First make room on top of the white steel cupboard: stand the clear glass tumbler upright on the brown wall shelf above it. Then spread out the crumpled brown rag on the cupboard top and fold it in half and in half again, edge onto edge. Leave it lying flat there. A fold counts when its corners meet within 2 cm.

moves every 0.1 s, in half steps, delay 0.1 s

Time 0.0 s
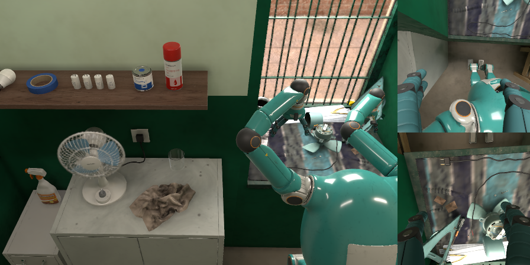C542 R715806591500600499400500503126t500425646i512574647m488574647e667756535 L592745523501600501600499497126t500575645i512426647m488426647e539711476

hold
E490507
E467522
E442538
E430545
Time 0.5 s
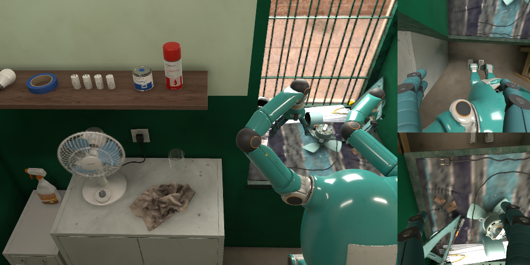C542 R715806591500600499400500503126t500425646i512574647m488574647e667756535 L592745523501600501600499497126t500575645i512426647m488426647e539711476

E441538
hold
hold
hold
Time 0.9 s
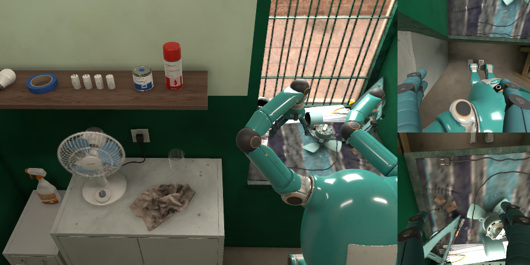C542 R715806591500600499400501503126t500425646i512574647m488574647e667756535 L592745523501600501600500497126t500575645i512426647m488426647e539711476

hold
hold
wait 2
L474514507512492502500t500492500i500509500m500509500
L447528513525484505500t500488500i500512500m500512500
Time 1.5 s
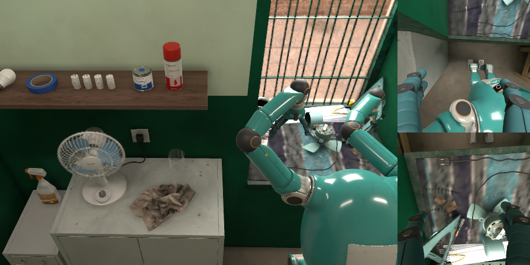C542 R715806591500600499400500503126t500425646i512574647m488574647e667756535 L592745524500600502600500498126t500575645i512426647m488426647e539711476

L436534514529482506500t500489500i500511500m500511500
L437534515528482508500t500497501i500501501m500501501
L439534517528482508500t500486502i500510502m500510502
L443532515526482506500t500500499i500502500m500502500
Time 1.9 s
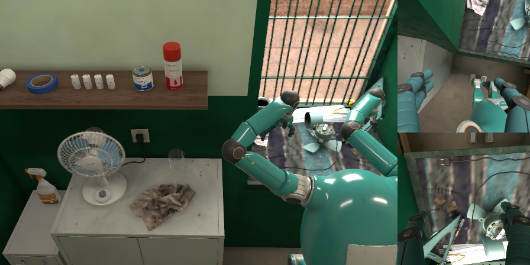C542 R715806591500600499400500503126t500425646i512574647m488574647e667756535 L578753527494597522599503512111t500564646i512436647m488436647e527724475

L461522509517488504500t500500499i500501499m500501499
L481510505510494503500t500498500i500502500m500502500
L489504501505496504500t500481501i500513501m500513501
L489506501503498503500t500496500i500503500m500503500
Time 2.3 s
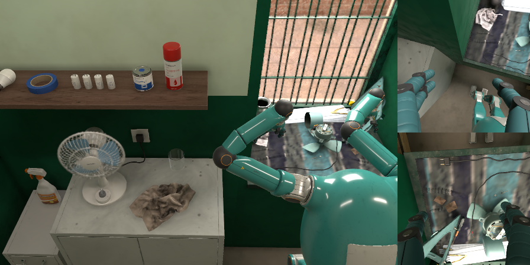C542 R715806591500600499400500503126t500425646i512574647m488574647e667756535 L570757529490594533598503520101t500559647i512441648m488441648e519739481

L489506504504498501500t500506499i500496499m500496499
L490506502504498501500t500513498i500491498m500491498
L490504502506496502500e496514502
L489506501506496502500t500503499e495512496
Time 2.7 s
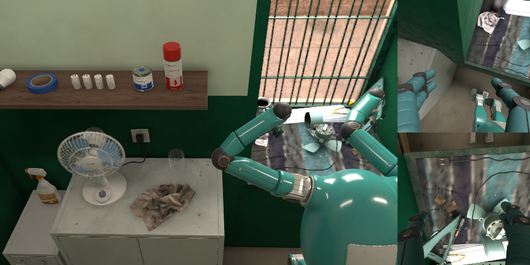C542 R714806591500600499400501503126t500425646i512574647m488574647e667756535 L568758530488592536597504522102t500560646i512441647m488441647e517743483

L487508503504496501500e494512492
L489506501504498501500e495510488
L486506501504496501500e494510485
L466508500507496501500e485528474
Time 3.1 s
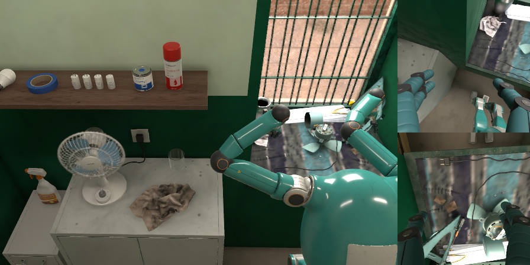C542 R714806591500600499400500503126t500425646i512574647m488574647e667756535 L565759530486591539597504525105t500562645i512439646m488439646e516746482

L442514501509496502500e479542459
L425518500509494502500e476554448
L414520496509492502500e479556435
L410520495512492502500e483554418
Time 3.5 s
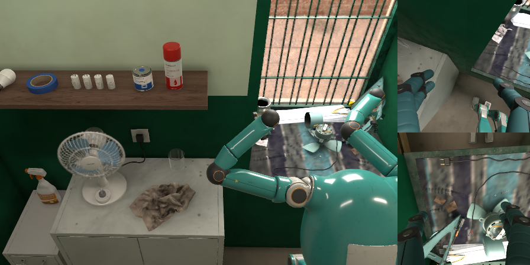C542 R714806591500600499400500503126t500425646i512574647m488574647e667756535 L552762530484588544596503529106t500562645i512439646m488439646e512754474

L407520493512492502500e491546409
L406518494512494502500e499536405
L406520494512494502500e509524403
L406520494512492505500e513518409
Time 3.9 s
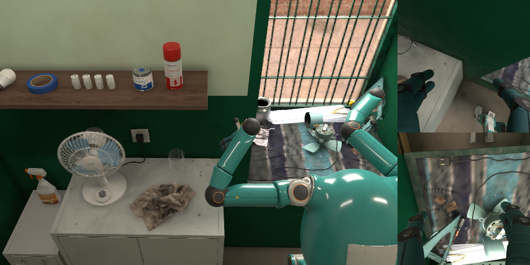C542 R715806591500600499400500503126t500425646i512574647m488574647e667756535 L531767529480584550594501534106t500562645i512439646m488439646e510764454

L406518494512492505500e514524431
L404518496513492503500e512534448
L404520496513492503500
L420516496512494502500
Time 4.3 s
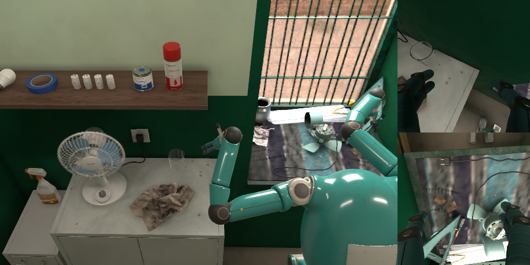C542 R715806591500600499400500503126t500425646i512574647m488574647e667756535 L509771528475579556592501540106t500562645i512439646m488439646e513770438

L459510497
L490502499502498501500
L502500501
hold
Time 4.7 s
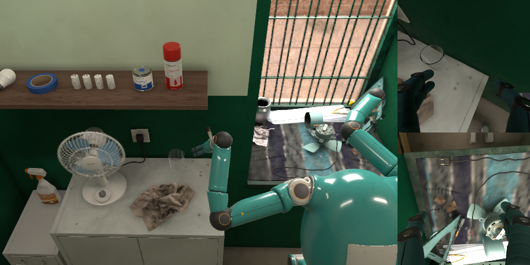C542 R715806591500600499400500503126t500425646i512574647m488574647e667756535 L501772527473576558591500542106t500562645i512439646m488439646e514774435

hold
L493502502503498500500
L484506507507494501500
L470510511513490503500e507508482
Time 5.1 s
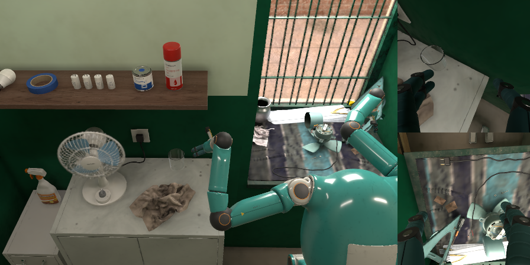C542 R715806591500600499400501503126t500425646i512574647m488574647e667756535 L500773527472575559590500543106t500562645i512439646m488439646e514775434

L456516515519486505500e511508475
L446520515522484508500e513512472
L440522512525484511500e517514464
L435524508528484513500e519520461
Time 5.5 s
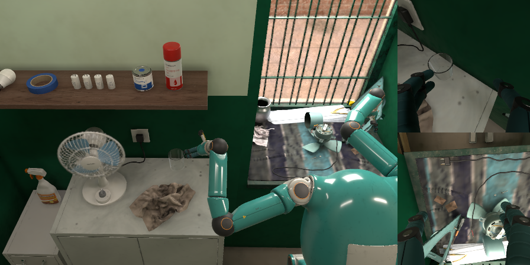C542 R715806591500600499400501503126t500425646i512574647m488574647e667756535 L490776531462565565585497552106t500562645i512439646m488439646e516777430

L436522501530486517500e524518455
L444526495529490519500e526522457
L454526490527494520500e529522456
Re500498500 L468524489525498521500e530516458
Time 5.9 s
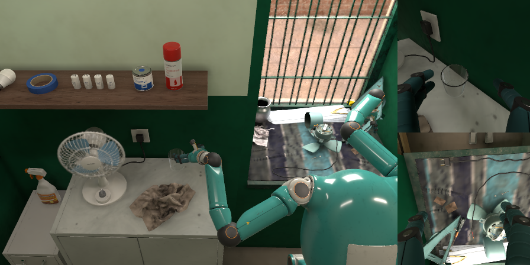C542 R715805591501600499400501503126t500425646i512574647m488574647e667757535 L476780531449544573581496559106t500562645i512439646m488439646e521781421

L479530485520502517500e529514459
L489522485518506515500e528512463
L497520487514506514500e523512472
L503518490509506511500e519510477
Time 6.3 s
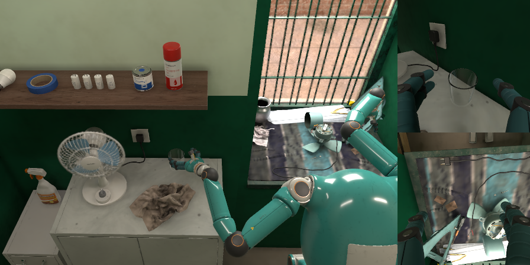C542 R715806591500600499400500503126t500425646i512574647m488574647e667756535 L472786528446527580582499557106t500562645i512439646m488439646e527783412

L505512491508504506500e513506487
L504508495503502503500e509506489
Le501500498
hold
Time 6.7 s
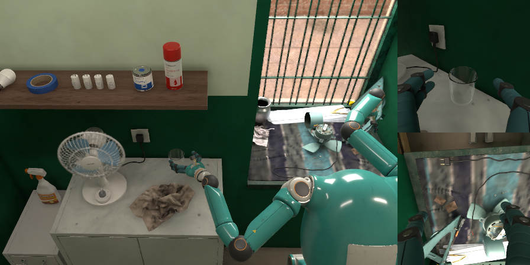C542 R715806591500600499400501503126t500425646i512574647m488574647e667757535 L473788526447521582584500554106t500562645i512439646m488439646e530785409

hold
L497504503t500498500i500501500m500501500
L487528518t500496500i500502500m500502500
L476554535502502501500t500490501i500507501m500507501
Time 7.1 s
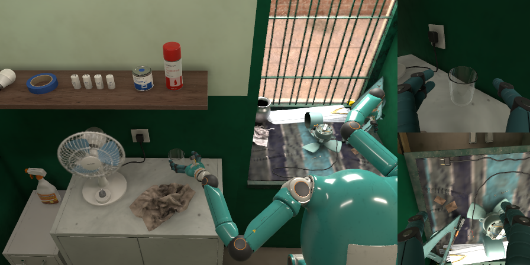C542 R715806591500600499400500503126t500425646i512574647m488574647e667756535 L473789527447521582584500554104t500561645i512440646m488440646e530785409

L472562542t500497501i500503501m500503501
L474556541t500491501i500507501m500507501
L476542538t500502500i500501500m500501500
L480528533t500496500i500505500m500505500
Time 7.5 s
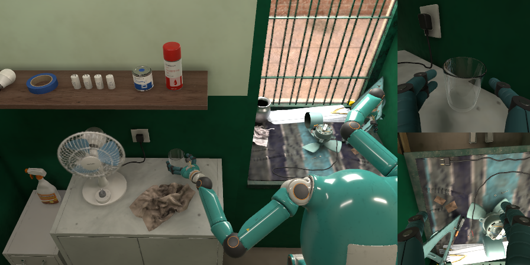C542 R715806591501600499400501503126t500425646i512574647m488574647e667756535 L467802536448520583585500553091t500553646i512445647m488445647e527795418

L489514519t500506499i500497499m500497499
hold
L500500500
hold
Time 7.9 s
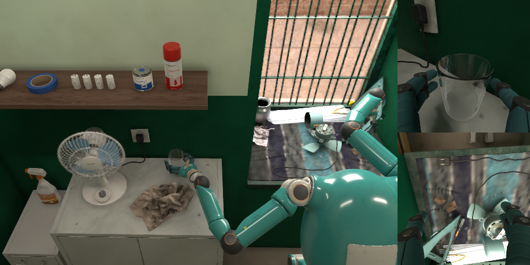C542 R715806591501600499400501503126t500425646i512574647m488574647e667756535 L465804539448520583585500553096t500557646i512444647m488444647e525798423

Lt500494500i500505500m500505500
Lt500492500
Lt500493500i500506500m500506500
Lt500498500i500506500m500506500
Li500505500m500505500
Lt500499500i500506500m500506500
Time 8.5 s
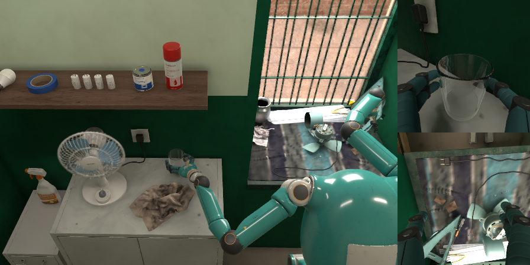C542 R715806591500600499400501503126t500425646i512574647m488574647e667756535 L465804539448520583584500553085t500551646i512449646m488449646e525798423

Lt500498500i500506500m500506500
Lt500496500i500505500m500505500
Lt500496500i500505500m500505500
Lt500496500i500505500m500500501
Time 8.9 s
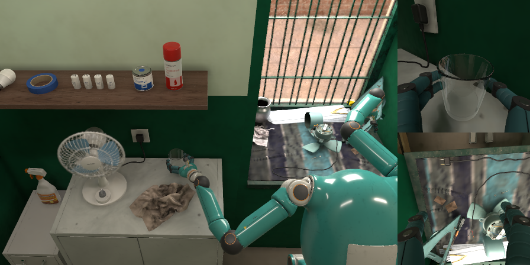C542 R715806591500600499400501503126t500425646i512574647m488574647e667756535 L465804539448520583584500554076t500549646i512456646m488456646e525798423

Lt500496500i500505500m500499500
Lt500496500i500501500
Lt500494500i500505500m500506500
Lt500487499i500512499m500513499
Lt500480497i500518498m500517498
hold
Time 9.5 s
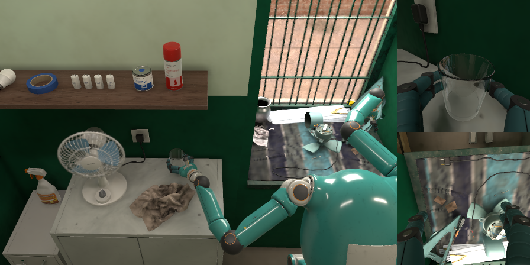C542 R715806591500600499400501503126t500425646i512574647m488574647e667756535 L465804539448520583584500554070t500545646i512459647m488459647e525798423

Lt500478497i500519498m500517498
Lt500479497i500519497
hold
L501494498
L505462491
L510426485
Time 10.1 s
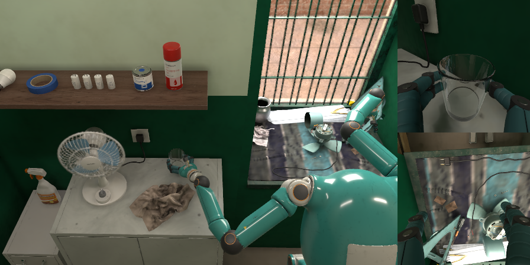C542 R714806591501600499400501503126t500425646i512574647m488574647e667756535 L465804539447521583584500554068t500544645i512459646m488459647e525798423

L521410484500502500500
L533412486500504500500e498428472
L550416487502510501500
L563418490502514501500
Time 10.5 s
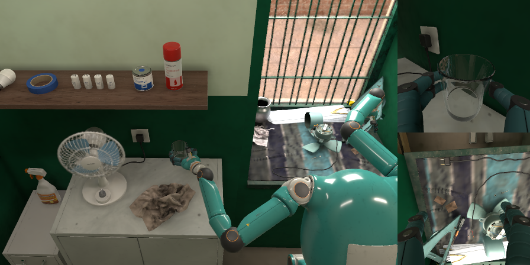C542 R715806591501600499400501503126t500425646i512574647m488574647e667756535 L470785536449520584586500552068t500544645i512459646m488459647e524785418

L569418490503514500500
L570418491504514501500e516450474
L571420489503516503500e515478479
L571420489503516503500e509502489
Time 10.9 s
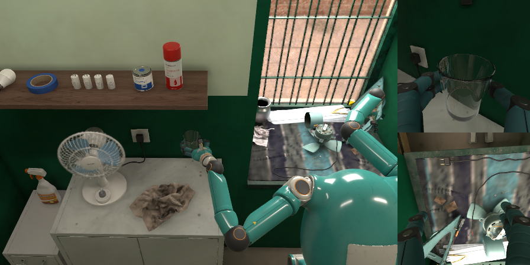C542 R715806591500600499400501503126t500425646i512574647m488574647e667756535 L486767534459518589591500542068t500544645i512459646m488459647e527772411

L570418491504516501500e503508497
L570418491503516500500e495512506
L570418491502516501500e492498509
L570420491503516503500e496480505
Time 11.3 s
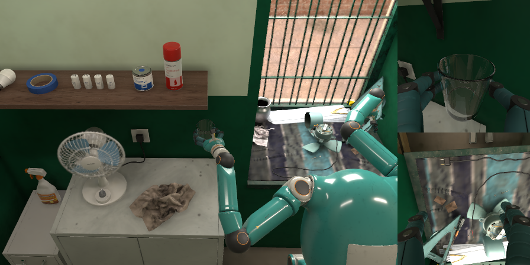C542 R714806591501600499400501503126t500425646i512574647m488574647e667756535 L502749532469516594595499531068t500544645i512459646m488459647e528773410

L567418491503514503500e487484515
L563414493502512501500e476486532
L556408495e473468538
L551406496e470460548
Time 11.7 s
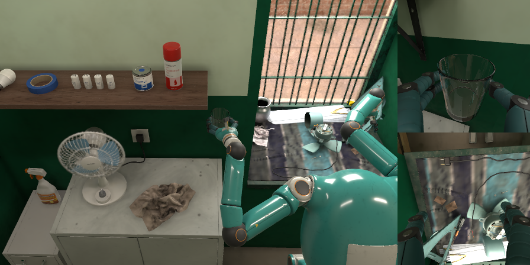C542 R714806591501600499400501503126t500425646i512574647m488574647e667756535 L516730530478515596597500522068t500544645i512459646m488459647e525769414

L549402494e464460564
L546400495e461460587
L541398495502500501500e461458608
L532398496e468454622
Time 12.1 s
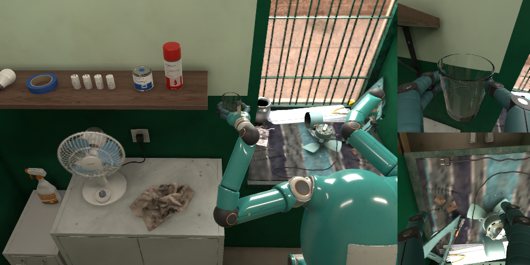C542 R714806591501600499400501503126t500425646i512574647m488574647e667756535 L527709529478515596598500522068t500544645i512459646m488459647e517759429

L518404494e481452620
L508414494e491458636
L502414494e507454660
L501404496502498501500e534434662
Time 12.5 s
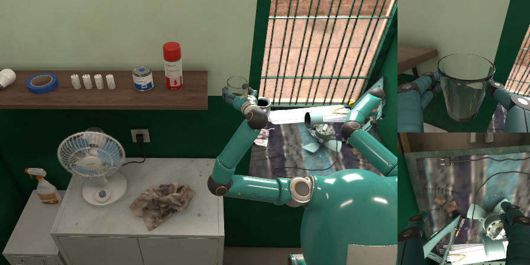C542 R715806591501600499400501503126t500425646i512574647m488574647e667756535 L531689527479515597598500521068t500544645i512459646m488459647e513749456

L501400496
L502412494502498501500e557426579
L502426491e545438530
L498434490e539446507
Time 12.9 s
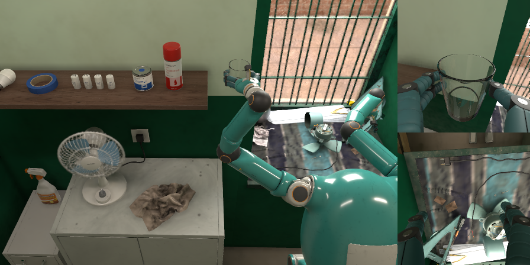C542 R715806591500600499400501503126t500425646i512574647m488574647e667756535 L531670527479515597598499521068t500544645i512459646m488459647e522734484

L500456497e524466499
hold
hold
hold
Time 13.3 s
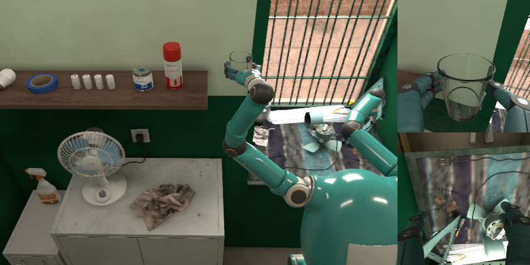C542 R715806591500600499400501503126t500425646i512574647m488574647e667756535 L531663526479514597598500522068t500544645i512459646m488459647e528726484

L462498476500492500500e493504481
L425498455499486502500e488504464
L412502447497484500500e488504458
L419504450496482499500e491502461
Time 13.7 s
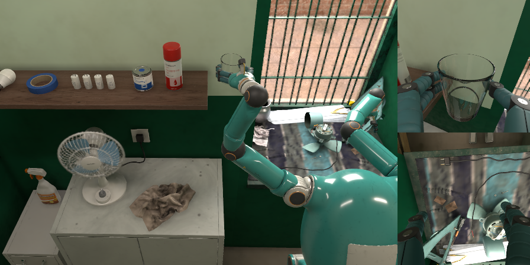C542 R715806591500600499400500503126t500425646i512574647m488574647e667756535 L520663520472515595596500528068t500544645i512459646m488459647e526726480

L428504455496480499500e494500464
L434504458494480498500e497500463
L441506461495480496500e500498469
L467504475
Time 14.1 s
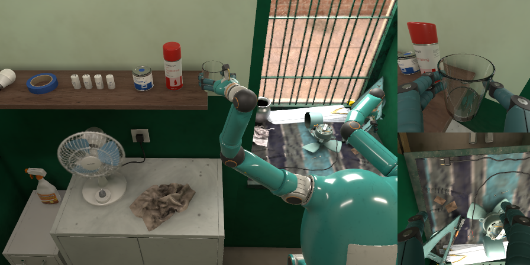C542 R715806591500600499400500503126t500425646i512574647m488574647e667756535 L504664510459519589591500541068t500544645i512459646m488459647e525726472

L491502492
hold
L502498501
L494500500
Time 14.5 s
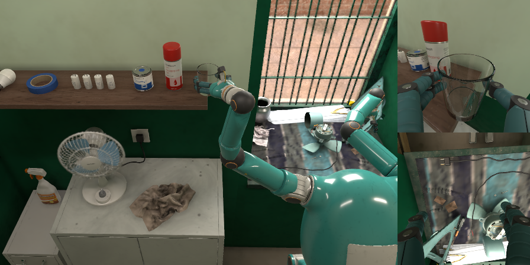C542 R715806591500600499400501503126t500425646i512574647m488574647e667756535 L501665508456520588590500545068t500544645i512459646m488459647e525727470

L475504505499498502500
L457508511
L448510512498500499500
L453512510
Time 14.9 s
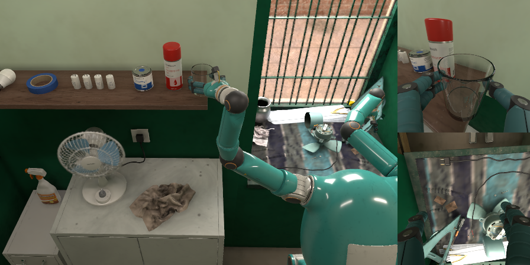C542 R715806591500600499400501503126t500425646i512574647m488574647e667756535 L495666510456521587589501545068t500544645i512459646m488459647e524728471

L468520504
L482526503
L493516502
L498504499
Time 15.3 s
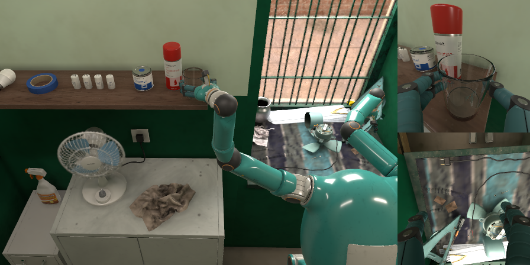C542 R714806591501600499400501503126t500425646i512574647m488574647e667756535 L488671511456521587589500545068t500544645i512459646m488459647e522731472

hold
hold
L502500501
L502504501
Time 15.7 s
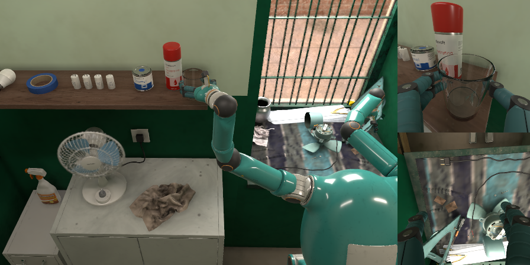C542 R715806591500600499400501503126t500425646i512574647m488574647e667756535 L488671510456521587589500545068t500544645i512459646m488459647e521732472

L500506500
L500508500
L500510500
L500498500
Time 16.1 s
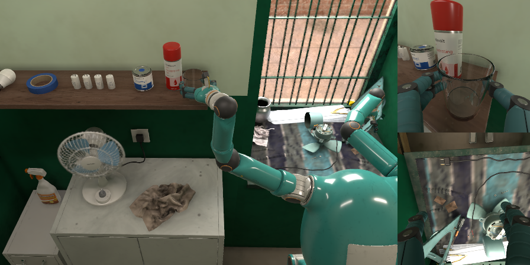C542 R715806591500600499400501503126t500425646i512574647m488574647e667756535 L488672510456520587589500545068t500544645i512459646m488459647e521733473

hold
hold
hold
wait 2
L500500500t500487499i500511499m500510499
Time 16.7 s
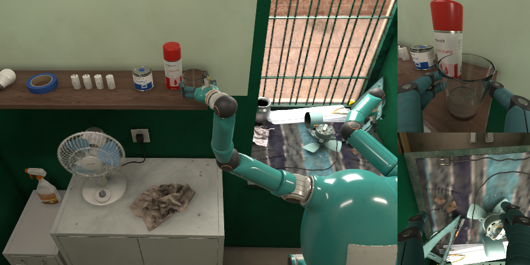C542 R715806591501600499400501503126t500425646i512574647m488574647e667756535 L488672511456521587589500545069t500545645i512459646m488459647e521733473

Lt500498500i500502500m500502500
Lt500501500i500499500m500499500
Lt500502500i500498500m500497500
Lt500503500i500497500m500497500
Lt500506500i500493500m500493500
Lt500512500i500485500m500487500
Lt500509500i500488500m500489500
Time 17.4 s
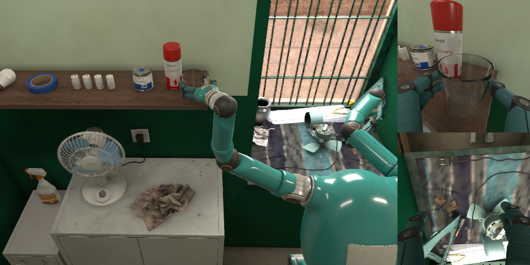C542 R715806591500600499400501503126t500425646i512574647m488574647e667756535 L488672511456521587589500545077t500549645i512455647m488455647e521733473

Lt500505500i500493500
hold
hold
hold
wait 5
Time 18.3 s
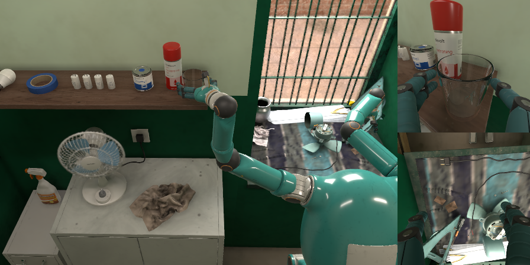C542 R715806591500600499400501503126t500425646i512574647m488574647e667756535 L488672511456521587589500545096t500557646i512444647m488444647e521733473

hold
L502500494
L508498481
L516496469
L520496464e502494476
L520496464e500498463
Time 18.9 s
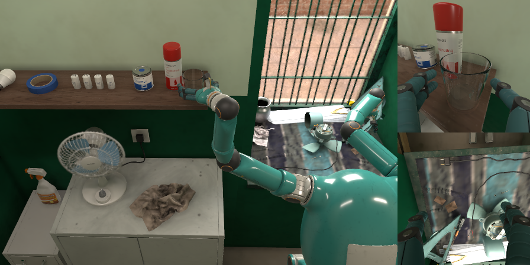C542 R715806591500600499400501503126t500425646i512574647m488574647e667756535 L490672507456521587589500545096t500557646i512444647m488444647e521732472

L523498457e501500452
L528498451e505498444
L539498447500504500500e508500441
L559500445504510501500e506506440
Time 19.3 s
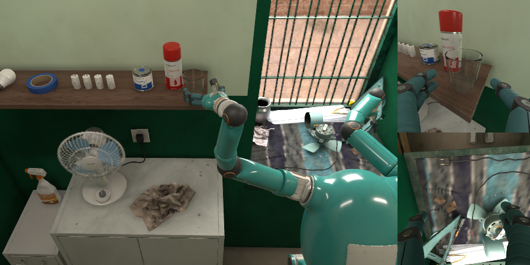C542 R714806591500600499400500503126t500425646i512574647m488574647e667757535 L496671498456521587589500545096t500557645i512444647m488444647e522732462

L563502456506512502500e504510451
L535502477
L509500495500504500500
hold
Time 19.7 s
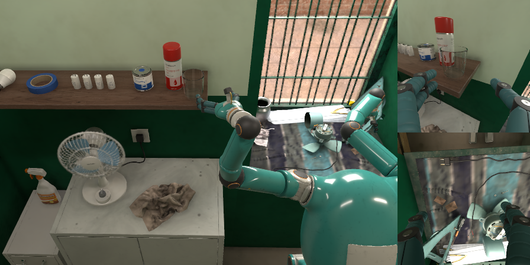C542 R715806591500600499400500503126t500425646i512574647m488574647e667756535 L507670489461517590592500540096t500557645i512444647m488444647e523733452

hold
L545502506503508500500e497504497
L585506517504514501500e498510490
L588508535504512501500e496514489
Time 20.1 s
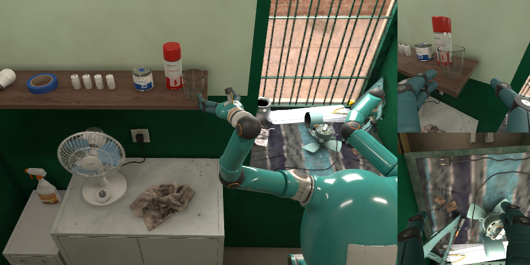C542 R714806591501600499400501503126t500425646i512574647m488574647e667756535 L510671489464517592593500537096t500557645i512444647m488444647e523733452

L572510555504510501500e493512502
L549512578504508501500e486510532
L533514598
L525516601503504500500
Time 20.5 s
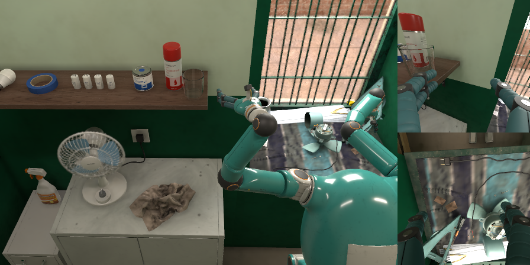C542 R715806591500600499400501503126t500425646i512574647m488574647e667756535 L526672501470513595595500530096t500557645i512444647m488444647e521736454

L521518590504502501500
L512518557
L504516524
L501514508
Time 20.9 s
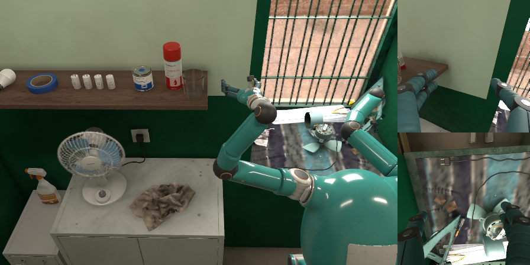C542 R715806591501600499400501503126t500425646i512574647m488574647e667756535 L531676519471511595596500529096t500557645i512444647m488444647e518738468

L502512507499502502500
L504512508
L501514508500500500500e501506540
L501516508e498510530
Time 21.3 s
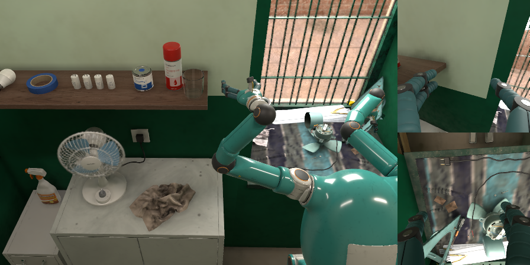C542 R715806591501600499400501503126t500425646i512574647m488574647e667756535 L531679521472511596596500528096t500557645i512444647m488444647e517740477

L501516508e497514513
L499516507e496512502
L500516506e494516498
L500520503e493520499
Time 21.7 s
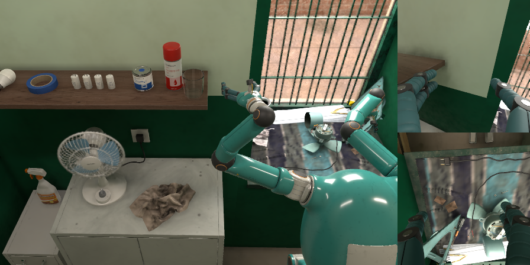C542 R715806591500600499400501503126t500425646i512574647m488574647e667756535 L531682523472510596596500528096t500557645i512444647m488444647e517743481

L497524500e493522499
L496524499e493522499
L497524497e493522499
L498524499e493520499
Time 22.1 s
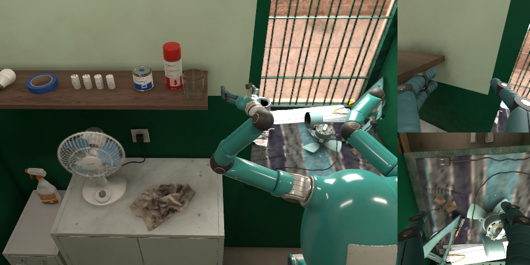C542 R714806591500600499400500503126t500425646i512574647m488574647e667757535 L531687523472510595596500528096t500557645i512444647m488444647e515747481

L498524499e493522499
L498524499e493522496
L497526500e494522498
L495546496e490540497
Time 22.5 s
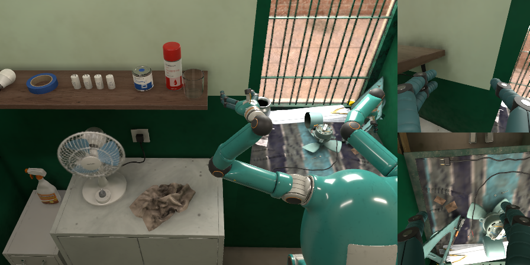C542 R715806591500600499400500503126t500425646i512574647m488574647e667757535 L530693523472510595596500528096t500557645i512444647m488444647e514752481

L491580495e484576497
L486598491e485594490
L483602486e490602484
L481586476493496496500e491580464
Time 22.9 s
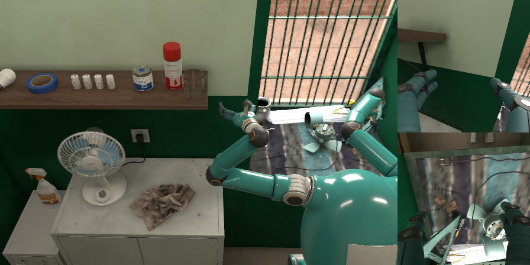C542 R715806591500600499400500503126t500425646i512574647m488574647e667757535 L528708522472510595596500528096t500557645i512444647m488444647e511767480

L479566466483490489500e492538428
L477552459479486485500e495510410
L472546453477484484500e500500401
L467544449474482484500e504496396
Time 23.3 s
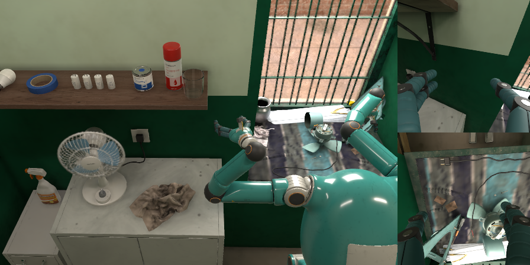C542 R715806591500600499400500503126t500425646i512574647m488574647e667756535 L524724514467521592594496535096t500557645i512444647m488444647e510778466

L465544445473480482500e509492396
L465546442473480482500e516494396
Re500496500 L464546441474480481500e526496394
L462548442474482481500e537492387
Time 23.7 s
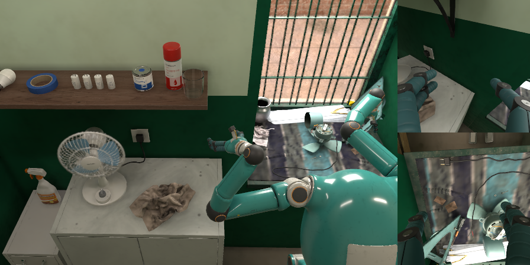C542 R715806591500600499400500503126t500425646i512574647m488574647e667756535 L516734502458542580587493549096t500557645i512444647m488444647e512778444

L462548442473482482500e546484390
L465546442474480481500e554476392
L465548442474480481500e561470400
L462546442476480482500e568460406
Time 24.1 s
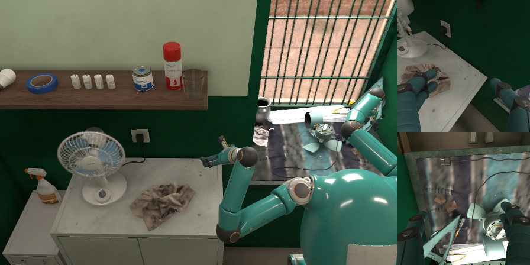C542 R715806591500600499400501503126t500425646i512574647m488574647e667756535 L508745489455563563577492563096t500557645i512444647m488444647e521775419

L462548442476480482500e572454414
L462548442473482482500e567448433
L462546442473482482500e545456462
L467542449477482484500
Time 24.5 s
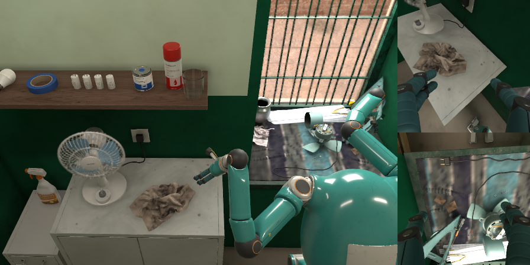C542 R715806591500600499400500503126t500425646i512574647m488574647e667756535 L500756475457579543566496575096t500557645i512444647m488444647e536765401

L479526469486488491500
hold
hold
L502500501500500500500
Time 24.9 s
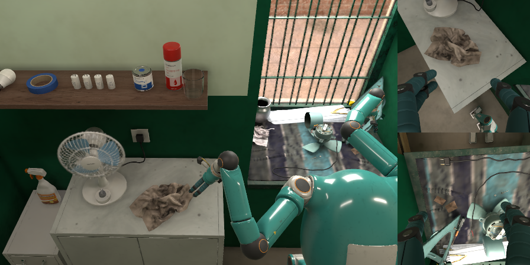C542 R714806591501600499400501503126t500425646i512574647m488574647e667756535 L495762467460587530559500580096t500557645i512444647m488444647e539762399

L499504502498504499500t500494500i500504500m500505500
L492514509494516498500t500487500i500511500m500511500
L489524517490528497500i500511500m500512500
L487528518488534495500i500512500m500512500
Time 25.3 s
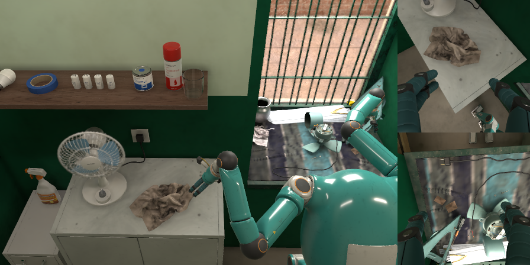C542 R715806591500600499400501503126t500425646i512574647m488574647e667756535 L495764468462588530564501577087t500552646i512448647m488448647e538762400

L486530517488536495500t500496500i500512500m500512500
L486530517488536495500t500497500i500512500m500512500
L487530518487536497500t500495500i500511500m500510500
L487530518487534497500t500493500i500505500m500505500
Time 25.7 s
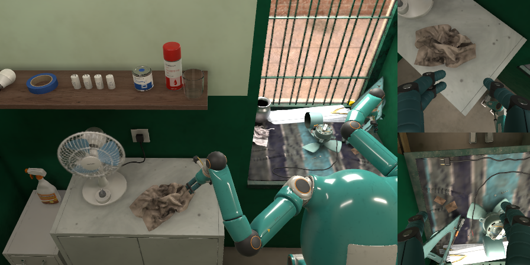C542 R715806591500600499400501503126t500425646i512574647m488574647e667756535 L492770472474592530582504557064t500544646i512462647m488463647e534764404

L485528518488534495500t500499500i500501500m500501500
L486528517488534495500t500494499i500505499m500506499
L487530518488534495500t500496500i500502500m500502500
L487530518487534497500t500495500m500501500
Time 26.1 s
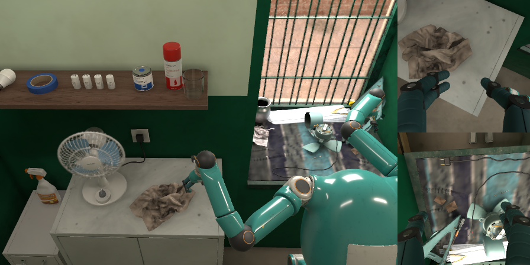C542 R715806591501600499400501503126t500425646i512574647m488574647e667756535 L489777476485595527594506534054t500539645i512467647m488468647e529765408

L485530518487534497500t500498500m500499500
L486530520488534495500t500493499i500506499m500505499
L487530518487534494500t500497500i500500499m500499500
L487530518485536496500t500495499i500504499m500503499
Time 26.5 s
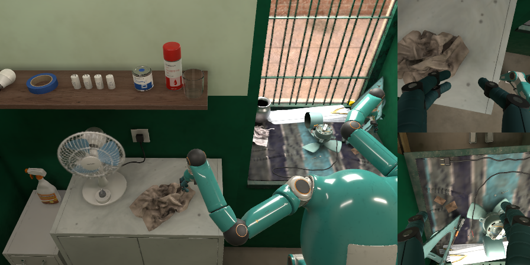C542 R715806591501600499400501503126t500425646i512574647m488574647e667756535 L486784480494598520600504507047t500534645i512470647m488470646e525764414

L487532518487536497500t500501501i500497501m500497501
L485540521487534500500i500498501
L482548524486532501500
L482558527485532503500m500499500
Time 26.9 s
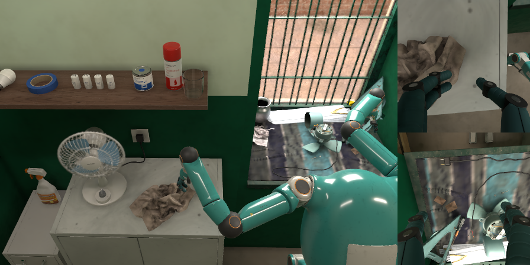C542 R715806591501600499400501503126t500425646i512574647m488574647e667756535 L483792484501599510598501480044t500531645i512470647m488470647e521764421

L484558526486530504500
L490536515492518504500
hold
L500500500
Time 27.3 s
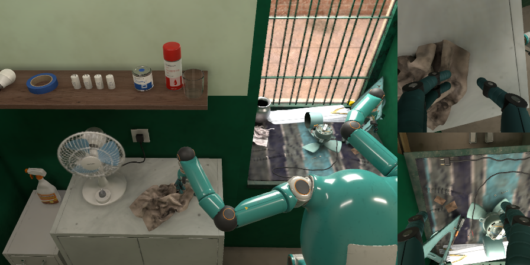C542 R714806591501600499400501503126t500425646i512574647m488574647e667756535 L480803488501600500592499461046t500532646i512470647m488469647e517764427

hold
L500506500
L501524498
L503544497500498500500
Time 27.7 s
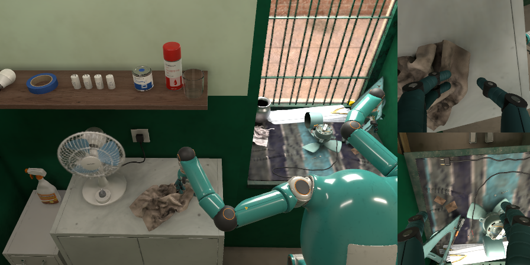C542 R715806591501600499400501503126t500425646i512574647m488574647e667756535 L480803489500600500592500461046t500532646i512470647m488469647e517764427

L504552498
L503546500
L501526498
L501508498
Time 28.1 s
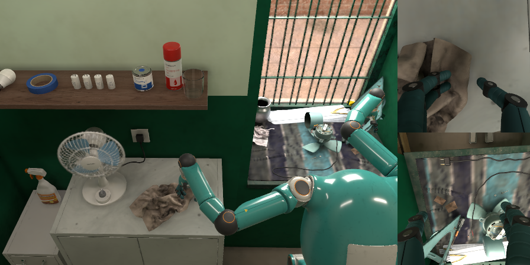C542 R715806591501600499400501503126t500425646i512574647m488574647e667756535 L481813488500600500592500462046t500532646i512470647m488469647e518768425

Li500499500
hold
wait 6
Lt500494500i500504501m500505501
Li500504500m500505500
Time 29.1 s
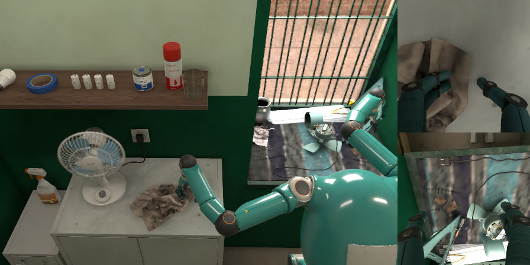C542 R715806591500600499400500503126t500425646i512574647m488574647e667756535 L481813488499600500592501461046t500532646i512469646m488469646e518768425

L500504500t500494500i500505500
Lt500494500i500505500m500505500
Lt500494499i500505500m500504500
Lt500494499m500504500
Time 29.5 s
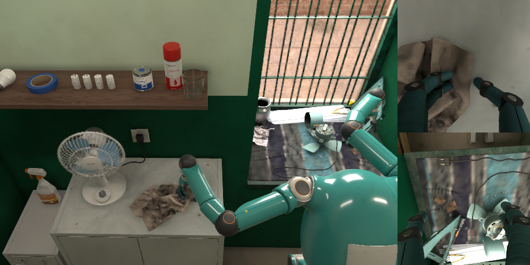C542 R715806591500600499400501503126t500425646i512574647m488574647e667756535 L481814488499600500592501462035t500525646i512474646m488473646e518768425

Lt500494500i500504500m500504500
Li500504500m500504500
Lt500496500i500504500m500504500
Lt500495500i500504501m500504501
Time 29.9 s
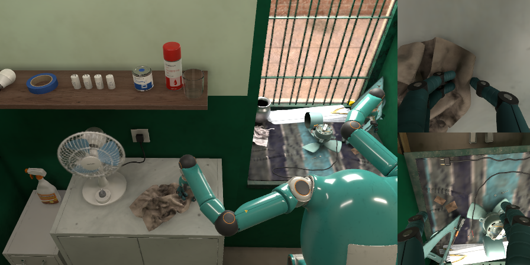C542 R715806591500600499400501503126t500425646i512574647m488574647e667756535 L481814488499600500592501462023t500519645i512478646m488478646e518768425

Lt500495500i500504501m500504501
Lt500495500i500504500
Lt500495500i500505500m500504500
Lt500495500i500505500m500505500
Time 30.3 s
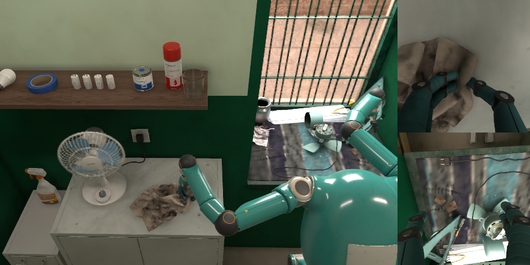C542 R715806591500600499400500503126t500425646i512574647m488574647e667756535 L481813488500600500592501462014t500513645i512483646m488482646e518768425

Lt500495500
Lt500495500i500504500m500504500
Lt500495500i500504500m500504500
Lt500495500i500504500m500504500
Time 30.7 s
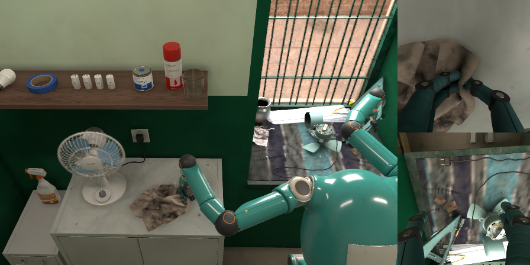C542 R715806591500600499400500503126t500425646i512574647m488574647e667756535 L481814488500600500592500462004t500508646i512488646m488487646e518768425

Lt500495500i500504501m500504501
Lt500495499i500504500m500504500
Lt500496499i500505500m500505500
Lt500496499i500506499m500506499
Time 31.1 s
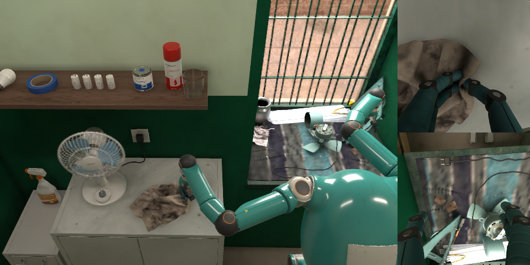C542 R715806591500600499400500503126t500425646i512574647m488574647e667756535 L481813488500600500592500462000t500505646i512492647m488491647e518768425

Lt500498499
Li500501499m500504499
Lt500491496i500507497m500506497
Lt500485492i500511495m500510495
Lt500481490i500514494m500514494
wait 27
L525492495
L552482488
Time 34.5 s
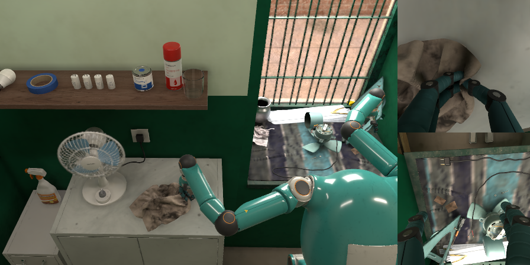C542 R715806591500600499400500503126t500425646i512574647m488574647e667756535 L481813488500600500592500462000t500505646i512493647m488493647e518768425

L568482484500498497500
L577488483500498494500
L580496486499498492500
L580500486498498490500
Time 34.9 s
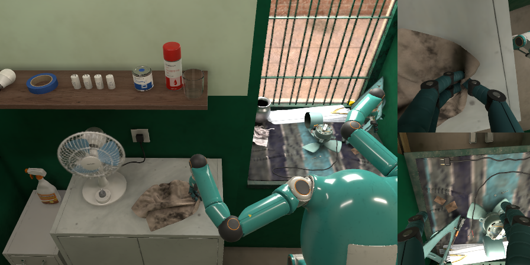C542 R715806591501600499400501503126t500425646i512574647m488574647e667756535 L495810485501600500593499462000t500505646i512493647m488493647e522768418

L581500484498498490500
L583500486501496490500
L581502484501496490500
L581502484498498490500
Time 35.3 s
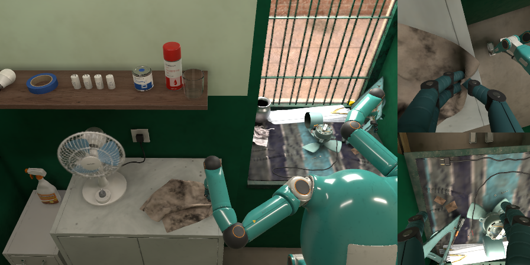C542 R715806591501600499400501503126t500425646i512574647m488574647e667756535 L513810482508600500593493464000t500505646i512493647m488493647e526770412

L581500484498498490500
L577500486499498489500
L547502490
hold
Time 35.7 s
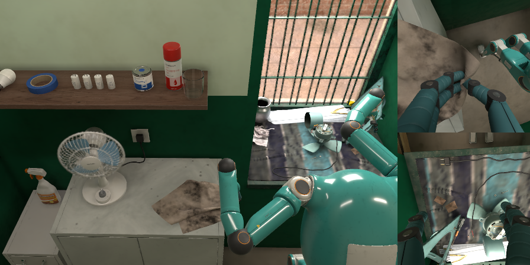C542 R715806591501600499400501503126t500425646i512574647m488574647e667756535 L531810479514599499593486466000t500505646i512493647m488493647e530772408

L500500500
hold
hold
hold
hold
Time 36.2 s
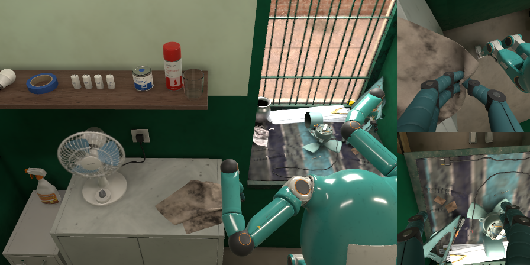C542 R715806591501600499400501503126t500425646i512574647m488574647e667756535 L533811479516599499593485466000t500505646i512493647m488493647e530772407

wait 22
Lt500483491i500513494m500512494
Lt500494495i500503497m500503497
Lt500514499i500487499m500487499
Lt500525500i500477500m500477500
Lt500529501i500475501m500475501
Lt500518501i500484501m500484501
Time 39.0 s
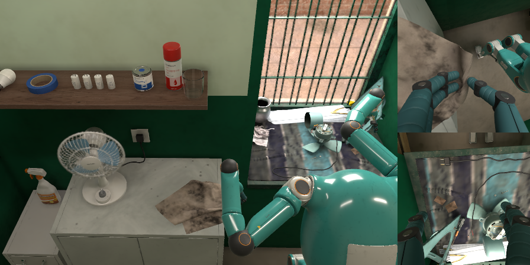C542 R715806591501600499400501503126t500425646i512574647m488574647e667756535 L533811479516599499593485466024t500520646i512479646m488479646e530772407

Lt500507500i500494500m500494500
hold
hold
hold
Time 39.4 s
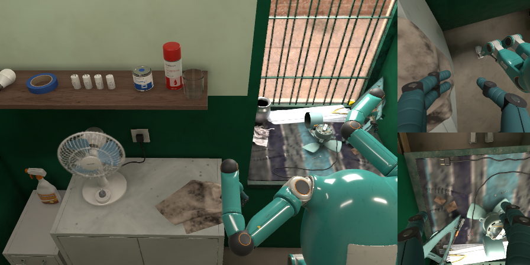C542 R715806591501600499400501503126t500425646i512574647m488574647e667756535 L533811479516599499593485466046t500532646i512469647m488469647e530772407

hold
hold
hold
hold
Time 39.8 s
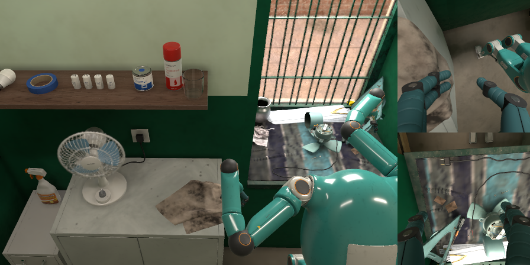C542 R715806591501600499400501503126t500425646i512574647m488574647e667756535 L533811479516599499593485466046t500532646i512469647m488469647e530772407

L499492502
L496464502
L491438498502498501500e496466505
L490440494503488503500
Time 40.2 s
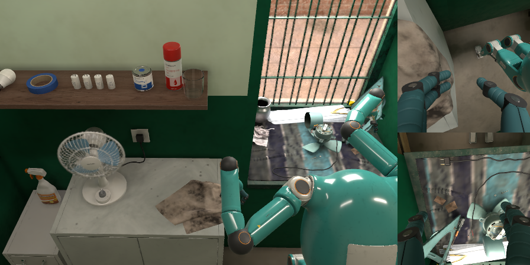C542 R715806591501600499400501503126t500425646i512574647m488574647e667756535 L532805479516599500593485466046t500532646i512469647m488469647e529771408

L486452488506478505500
L484464484509472508500
L483468483509470508500
L484470482509468508500
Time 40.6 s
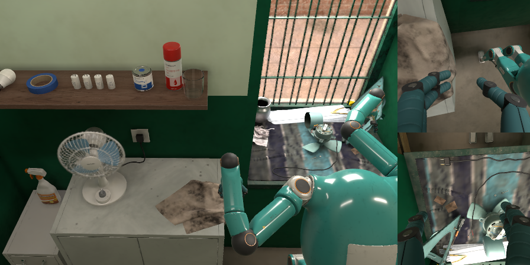C542 R715806591501600499400501503126t500425646i512574647m488574647e667756535 L529795476510599507598491482046t500532646i512469647m488469647e532766405

L484472482511466509500
L484472482511466509500
L483472483511468509500
L483472483508468509500
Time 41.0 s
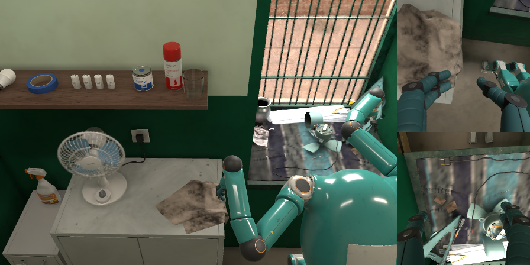C542 R715806591500600499400501503126t500425646i512574647m488574647e667756535 L525788472501599517600498507046t500532646i512469647m488469647e539766399

L486472483508466509500
L486472483511466509500
L483472483511466509500
L483472483511466509500
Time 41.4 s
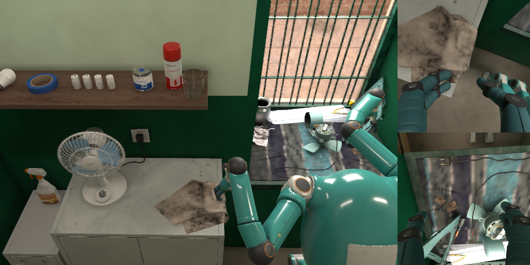C542 R715806591500600499400501503126t500425646i512574647m488574647e667756535 L521782469489597523595503532046t500532646i512469647m488469647e545764394

L483472483511468509500
L484472482511468509500
L483472483511466509500
L484474484511466509500
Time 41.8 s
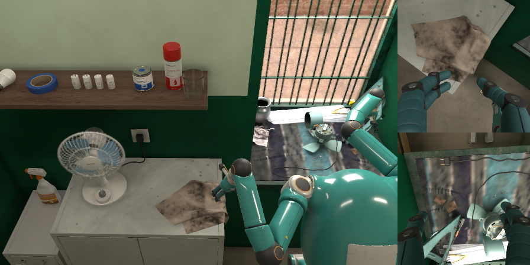C542 R715806591501600499400501503126t500425646i512574647m488574647e667756535 L517776465476593526583506555046t500532646i512469647m488469647e550762391

L484472484511468509500
L483472483509468508500
L483472483509466508500
L484472484509466511500
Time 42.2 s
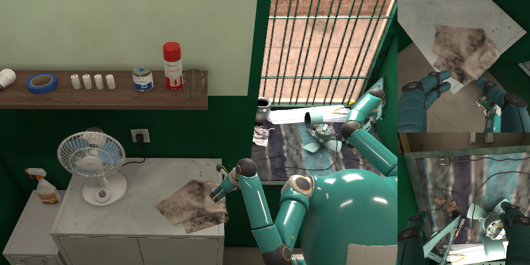C542 R715806591501600499400501503126t500425646i512574647m488574647e667756535 L513769461464590526567505574046t500532646i512469647m488469647e556759388

L484472484509466511500
L484472484511466509500
L483472483511468509500e508492499
L483472483511468509500e496500502
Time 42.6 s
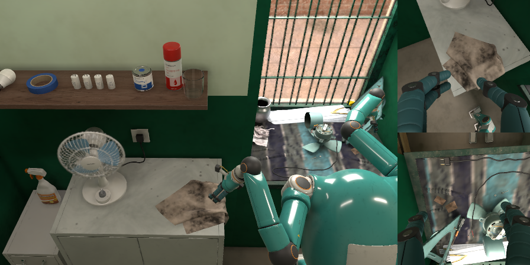C542 R715806591501600499400501503126t500425646i512574647m488574647e667756535 L509763458451584522545503589046t500532646i512469647m488469647e560755387

L485476487509470508500e492500504
L491486492506482505500e495498503
L497496497e499500502
hold
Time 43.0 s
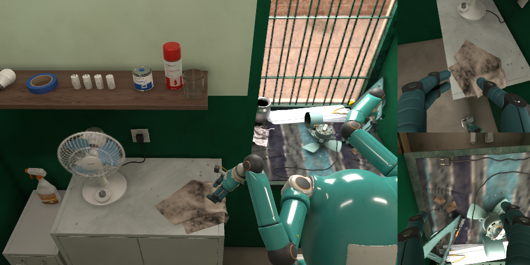C542 R715806591501600499400501503126t500425646i512574647m488574647e667756535 L507758455444581518529499596046t500532646i512469647m488469647e559755387

hold
L465522517498498496500t500494500i500505500m500505500
L426546535498498490500t500487500i500512500m500512500e430514533
L410556542496498489500t500487500i500512500m500512500e412528546
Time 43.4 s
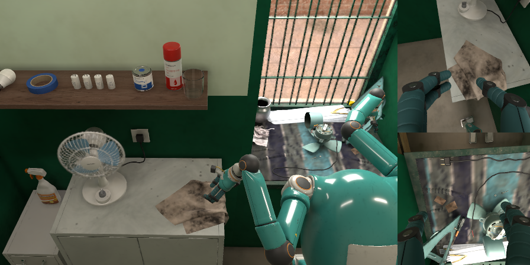C542 R715806591500600499400500503126t500425646i512574647m488574647e667756535 L502762457445582517528499596041t500529646i512471647m488471647e557755388

L410554542496498489500t500492500i500512500m500512500e423520545
L416552541496498489500t500494500i500506500m500505500e435510547
L416552541498498490500t500498500i500501500m500501500e431528554
L413554542498498490500t500493498i500503499m500503499e433532558
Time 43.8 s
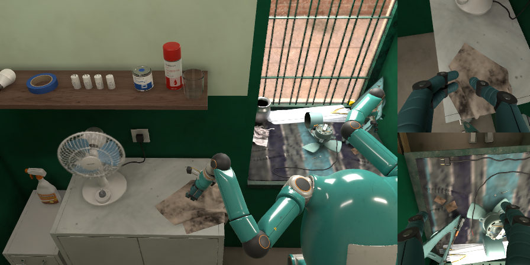C542 R715806591500600499400500503126t500425646i512574647m488574647e667756535 L483774466453587514527499596018t500518646i512483647m488483647e540759398

L412554543498498490500t500499500i500502500m500502500
L413554542498498490500
L416554541498498490500
L419558537498498493500t500501500
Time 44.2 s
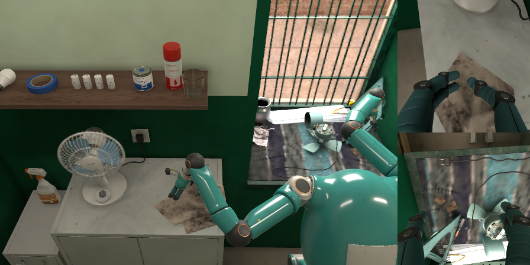C542 R715806591500600499400500503126t500425646i512574647m488574647e667756535 L464786475461591512525498597014t500516646i512485647m488484647e527762411

L426562532498500496500
L436566527500500497500
L447564523
L470540514
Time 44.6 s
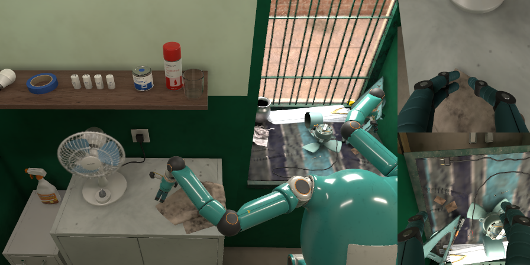C542 R715806591500600499400501503126t500425646i512574647m488574647e667756535 L448800481465593510524498597014t500516646i512485647m488485647e520764423

L491514505
hold
hold
L503512500
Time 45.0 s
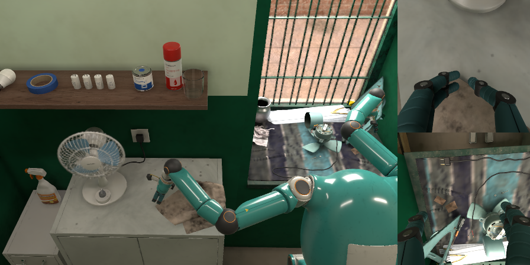C542 R715806591500600499400501503126t500425646i512574647m488574647e667756535 L446803482465593510524498597014t500516646i512485647m488485647e518766425

L507526498
L508530496
L508528496
L506518500
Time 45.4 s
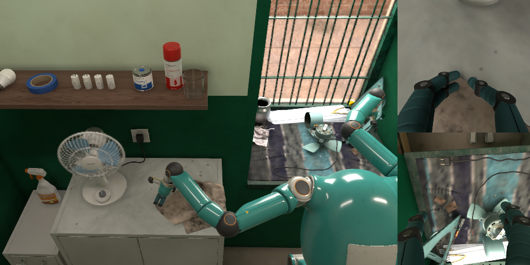C542 R715806591501600499400501503126t500425646i512574647m488574647e667756535 L447808482464593510524498597014t500516646i512485647m488485647e519768423

hold
L500500500
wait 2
L500502500
hold
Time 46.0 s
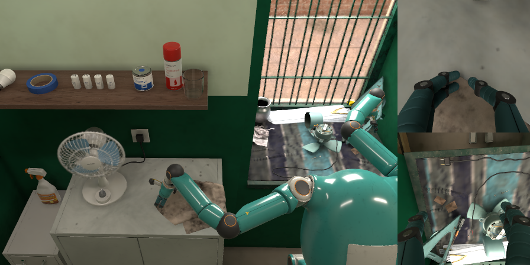C542 R715806591501600499400501503126t500425646i512574647m488574647e667756535 L448810482464593510524498597014t500516646i512485647m488485647e519769423

L500502500
L500502500
L500502500
L500502500
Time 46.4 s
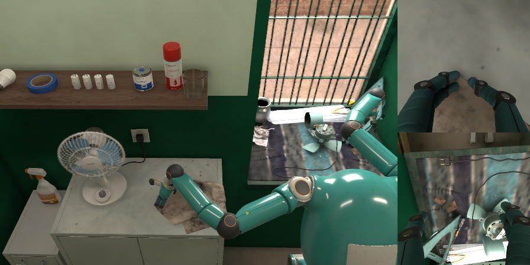C542 R715806591501600499400501503126t500425646i512574647m488574647e667756535 L448810482464593510524498597014t500516646i512485647m488485647e519769423

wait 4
L500502500
L500504500
L500504500
hold
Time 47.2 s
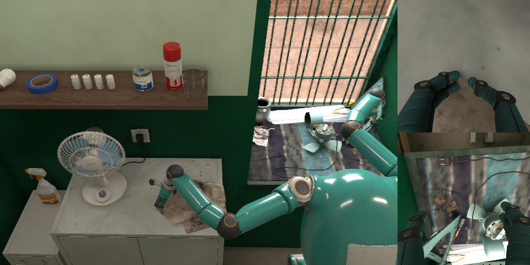C542 R715806591501600499400501503126t500425646i512574647m488574647e667756535 L448811482464593510524498597014t500516646i512485647m488485647e519769423

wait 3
L500502500
L500504500
hold
L500502500
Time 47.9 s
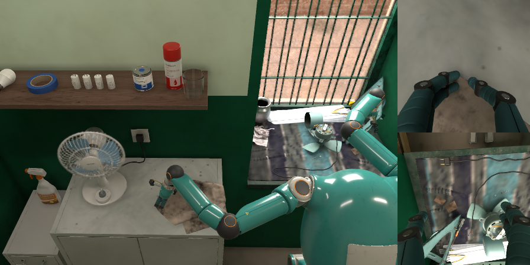C542 R715806591501600499400501503126t500425646i512574647m488574647e667756535 L448811482464593510524498597014t500516646i512485647m488485647e519769422

hold
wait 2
L500502500
L500506500
L500508500
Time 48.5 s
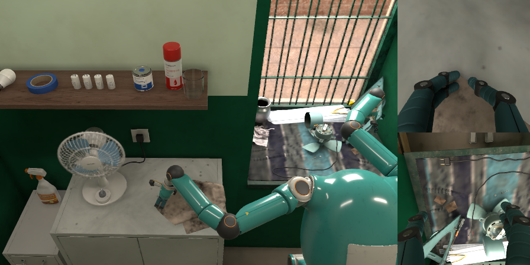C542 R715806591501600499400501503126t500425646i512574647m488574647e667756535 L448812482464593510524498597014t500516646i512485647m488485647e520770422

L500508500
hold
hold
L496506507
L489504517
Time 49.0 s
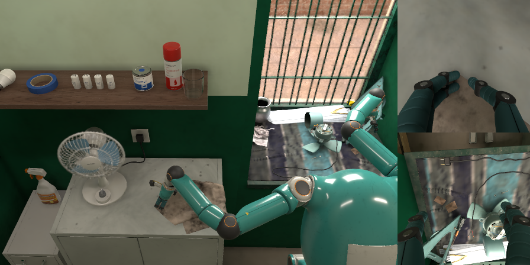C542 R715806591500600499400500503126t500425646i512574647m488574647e667756535 L448812482464593510524499597014t500516646i512485647m488485646e520770422

L479504532
L468504544
L465504551m500500501
L464504556
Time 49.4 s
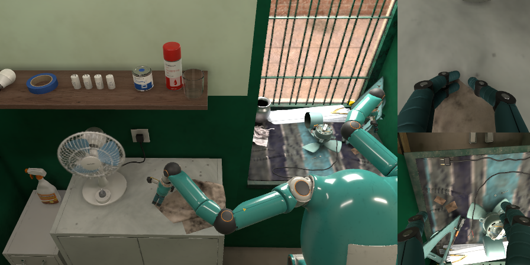C542 R715806591500600499400500503126t500425646i512574647m488574647e667756535 L444812487465593510524499597014t500516646i512485647m488485646e516769429

L465504557
L468504557
L471504559m500499502
L473504561
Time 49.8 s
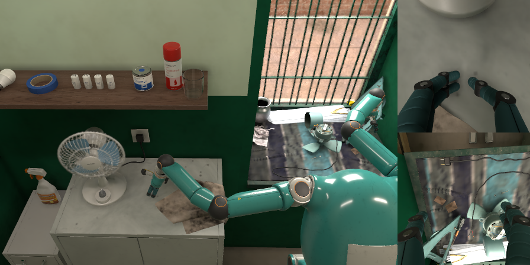C542 R715806591500600499400501503126t500425646i512574647m488574647e667756535 L437812499465593510524499597014t500516646i512485647m488486646e512767443

L474504562
L474504562m500499501
L479504547
L488504524
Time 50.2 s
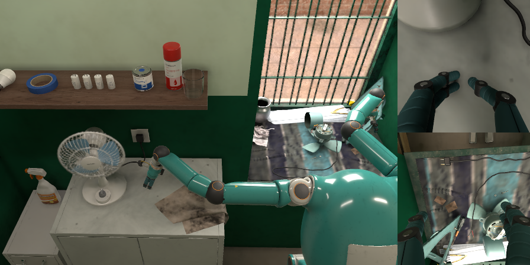C542 R715806591500600499400500503126t500425646i512574647m488574647e667756535 L431812512465593510524499597014t500516646i512485647m488485647e510764460

hold
L499502502502500501500m500499500
hold
hold
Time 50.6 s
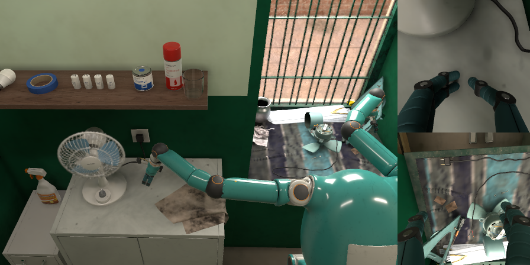C542 R715806591500600499400501503126t500425646i512574647m488574647e667756535 L430812515464593510524499597014t500516646i512485647m488485647e510763464

hold
L509474486t500508500i500492500m500491500
L520446473t500513500i500487500m500484500
L530448455498494490500m500488500
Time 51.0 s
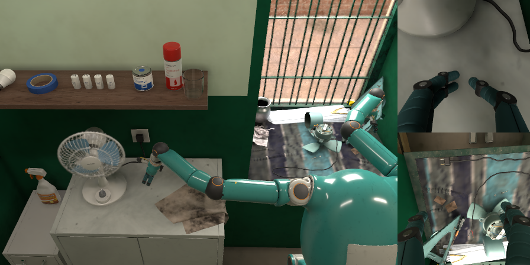C542 R714806591501600499400501503126t500425646i512574647m488574647e667756535 L431808513464593510524498597021t500520646i512482647m488481647e510763462

L538466443495490481500
L543486437495486475500m500499500
L546498429495484472500
L550502425494484469500
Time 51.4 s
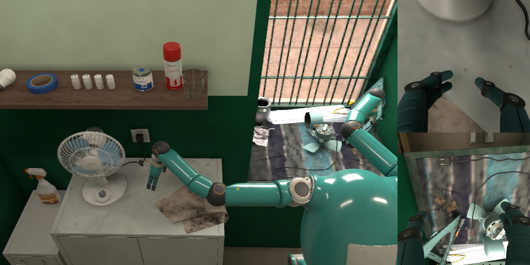C542 R715806591500600499400501503126t500425646i512574647m488574647e667756535 L440802500477597506516498599040t500529646i512472647m488471647e511761453

L549504426494484469500
L544518432493486474500
L537534440495490481500
L523548460497494487500
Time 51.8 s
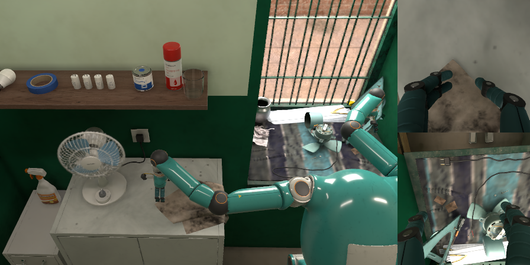C542 R715806591500600499400500503126t500425646i512574647m488574647e667756535 L451805485496600501504500600040t500529646i512472647m488472647e512763444

L511554481
L504536495
hold
hold
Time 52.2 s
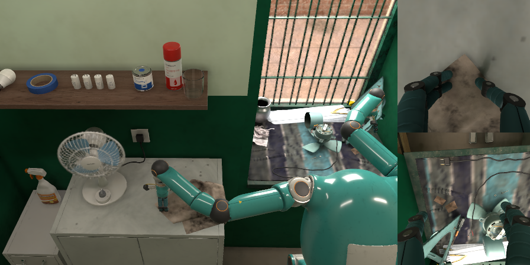C542 R714806591501600499400501503126t500425646i512574647m488574647e667756535 L453813481500600500503500600040t500529646i512472647m488472647e513767438

hold
L499504502
L502506501
L500506500
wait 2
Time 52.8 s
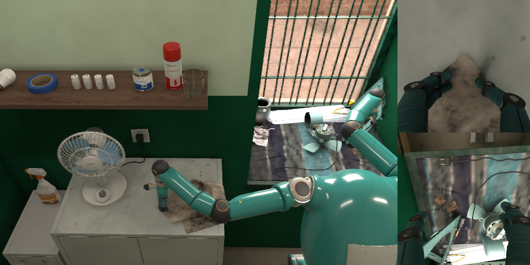C542 R715806591500600499400500503126t500425646i512574647m488574647e667756535 L453813481500600500503500600040t500529646i512472647m488472647e513767438

Lt500498500i500501500m500502500
Lt500495500i500505500m500505500
hold
Lt500495500i500505500m500505500
Lt500495500i500505500m500505500
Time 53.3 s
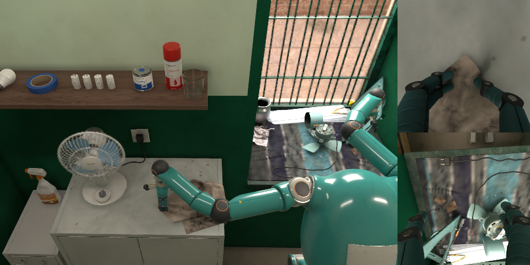C542 R715806591500600499400500503126t500425646i512574647m488574647e667756535 L453814481500600500503500600033t500526646i512476646m488475647e513767438

Lt500495500i500504500m500505500
Lt500495500i500504500m500505500
Lt500495500i500504500m500504500
L500504500t500495500i500504500m500504500
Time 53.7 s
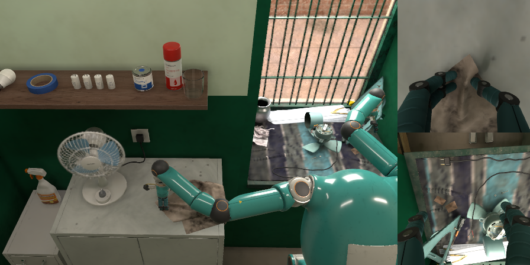C542 R715806591500600499400500503126t500425646i512574647m488574647e667756535 L453814481500600500503500600022t500520645i512480646m488481646e513768438

Lt500495500i500504500m500504500
Lt500496500i500504500m500504500
Lt500496500i500504500m500504500
Lt500496500i500504500m500504500
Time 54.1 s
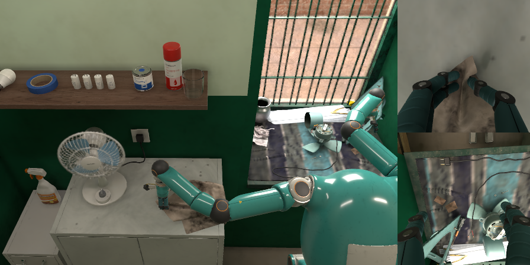C542 R715806591500600499400500503126t500425646i512574647m488574647e667756535 L453814481500600500503500600012t500514645i512485646m488485646e513768438

Lt500496500i500504500m500504500
Lt500496500i500504500m500504500
Lt500496501i500504501m500504501
Lt500496501i500504501m500504501
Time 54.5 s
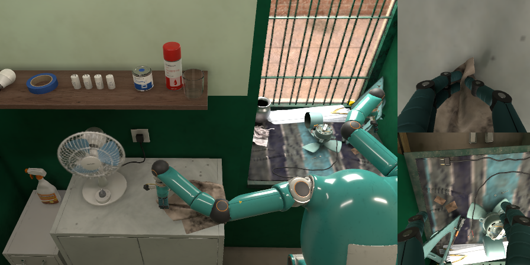C542 R715806591500600499400500503126t500425646i512574647m488574647e667756535 L453814481500600500503500600003t500510645i512490646m488489646e513768438

Lt500496500i500504500m500504500
Lt500495500i500505500m500505500
Lt500495500i500506500m500506500
Lt500499500
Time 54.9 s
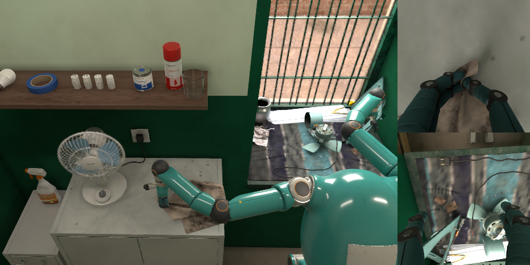C542 R715806591500600499400500503126t500425646i512574647m488574647e667756535 L453813481500600500503500600000t500506646i512493647m488493647e513768438

Lt500496498i500503498m500503498
Lt500489495i500509496m500509496
Lt500482492i500513494m500513494
Lt500480490i500516493m500515493
Lm500515493
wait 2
L475494521500514503500
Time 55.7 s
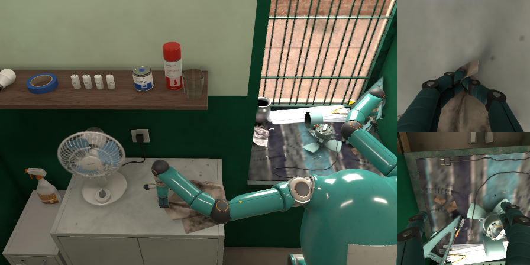C542 R715806591500600499400500503126t500425646i512574647m488574647e667756535 L453813481500600500503500600000t500505646i512494647m488494647e513768438

L451482543499528504500
L445482553501532508500
L451490553503532515500
L455496554502532520500
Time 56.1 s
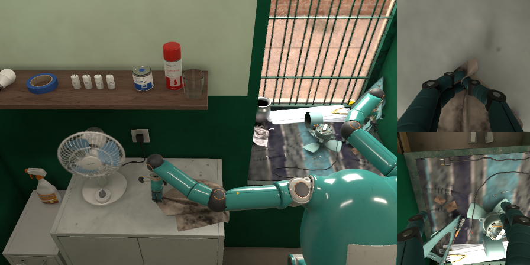C542 R714806591501600499400501503126t500425646i512574647m488574647e667756535 L445811488497600501519500598000t500505646i512494647m488495647e511764450

L458500556502530520500
L464506559502530523500
L468510560504528524500
L473510561504526524500
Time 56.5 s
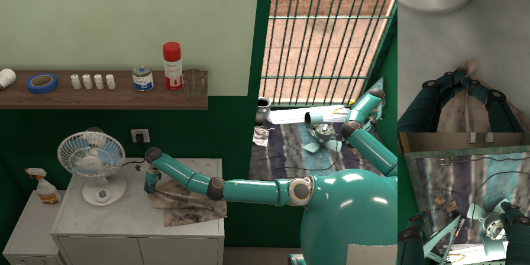C542 R715806591501600499400501503126t500425646i512574647m488574647e667756535 L436811500483598504541504591000t500505646i512494647m488495647e510763461

L475510558504524524500
L485508537503516515500
L494504513500506506500
hold
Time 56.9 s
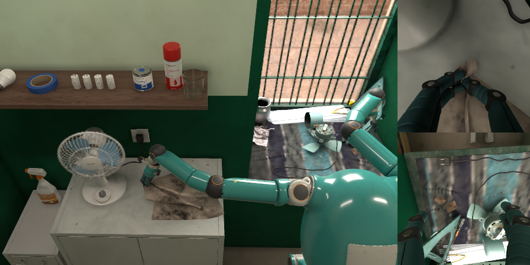C542 R715806591501600499400501503126t500425646i512574647m488574647e667756535 L430813512469595510555510583000t500505646i512494647m488495647e510764464

hold
Lt500482490i500515493m500514493
Lt500492494i500505496m500504496
Lt500513499i500487499m500486499
Lt500526500i500477500m500481500
Lt500530500i500472500m500472500
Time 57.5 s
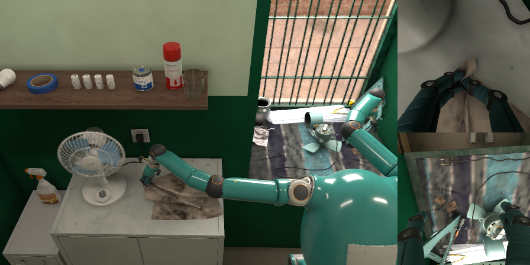C542 R715806591501600499400501503126t500425646i512574647m488574647e667756535 L430813512469594510556510582000t500506645i512493646m488493646e510764464

Lt500520500i500481500m500480500
Lt500513500m500488500
Lt500507500m500496500
hold
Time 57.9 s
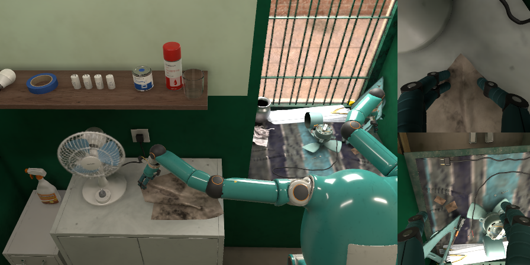C542 R715806591500600499400501503126t500425646i512574647m488574647e667756535 L430813512469594510556510583049t500533645i512467646m488468646e510764464

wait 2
Lt500501500
hold
Lt500500501
hold
Lt500499500
L501496498t500499500
L507468495t500498500
L515436489
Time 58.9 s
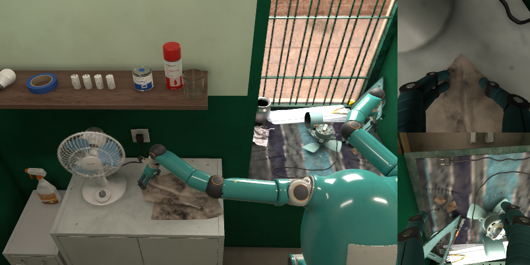C542 R715806591501600499400501503126t500425646i512574647m488574647e667756535 L430812512469595510556510583052t500536645i512467646m488467646e510764464

L532426477503496500500
L545432465506490500500
L553436456508486499500
L558438449510484501500
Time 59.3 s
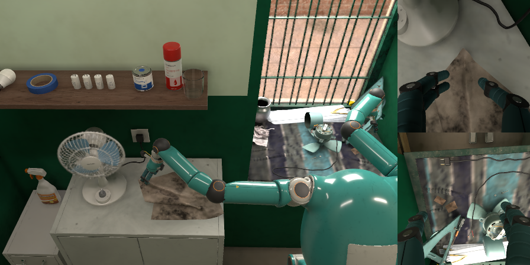C542 R715806591500600499400500503126t500425646i512574647m488574647e667756535 L437798507468594511553508585051t500534646i512467646m488467646e510761454

L563440446510484501500e513518425
L566442446510486501500
L568450447507486501500
L572456445505486504500
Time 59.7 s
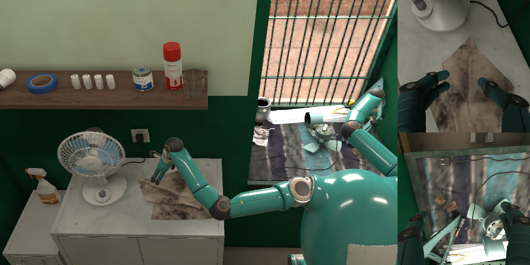C542 R715806591500600499400501503126t500425646i512574647m488574647e667756535 L450784496465593515543501590051t500534646i512467646m488467646e514764437

L576462444503488505500e529502431
L578466445502488507500e535488430
L579466446502488507500
L580468445502488507500e540492437
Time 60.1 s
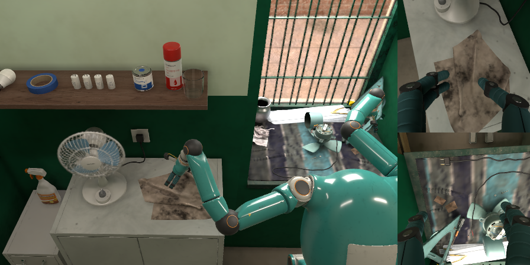C542 R715806591501600499400501503126t500425646i512574647m488574647e667756535 L466775484459590514534501594051t500534646i512467646m488467646e520764422

L579468443503488505500e547484435
L579468443503490505500e547484440
L578468445502490507500e557476438
L572470451502490507500e556476445
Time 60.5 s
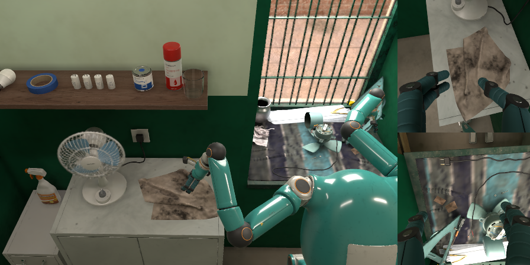C542 R715806591501600499400501503126t500425646i512574647m488574647e667756535 L483767472452587512525500597051t500534646i512467646m488467646e530762408

L547482469
L516496490501498498500
hold
hold
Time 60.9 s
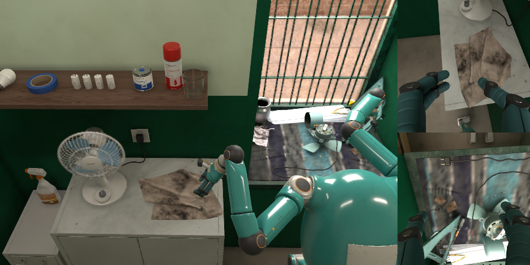C542 R715806591500600499400501503126t500425646i512574647m488574647e667756535 L493762465448585511521500598051t500534646i512467646m488467646e537759401

hold
hold
L488524537496504486500t500507500i500493500m500493500
L475550573492508475500
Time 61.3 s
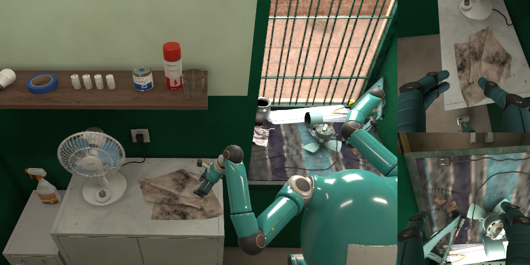C542 R715806591500600499400501503126t500425646i512574647m488574647e667756535 L493763465448585511520500598051t500534646i512467646m488467646e537759401

L469560586490510471500
L472558586492510470500
L475556583493510471500i500499500
L475556583492510472500
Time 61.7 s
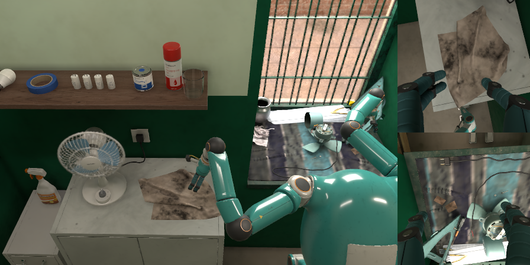C542 R714806591501600499400501503126t500425646i512574647m488574647e667756535 L488775482468595508527501596063t500541646i512460646m488461646e526755415

L477558583492510475500
L481558578494508479500
L486558572494506482500e469518571
L492558569496504486500e472524571
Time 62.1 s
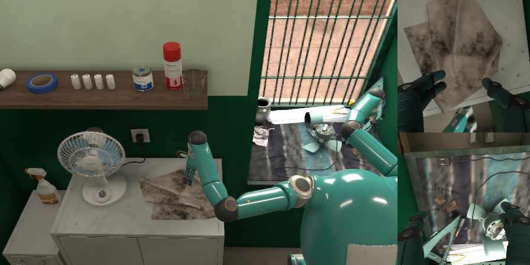C542 R714806591501600499400501503126t500425646i512574647m488574647e667756535 L483788500488599504534501594064t500541646i512460646m488460646e517753432

L495558569496504486500e480512567
L495552561496504489500
L498532537498502493500
hold
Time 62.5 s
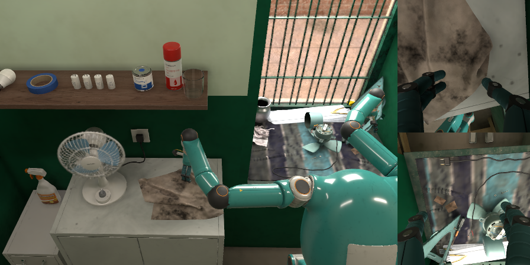C542 R714806591501600499400501503126t500425646i512574647m488574647e667756535 L482801515499600500537500593064t500541646i512460646m488460646e512756448

hold
hold
L496526505
L491550508
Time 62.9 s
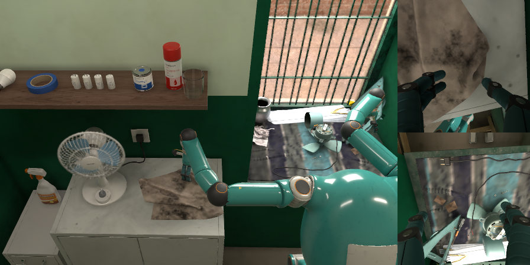C542 R715806591501600499400501503126t500425646i512574647m488574647e667756535 L482802516500600500537500593064t500541646i512460646m488460646e512756449

L493552505
L497542503
L500524500
hold
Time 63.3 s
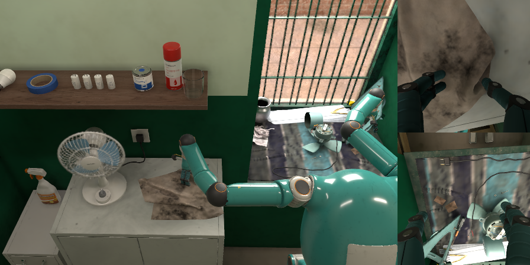C542 R714806591501600499400501503126t500425646i512574647m488574647e667756535 L480812517500600500537500593064t500541646i512460646m488460646e511758450

hold
L500500500
hold
L500504500
L500506500
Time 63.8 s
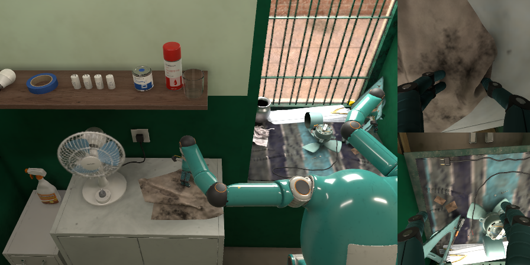C542 R715806591501600499400501503126t500425646i512574647m488574647e667756535 L480813517500600500537500593064t500541646i512460646m488460646e511758449

L500506500
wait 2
Lt500508500i500491501m500490501
L500504503t500519500i500480500m500479500
L502504504t500527499i500468499m500468498
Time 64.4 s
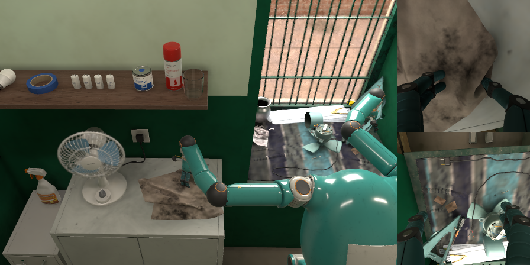C542 R715806591500600499400500503126t500425646i512574647m488574647e667756535 L481814517500600500537501593066t500542646i512459646m488459646e511758450

L502506504t500523500i500463495m500467496
Lt500513500i500470493m500473494
L500502503t500509500i500481494m500494500
L502502504t500507498i500503501m500505502
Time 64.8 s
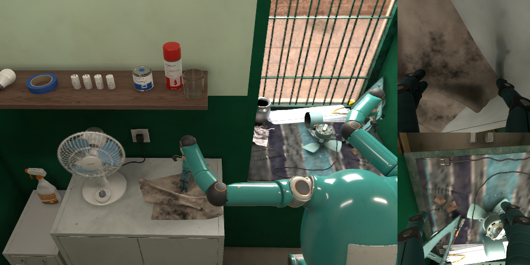C542 R715806591501600499400501503126t500425646i512574647m488574647e667756535 L481814518500600500537500593126t500569646i512421643m488423644e511758450

L503502505t500504499i500512505m500509504
L502504504t500501498i500514505m500506502
L502504504i500508503m500505502
L502504504t500496502i500505502m500506502
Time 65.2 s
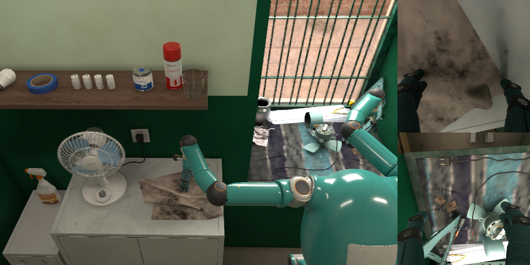C542 R715806591500600499400501503126t500425646i512574647m488574647e667756535 L481814519500600500537500593126t500575644i512425645m488425645e511758451

L500504506t500491504i500507503m500508503
L500504506t500489504i500509503m500510503
L502506504t500491503
L500506503t500494502i500505502m500506502
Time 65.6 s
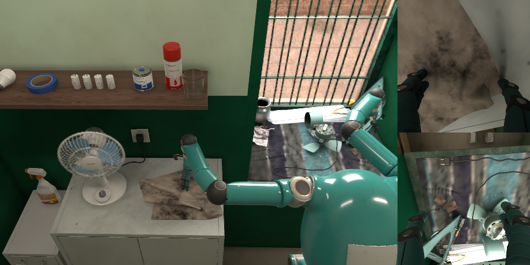C542 R715806591500600499400500503126t500425646i512574647m488574647e667756535 L482814520500600500537500593124t500570646i512429647m488429647e511757452

L500506503t500497501i500503501m500504501
L500506503t500499500i500501500m500502500
L500506506t500501499i500501500m500501500
L500506506
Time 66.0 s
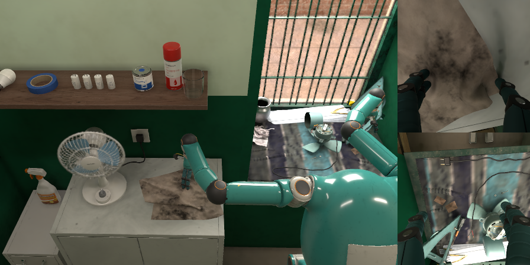C542 R715806591500600499400500503126t500425646i512574647m488574647e667756535 L482814521500600500537500593117t500566647i512431648m488432647e511757452

L502504504
L502504504i500501500
L500504506t500501499m500501500
hold
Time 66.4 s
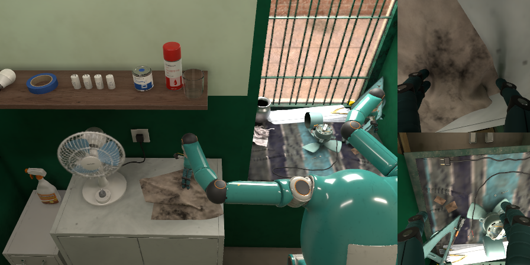C542 R715806591500600499400501503126t500425646i512574647m488574647e667756535 L483814522500600500537500593120t500568646i512430647m488431647e511757453

hold
L500504500
hold
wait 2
L503486500500494500500t500499501i500503501m500503501
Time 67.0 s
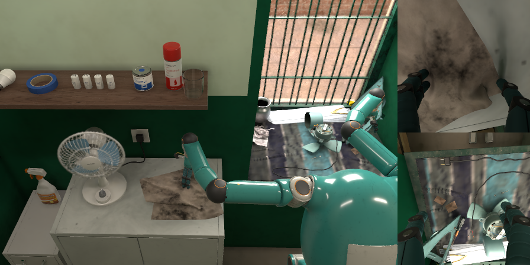C542 R715806591500600499400501503126t500425646i512574647m488574647e667756535 L483814522500600499537500593121t500569646i512430647m488431646e511757454

L508470499500486500500t500493502i500507502m500507502
L518476497500476500500t500486503i500511503m500511503
L525490498500470500500t500483503i500513503m500514503
L527496499500466500500t500499498i500502498m500503498
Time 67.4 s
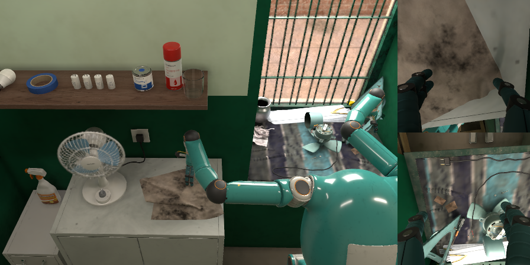C542 R715806591501600499400501503126t500425646i512574647m488574647e667756535 L486810522500600500525500597104t500560648i512438649m488438649e511757453

L527496499500464500500t500504498i500494498m500494498
L527496499500464500500t500503499i500498499m500498499
L527498499500464500500t500503499i500499499m500500499
L527500499501464498500t500498499m500502499
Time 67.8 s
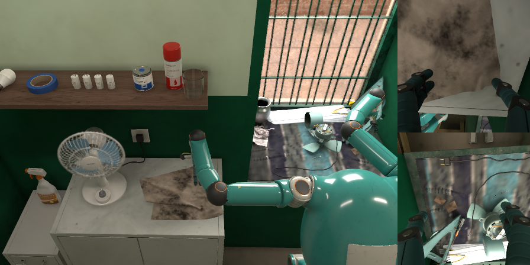C542 R715806591501600499400501503126t500425646i512574647m488574647e667756535 L492809522499600500498500600104t500559647i512438648m488439648e511757450

L524504499501466498500i500501499m500502499
L516520500500478500500i500502499m500502499
L510534501i500503499e498518496
L506526500500498500500i500501500m500501500e497520500
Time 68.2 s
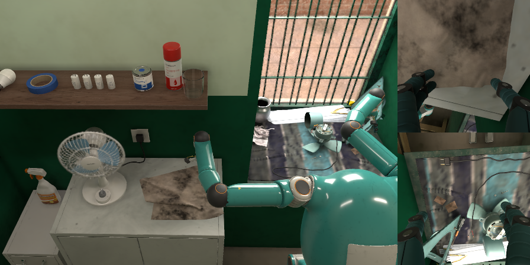C542 R715806591500600499400501503126t500425646i512574647m488574647e667756535 L496812522500600500478500597099t500558646i512441647m488443647e512758449

Lt500492501i500506501m500507501
Lt500499500i500503500m500503500
Lt500494501i500507501m500507501
Lt500492500i500509500m500508500
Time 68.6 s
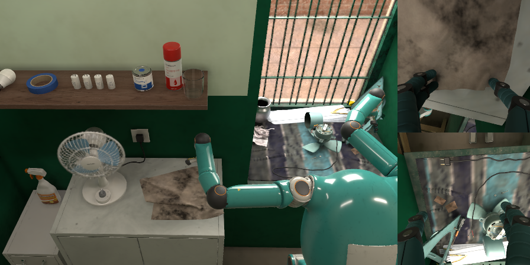C542 R715806591500600499400501503126t500425646i512574647m488574647e667756535 L497814522500600500477499597092t500554646i512444647m488446647e511760449

Lt500495500i500506500m500506500
Lt500498500
Lt500500499i500502500m500502500
hold
L497504500t500504500i500498501m500498501
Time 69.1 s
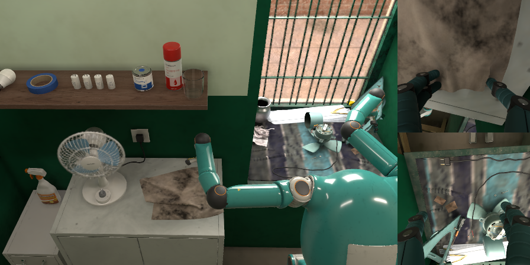C542 R715806591500600499400501503126t500425646i512574647m488574647e667756535 L497814522500600500477500597082t500550646i512449647m488452647e511760449

L497506503t500513501i500489501m500488501
Lt500521500i500481500m500483500
L499506502t500516500i500481499m500482500
L497506500t500511499i500484498m500482498
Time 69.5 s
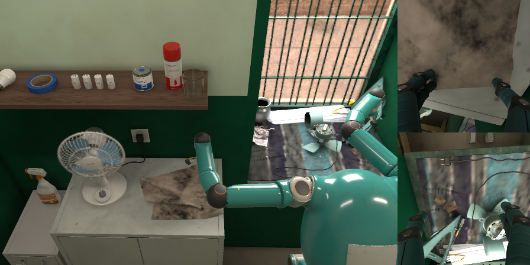C542 R715806591500600499400500503126t500425646i512574647m488574647e667756535 L496814522500600500477500597109t500564647i512437648m488441648e511760449

L499504502t500510498i500490498m500484497
L499504502t500509498i500498500m500487497
L497504503t500506497m500491497
L497502503t500503498i500504501
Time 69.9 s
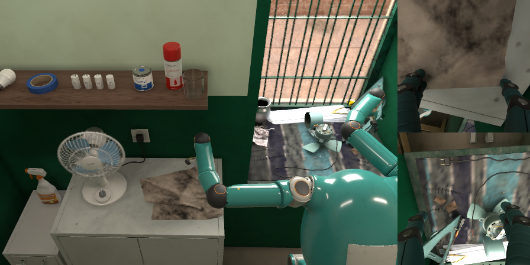C542 R715806591500600499400501503126t500425646i512574647m488574647e667756535 L496814523500600500477500597126t500576645i512424646m488423645e511760450

Lt500498500m500503501
L499502504t500497501i500505501m500506502
Lt500496502m500507502
Li500505501
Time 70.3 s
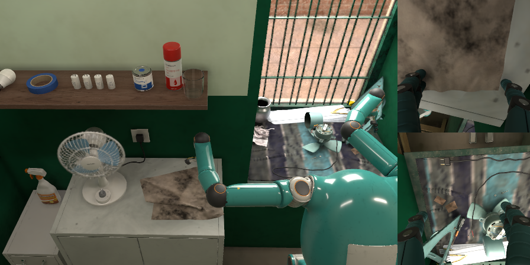C542 R715806591500600499400501503126t500425646i512574647m488574647e667756535 L496814523500600500477500597126t500575644i512426646m488424646e511760450

L499502502i500505502
Lm500503501
hold
Lm500503501
hold
hold
hold
Lt500499500i500504502
hold
hold
Lm500502501
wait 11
Lm500501500
hold
hold
Lt500501500i500504501
hold
hold
Lm500500501
L497500500t500496500i500505500m500504500
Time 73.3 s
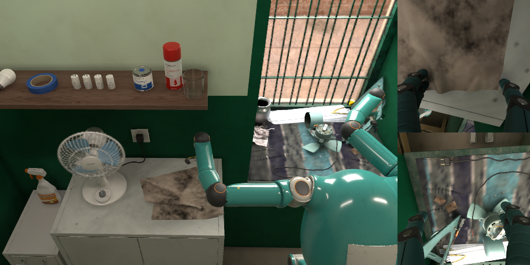C542 R715806591500600499400501503126t500425646i512574647m488574647e667756535 L496814523500600500477500597126t500574645i512428647m488428646e511759451

L492472494t500488500i500512500m500512500
L483442486t500488500i500512500
L459438471500496503500t500490500i500511500m500511500
L434452455499492504500t500493500i500511500m500511500
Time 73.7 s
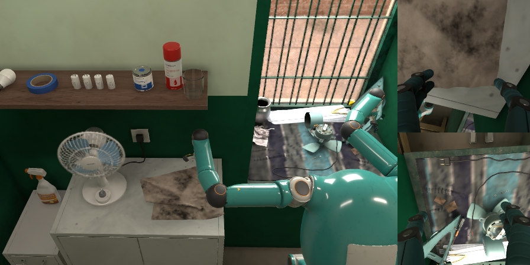C542 R715806591501600499400501503126t500425646i512574647m488574647e667756535 L493806521499600501477499597105t500562646i512440647m488440647e511759450

L419462447497492503500t500494500i500511500m500511500
L414466446499492504500t500494500i500511500m500511500
L416474445498492506500t500494500i500511500m500511500
L415484442498492506500t500493500i500504500m500504500
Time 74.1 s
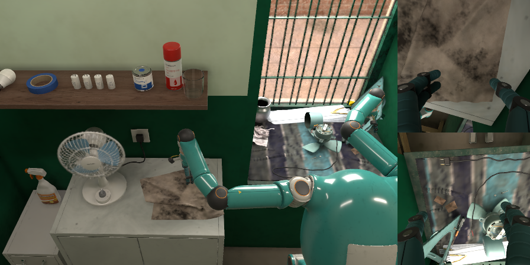C542 R715806591500600499400501503126t500425646i512574647m488574647e667756535 L475798510497600500470499596086t500555646i512453647m488452647e512759447

L413496442499492504500t500492500i500505500m500505500
L410508443500492503500t500491500i500503500m500504500
L410514443497492503500t500501500i500502500m500502500
L416514445497492503500t500494499i500508499m500507499
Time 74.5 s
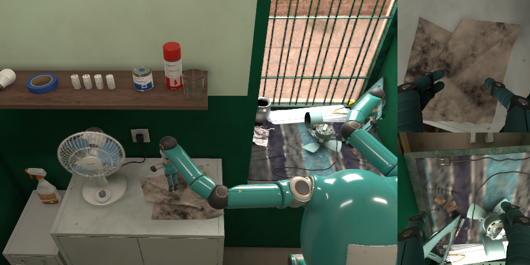C542 R715806591500600499400500503126t500425646i512574647m488574647e667756535 L456797496495600499465499594071t500546646i512458647m488458647e512758447

L446508465t500497500i500501500m500501500
hold
Lt500498500
hold
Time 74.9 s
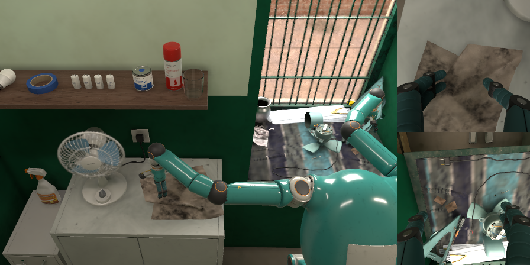C542 R715806591500600499400501503126t500425646i512574647m488574647e667756535 L447799490494600498462500593066t500543646i512460647m488460647e511757452

L500500500
Lt500499500
L491514498501500498500
L474546491504500493500
L468564489505500488500
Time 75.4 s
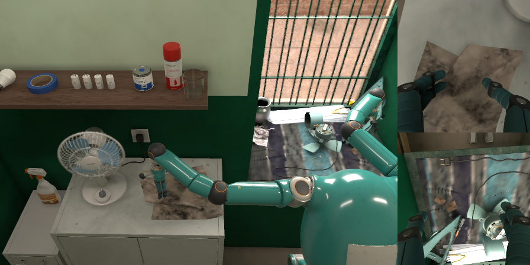C542 R715806591500600499400501503126t500425646i512574647m488574647e667756535 L446800490494600498462500593065t500542645i512460647m488460647e511757452

L477562494
L491546498
L500522497
hold
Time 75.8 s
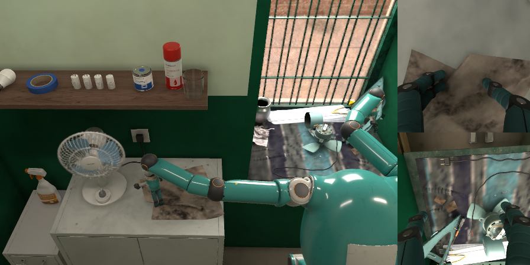C542 R714806591501600499400501503126t500425646i512574647m488574647e667756535 L442813488500600500462500593065t500542645i512460647m488460647e510762458

hold
L499500502
hold
L500500500
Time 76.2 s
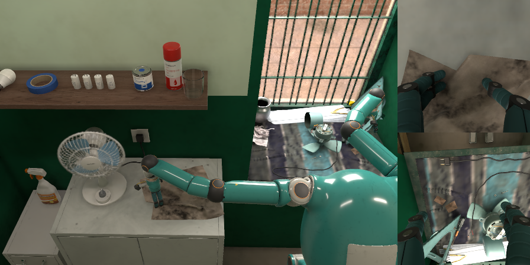C542 R715806591501600499400501503126t500425646i512574647m488574647e667756535 L442813488500600500462500593065t500542645i512460647m488460647e510762458

L500502500
L500504500
L500506500
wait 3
L500504497503502500500t500507500i500491500m500492500
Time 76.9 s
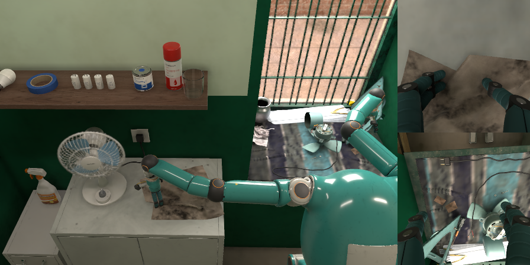C542 R715806591500600499400500503126t500425646i512574647m488574647e667756535 L442814488500600499462501593065t500542645i512460647m488459647e510762458

L502504494503504500500t500516500i500480499m500481499
L502506491503506500500t500520500i500468498m500469498
L502506488500506500500t500527500i500461495m500461495
L502504488500506500500t500519501i500470495m500470495
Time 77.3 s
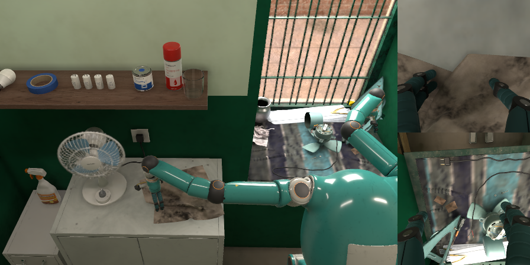C542 R715806591500600499400500503126t500425646i512574647m488574647e667756535 L442814487500600500466500594104t500558646i512437646m488438646e510762457

L503504490502508501500t500512500i500487497m500487497
L503504490500508500500t500508498i500505503m500505503
L503504490498506499500t500504498i500511504m500510504
L503504490498506499500t500502498
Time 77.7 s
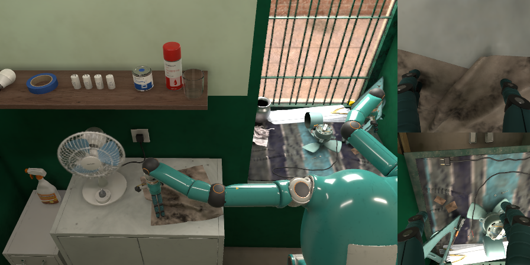C542 R715806591500600499400501503126t500425646i512574647m488574647e667756535 L443814485499600500471499596126t500577645i512419644m488419644e510763453

L503502490500508500500i500506502m500505502
L502504491501508498500t500498500i500505502m500504501
L502504491501508498500t500498501m500503501
L501504490502508501500i500504502m500503501
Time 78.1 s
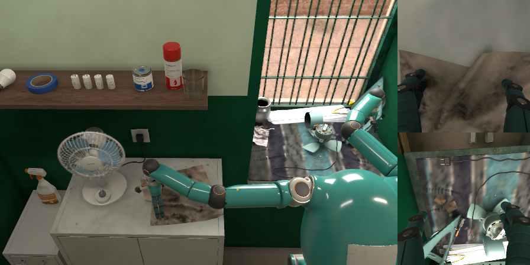C542 R715806591500600499400500503126t500425646i512574647m488574647e667756535 L444814483500600500475500597126t500577644i512425646m488426646e511763451

L502506488502508501500t500499501
L502506488503506500500
L502504488503506500500
L502506488503508500500t500498501
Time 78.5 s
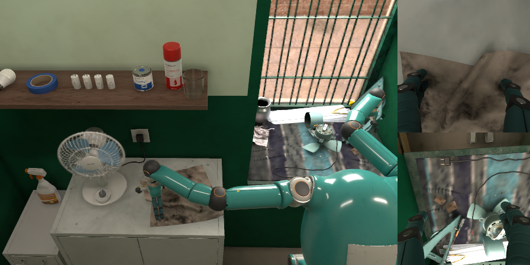C542 R715806591500600499400500503126t500425646i512574647m488574647e667756535 L445814481500600500481500598126t500576645i512426647m488427647e511763449

L502506488503508500500m500500501
L502506488503506500500
L502506488503506500500m500499500
L502506488503508500500
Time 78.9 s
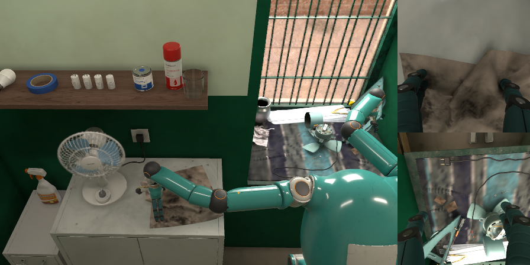C542 R715806591500600499400500503126t500425646i512574647m488574647e667756535 L445814479500600500486500599126t500575645i512427647m488427647e511763446

L502504488503508500500i500501501
L502506488503506500500
L501506490503506500500
L501504490503508500500t500499501
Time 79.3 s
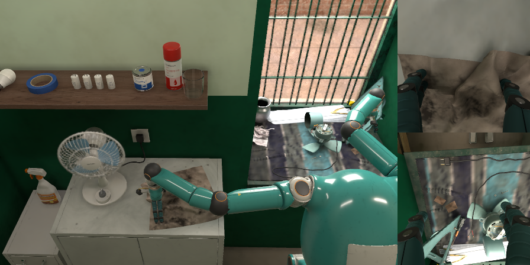C542 R715806591500600499400500503126t500425646i512574647m488574647e667756535 L446814477500600500491500600126t500575645i512426647m488426647e512763443

L502506488503508500500
L502506491503506500500
Lm500500499
L500506497
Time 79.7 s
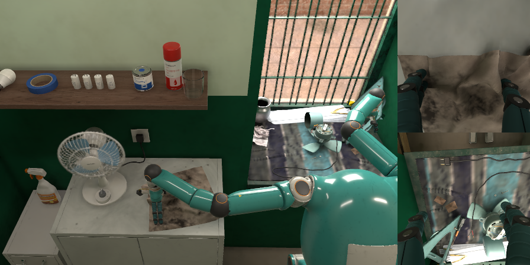C542 R715806591500600499400500503126t500425646i512574647m488574647e667756535 L447814475500600500496500600126t500575646i512426647m488426647e512763442

Li500502500
Lt500498500
hold
hold
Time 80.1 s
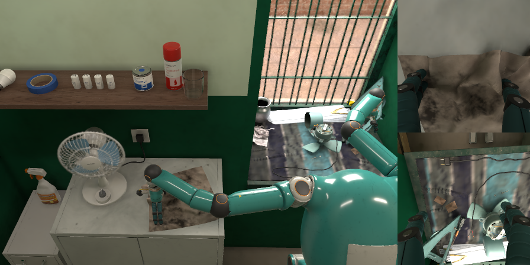C542 R715806591500600499400500503126t500425646i512574647m488574647e667756535 L447814475500600500496500600126t500575646i512426646m488426646e513763441

Lt500499500m500499501
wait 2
Li500502501
Lm500501500
Lt500498500i500504501m500503500
L500478500t500495500i500506501m500511500
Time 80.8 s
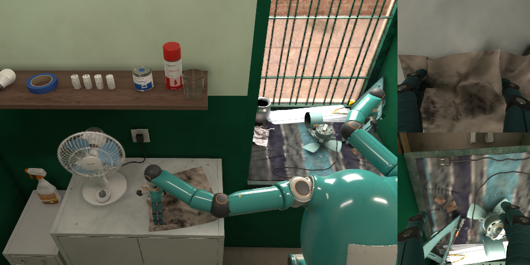C542 R715806591500600499400500503126t500425646i512574647m488574647e667756535 L447814475500600500496500600126t500574645i512426646m488425647e513763441

L503442500
L520422504501498508500t500496500i500504500m500504500
L539420507499496520500t500496500i500504500m500502500
L555420507498494527500m500501500
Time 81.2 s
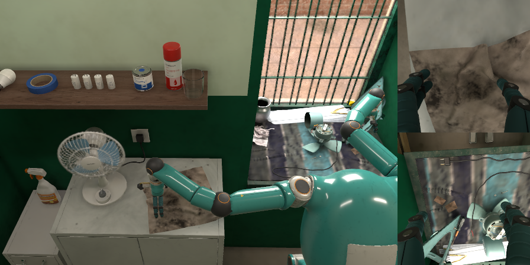C542 R714806591501600499400501503126t500425646i512574647m488574647e667756535 L449801475495600500495500600118t500569646i512433647m488434647e514758439

L563420509498492530500t500497500i500503500e527490437
L570424509498492530500t500496502i500503501m500504501e521510450
L578432510497494529500t500499500i500501500m500500499e519506459
L586438510497496526500t500496501i500502501m500503501
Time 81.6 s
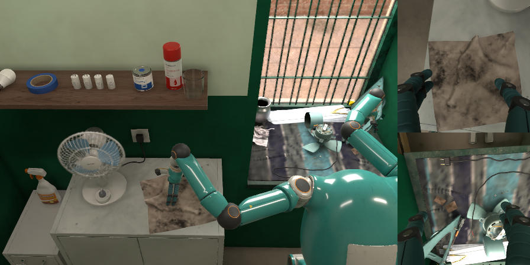C542 R715806591501600499400501503126t500425646i512574647m488574647e667756535 L463784477472596498490499599111t500564647i512436648m488437647e520756425

L592444509497496526500t500501499i500499499m500499499
L593448507497496526500t500497500i500502500m500503500
L592448509495496527500t500502499i500499499m500498499
L574460508496498520500e512470495
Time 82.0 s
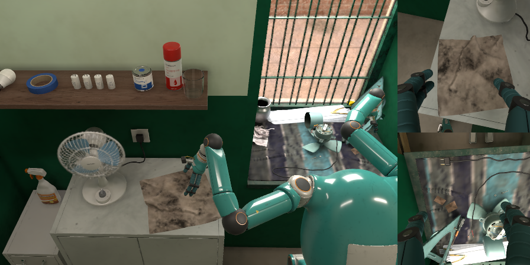C542 R715806591501600499400501503126t500425646i512574647m488574647e667756535 L483771479452588495487499599108t500563646i512437647m488439647e524754418

L539482504498500509500
hold
hold
L499500502
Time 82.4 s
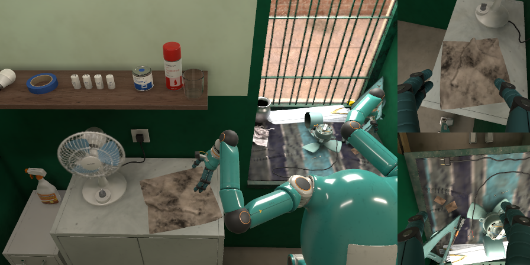C542 R715806591501600499400501503126t500425646i512574647m488574647e667756535 L490767480446584493486499599111t500565646i512436647m488436646e526750416

L483510504501498496500t500492500i500507500m500508500
L450532507502496486500t500487500i500511500m500513500
L420550508504494477500i500511500m500513500
L410556508505494475500t500493500i500509500m500505500
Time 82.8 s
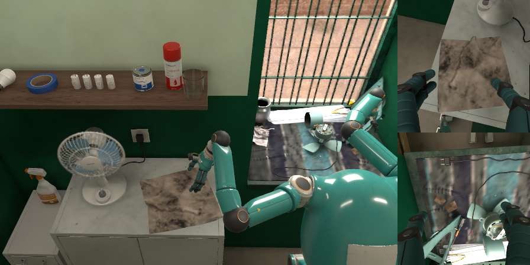C542 R715806591500600499400500503126t500425646i512574647m488574647e667756535 L483771481453588493484499599094t500556646i512444647m488445646e525750418

L413554508504494477500t500496500i500504500m500504500
L413554508504492477500t500504500i500501500
L411556509505492478500t500500501i500505500m500508500e469520552
L411558509505494478500t500499500i500502500m500501500e466530565
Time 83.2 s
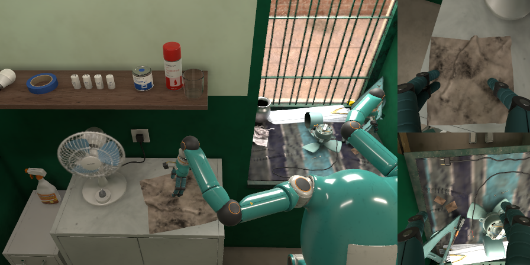C542 R715806591500600499400500503126t500425646i512574647m488574647e667756535 L464784482470595493478500598086t500553646i512449647m488450646e520753426

L414560509504494480500t500495500i500504500m500504500e470524574
L420564508503494484500t500497499i500499500m500498500
L430562509502496488500
L441556508502498491500i500499500
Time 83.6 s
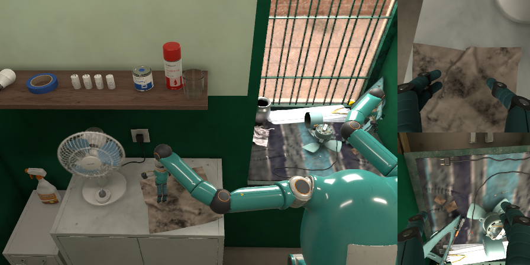C542 R715806591501600499400501503126t500425646i512574647m488574647e667756535 L446798484486599495474501597080t500550646i512452647m488453646e513757441

L450552507502498491500
L459548505501498496500
L476546504500498500500
L489542501
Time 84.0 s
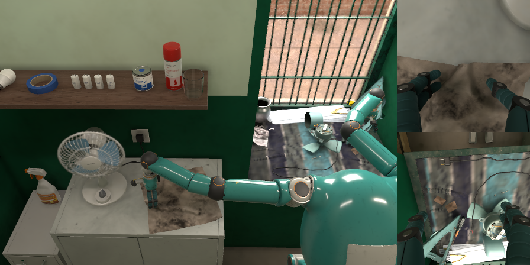C542 R714806591501600499400501503126t500425646i512574647m488574647e667756535 L437809485491600495472502596081t500550645i512451647m488452646e510760459

L496524499
hold
hold
hold
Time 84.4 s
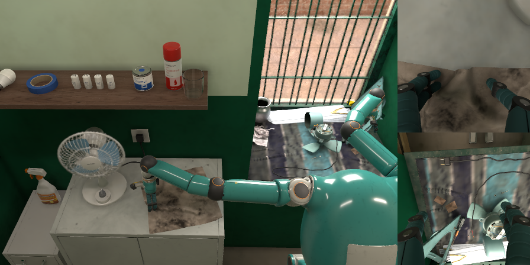C542 R715806591501600499400501503126t500425646i512574647m488574647e667756535 L436813485491599495472502596081t500550645i512451647m488451646e510762460

L500502500t500507500i500494500m500493500
L500506500t500515500i500485500m500485500
L500508500t500517500i500482500m500479500
Lt500515500m500480499
L498506499t500513498m500485498
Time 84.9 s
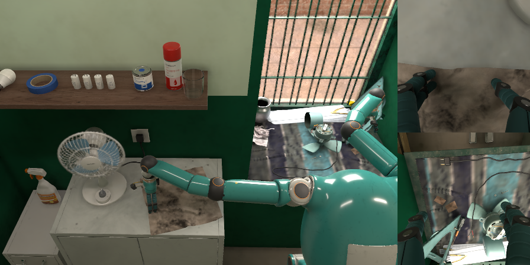C542 R715806591500600499400500503126t500425646i512574647m488574647e667756535 L436814485491599495472502596105t500561646i512439647m488440647e510762460

L498506499t500511498m500488498
Lt500507498m500495499
Lt500503499m500503501
Lm500507502
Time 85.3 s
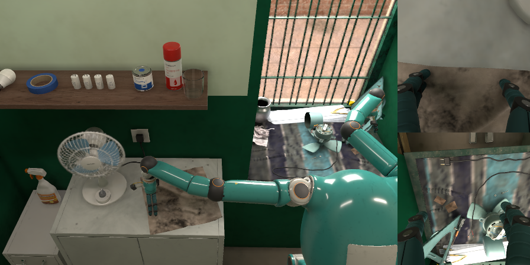C542 R715806591500600499400501503126t500425646i512574647m488574647e667756535 L436814485491599496472502596126t500574644i512433647m488424645e510762459

Lt500498501m500504502
L500504500t500490503i500503501m500505502
Lt500484505i500508502m500509504
Lt500478505i500513502m500514504
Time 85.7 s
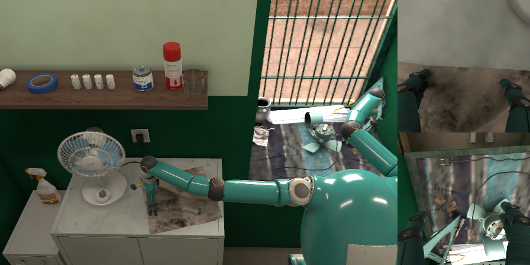C542 R715806591500600499400500503126t500425646i512574647m488574647e667756535 L436814485491599496472502596125t500573644i512434647m488427646e510762460

Lt500479504i500512502m500514504
Lt500485502i500507501
Lt500491501i500501500m500506501
Lt500498500i500497499m500503500
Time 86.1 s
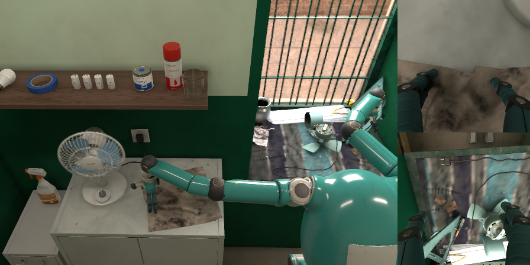C542 R715806591500600499400500503126t500425646i512574647m488574647e667756535 L436813485490599496472501596100t500558648i512446649m488435649e510762460

Lt500500499i500496498m500501499
Lt500501499
L498508499i500497499
L498504499t500506500i500493500m500497500
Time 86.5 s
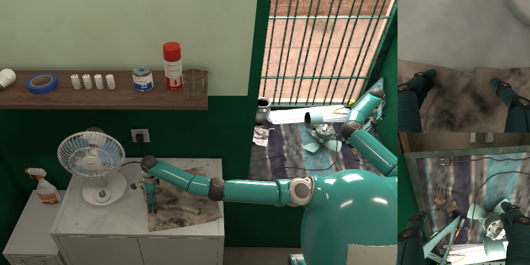C542 R715806591500600499400500503126t500425646i512574647m488574647e667756535 L436813485491599496472501596103t500559647i512442648m488436648e510762460

Lt500510500i500487499m500492499
Lt500512500i500486499m500491499
Lt500511499m500492499
L500504500t500510498m500496499
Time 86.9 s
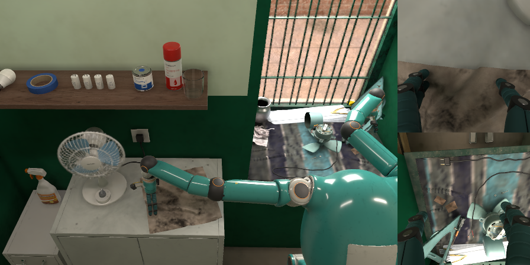C542 R715806591500600499400501503126t500425646i512574647m488574647e667756535 L436814485491599496472501596125t500570647i512428647m488427647e510762460

Lt500508498m500499500
L500504500t500505498m500501500
hold
Lt500501499
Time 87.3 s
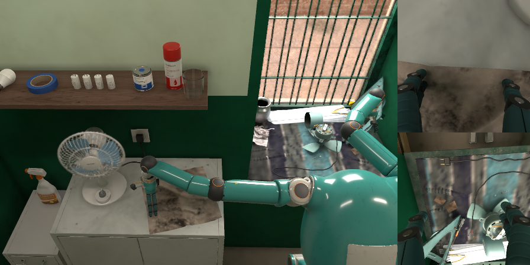C542 R715806591500600499400501503126t500425646i512574647m488574647e667756535 L436814485491599496472502596126t500578644i512426647m488426647e510762460

Lt500499500
hold
Lt500498500m500501500
Lt500498501
Lt500497501
hold
L501492498t500494502i500503500m500503501
L506462500t500490504i500506502m500507502
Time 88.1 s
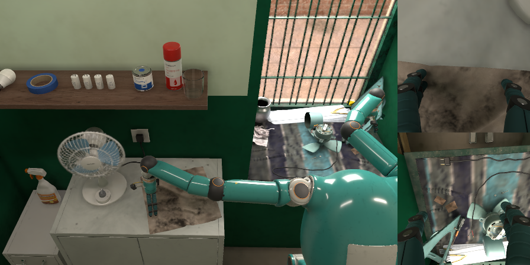C542 R715806591500600499400501503126t500425646i512574647m488574647e667756535 L436814485491599496472502596126t500576644i512426647m488426646e510762460

L516440503t500484505i500511504m500512504
L536440507t500481505i500514504m500515504
L552450507500502503500t500504498i500497499m500497499
L565454510500502506500t500503499i500499499m500499499
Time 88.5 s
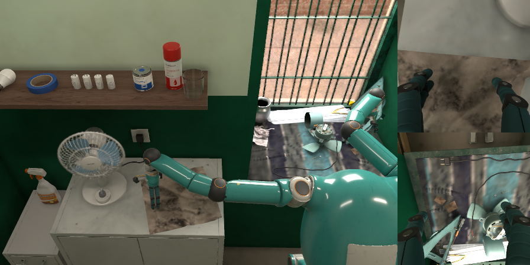C542 R715806591500600499400501503126t500425646i512574647m488574647e667756535 L441802486490599495472502596104t500559650i512438650m488438650e511758455

L578452513499500507500t500511496i500491497m500491497
L587456515499500507500t500499500i500500499m500501500
L588462516499502504500t500505498i500497498m500496498
L590472518
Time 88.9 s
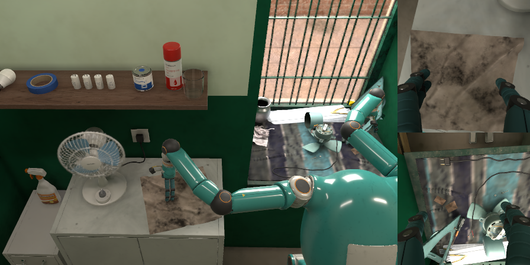C542 R715806591501600499400501503126t500425646i512574647m488574647e667756535 L458792489484599495473500596117t500567647i512432648m488433648e514756439

L592484517500500500500
L595494517
L598500517
L600502518
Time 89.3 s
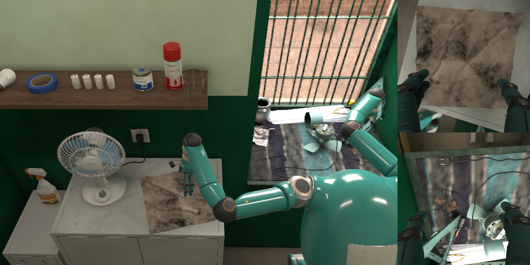C542 R715806591501600499400501503126t500425646i512574647m488574647e667756535 L478788493482598496474499596124t500571646i512430647m488430647e517756432

L597502518
L568502513
L529502506
hold
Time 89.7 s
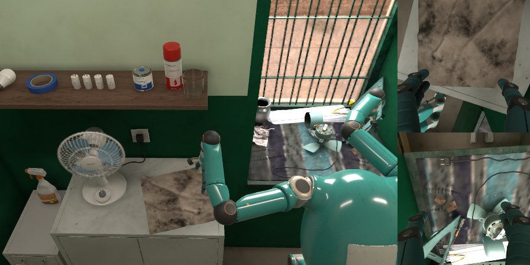C542 R715806591501600499400501503126t500425646i512574647m488574647e667756535 L495788496482598496474499596124t500571646i512430647m488430646e517757430

hold
hold
hold
L502538501502500488500
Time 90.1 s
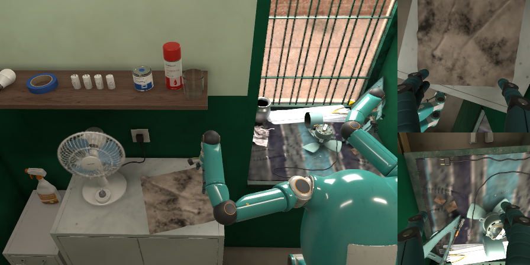C542 R715806591501600499400501503126t500425646i512574647m488574647e667756535 L495789496483598496474500596124t500571646i512430647m488430646e517758430

L503576500504502480500
L504590498506502477500
L504586498505500478500
L503570500503500487500
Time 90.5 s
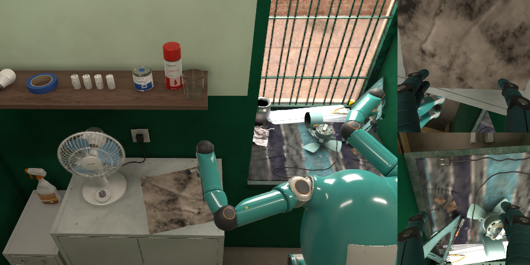C542 R714806591501600499400501503126t500425646i512574647m488574647e667756535 L496804496497600499474500597124t500571646i512430647m488430646e517763427

L500552500
L500528500
hold
hold
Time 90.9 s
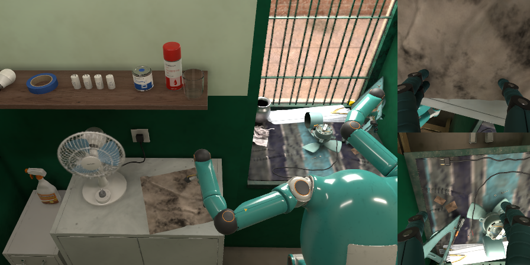C542 R715806591500600499400501503126t500425646i512574647m488574647e667756535 L497814496501600500475500597124t500572646i512430647m488430646e518767426

hold
L500502500t500499500
hold
L500504500
Lt500499500
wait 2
L503504497
L506504492500502500500
L511502483500506500500
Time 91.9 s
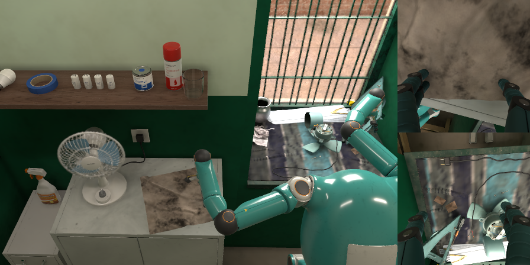C542 R715806591500600499400501503126t500425646i512574647m488574647e667756535 L497814496500600500475500597125t500572645i512430647m488430646e518767426

L515504476500508500500
L518504473500508500500t500498500
L521504468498510499500t500498500
L524504465498512499500t500498501
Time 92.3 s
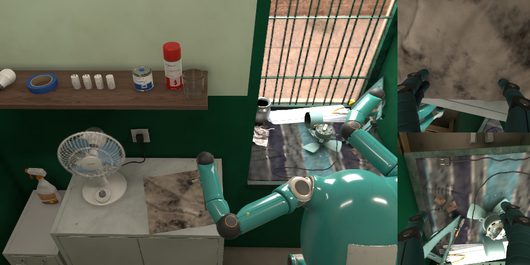C542 R715806591500600499400501503126t500425646i512574647m488574647e667756535 L500814492500600500479500598125t500572645i512430646m488430646e520768421

L526504462500514500500
L528504461500514500500
L528504461500514500500
L526504462498514499500t500497501
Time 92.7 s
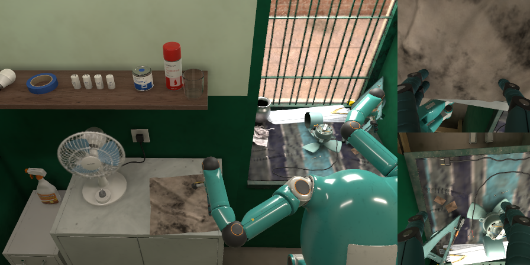C542 R715806591500600499400500503126t500425646i512574647m488574647e667756535 L505814484500600500489500599125t500572645i512430646m488430646e525770414

L524504465498514499500m500501500
L521504468500512500500
L519504474500510500500m500501501
L515504479498508499500
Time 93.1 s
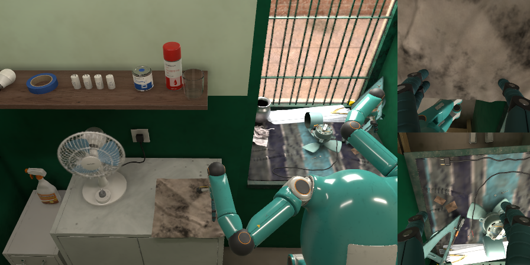C542 R715806591500600499400500503126t500425646i512574647m488574647e667756535 L511814477499600500499500600124t500571645i512430646m488430646e531772407

L510504485
L506504490498502499500t500498501
hold
hold
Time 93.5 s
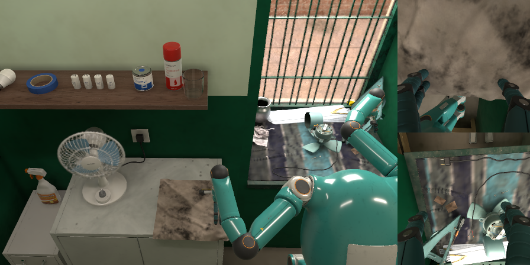C542 R715806591500600499400500503126t500425646i512574647m488574647e667756535 L513814473500600500502500600124t500571645i512430646m488430647e533772404

L501504498
hold
L504504498i500501501
L507504498
L508504499
L506504500m500500499
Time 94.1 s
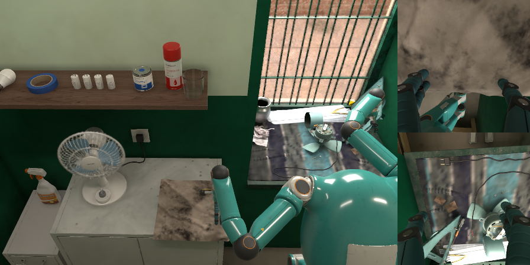C542 R715806591500600499400501503126t500425646i512574647m488574647e667756535 L514814473500600500502500600124t500571646i512430647m488430647e534772404

Li500501500
hold
hold
L500466497t500493500i500506500m500507500
L498432496503500500500t500488500i500512500m500513501
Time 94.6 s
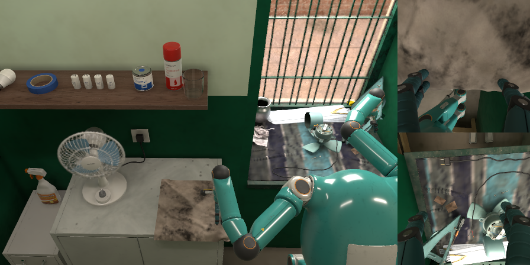C542 R715806591500600499400501503126t500425646i512574647m488574647e667756535 L514814473500600500502500600124t500571646i512430647m488430646e534772403

L498440496513498503500i500511499m500513500
L498468496523494506500t500493499i500511499m500512500
L498482493531490510500t500495500i500511500m500512500
L496486492534490510500t500495500i500513500m500512500
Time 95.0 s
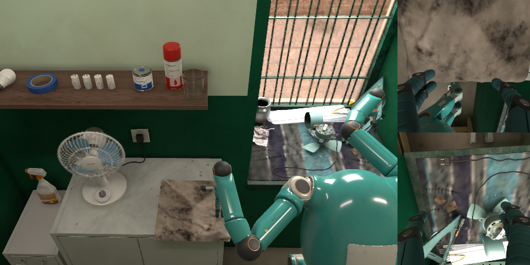C542 R715806591500600499400501503126t500425646i512574647m488574647e667756535 L514803472497600509500491600098t500559646i512443646m488444646e537771401

L497486495534492510500t500494500i500513500m500512500
L497486495532490509500t500492500i500512500m500512500
L496486492532490509500t500491500i500512500m500512500
L496486492534490510500t500491500i500512500m500512500
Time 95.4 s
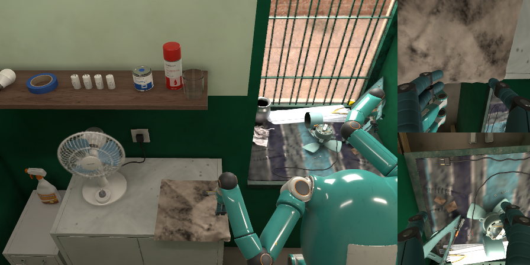C542 R715806591500600499400500503126t500425646i512574647m488574647e667756535 L513799471488594533495466594078t500552646i512457646m488458647e547783394

L496486492532490511500t500491500i500505500m500505500
L495488493532492511500t500491500i500505500m500505500
L497488495532492509500t500490500i500504500
L497488495532490509500t500497500i500501500m500501500
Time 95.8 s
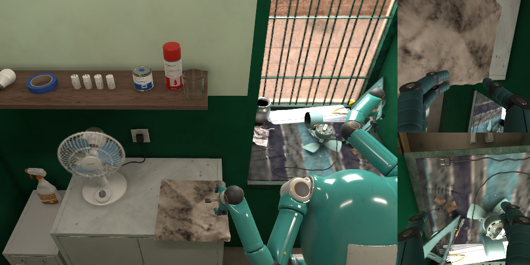C542 R715806591500600499400501503126t500425646i512574647m488574647e667756535 L512796470477581554492444582058t500542646i512467646m488467647e558796392

L497486495534490510500t500494499i500506499m500507499
L495486493534490510500t500497500i500501500m500501500
L495488493534490510500t500495500
L497488495534492510500t500496500i500502500m500501500
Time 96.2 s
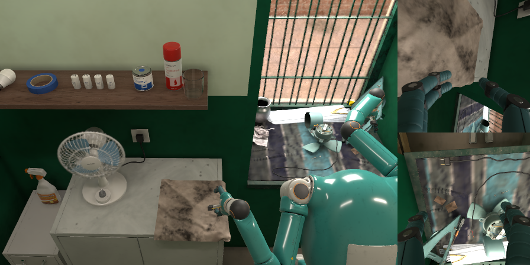C542 R715806591500600499400501503126t500425646i512574647m488574647e667756535 L511792469468564570491425565046t500535645i512471646m488472646e568809394

L497488495534492510500t500490498i500507499m500507499
L497488495531490510500t500499500i500499500m500499500e536560538
L497488495531490510500
L495488496534490510500i500496501
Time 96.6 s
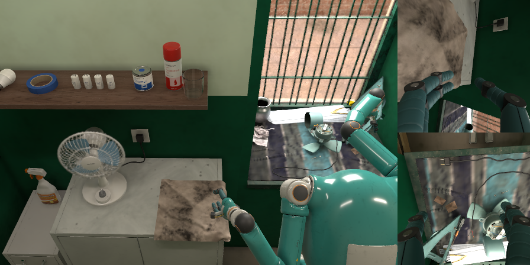C542 R715806591501600499400501503126t500425646i512574647m488574647e667756535 L510789468458542580494410544036t500528645i512474646m488475646e576823400

L495488496534490510500
L495488496531492510500
L497492497519496505500
L498498499507498501500
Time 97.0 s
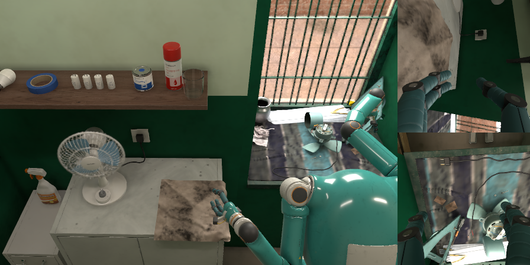C542 R715806591501600499400501503126t500425646i512574647m488574647e667756535 L509786467450519584499402521044t500531646i512470647m488470646e584834410

hold
hold
hold
L500498503500502500500
L501490511503506503500e498492490
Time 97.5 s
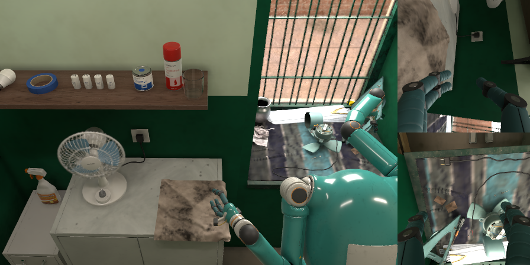C542 R715806591501600499400501503126t500425646i512574647m488574647e667756535 L509786467449516585500402518044t500531646i512470647m488470646e585835411

L504482524506510502500e497480479
L506476534509514502500e496470468
L508470540512518502500e495460459
L507470545515520497500e493452452
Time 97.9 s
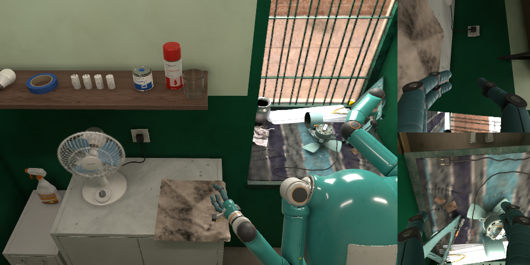C542 R715806591501600499400501503126t500425646i512574647m488574647e667756535 L509782472455512589502401514044t500531646i512470647m488470646e584831407

L505472546519518493500e494442451
L499480541520512488500e498436449
L493488533521508481500e500430450
L484500526519502474500e500426453
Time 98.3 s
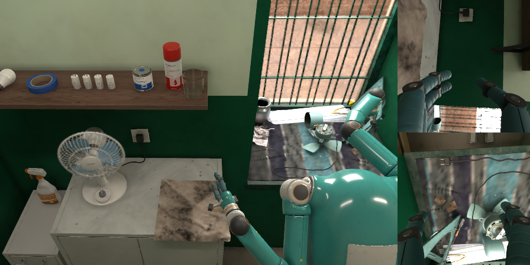C542 R715806591501600499400501503126t500425646i512574647m488574647e667756535 L510776482467501594499400501044t500531646i512470647m488470646e583818396

L474512515516494472500e502420457
L469526503512486471500e505424465
L464534493509482471500e506430471
L465538486505480473500e506438477
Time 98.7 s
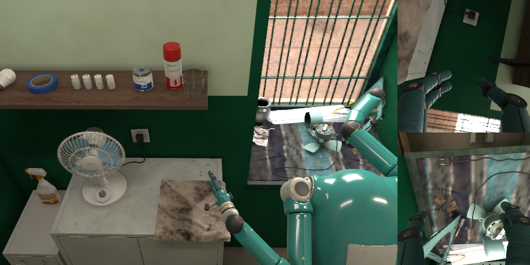C542 R715806591501600499400501503126t500425646i512574647m488574647e667756535 L505778485463496593479403488044t500531646i512470647m488470646e583802387

L469540481502480476500e507444482
L477534481500482482500
L486524486497488487500
L494512492
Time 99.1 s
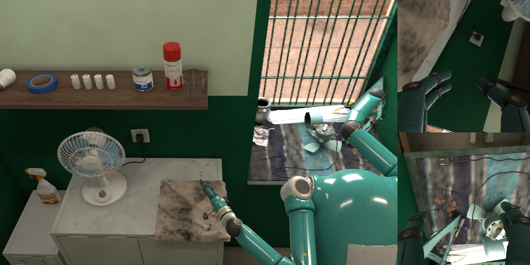C542 R715806591500600499400501503126t500425646i512574647m488574647e667756535 L498787481450501587464408481044t500531646i512470647m488470646e584791383

hold
L500500500500498500500
hold
hold
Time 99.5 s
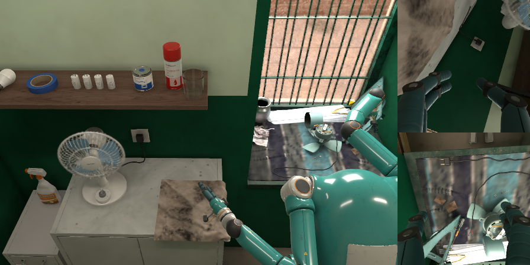C542 R715806591501600499400501503126t500425646i512574647m488574647e667756535 L497788480448503585463409481044t500531646i512470647m488470646e585789383

hold
L498498499501500498500
L498496499505500497500
L497492497508498494500
L494490495511496491500e503494497
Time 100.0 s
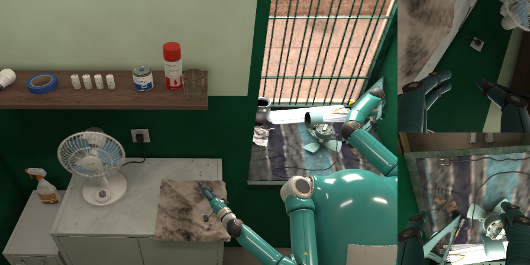C542 R715806591501600499400501503126t500425646i512574647m488574647e667756535 L497788480448502585462410479044t500531646i512470647m488470646e585789383

L492488494515496489500e501496498
L489488491518494484500e503502500
L488486490521492481500e506506500
L486486486525492479500e504504501
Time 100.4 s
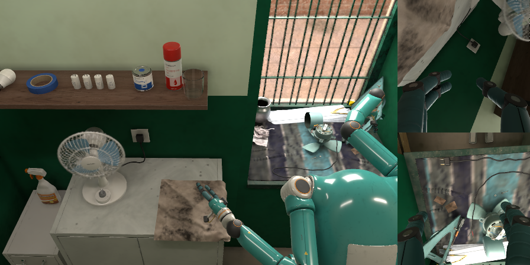C542 R715806591500600499400501503126t500425646i512574647m488574647e667756535 L495785479445498583455417468044t500531646i512470647m488470646e585789382

L483486483526492478500
L483488480527490473500
L481490479530490470500
L480492478531490469500
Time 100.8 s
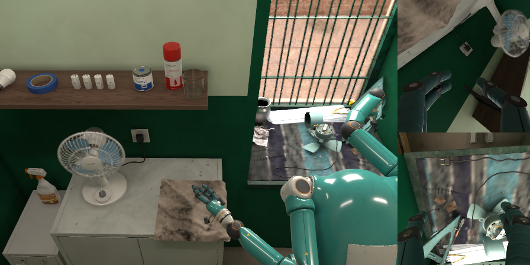C542 R715806591500600499400501503126t500425646i512574647m488574647e667756535 L492782475438492578444434450044t500531646i512470647m488470646e586790383

L477496475533488467500
L478502474534488463500
L479508472535488461500
L479512472535490459500
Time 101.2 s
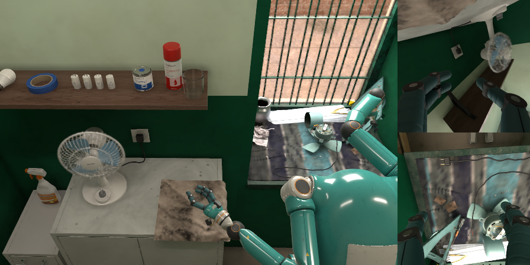C542 R715806591501600499400501503126t500425646i512574647m488574647e667756535 L487781469430490571436465432044t500531646i512470647m488470646e587792383

L482516475536490457500
L485522477536492457500e504498498
L488526480536494454500
L493528484534494453500e504492498
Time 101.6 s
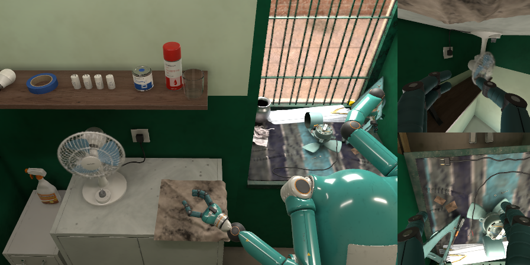C542 R714806591501600499400501503126t500425646i512574647m488574647e667756535 L483785463423495563437506423044t500531646i512470647m488470646e588791383

L496530489534496453500e510528506
L501532496534498453500e508528506
L503534500534500447500e499512504
Re500504500 L503526505526504451500e490498499
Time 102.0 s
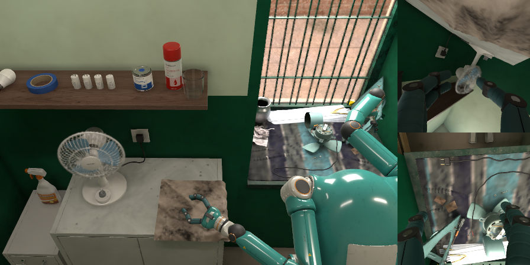C542 R715806591501600499400501503126t500425646i512574647m488574647e667756535 L482791461421506561448545427044t500531646i512470647m488470646e590793383

Re500502500 L507518514520508454500e481490497
L512518520516510456500e481488497
L516510524515512460500e480488499
L523506525515514460500
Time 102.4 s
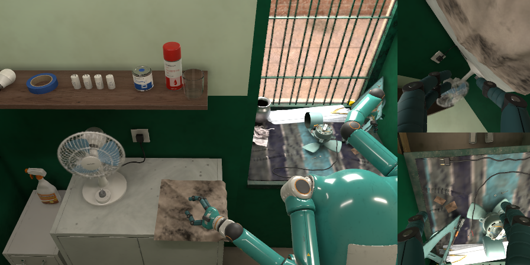C542 R714806591500600499400501503126t500425646i512574647m488574647e667756535 L484797463429523566466571439044t500531646i512470647m488470646e587792383

L529500527515516463500
L531494529514518468500
L531490529513518472500e482490500
L531488526511518475500e487490497
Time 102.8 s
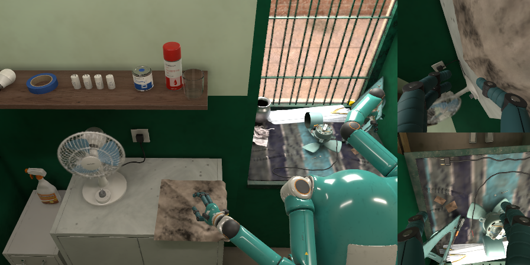C542 R715806591501600499400501503126t500425646i512574647m488574647e667757535 L490797470444532577481585451044t500531646i512470647m488470646e583790383

L532486521511516478500e490494499
L529486519511516481500e489496501
L526484516509514484500e489496501
L522486514507512488500e492496501
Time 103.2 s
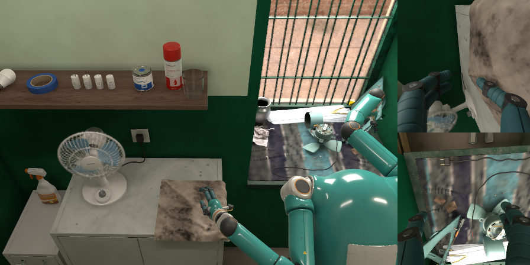C542 R715806591500600499400500503126t500425646i512574647m488574647e667757535 L497795475460533585491591460044t500531646i512470647m488470646e580787383

L517490511506510490500e492498501
L512492507504508493500e496498499
L507494504504504495500
hold
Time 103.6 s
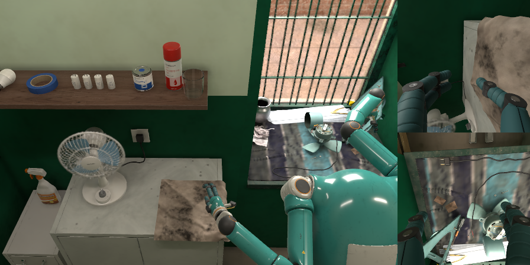C542 R714806591500600499400501503126t500425646i512574647m488574647e667756535 L501792477470532590496594465044t500531646i512470647m488470646e579787383

hold
L500500500
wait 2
Le498522506
L502500501e496550515
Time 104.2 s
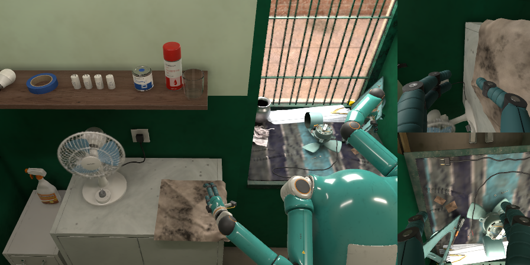C542 R715806591500600499400501503126t500425646i512574647m488574647e667756535 L502791478470532590497594466044t500531646i512470647m488470646e579787383

Le491570524
Le488576529
L500500500500502500500e485576534
Le481574539
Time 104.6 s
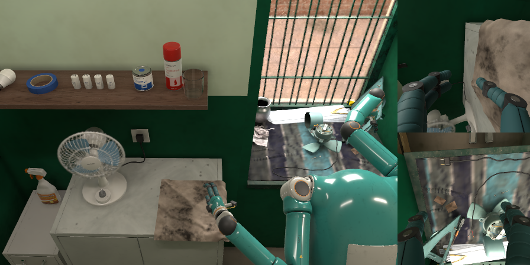C542 R715806591500600499400500503126t500425646i512574647m488574647e667756535 L502792478470532590497594466044t500531646i512470647m488470646e577801387

L499500502499500502500e478572544
Le476570550
L500498500e472566555
Le470562558
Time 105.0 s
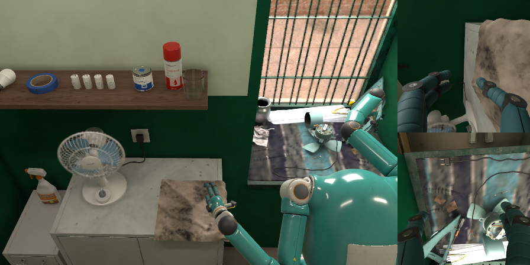C542 R715806591501600499400501503126t500425646i512574647m488574647e667756535 L502792478470532590496594466044t500531646i512470647m488470646e573816397

Le466558563
Le465554567
L500500500t500501500i500498500m500498500e465546570
L522510480503504497500t500506500i500494500m500494500e504530535
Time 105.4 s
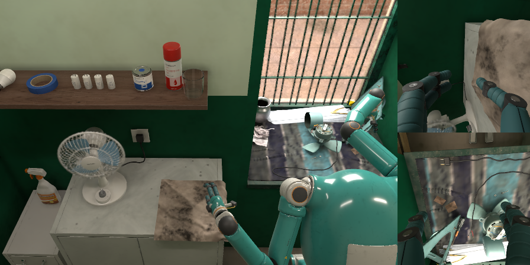C542 R714806591501600499400501503126t500425646i512574647m488574647e667756535 L502792478470532590497594466044t500531646i512470647m488470646e566829411

L551526452506510492500e554520498
L569534433508514491500e578516487
L573534431508514491500
L574536434509514489500e590496476
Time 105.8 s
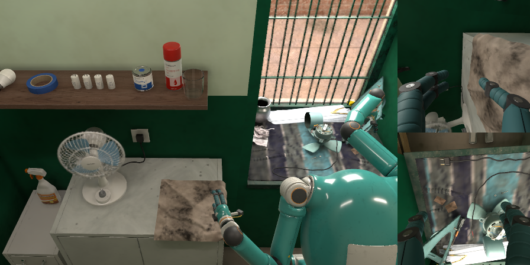C542 R715806591500600499400500503126t500425646i512574647m488574647e667756535 L511796469477529593499595470054t500536646i512465647m488465646e574835414

L572536435509514489500e585494480
L558544447506514492500e551514514
L534556469504510495500e515534547
L516568487503508497500e498542561
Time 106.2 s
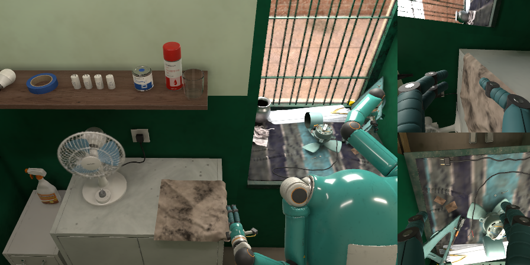C542 R715806591500600499400500503126t500425646i512574647m488574647e667756535 L527804455488525596503597475055t500537645i512465647m488465646e590837413

L505572497503508500500e495538559
L500552500e496522539
L500522500e497508516
L500504500498500499500
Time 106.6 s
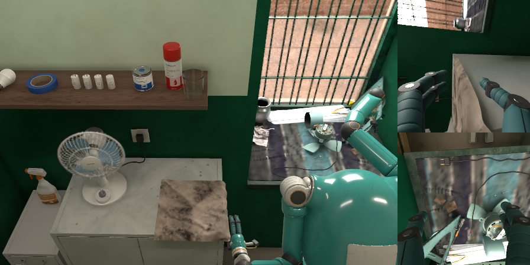C542 R715806591500600499400501503126t500425646i512574647m488574647e667756535 L529818454493522597503598478055t500537645i512464647m488465646e591844425

hold
Lt500498500i500502500m500501500
L487502500t500495500i500505500m500505500e498494490
L472506500e492488478
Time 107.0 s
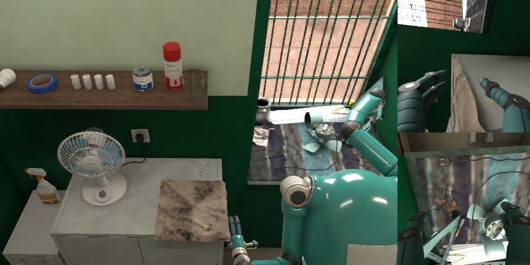C542 R715806591500600499400501503126t500425646i512574647m488574647e667756535 L529819454493523597503597478055t500537646i512465647m488465646e590844425

L466508500t500495500i500505500m500505500e491484474
L466508500t500495500i500505500m500505500e492484472
L476504501t500495500i500505500m500505500e496486476
Lt500495500i500505500m500505500e504488483
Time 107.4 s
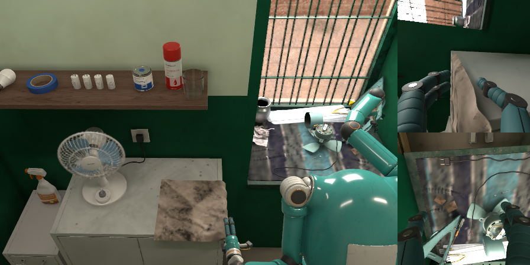C542 R715806591500600499400501503126t500425646i512574647m488574647e667756535 L523820454493523597503597477044t500531646i512470647m488470646e589841420

L498496499t500495500i500505500m500505500
L500492500t500495500i500505500m500505500e507490485
L500490500t500495500i500505500m500505500e506490484
L500490500t500494500i500505500m500505500
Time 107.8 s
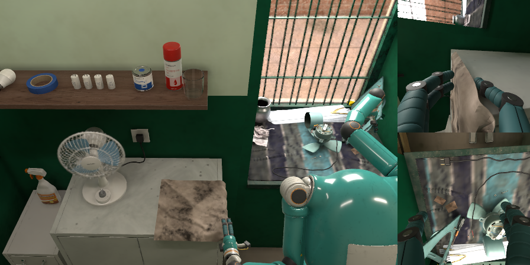C542 R715806591500600499400501503126t500425646i512574647m488574647e667756535 L521820454493523597503597477033t500526646i512476647m488476646e589839417

L500492500t500494500i500505500m500505500
L502492501t500494500i500505500m500505500
L503492500t500494500i500505500m500505500
L501492498t500494500i500505500m500505500e505490488
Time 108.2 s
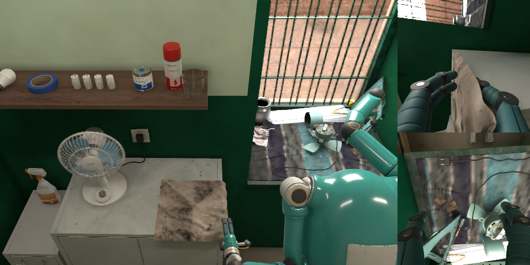C542 R715806591501600499400501503126t500425646i512574647m488574647e667756535 L521818454493523597503597477021t500520646i512482647m488481646e590838415

L500494500t500494500i500505500m500505500e506490487
L502496501t500494500i500506500m500505500
Lt500494500i500506500m500505500
L500498500t500494500i500506500m500505500
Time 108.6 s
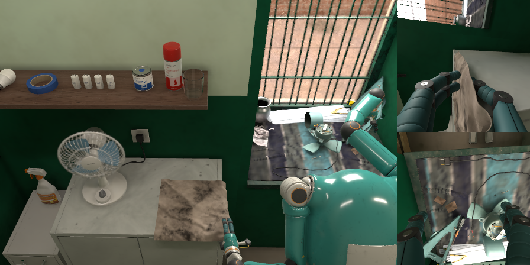C542 R715806591500600499400501503126t500425646i512574647m488574647e667756535 L522816454493523597503597477008t500512646i512487647m488487647e590837413

Lt500494500i500506500m500505500
Lt500494500i500506500m500505500
Lt500494500i500506500m500505500
Li500506499m500505500
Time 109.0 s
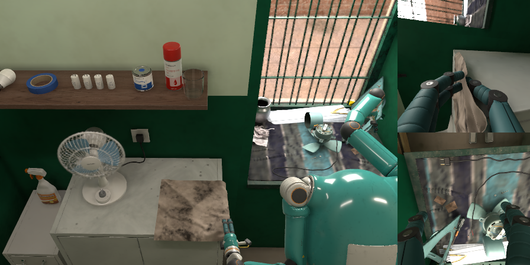C542 R715806591500600499400501503126t500425646i512574647m488574647e667756535 L522816454493523597503597477000t500506646i512494647m488492647e590837413

Li500506499m500506500
Lt500495498i500504498m500503499
Lt500491496i500508497m500506497
Lt500487493i500511495m500509495
Lt500485492i500513494m500511495
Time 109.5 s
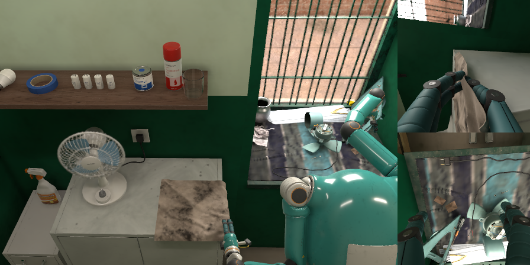C542 R715806591500600499400501503126t500425646i512574647m488574647e667756535 L522816454493523597503597477000t500505647i512495648m488494647e590837413

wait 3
L500498500500494484500e497502503
L498494499500490469500t500483491i500514493m500513494
L497492500501488464500t500482491i500515493m500514494e499500502
L497492500501488464500t500482490e497502503
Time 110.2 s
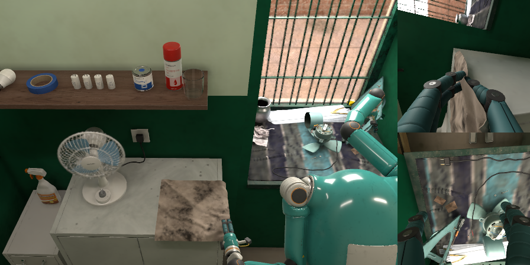C542 R715806591501600499400501503126t500425646i512574647m488574647e667756535 L522815454492524597515596478000t500504647i512496648m488494647e590836413

L499494502501488464500e497502503
L500494500501488464500
L499492502501488464500e500496494
L497492500500490466500e497498497
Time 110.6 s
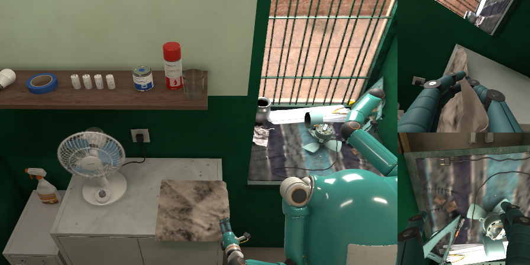C542 R715806591500600499400501503126t500425646i512574647m488574647e667756535 L521814454489525596542589482000t500504646i512496648m488495647e590836413

L497494500500490466500e498494493
L497494500501488464500
L499494502501488464500e502494491
L499494502501488464500
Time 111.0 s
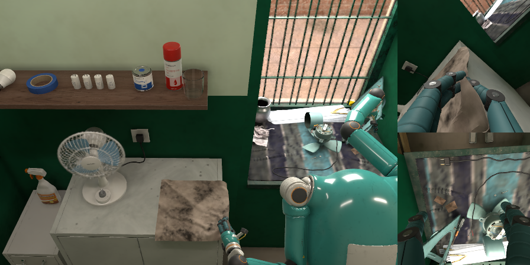C542 R715806591501600499400501503126t500425646i512574647m488574647e667756535 L520812454488528595566574487000t500504646i512496648m488495647e590835411

L497494500501488464500m500513494e499494492
L496494499500488466500
L494494500500486466500
L493494502503486466500
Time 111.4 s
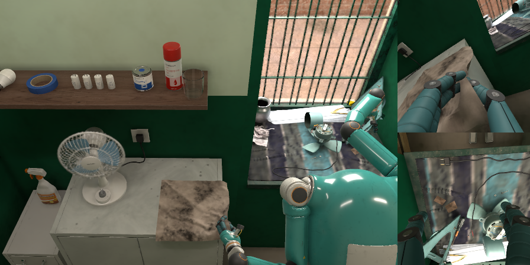C542 R714806591501600499400501503126t500425646i512574647m488574647e667756535 L520811454487531594584554494000t500504646i512496648m488495647e590833409

L493496502503486466500
L492494501503486466500
L492494501503486466500
L490496502501486467500e493490489
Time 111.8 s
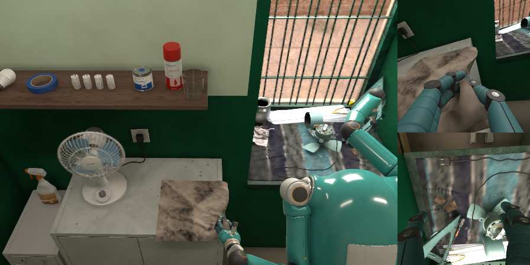C542 R715806591501600499400501503126t500425646i512574647m488574647e667756535 L518810454485533593595530505000t500504646i512496648m488495647e590830406

L490496502500486466500e492490491
L490496502501486464500
L490496502503486466500
L492496501503486466500
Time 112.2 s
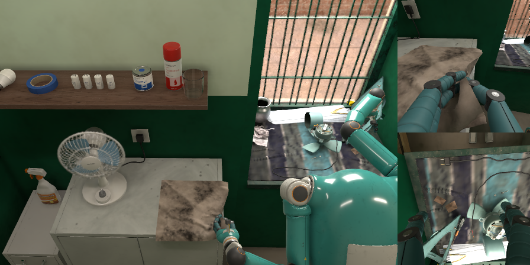C542 R715806591501600499400501503126t500425646i512574647m488574647e667756535 L516809455484536592599504516000t500504646i512496648m488495647e589827403

L492494501503486466500
L490496502503486466500
L489498501500486466500
L483496501500486466500
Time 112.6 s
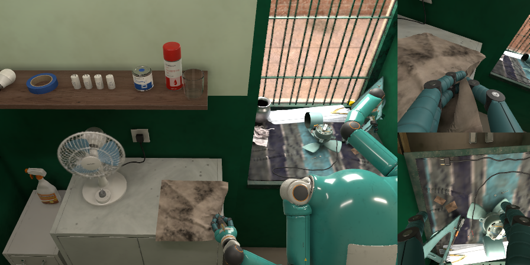C542 R715806591500600499400501503126t500425646i512574647m488574647e667756535 L514808455484539591594479526000t500504646i512496648m488495647e588823400

L456496505499484467500e458480488
L427496509497482469500
L412496512496482471500
L410496511495482472500
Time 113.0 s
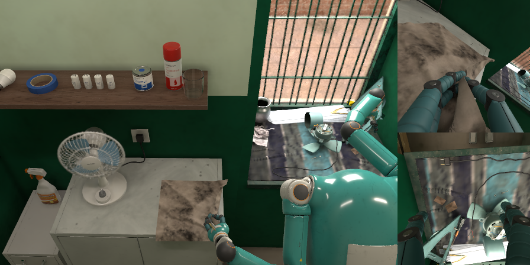C542 R715806591500600499400500503126t500425646i512574647m488574647e667756535 L504808456483544588582457537000t500504646i512496648m488496647e579818397

L410498508495484475500
L410498505495486481500
L409498502494492492500e425472518
L410500498493496505500e430474522
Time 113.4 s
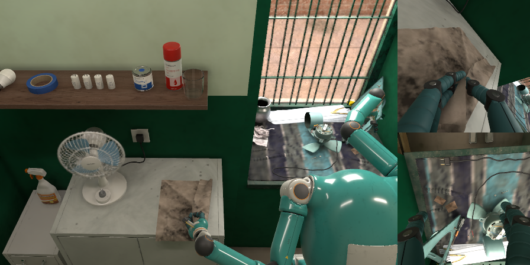C542 R715806591500600499400500503126t500425646i512574647m488574647e667756535 L484807458482550585568444547000t500504646i512496648m488496647e562809396

L410500498492498509500e433472524
L412500496491500511500
L417504496491504514500
L424506497490506518500
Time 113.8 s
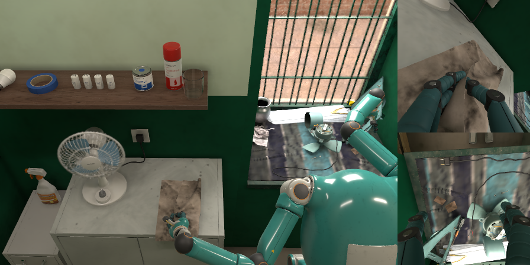C542 R715806591500600499400500503126t500425646i512574647m488574647e667756535 L465807457480554582570449551000t500504646i512496648m488496647e546803402

L431508495489508519500
L441510495489510519500
L466508497491506514500
hold
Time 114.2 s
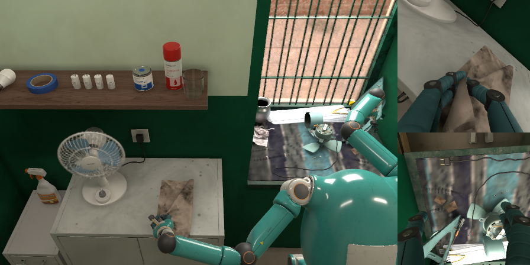C542 R715806591500600499400500503126t500425646i512574647m488574647e667756535 L450809456478557579579462548000t500504646i512496648m488495647e534796409

L498500499
hold
hold
hold
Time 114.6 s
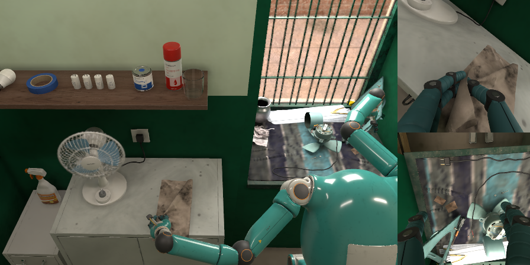C542 R715806591500600499400500503126t500425646i512574647m488574647e667756535 L448809456477558579580465549000t500504646i512496648m488495647e533796410

hold
hold
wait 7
L500504497497504510500t500485492i500513494m500510495
L501508493495508519500t500502498i500497498m500496499
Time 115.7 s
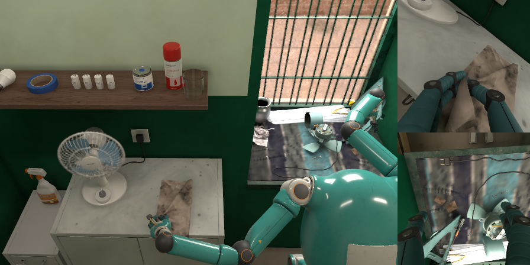C542 R715806591500600499400501503126t500425646i512574647m488574647e667756535 L448810456477558579580465549000t500504646i512496648m488495647e533796410

L500510494491510524500t500525500i500477500m500476500
L497508497488508524500t500532500i500471500m500466500
L495506496488508524500t500531500i500473500m500469500
L495502491485508524500t500519499i500480499m500482499
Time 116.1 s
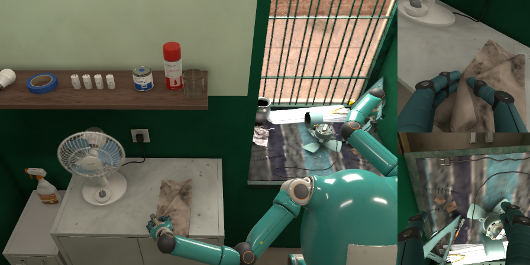C542 R715806591501600499400501503126t500425646i512574647m488574647e667756535 L448811455473559576587482545025t500521646i512481648m488479647e535798409

L492502485485510524500i500489499m500491499
L487502478485510524500m500497500
L483500473485508524500
L481498466485508521500
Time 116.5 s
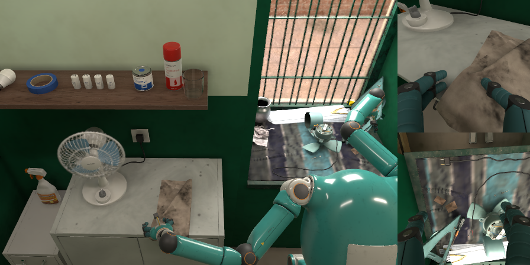C542 R715806591500600499400501503126t500425646i512574647m488574647e667756535 L446812452467562572592503539062t500540645i512462647m488461646e536797407

L477496462489506517500m500501500
L472496461490500512500
L469498459492494506500
L469496459494490500500
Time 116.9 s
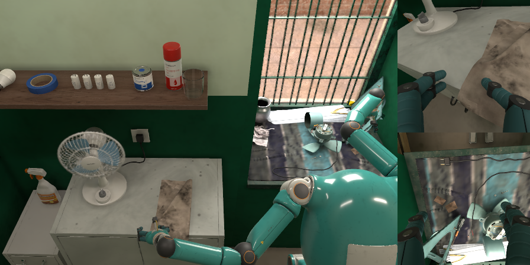C542 R715806591500600499400501503126t500425646i512574647m488574647e667756535 L441811444462564567592518535062t500540645i512461647m488461647e535794407

L473486467497488497500
L481476476497486497500
L498456493
L516438509498498499500
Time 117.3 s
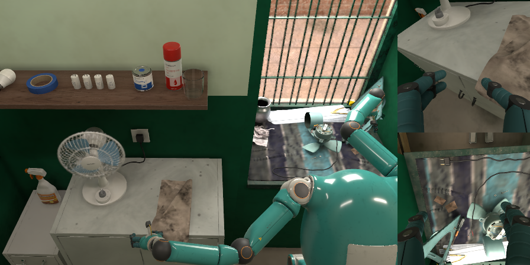C542 R714806591500600499400501503126t500425646i512574647m488574647e667756535 L435809436457566562589519542062t500540645i512461647m488461647e532788408

L529434524500502494500
L533440535502504488500
L534446547504508485500
L537452555504510483500
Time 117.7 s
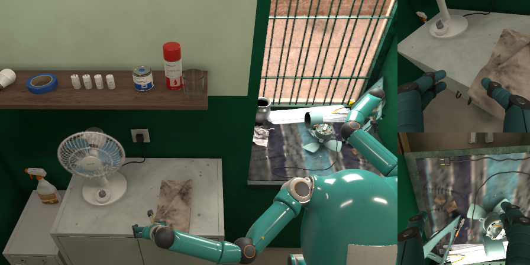C542 R715806591500600499400501503126t500425646i512574647m488574647e667756535 L440795440460568562590515542062t500540645i512461647m488461647e533782405

L539454556503510481500
L537456552503510481500
L523472532
L507492511501502496500
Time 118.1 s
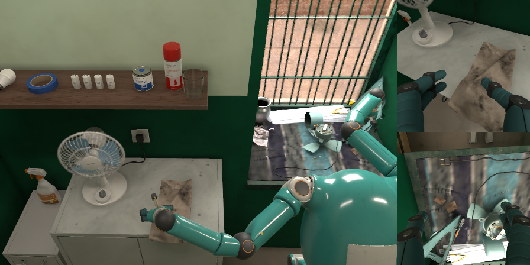C542 R715806591501600499400501503126t500425646i512574647m488574647e667756535 L449785452474571566594502535062t500540645i512461647m488461647e531776407

hold
hold
L505506509492512501500t500504500i500496500m500496500
L509512521482522503500t500513500i500487500m500487500
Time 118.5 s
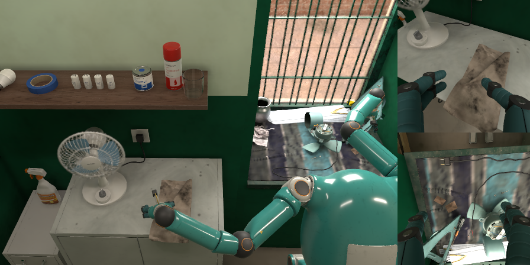C542 R715806591501600499400501503126t500425646i512574647m488574647e667756535 L449784454476571566594500535062t500540645i512461647m488461647e530775407

L509516523476526504500t500520500i500480500m500480500
L510516522476526504500
L510516522476526504500
L510516522476528504500
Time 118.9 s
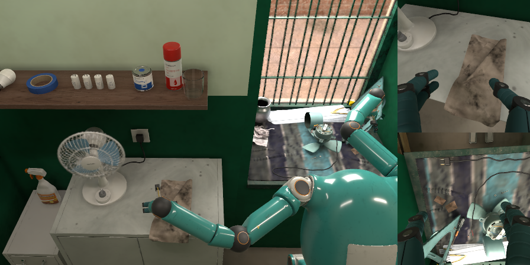C542 R715806591501600499400501503126t500425646i512574647m488574647e667756535 L452787458486580558598506516096t500557646i512444647m488444647e527771411

L510516522476528501500
L510514522477526502500
L511516525476526504500
L512516523476526504500
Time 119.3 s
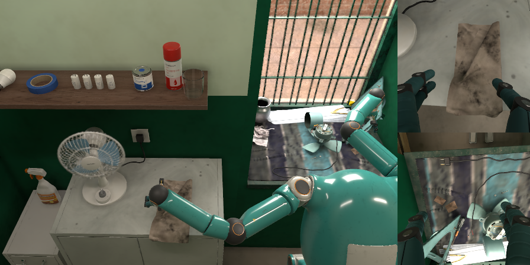C542 R714806591501600499400501503126t500425646i512574647m488574647e667756535 L454790463495589545599508495103t500561645i512441647m488441647e523766416

L512516523476526504500
L512516523477526502500
L512516523477526502500
L512516523476526504500
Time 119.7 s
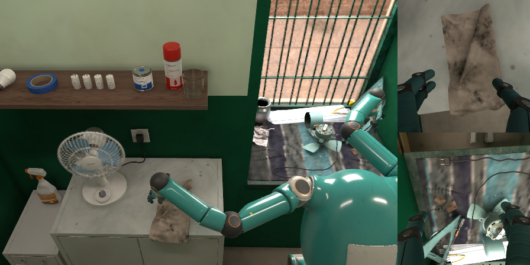C542 R715806591501600499400501503126t500425646i512574647m488574647e667756535 L457794467500596528596508473103t500561645i512441647m488441647e521763421

L512516523476526504500
L510518522477526502500
L509518521477526502500
L509522521477526502500
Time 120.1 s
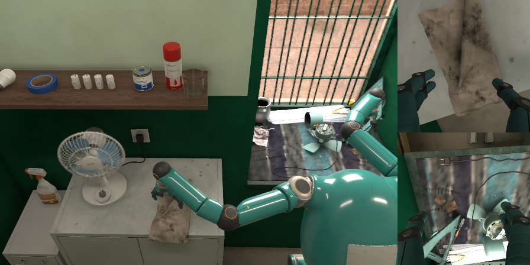C542 R715806591501600499400501503126t500425646i512574647m488574647e667756535 L460798472502599511589503454103t500561645i512441647m488441647e518760426

L512534520486516501500
L512546520
L509552518
L507552516500500500500
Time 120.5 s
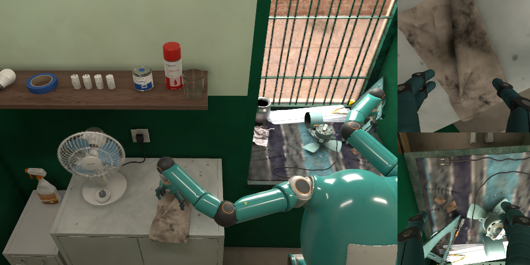C542 R715806591501600499400501503126t500425646i512574647m488574647e667756535 L462805476502600499582498443103t500561645i512441647m488441647e517761429

L505532509
L502510504
hold
hold
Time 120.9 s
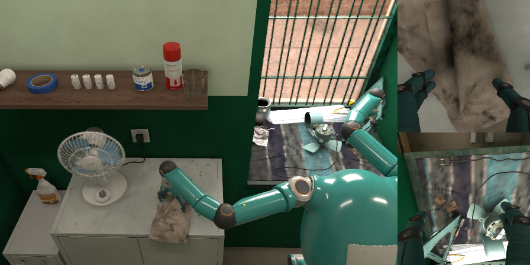C542 R715806591500600499400501503126t500425646i512574647m488574647e667756535 L463812478502600499582498443103t500561645i512441647m488441647e516764429

L500502500
L500506500
L500508500
hold
L500504500
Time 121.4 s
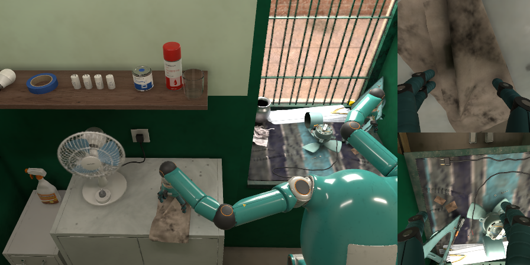C542 R715806591500600499400501503126t500425646i512574647m488574647e667756535 L463813478502600499582498443103t500561645i512441647m488441647e516764429

hold
hold
hold
L500504500502500501500
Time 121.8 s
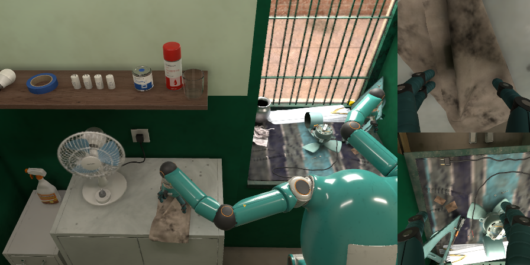C542 R715806591500600499400500503126t500425646i512574647m488574647e667756535 L463813478501600500582499443103t500561645i512441647m488441646e517764429

L500506500
L500504500502500501500
hold
hold
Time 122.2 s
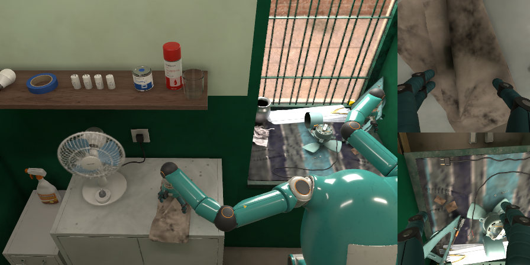C542 R715806591500600499400500503126t500425646i512574647m488574647e667756535 L463814478500600501582500443103t500561645i512441647m488440646e517765428

hold
L501504498500498500500t500507500i500493500m500492500
L504504498498496499500t500508500m500491500
L506504500498494499500t500508500m500491500
L507504501500492500500t500506499i500497500
L506504500500492500500m500497500
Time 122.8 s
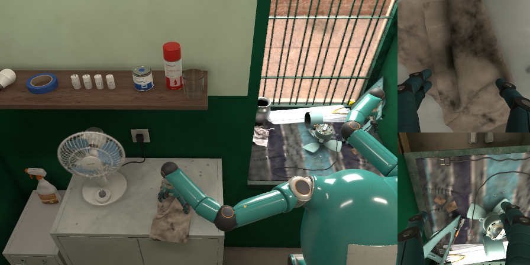C542 R715806591500600499400500503126t500425646i512574647m488574647e667756535 L464814478501600500584499445117t500568645i512435647m488433647e517765428

L504504498t500503499
L503504500m500500499
L501504498500498500500t500501500m500501500
Lt500494502i500503501m500502501
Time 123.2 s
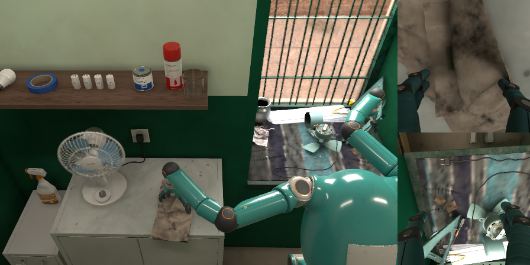C542 R715806591500600499400500503126t500425646i512574647m488574647e667756535 L465814478500600500585500448123t500571644i512432647m488430646e517765427

L500502500t500488503i500507502m500506503
Lt500483503i500511502m500510503
Lt500482503i500512502m500512503
Lm500511502
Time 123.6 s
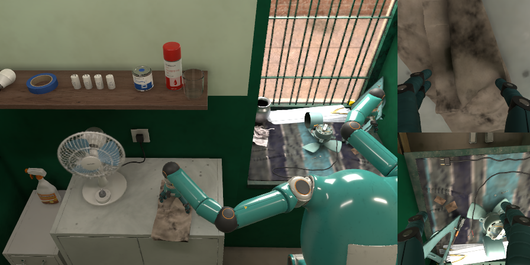C542 R715806591500600499400500503126t500425646i512574647m488574647e667756535 L465813478500600500586500449112t500564646i512437648m488433648e518765427

Lt500491501m500507501
Lt500497500i500501500m500503500
Lt500501499i500498499m500500499
hold
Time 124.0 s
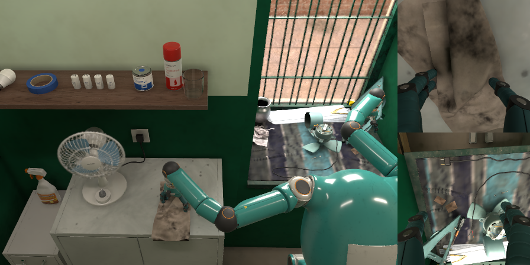C542 R715806591500600499400500503126t500425646i512574647m488574647e667756535 L465813478501600500586500449096t500555648i512444649m488440649e517765427

L498508499t500502499m500500499
Li500500499
Li500500499
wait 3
Lt500502500
L498502499t500501500i500501500m500501500
L498470496t500495500i500504500m500505500
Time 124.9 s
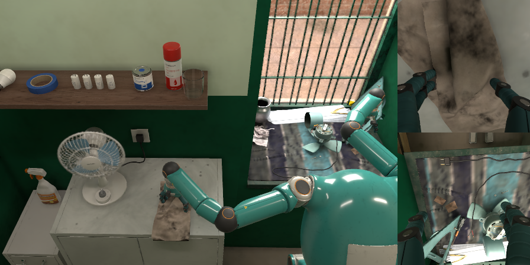C542 R715806591500600499400500503126t500425646i512574647m488574647e667756535 L465813478500600500586500449099t500557646i512442647m488440647e518765427

L495434493501500498500t500488500i500509501m500510501
L495432488510492498500t500484500i500512501m500513501
L491454482519484495500t500486500i500511501m500511501
L488474480521482494500t500504499i500502499m500501499
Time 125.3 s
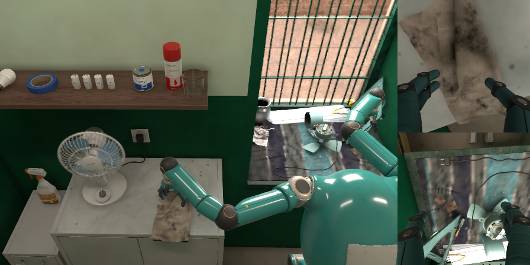C542 R715806591500600499400500503126t500425646i512574647m488574647e667756535 L464802476501600505588501452077t500545646i512452648m488450648e518762427

L492488488t500501499i500502499m500506498
L498498499503498500500t500500499i500503499m500507499
L502500501t500500499m500503499
Lt500498500i500505500m500504500
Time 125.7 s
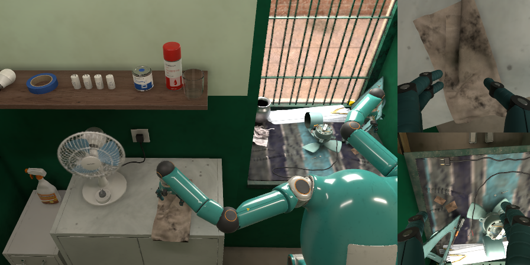C542 R715806591500600499400500503126t500425646i512574647m488574647e667756535 L463800475503599513591503458070t500544645i512456647m488457647e519763425

Lt500496500i500503500m500503500
Lt500499500i500501500m500501500
Lt500496500i500503500m500503500
L508504515497506500500
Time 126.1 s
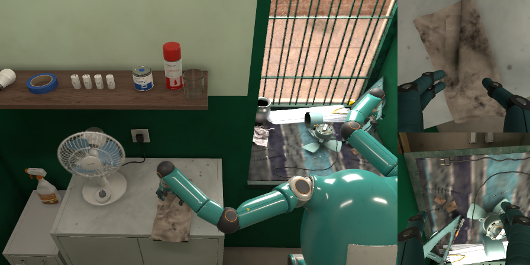C542 R715806591500600499400501503126t500425646i512574647m488574647e667756535 L463800475503599513591503458066t500542645i512459647m488459647e519763425

L523510538493516502500t500494500i500504500m500504500
L532514553489522504500t500499500i500501500m500501500
L532514555489522504500i500501500m500501500
L532514555489522504500
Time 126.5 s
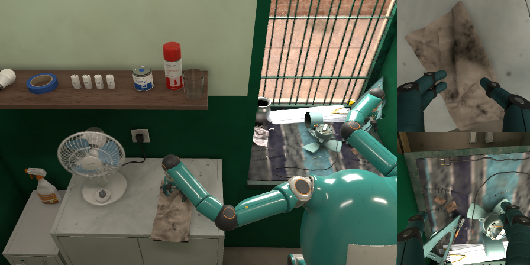C542 R715806591501600499400501503126t500425646i512574647m488574647e667756535 L468802483502600507585502447059t500538645i512462647m488462647e518763427

L533516554489522504500
L525510539493516502500
L511504517497508500500
L502500504500502500500
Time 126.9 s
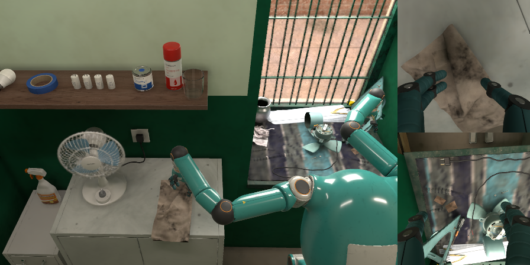C542 R715806591501600499400501503126t500425646i512574647m488574647e667756535 L473804492500600500577500436060t500539645i512462647m488462647e515762433

L498500499
hold
L500500500
L500502503499498502500t500496500i500504500m500504500
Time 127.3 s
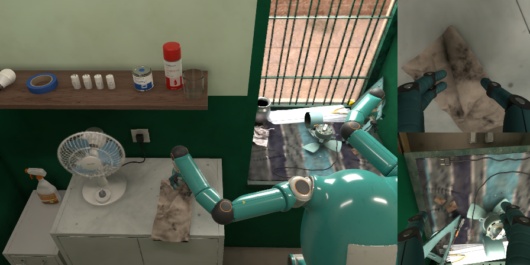C542 R715806591500600499400501503126t500425646i512574647m488574647e667756535 L473804492500600500577500436060t500539645i512462647m488462647e515762433

L498510512495488506500m500503500
L496520520492476509500m500504500
L495524522489474509500t500495499i500504499m500504499
L496524517491478508500t500489498i500509498m500509498
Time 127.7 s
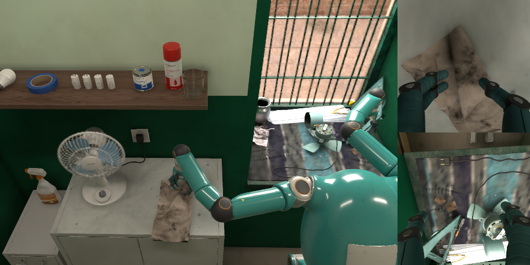C542 R715806591500600499400501503126t500425646i512574647m488574647e667756535 L472807495496600496584501445054t500536645i512465647m488465647e515761435

L498526512496486505500t500500501i500501500m500501500
L499524504t500503501
L500514500i500496501m500496501
hold
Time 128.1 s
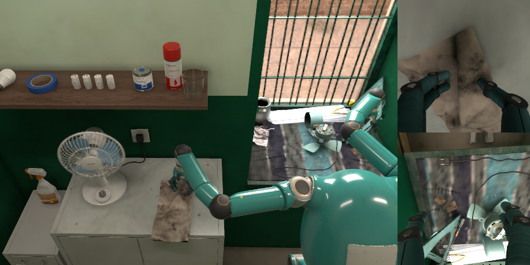C542 R715806591501600499400501503126t500425646i512574647m488574647e667756535 L472812497493599492588502452049t500533646i512468647m488468646e514761438

hold
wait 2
L500504500
L500508500
L500506500
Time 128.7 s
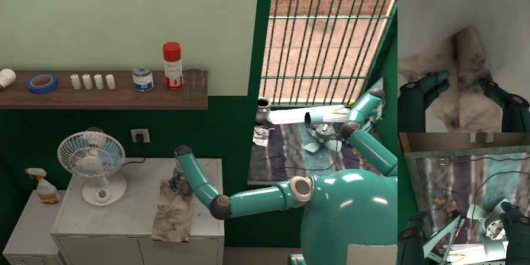C542 R715806591500600499400501503126t500425646i512574647m488574647e667756535 L472813497493599492588502452051t500535646i512467647m488466647e514761438

L500506500
hold
Li500499500
hold
Lt500501500
Lt500506500i500494500m500495500
L497506500t500516500i500484500m500487500
L494504500499498502500t500526499i500474500m500481500
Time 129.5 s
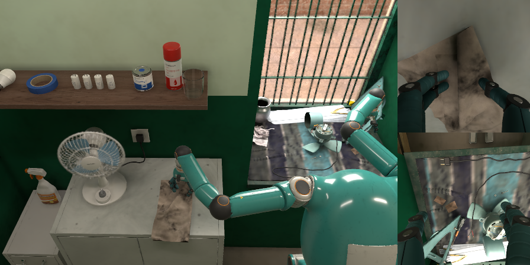C542 R715806591500600499400500503126t500425646i512574647m488574647e667756535 L472813497493599492588502452055t500536645i512465646m488464647e514761438

L493504502499496502500t500526498i500474499
L493504502500496500500t500521498i500479498
L493504502t500512498i500487498
L493502502500498500500t500505499i500499500
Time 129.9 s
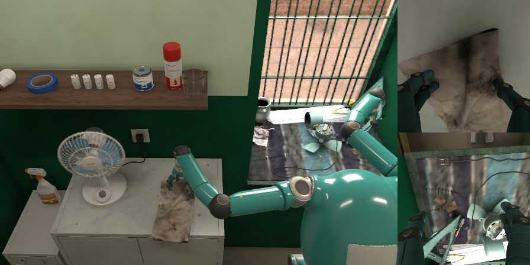C542 R715806591500600499400501503126t500425646i512574647m488574647e667756535 L470814498493599492589502454104t500564644i512438646m488448647e513761439

L493502502500496500500t500500499i500508501
L493504502t500487502i500507502m500503500
L493502502500498500500t500479502i500509502m500507500
L494504500t500474502i500513502m500512500
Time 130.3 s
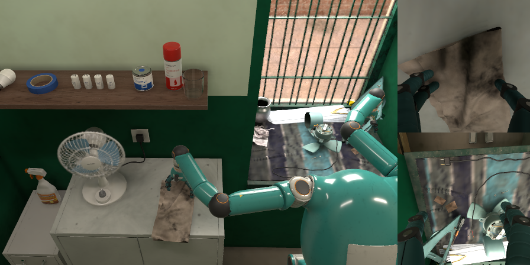C542 R715806591500600499400500503126t500425646i512574647m488574647e667756535 L469814498493599492590502456101t500562644i512440646m488448647e513761440

L493506502500498500500t500478501i500513502m500511500
L493506502
L492506501499498502500t500493500
L492506501t500499500i500504500m500501500
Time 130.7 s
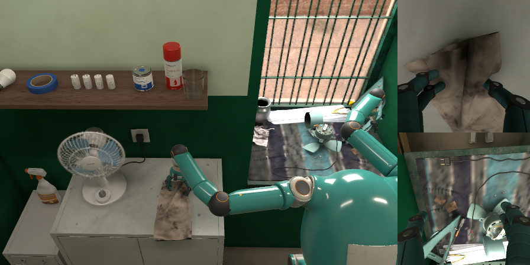C542 R715806591500600499400500503126t500425646i512574647m488574647e667756535 L468813499494599492590502457068t500539645i512449648m488459647e513761441

Lt500501500
Lt500497500i500506499m500504500
Lt500498500i500505499
Li500504500m500503500
L498504499t500498500i500503500m500502500
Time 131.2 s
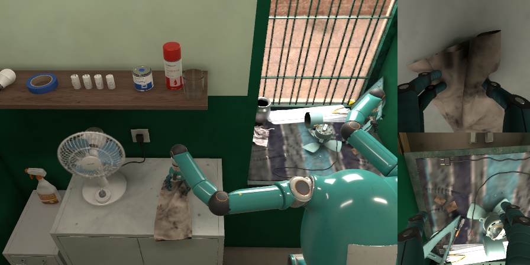C542 R715806591500600499400500503126t500425646i512574647m488574647e667756535 L467813499493599492590502457063t500538645i512454647m488462647e513761442

hold
Lt500513500i500491500m500489500
Li500495501
Lt500513500m500489500
Lt500509500i500497501m500489499
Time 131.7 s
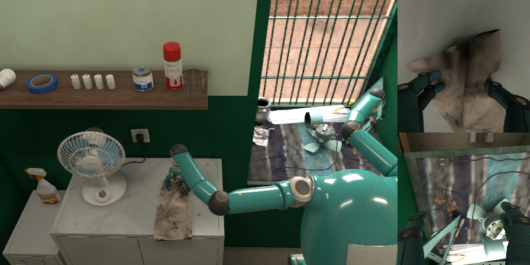C542 R715806591500600499400500503126t500425646i512574647m488574647e667756535 L467813499493599491590502457074t500545645i512450647m488457647e512761442

Lt500506500i500497501m500490499
Lt500506500i500496500
Li500496500m500494500
Lt500502500
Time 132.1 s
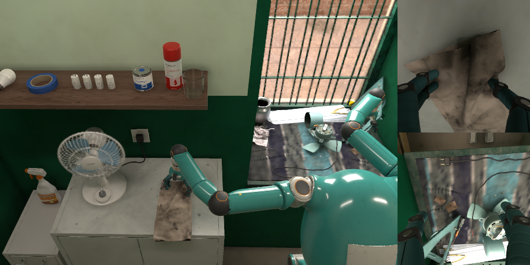C542 R715806591500600499400500503126t500425646i512574647m488574647e667756535 L467813499493599492590503457090t500554645i512448647m488445646e513761442

Lm500497500
Li500498501m500497500
Li500498501m500497500
Li500498501m500497500
Li500497500m500497500
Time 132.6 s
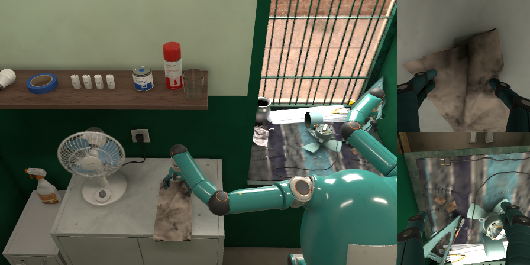C542 R715806591500600499400500503126t500425646i512574647m488574647e667756535 L467813499493599491590503457097t500555645i512443648m488439646e513761442

Li500497500
Li500497500
Li500497500
hold
Li500497500
hold
Li500498500
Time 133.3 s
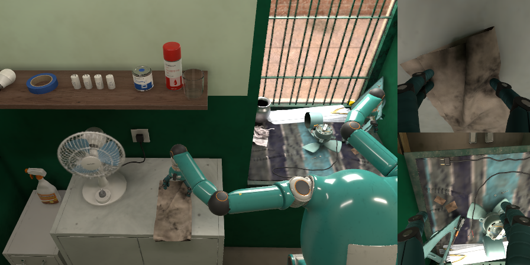C542 R715806591500600499400500503126t500425646i512574647m488574647e667756535 L467813499493599491590502457100t500556645i512438648m488438646e512761442

Li500498500
Lt500499500i500498500
L497502500498498496500i500498500
L494500500496498492500i500498500
L492500501i500498500
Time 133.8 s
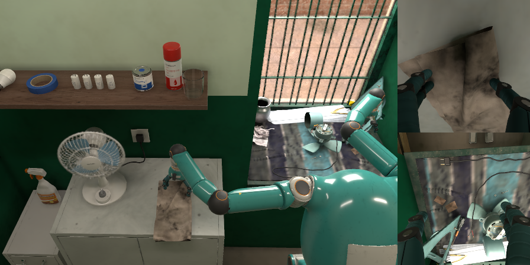C542 R715806591500600499400500503126t500425646i512574647m488574647e667756535 L467813499496599491591500458101t500555645i512436648m488438646e512761443

L489504501i500498500
L486504501i500498500
L484504500i500498500
L486502501i500498500
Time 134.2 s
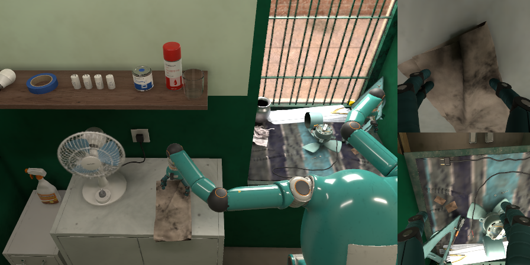C542 R715806591500600499400500503126t500425646i512574647m488574647e667756535 L465813499497599490591499458102t500555645i512433647m488438646e512760446

L489502501i500498500
Lt500499500i500498500
Li500498500
Li500498500
Li500497500
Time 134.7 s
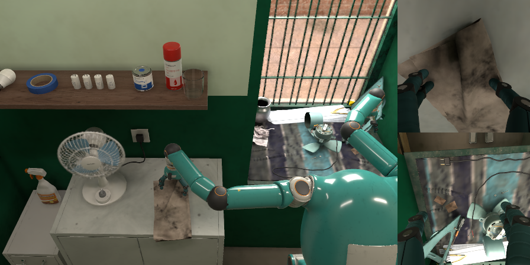C542 R715806591500600499400500503126t500425646i512574647m488574647e667756535 L463813499497599490591499458104t500554645i512429647m488438646e512760447

hold
hold
Li500499500
Lt500505500i500502499m500503500
L499492502500500500500t500497500i500511499m500512500
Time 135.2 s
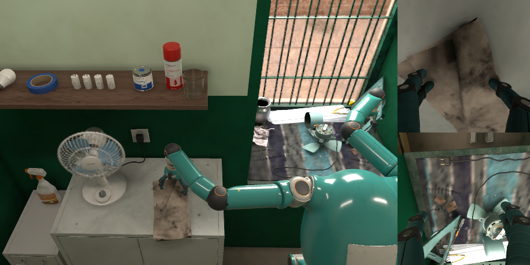C542 R715806591500600499400500503126t500425646i512574647m488574647e667756535 L463813499497599490591499458105t500554645i512426647m488438646e512760447

L499480502502500504500i500512500
L499480504503490503500i500512500m500506500
L498488509504476501500i500512500m500504500
L497496513506468500500i500512500
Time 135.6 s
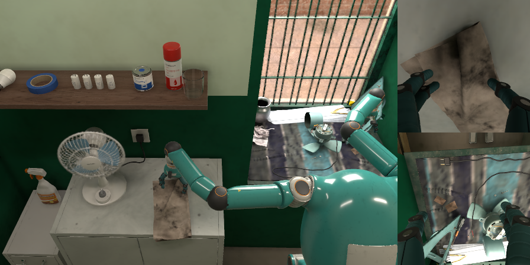C542 R715806591500600499400500503126t500425646i512574647m488574647e667756535 L463810500496600491593501463091t500551645i512439647m488448646e512760447

L498500514507468498500t500503501i500502500m500506500
L498500514507468498500t500505500i500501500m500501500
L498500514506466500500t500502500i500502500m500501500
L498500514504466498500t500493500i500508500m500505500
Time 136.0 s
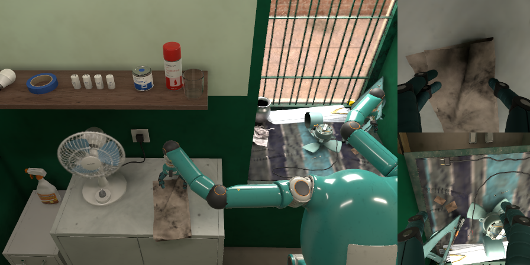C542 R715806591500600499400501503126t500425646i512574647m488574647e667756535 L462810503498600496599501487089t500554646i512446647m488452646e511760449

L497500513506468500500t500496500i500504500m500499500
L498504512506474500500t500498500
L499508507504480498500
L500514506m500498500e501500498
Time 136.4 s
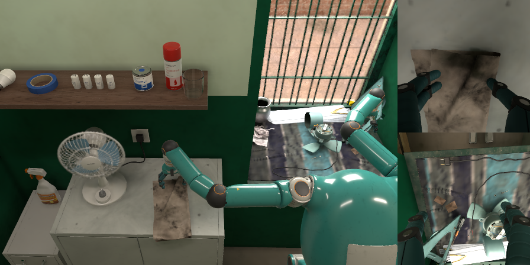C542 R715806591500600499400501503126t500425646i512574647m488574647e667756535 L462810506499600499600501510082t500550646i512451647m488452646e511761451

L500518503e501498498
L500512500500500500500
hold
L500500500
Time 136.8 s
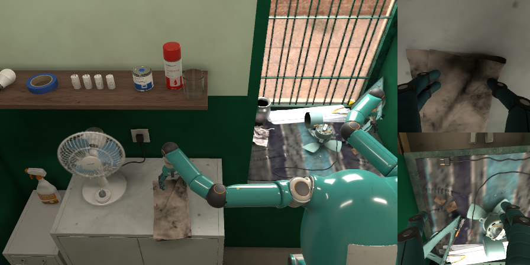C542 R714806591501600499400501503126t500425646i512574647m488574647e667757535 L462813506500600499599500513083t500551646i512451647m488451646e511761451

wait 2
L500502500
L500506500
L500508500
hold
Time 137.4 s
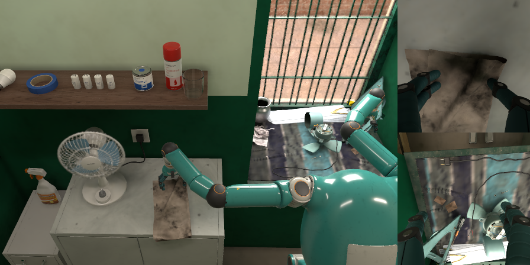C542 R715806591500600499400501503126t500425646i512574647m488574647e667756535 L462813506500600500599500512083t500551646i512451647m488450646e511761451

hold
L498502499
L500490500
L499478502500498500500
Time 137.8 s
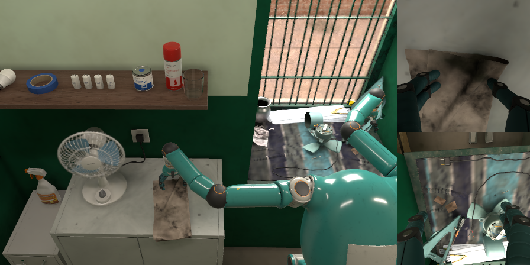C542 R715806591500600499400500503126t500425646i512574647m488574647e667757535 L462813506499600500599501512084t500551646i512450646m488450646e511761450

L498476509500490500500
L496484517500482500500
L495494525500476500500
L492500528500472500500
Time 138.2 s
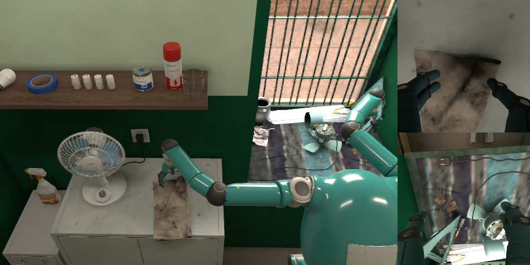C542 R715806591500600499400501503126t500425646i512574647m488574647e667757535 L461809508499600500598501520084t500551646i512450647m488450646e511760453

L493502530500470500500
L492502528500472503500
L496500517500482503500
hold
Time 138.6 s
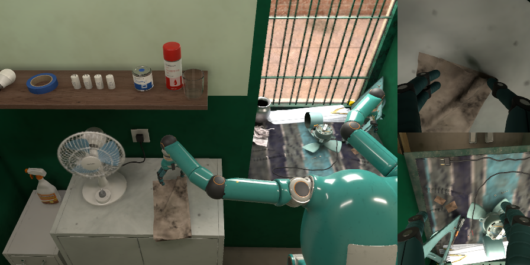C542 R715806591501600499400501503126t500425646i512574647m488574647e667757535 L460810514499600500592501540084t500551646i512450647m488450646e511759460

L500500500
hold
L500502500t500495500i500504500m500505500
L502508501499498502500t500496500i500502500m500503500
L505516504499496502500t500491500i500506500m500507500
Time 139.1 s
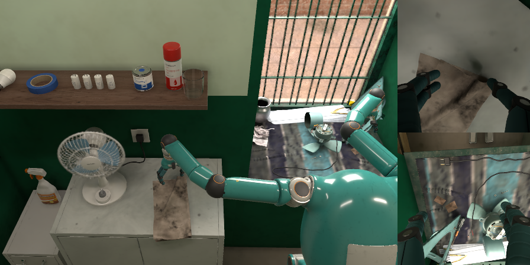C542 R715806591501600499400501503126t500425646i512574647m488574647e667757535 L460810515498600500590502543082t500550646i512451647m488451646e511758460

L503514505499496502500t500501500i500501500m500501500
L500510503t500496500i500505500m500506500
L501504498500504500500t500502500i500501500m500500501
L501502496500510500500t500498500i500504500m500504500
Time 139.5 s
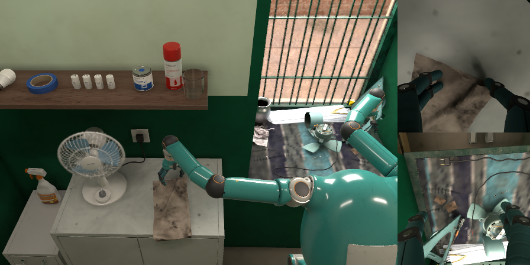C542 R715806591501600499400501503126t500425646i512574647m488574647e667757535 L460812516497600499589503545074t500546646i512455647m488455646e511759461

L502500494500514500500t500501500i500499500m500498500
L504500493500516500500i500499500m500499500
L501500493500516500500i500499500
L500500494500512500500e502496491
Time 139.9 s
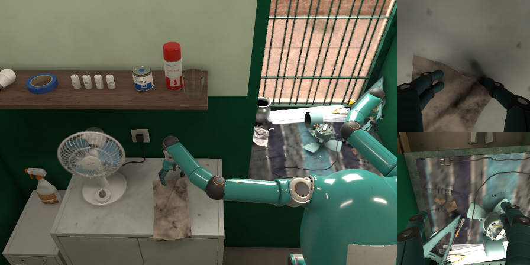C542 R715806591500600499400501503126t500425646i512574647m488574647e667757535 L461813515497600499593503536072t500545646i512456647m488456647e510760459

L501500496500508500500
L501500498
hold
hold
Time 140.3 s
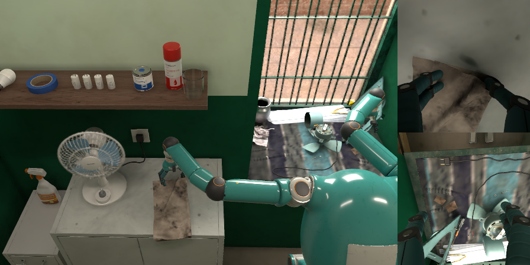C542 R715806591500600499400500503126t500425646i512574647m488574647e667756535 L461813514497600499595503530073t500546646i512456647m488456647e511759458

hold
L500504500
L500508500
L500508500
hold
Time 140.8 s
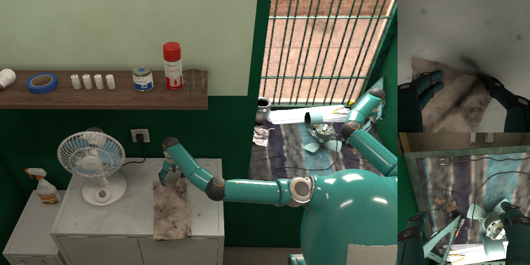C542 R715806591500600499400501503126t500425646i512574647m488574647e667756535 L461813514497600499595503530073t500546646i512456647m488456647e510759458

L500504500
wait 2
L497504500t500510500i500492500m500491500
L496504499t500513500i500490500m500487500
L494504500500502500500t500514499m500486499
L493504499t500511499m500489499
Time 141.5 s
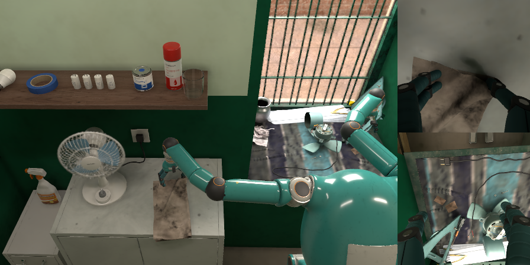C542 R715806591500600499400500503126t500425646i512574647m488574647e667756535 L460814514497600499595503530084t500551646i512451647m488450647e510759458

L493502499500502500500
L494502500i500498500
L494504500500502500500t500502500m500503500
L493502499500502500500t500500499i500498500m500505501
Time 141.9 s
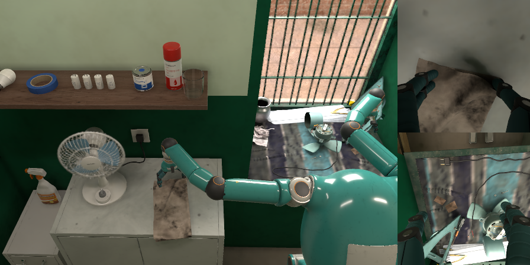C542 R715806591500600499400501503126t500425646i512574647m488574647e667756535 L459814514498600499596502528100t500560645i512447647m488440646e510759459

L494502498500502500500t500493501i500502500m500503501
L497504500t500487501i500506500m500505501
Lt500482501i500511500m500509501
Lt500481500i500512500m500511501
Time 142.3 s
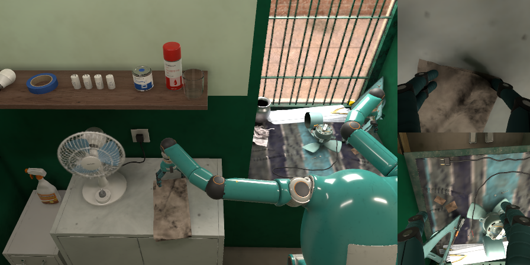C542 R715806591500600499400500503126t500425646i512574647m488574647e667756535 L458814514498600499596502527094t500557645i512448647m488443647e510759460

Lt500488500i500508500
Lt500495500i500503500m500505500
Lt500500501m500503500
Lt500501500
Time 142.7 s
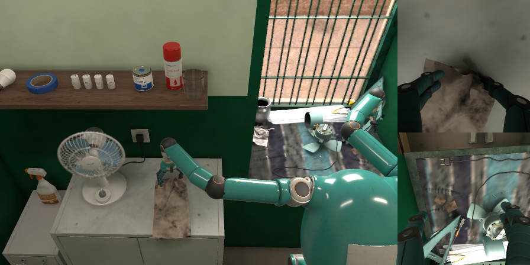C542 R715806591500600499400500503126t500425646i512574647m488574647e667756535 L458814514498600499596502527070t500542645i512458647m488451647e510759460

Lt500511499i500489499m500491499
Lt500512500i500491500m500493500
Lt500510500
Lt500506500i500496500m500496500
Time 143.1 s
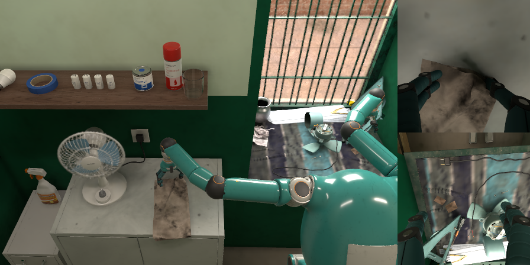C542 R715806591500600499400500503126t500425646i512574647m488574647e667756535 L458814514498600499596503527082t500549645i512452646m488447647e510759460

Lt500506500i500496501m500496500
hold
Lm500497500
Li500496500m500497500
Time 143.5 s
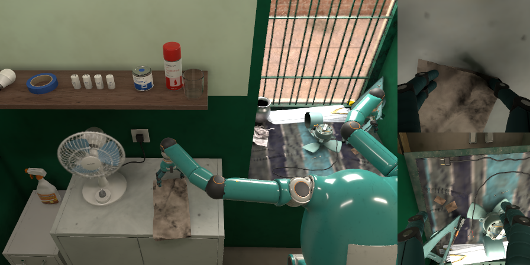C542 R715806591500600499400500503126t500425646i512574647m488574647e667756535 L458814514498600499596502527094t500555645i512447647m488442647e510759460

Lm500497500
Li500496500m500497500
Lm500497500
Li500497500m500497500
Lm500497500
Li500497500m500497500
Lm500497500
L500504497499500502500m500497500
Li500497500m500497500
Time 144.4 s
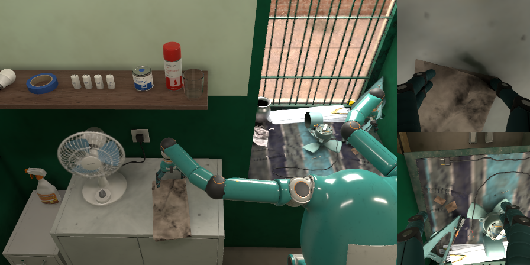C542 R715806591500600499400500503126t500425646i512574647m488574647e667756535 L458814514498600500596502527101t500557645i512442647m488435647e510759460

Lm500497500
L498504499i500497500m500497499
Li500497500
hold
Li500497500m500499500
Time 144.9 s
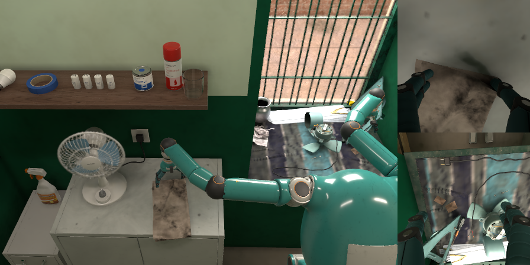C542 R715806591500600499400500503126t500425646i512574647m488574647e667756535 L458814514498600499596502527106t500557645i512438647m488430646e510759460

L498504499499500504500t500499500i500497500
hold
Lt500498500i500497500
L498504499i500497500
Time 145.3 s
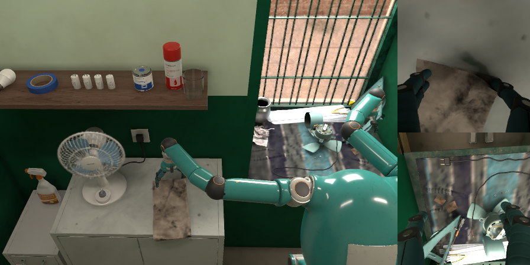C542 R715806591500600499400500503126t500425646i512574647m488574647e667756535 L458814514497600499596503527109t500557645i512433647m488429646e510759459

Li500497500
Lt500497501i500497500
Li500497499
Li500497499
hold
Lt500500501i500505500m500506500
L498500499t500495500i500512500m500513500
L497498497499500502500i500512500m500512500
L494498500i500511500m500512500
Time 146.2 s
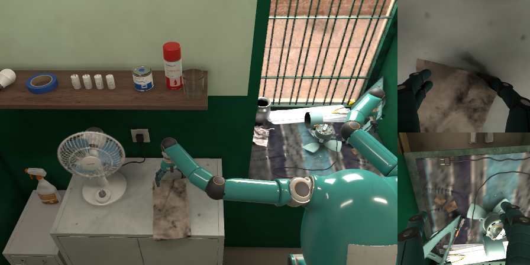C542 R715806591500600499400501503126t500425646i512574647m488574647e667756535 L458813514497600499596503527101t500555645i512437647m488438647e510759459

L492498501i500510500m500505500
L493500502i500505500m500505500
L493500499t500504500i500504500m500504500
L493500499t500501500i500503500
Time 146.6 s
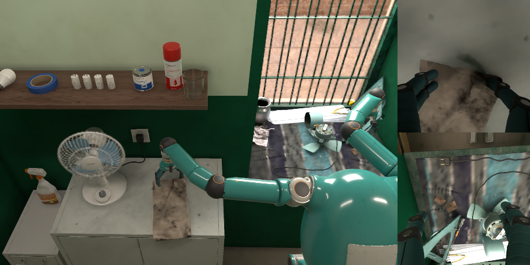C542 R715806591500600499400501503126t500425646i512574647m488574647e667756535 L457813514496600499596504527089t500552645i512447647m488446647e510759460

L493500502t500502500i500501500m500501500
L493500502500498500500t500493500i500506500m500506500
L494500500t500499500i500500499m500501500
Lt500494500i500505500m500505500
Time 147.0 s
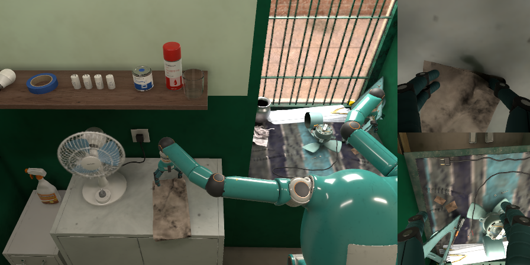C542 R715806591500600499400501503126t500425646i512574647m488574647e667756535 L455813514496600499596504527084t500552645i512450647m488450647e510759462

Lt500489500i500508500m500509500
Lt500491500i500507500m500507500
Lt500496500i500504500
Li500502500m500502500
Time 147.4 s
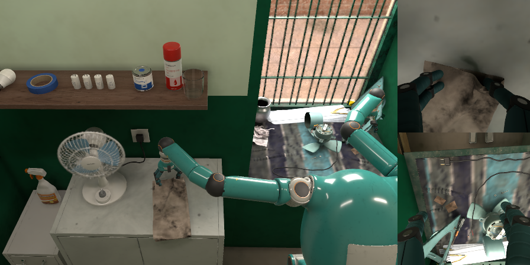C542 R715806591500600499400501503126t500425646i512574647m488574647e667756535 L455813514496600499596504527069t500543645i512457646m488457647e510759462

Lt500498500i500504500m500503500
L500502500t500499500i500503500
L497506500501500496500
L497508500501500493500t500499500i500502500m500502500
L500508500
hold
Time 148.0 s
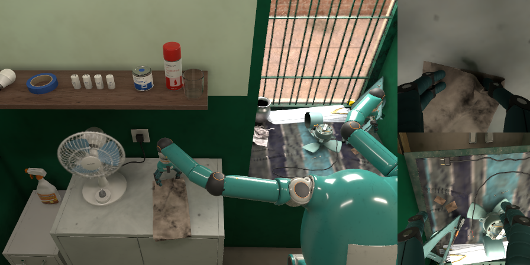C542 R715806591500600499400500503126t500425646i512574647m488574647e667756535 L455814514499600499596501528065t500542645i512460646m488460646e510759464

L500506500
hold
hold
L500506500500500500500
hold
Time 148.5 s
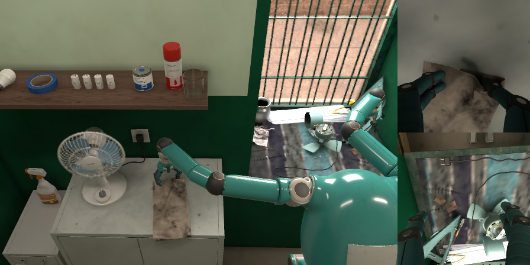C542 R715806591500600499400500503126t500425646i512574647m488574647e667756535 L455814514499600499596502528065t500542645i512460646m488460646e511759464

L500504500500502500500
hold
L500506500500500500500
hold
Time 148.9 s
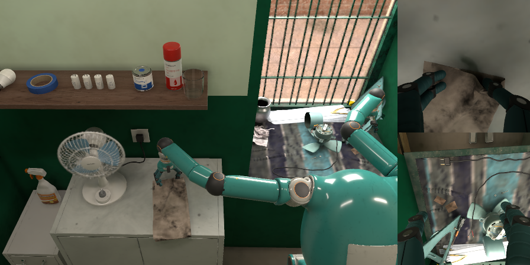C542 R715806591500600499400500503126t500425646i512574647m488574647e667756535 L455814514498600499596502527064t500542645i512461646m488461646e510759463

hold
Lt500502500i500490500m500490500
Li500489500m500489500
hold
Li500493500m500492500
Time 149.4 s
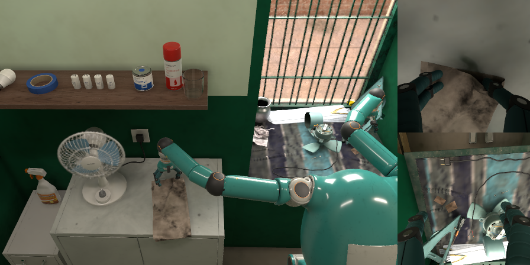C542 R715806591500600499400500503126t500425646i512574647m488574647e667756535 L455814514498600499596502527071t500542645i512453646m488454646e510759463

L500504500i500495500
hold
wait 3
L498500499
L499494502
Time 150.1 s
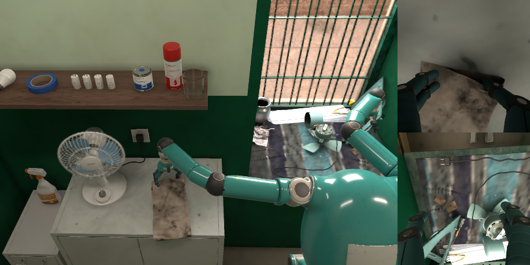C542 R715806591500600499400500503126t500425646i512574647m488574647e667756535 L455814514498600499596502527076t500542645i512448646m488449646e510759463

L498492512
L498488522
L497472519
L498454506502500501500
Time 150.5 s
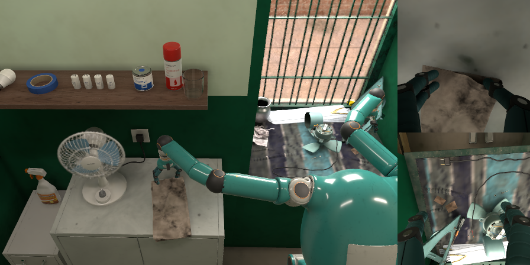C542 R715806591501600499400501503126t500425646i512574647m488574647e667756535 L455811516498600499596502527079t500543645i512448646m488448646e511758466

L496450489506500502500
L497472487
L500494494
hold
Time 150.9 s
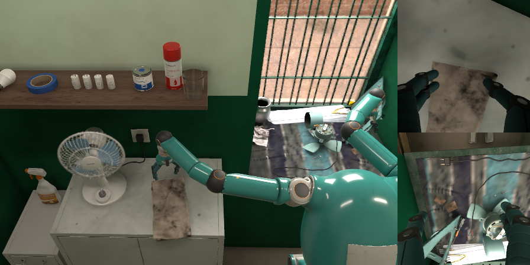C542 R715806591500600499400500503126t500425646i512574647m488574647e667756535 L454803515497600502596502527079t500543645i512448646m488448646e511757466

L500500500t500498500i500502500m500502500
L502498476507492495500t500495500i500510500m500510500
L504494446513480490500i500512500m500512500
L505492426519472487500t500496500i500512500m500512500
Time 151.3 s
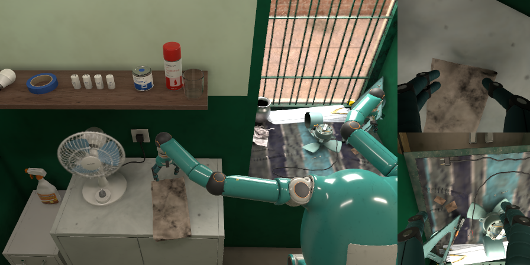C542 R715806591500600499400500503126t500425646i512574647m488574647e667756535 L455803512499600505595499532071t500541645i512452646m488453646e511758463

L507490423519472487500t500496500i500512500m500512500
L507492423519472487500t500496500i500505500m500505500
L507492423518472484500t500496500i500505500m500505500e514522428
L507494423518472484500t500498500i500502500m500502500e517518430
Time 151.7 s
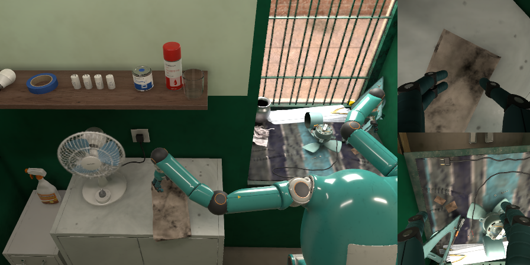C542 R715806591500600499400500503126t500425646i512574647m488574647e667756535 L456801496506598520585485550055t500536645i512464646m488464646e511765445

L509492424519474487500i500501500m500501500
L509492424519474487500t500497500i500502500m500503500
L506494424518472484500t500499500i500501500m500501500e525516442
L506494424518472484500t500497500i500503500m500503500e528504442
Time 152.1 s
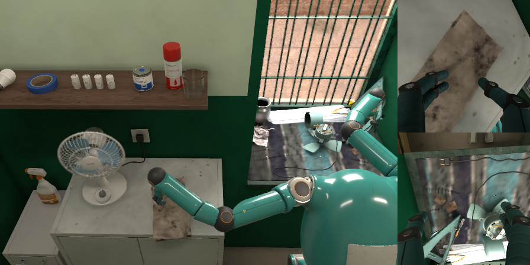C542 R715806591500600499400500503126t500425646i512574647m488574647e667756535 L458799479510593536571468563051t500534645i512465647m488466647e516769430

L507492423519472487500t500501500i500501500m500501500e532506440
L509492424519472487500e532514446
L508494426519472487500
L506500427520474485500
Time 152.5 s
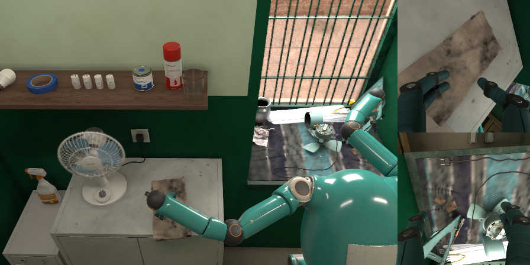C542 R715806591500600499400500503126t500425646i512574647m488574647e667756535 L460797463509586551552452571050t500534645i512467647m488467647e522772418

L508502428520474485500
L508506434517472486500
L509510437517472486500
L507512438519472487500
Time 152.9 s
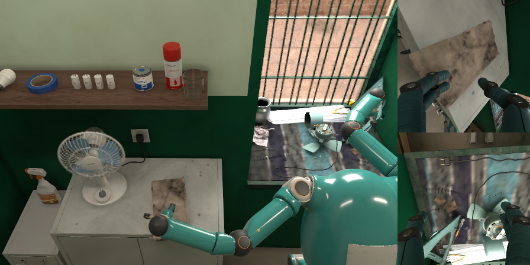C542 R715806591500600499400500503126t500425646i512574647m488574647e667756535 L462798448506576564531438572050t500534645i512467647m488467647e529776409

L507512438519472487500
L507522445519472487500
L506532453520474485500
L504546464520474485500
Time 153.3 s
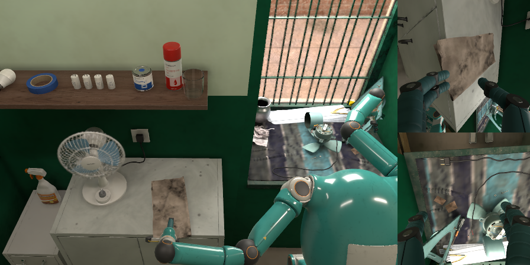C542 R715806591500600499400500503126t500425646i512574647m488574647e667756535 L464802435498566575509425566050t500534645i512467647m488467647e535782403

L503556474519472487500
L503544487512480492500
L501520496
hold
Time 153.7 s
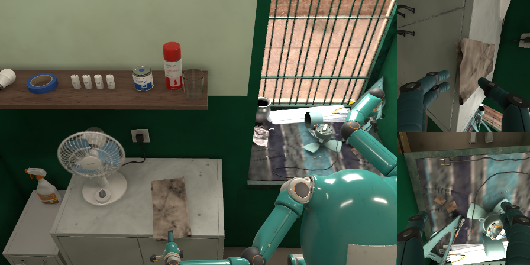C542 R715806591500600499400501503126t500425646i512574647m488574647e667756535 L464811431490557581493418557050t500534645i512467647m488467647e541792401

hold
L494518508501506496500t500499500i500502500m500502500
L488534514502510491500t500495500i500505500m500505500
L489530522501508493500
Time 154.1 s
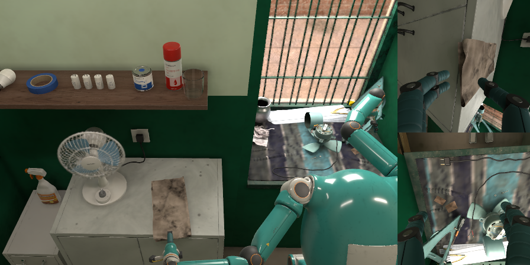C542 R715806591500600499400500503126t500425646i512574647m488574647e667756535 L463814432493557582493418557049t500534645i512467647m488468647e540792402

L494516526t500495500i500505500m500505500
L498506527498502499500t500498500i500502500m500502500
L498502527t500493499i500505499m500505499
L499500520t500497500i500502500m500502500
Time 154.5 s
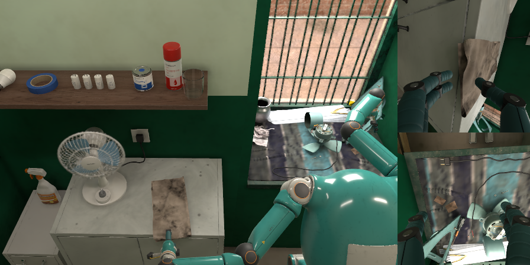C542 R715806591500600499400500503126t500425646i512574647m488574647e667756535 L462817437497557582492418557039t500529645i512472647m488473647e536793405

L500500506t500493498i500506499m500506499
Lt500502500i500499500m500499500
hold
Lt500498502i500503501m500503501
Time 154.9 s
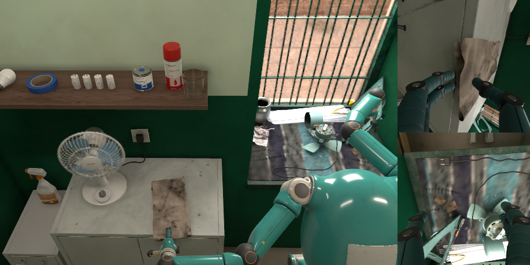C542 R715806591500600499400501503126t500425646i512574647m488574647e667756535 L462817439497557582492418557032t500525644i512476646m488476646e536793406

Lt500497501
Lt500496500
Lt500494500i500505500m500505500
Li500506500m500506500
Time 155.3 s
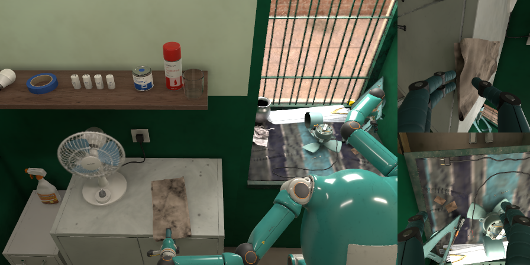C542 R715806591500600499400501503126t500425646i512574647m488574647e667756535 L462817439497557582492418557027t500523645i512478647m488479647e536793406

Lt500495500i500506500m500506500
Lt500495500i500506500m500506500
Lt500495500i500506500m500506500
Lt500495500i500506500m500506500
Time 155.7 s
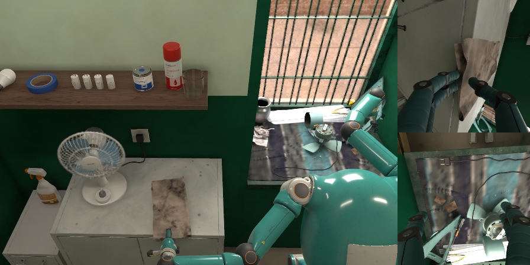C542 R715806591500600499400501503126t500425646i512574647m488574647e667756535 L462817439497557582492418557014t500516646i512485647m488485647e536793406

Lt500495500i500506500m500506500
Lt500495500i500506500m500506500
Lt500495500i500506500m500506500
Lt500494500i500506500m500506500
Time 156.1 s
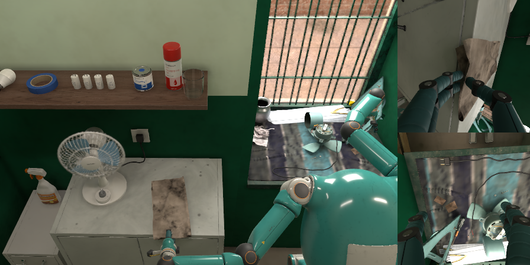C542 R715806591500600499400501503126t500425646i512574647m488574647e667756535 L462817439497557582492418557002t500511646i512492647m488492647e536793406

Lt500494499i500506499m500506499
Lt500497499i500503499m500502499
Lt500491496i500507497m500507497
hold
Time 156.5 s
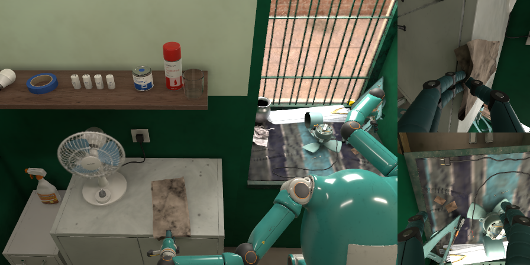C542 R715806591500600499400500503126t500425646i512574647m488574647e667756535 L462817439497557582493418557000t500510647i512495647m488495647e536793406

Lt500490496i500507497m500507497
Lt500492497i500506498m500506498
L500500503
L500498503
L500498503
L500496503
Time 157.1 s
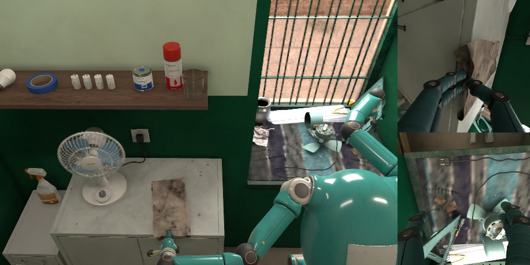C542 R715806591500600499400501503126t500425646i512574647m488574647e667756535 L462817439497557582492418557000t500509646i512496647m488496647e536793406

L500496503
L500496503
L500496503
hold
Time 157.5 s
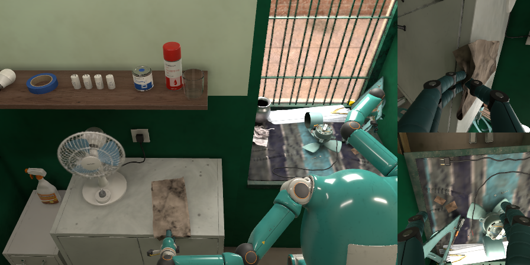C542 R715806591501600499400501503126t500425646i512574647m488574647e667756535 L462816439497558582492418557000t500509646i512496647m488496648e536793405

hold
hold
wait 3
L498478512494500500500
L495460525487500500500
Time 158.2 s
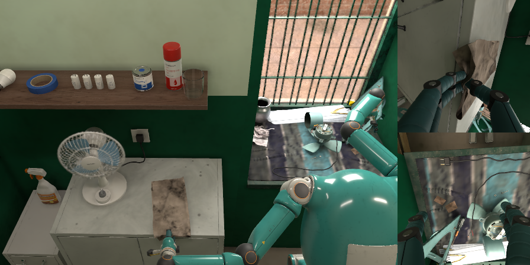C542 R715806591501600499400501503126t500425646i512574647m488574647e667756535 L462816439497558582492418557000t500509646i512496647m488496648e536793405

L494452545480500499500
L496460554474500497500t500491496i500507497m500507497
L494470566474500497500
L492482574477500496500t500490495i500508496m500508496
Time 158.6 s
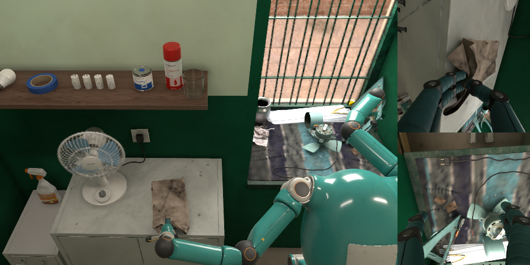C542 R715806591501600499400501503126t500425646i512574647m488574647e667756535 L461807447498569573492428568000t500508646i512496647m488496648e534786405

L493486577478500498500t500489495m500509496
L492490572478500498500t500488495i500509496
L495494543t500487494i500510495m500510495
L498498514i500511495m500511495
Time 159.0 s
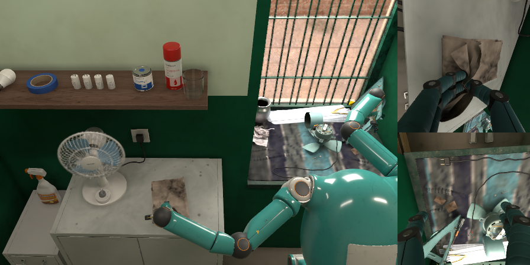C542 R715806591501600499400501503126t500425646i512574647m488574647e667756535 L459804463500580559490441580000t500508646i512496647m488496647e528779410

L500498500500498500500t500486493
Lt500485493
Li500512494m500512494
hold
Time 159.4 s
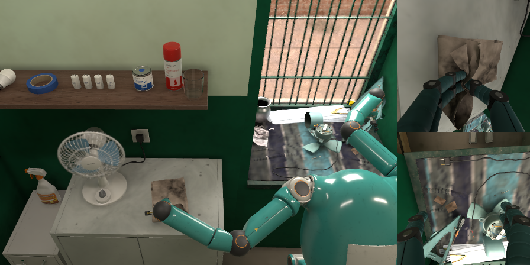C542 R715806591500600499400501503126t500425646i512574647m488574647e667756535 L459804464499581558489442581000t500508646i512496647m488496647e528778411

hold
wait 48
L497502534490502499500
L493502570480502496500
L492500584477500496500
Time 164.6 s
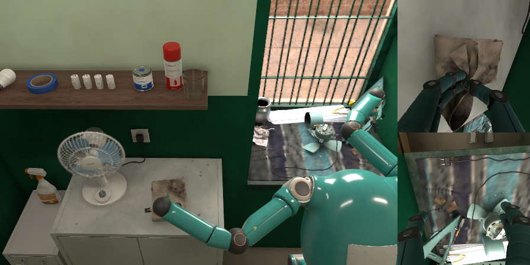C542 R715806591500600499400500503126t500425646i512574647m488574647e667756535 L459804469500584554490446584000t500508646i512496647m488496647e527777412

L492500582476500498500
L493502577478500498500
L492502574480500499500
L492502569483500499500
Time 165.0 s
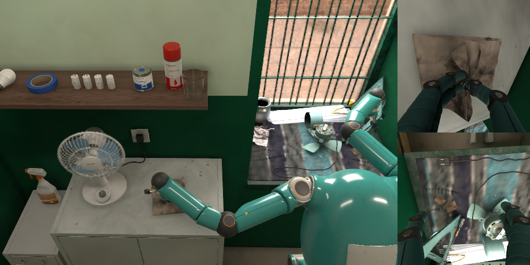C542 R715806591501600499400501503126t500425646i512574647m488574647e667756535 L457805486502592539489462592000t500508646i512496647m488496647e518770425

L494504563483500499500
L494504560484500497500
L494504557486498498500
L496502536
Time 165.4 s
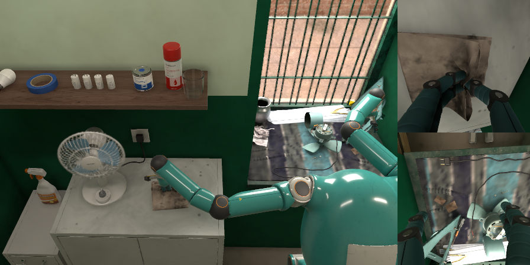C542 R715806591501600499400501503126t500425646i512574647m488574647e667756535 L455805500504596527488474596000t500508646i512496647m488496647e513764440

L499500510497500500500
hold
hold
hold
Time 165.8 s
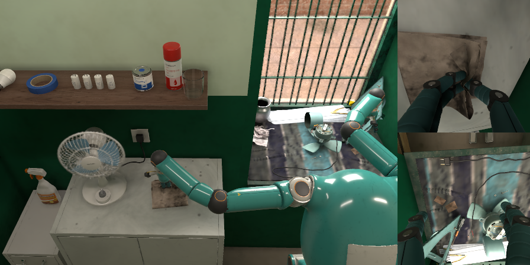C542 R715806591501600499400501503126t500425646i512574647m488574647e667756535 L455806503504597524488476596000t500508646i512496647m488496647e511763446

hold
L500500500
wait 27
L498506512490500499500
L496512523478500498500
L498514530474500497500
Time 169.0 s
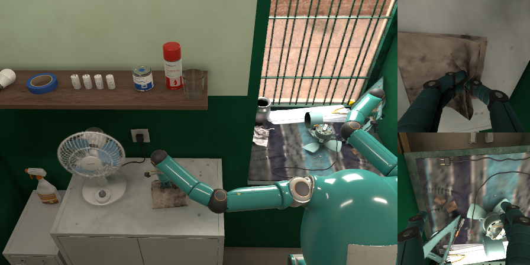C542 R715806591500600499400501503126t500425646i512574647m488574647e667756535 L455806504505597522488479597000t500508646i512496647m488496647e511762448

L497514529474500497500
L497516526473500498500
L495512525477500499500
L497504516486500501500
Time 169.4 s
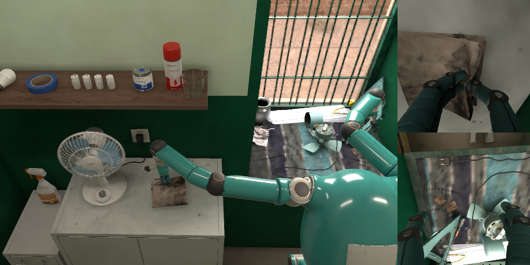C542 R715806591501600499400501503126t500425646i512574647m488574647e667756535 L454810509507600502488499599000t500508646i512496647m488496647e511758465

hold
hold
hold
hold
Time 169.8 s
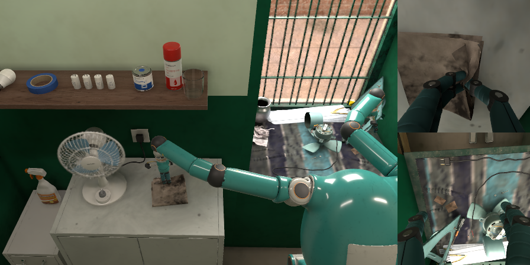C542 R715806591501600499400501503126t500425646i512574647m488574647e667756535 L454810511507600496488505599000t500508646i512496647m488496647e512756472

hold
hold
hold
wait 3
Lt500486493
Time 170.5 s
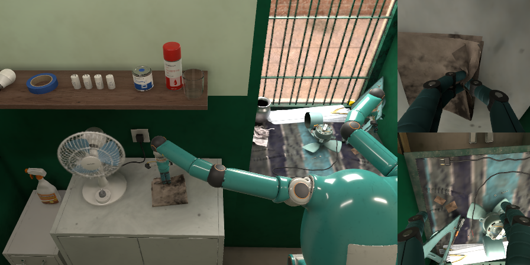C542 R715806591500600499400501503126t500425646i512574647m488574647e667756535 L454810511507600496488505599000t500508646i512496647m488496647e512756472

Lt500491495i500507496m500506496
Lt500501498i500496498m500496498
Lt500509499i500489499m500488499
Lt500511500i500487500m500487500
Lt500510501m500489501
Lt500505501i500495501m500495501
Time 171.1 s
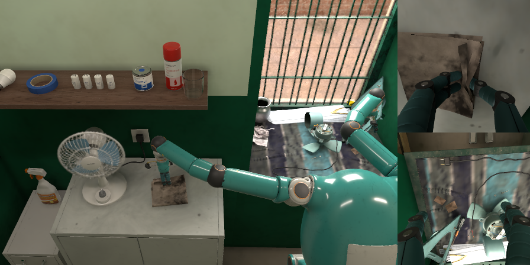C542 R715806591500600499400501503126t500425646i512574647m488574647e667756535 L454810511507600496488505599013t500516645i512486646m488486646e512756472

Lt500501500
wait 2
L499500507503500500500t500508500i500493500m500493500
L496500515507500501500i500492500m500492500
L492498522510500503500
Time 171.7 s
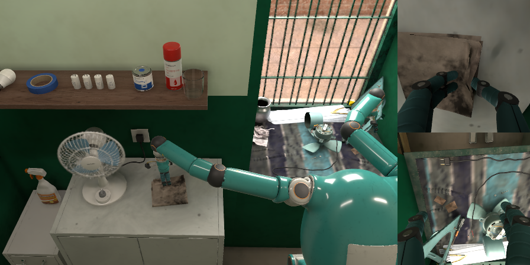C542 R715806591500600499400501503126t500425646i512574647m488574647e667756535 L454810512507600497488503599024t500521645i512480647m488480647e512756472

L487498525512500505500
L480498527514500509500
L476496529514500512500
L472496524513498513500
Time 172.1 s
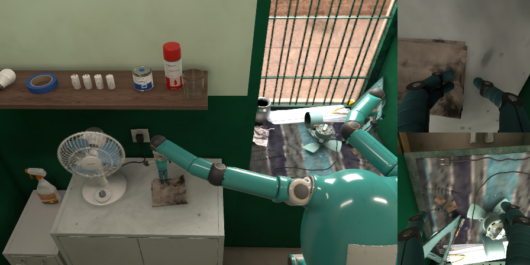C542 R715806591500600499400501503126t500425646i512574647m488574647e667756535 L450810518502600507488494599034t500526645i512475647m488475647e512756474

L472494521511498512500
L477490515509498508500
L485480511508500506500
L497462503
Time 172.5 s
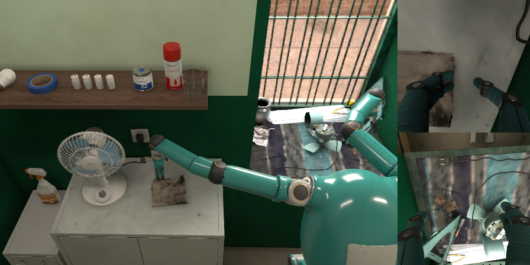C542 R715806591501600499400501503126t500425646i512574647m488574647e667756535 L445808522495599514487485598034t500526645i512475647m488475647e512756476

L505446494503500503500
L511440481503500500500
L517442462498500496500
L524444447497500495500
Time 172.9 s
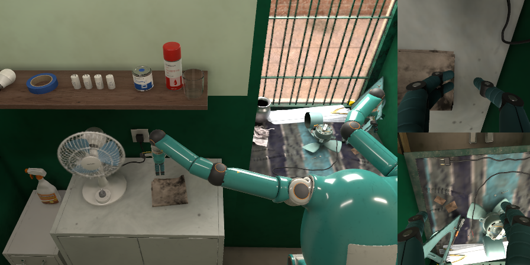C542 R715806591500600499400500503126t500425646i512574647m488574647e667756535 L446796519494598516488483598034t500526645i512475647m488475647e512755472

L527444437495502493500
L523450438495502493500
L514472468
L505494491
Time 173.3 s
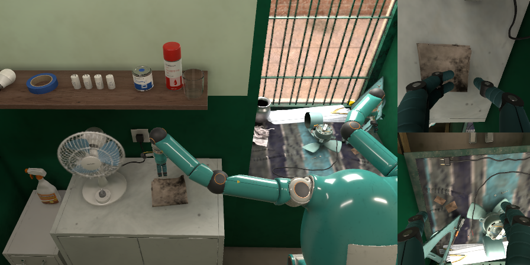C542 R715806591500600499400500503126t500425646i512574647m488574647e667756535 L451785507498599514488486598034t500526645i512475647m488475647e511755463

hold
hold
L505506504498514499500t500506500i500494500m500494500
L508512506497530500500t500514500i500486500m500486500
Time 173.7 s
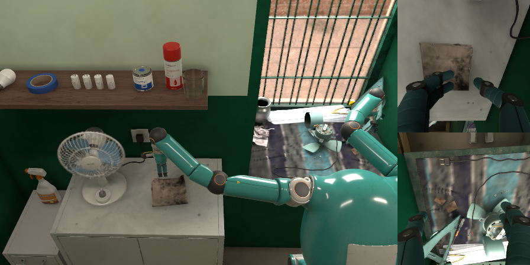C542 R715806591500600499400501503126t500425646i512574647m488574647e667756535 L451785507499599513489486598034t500526645i512475647m488475647e511755462

L506514508497536503500t500522500i500478500m500478500
L506514508497536503500t500526500i500474500m500474500e500498500
L508514506497534503500t500523500i500477499m500477499e498496499
L508514506497534503500i500485499m500485499
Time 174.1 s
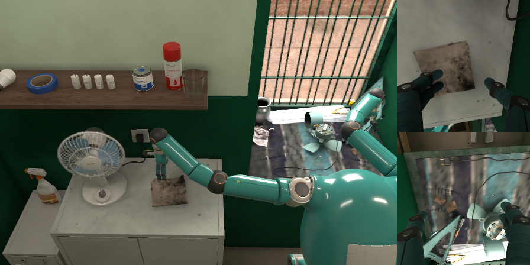C542 R714806591501600499400501503126t500425646i512574647m488574647e667756535 L453788508501599511515489598082t500550646i512451648m488451647e511755463

L505512507497536503500
L505514507496536502500
L506514508496534502500
L508514506497534503500
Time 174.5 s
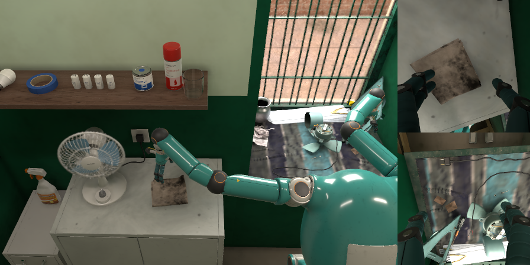C542 R715806591501600499400501503126t500425646i512574647m488574647e667756535 L454791510502600508541492591103t500561646i512441647m488441647e511755463

L508514506497534503500
L508514506497534503500
L506512508497536503500
L506514505496536502500
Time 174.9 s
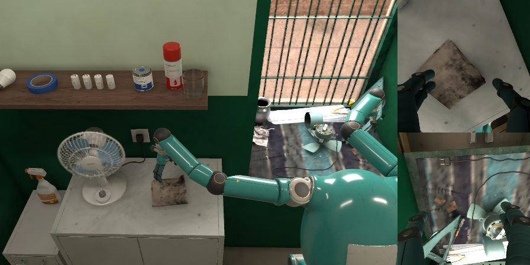C542 R715806591501600499400501503126t500425646i512574647m488574647e667756535 L456794511501600506564495577103t500561646i512441647m488441646e511756463

L508514506496534502500
L506514508497534503500
L506514508497534503500e501496496
L508514506496534502500
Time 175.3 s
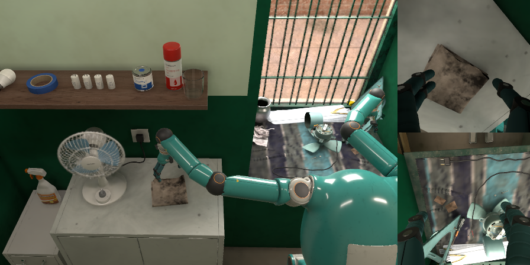C542 R715806591501600499400501503126t500425646i512574647m488574647e667756535 L457797513500600503582498557103t500561646i512441647m488441646e511757463

L508514506496534502500
L508512506497536503500
L506514505497536503500
L506516505497532503500
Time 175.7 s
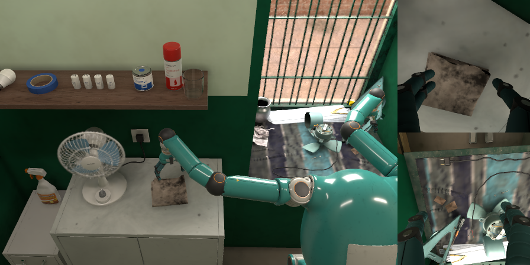C542 R715806591500600499400501503126t500425646i512574647m488574647e667756535 L459800514499600500594501533103t500561646i512441647m488441646e511757462

L505522504499518502500
L502528501500506500500
L497528500
L494528500
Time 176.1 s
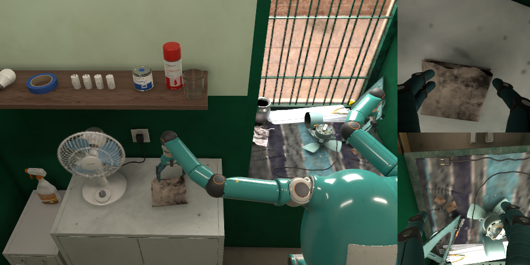C542 R715806591500600499400501503126t500425646i512574647m488574647e667756535 L459805515498600499598502521103t500561646i512441647m488441646e510759461

L494526498
L496522499
L496516499
L497512500
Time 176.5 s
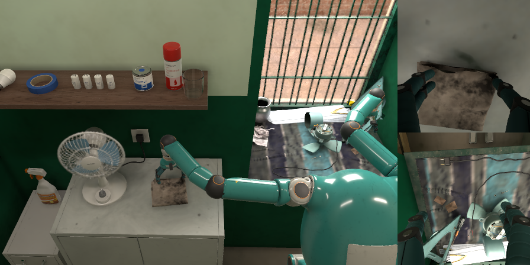C542 R715806591500600499400501503126t500425646i512574647m488574647e667756535 L458811514498600499598502522103t500561646i512441647m488441646e510760461

L499508502
hold
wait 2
L500502500
L498506499
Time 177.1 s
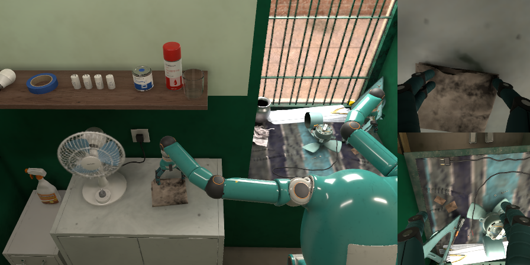C542 R715806591500600499400501503126t500425646i512574647m488574647e667756535 L458812515498600499598502522103t500561646i512441647m488441646e510760461

L500508500
L500506500
hold
hold
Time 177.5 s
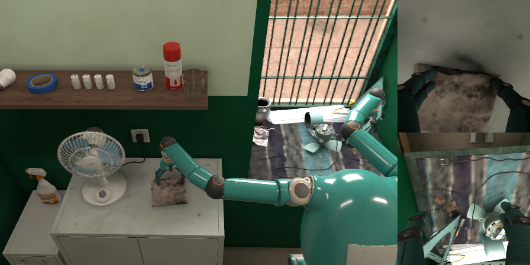C542 R715806591500600499400501503126t500425646i512574647m488574647e667756535 L458813514498600499598502522103t500561646i512441647m488441646e510761461

L500502500
L500506500
L500508500
hold
L498504499
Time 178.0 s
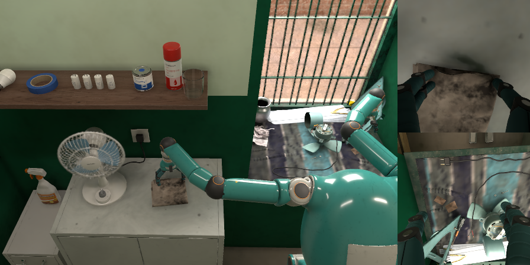C542 R715806591500600499400500503126t500425646i512574647m488574647e667756535 L458814514498600499598502522104t500561645i512440646m488440646e510761461

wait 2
L500494500
L500482500
L500458500
L498436496
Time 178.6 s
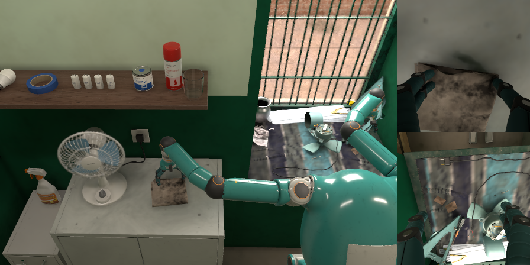C542 R714806591501600499400501503126t500425646i512574647m488574647e667756535 L458812514498600499598502522104t500561646i512440646m488440646e510761461

L493428489504500501500
L490430478510500501500
L482434462517500501500
L476434448523502504500
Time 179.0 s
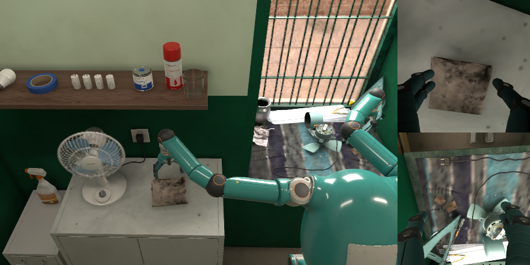C542 R715806591500600499400500503126t500425646i512574647m488574647e667756535 L457797512498600503598501522104t500561646i512440646m488440646e511758461

L474434441525502505500e505500454
L475440445523500504500e507490461
L484464466514500502500e505494478
L495490491504500501500
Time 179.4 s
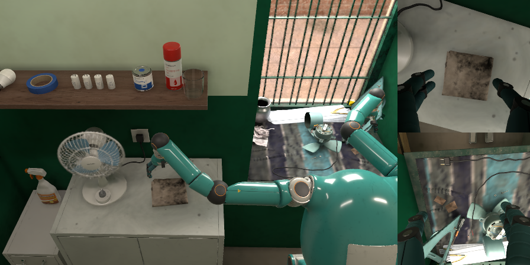C542 R715806591500600499400500503126t500425646i512574647m488574647e667756535 L452783501495598521598500521104t500561646i512440646m488440646e511758452

hold
hold
L501500498
hold
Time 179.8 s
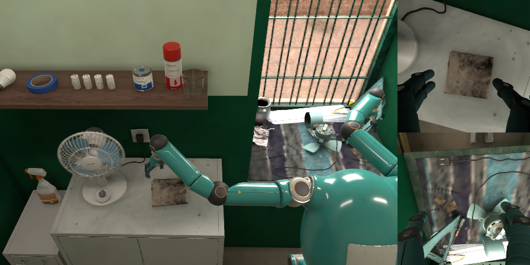C542 R714806591500600499400501503126t500425646i512574647m488574647e667756535 L451782500495597523598500521104t500561646i512440646m488440646e511758451

hold
hold
hold
hold
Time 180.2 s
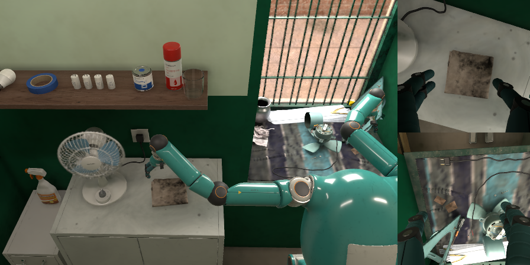C542 R715806591500600499400501503126t500425646i512574647m488574647e667756535 L451782499495597523598500521104t500561646i512440646m488440646e511758451

hold
hold
hold
hold
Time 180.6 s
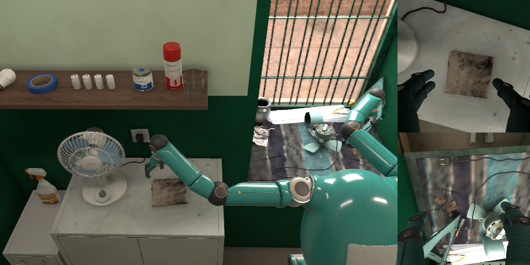C542 R715806591500600499400501503126t500425646i512574647m488574647e667756535 L451782499495597523598500521104t500561646i512440646m488440646e511758451

done
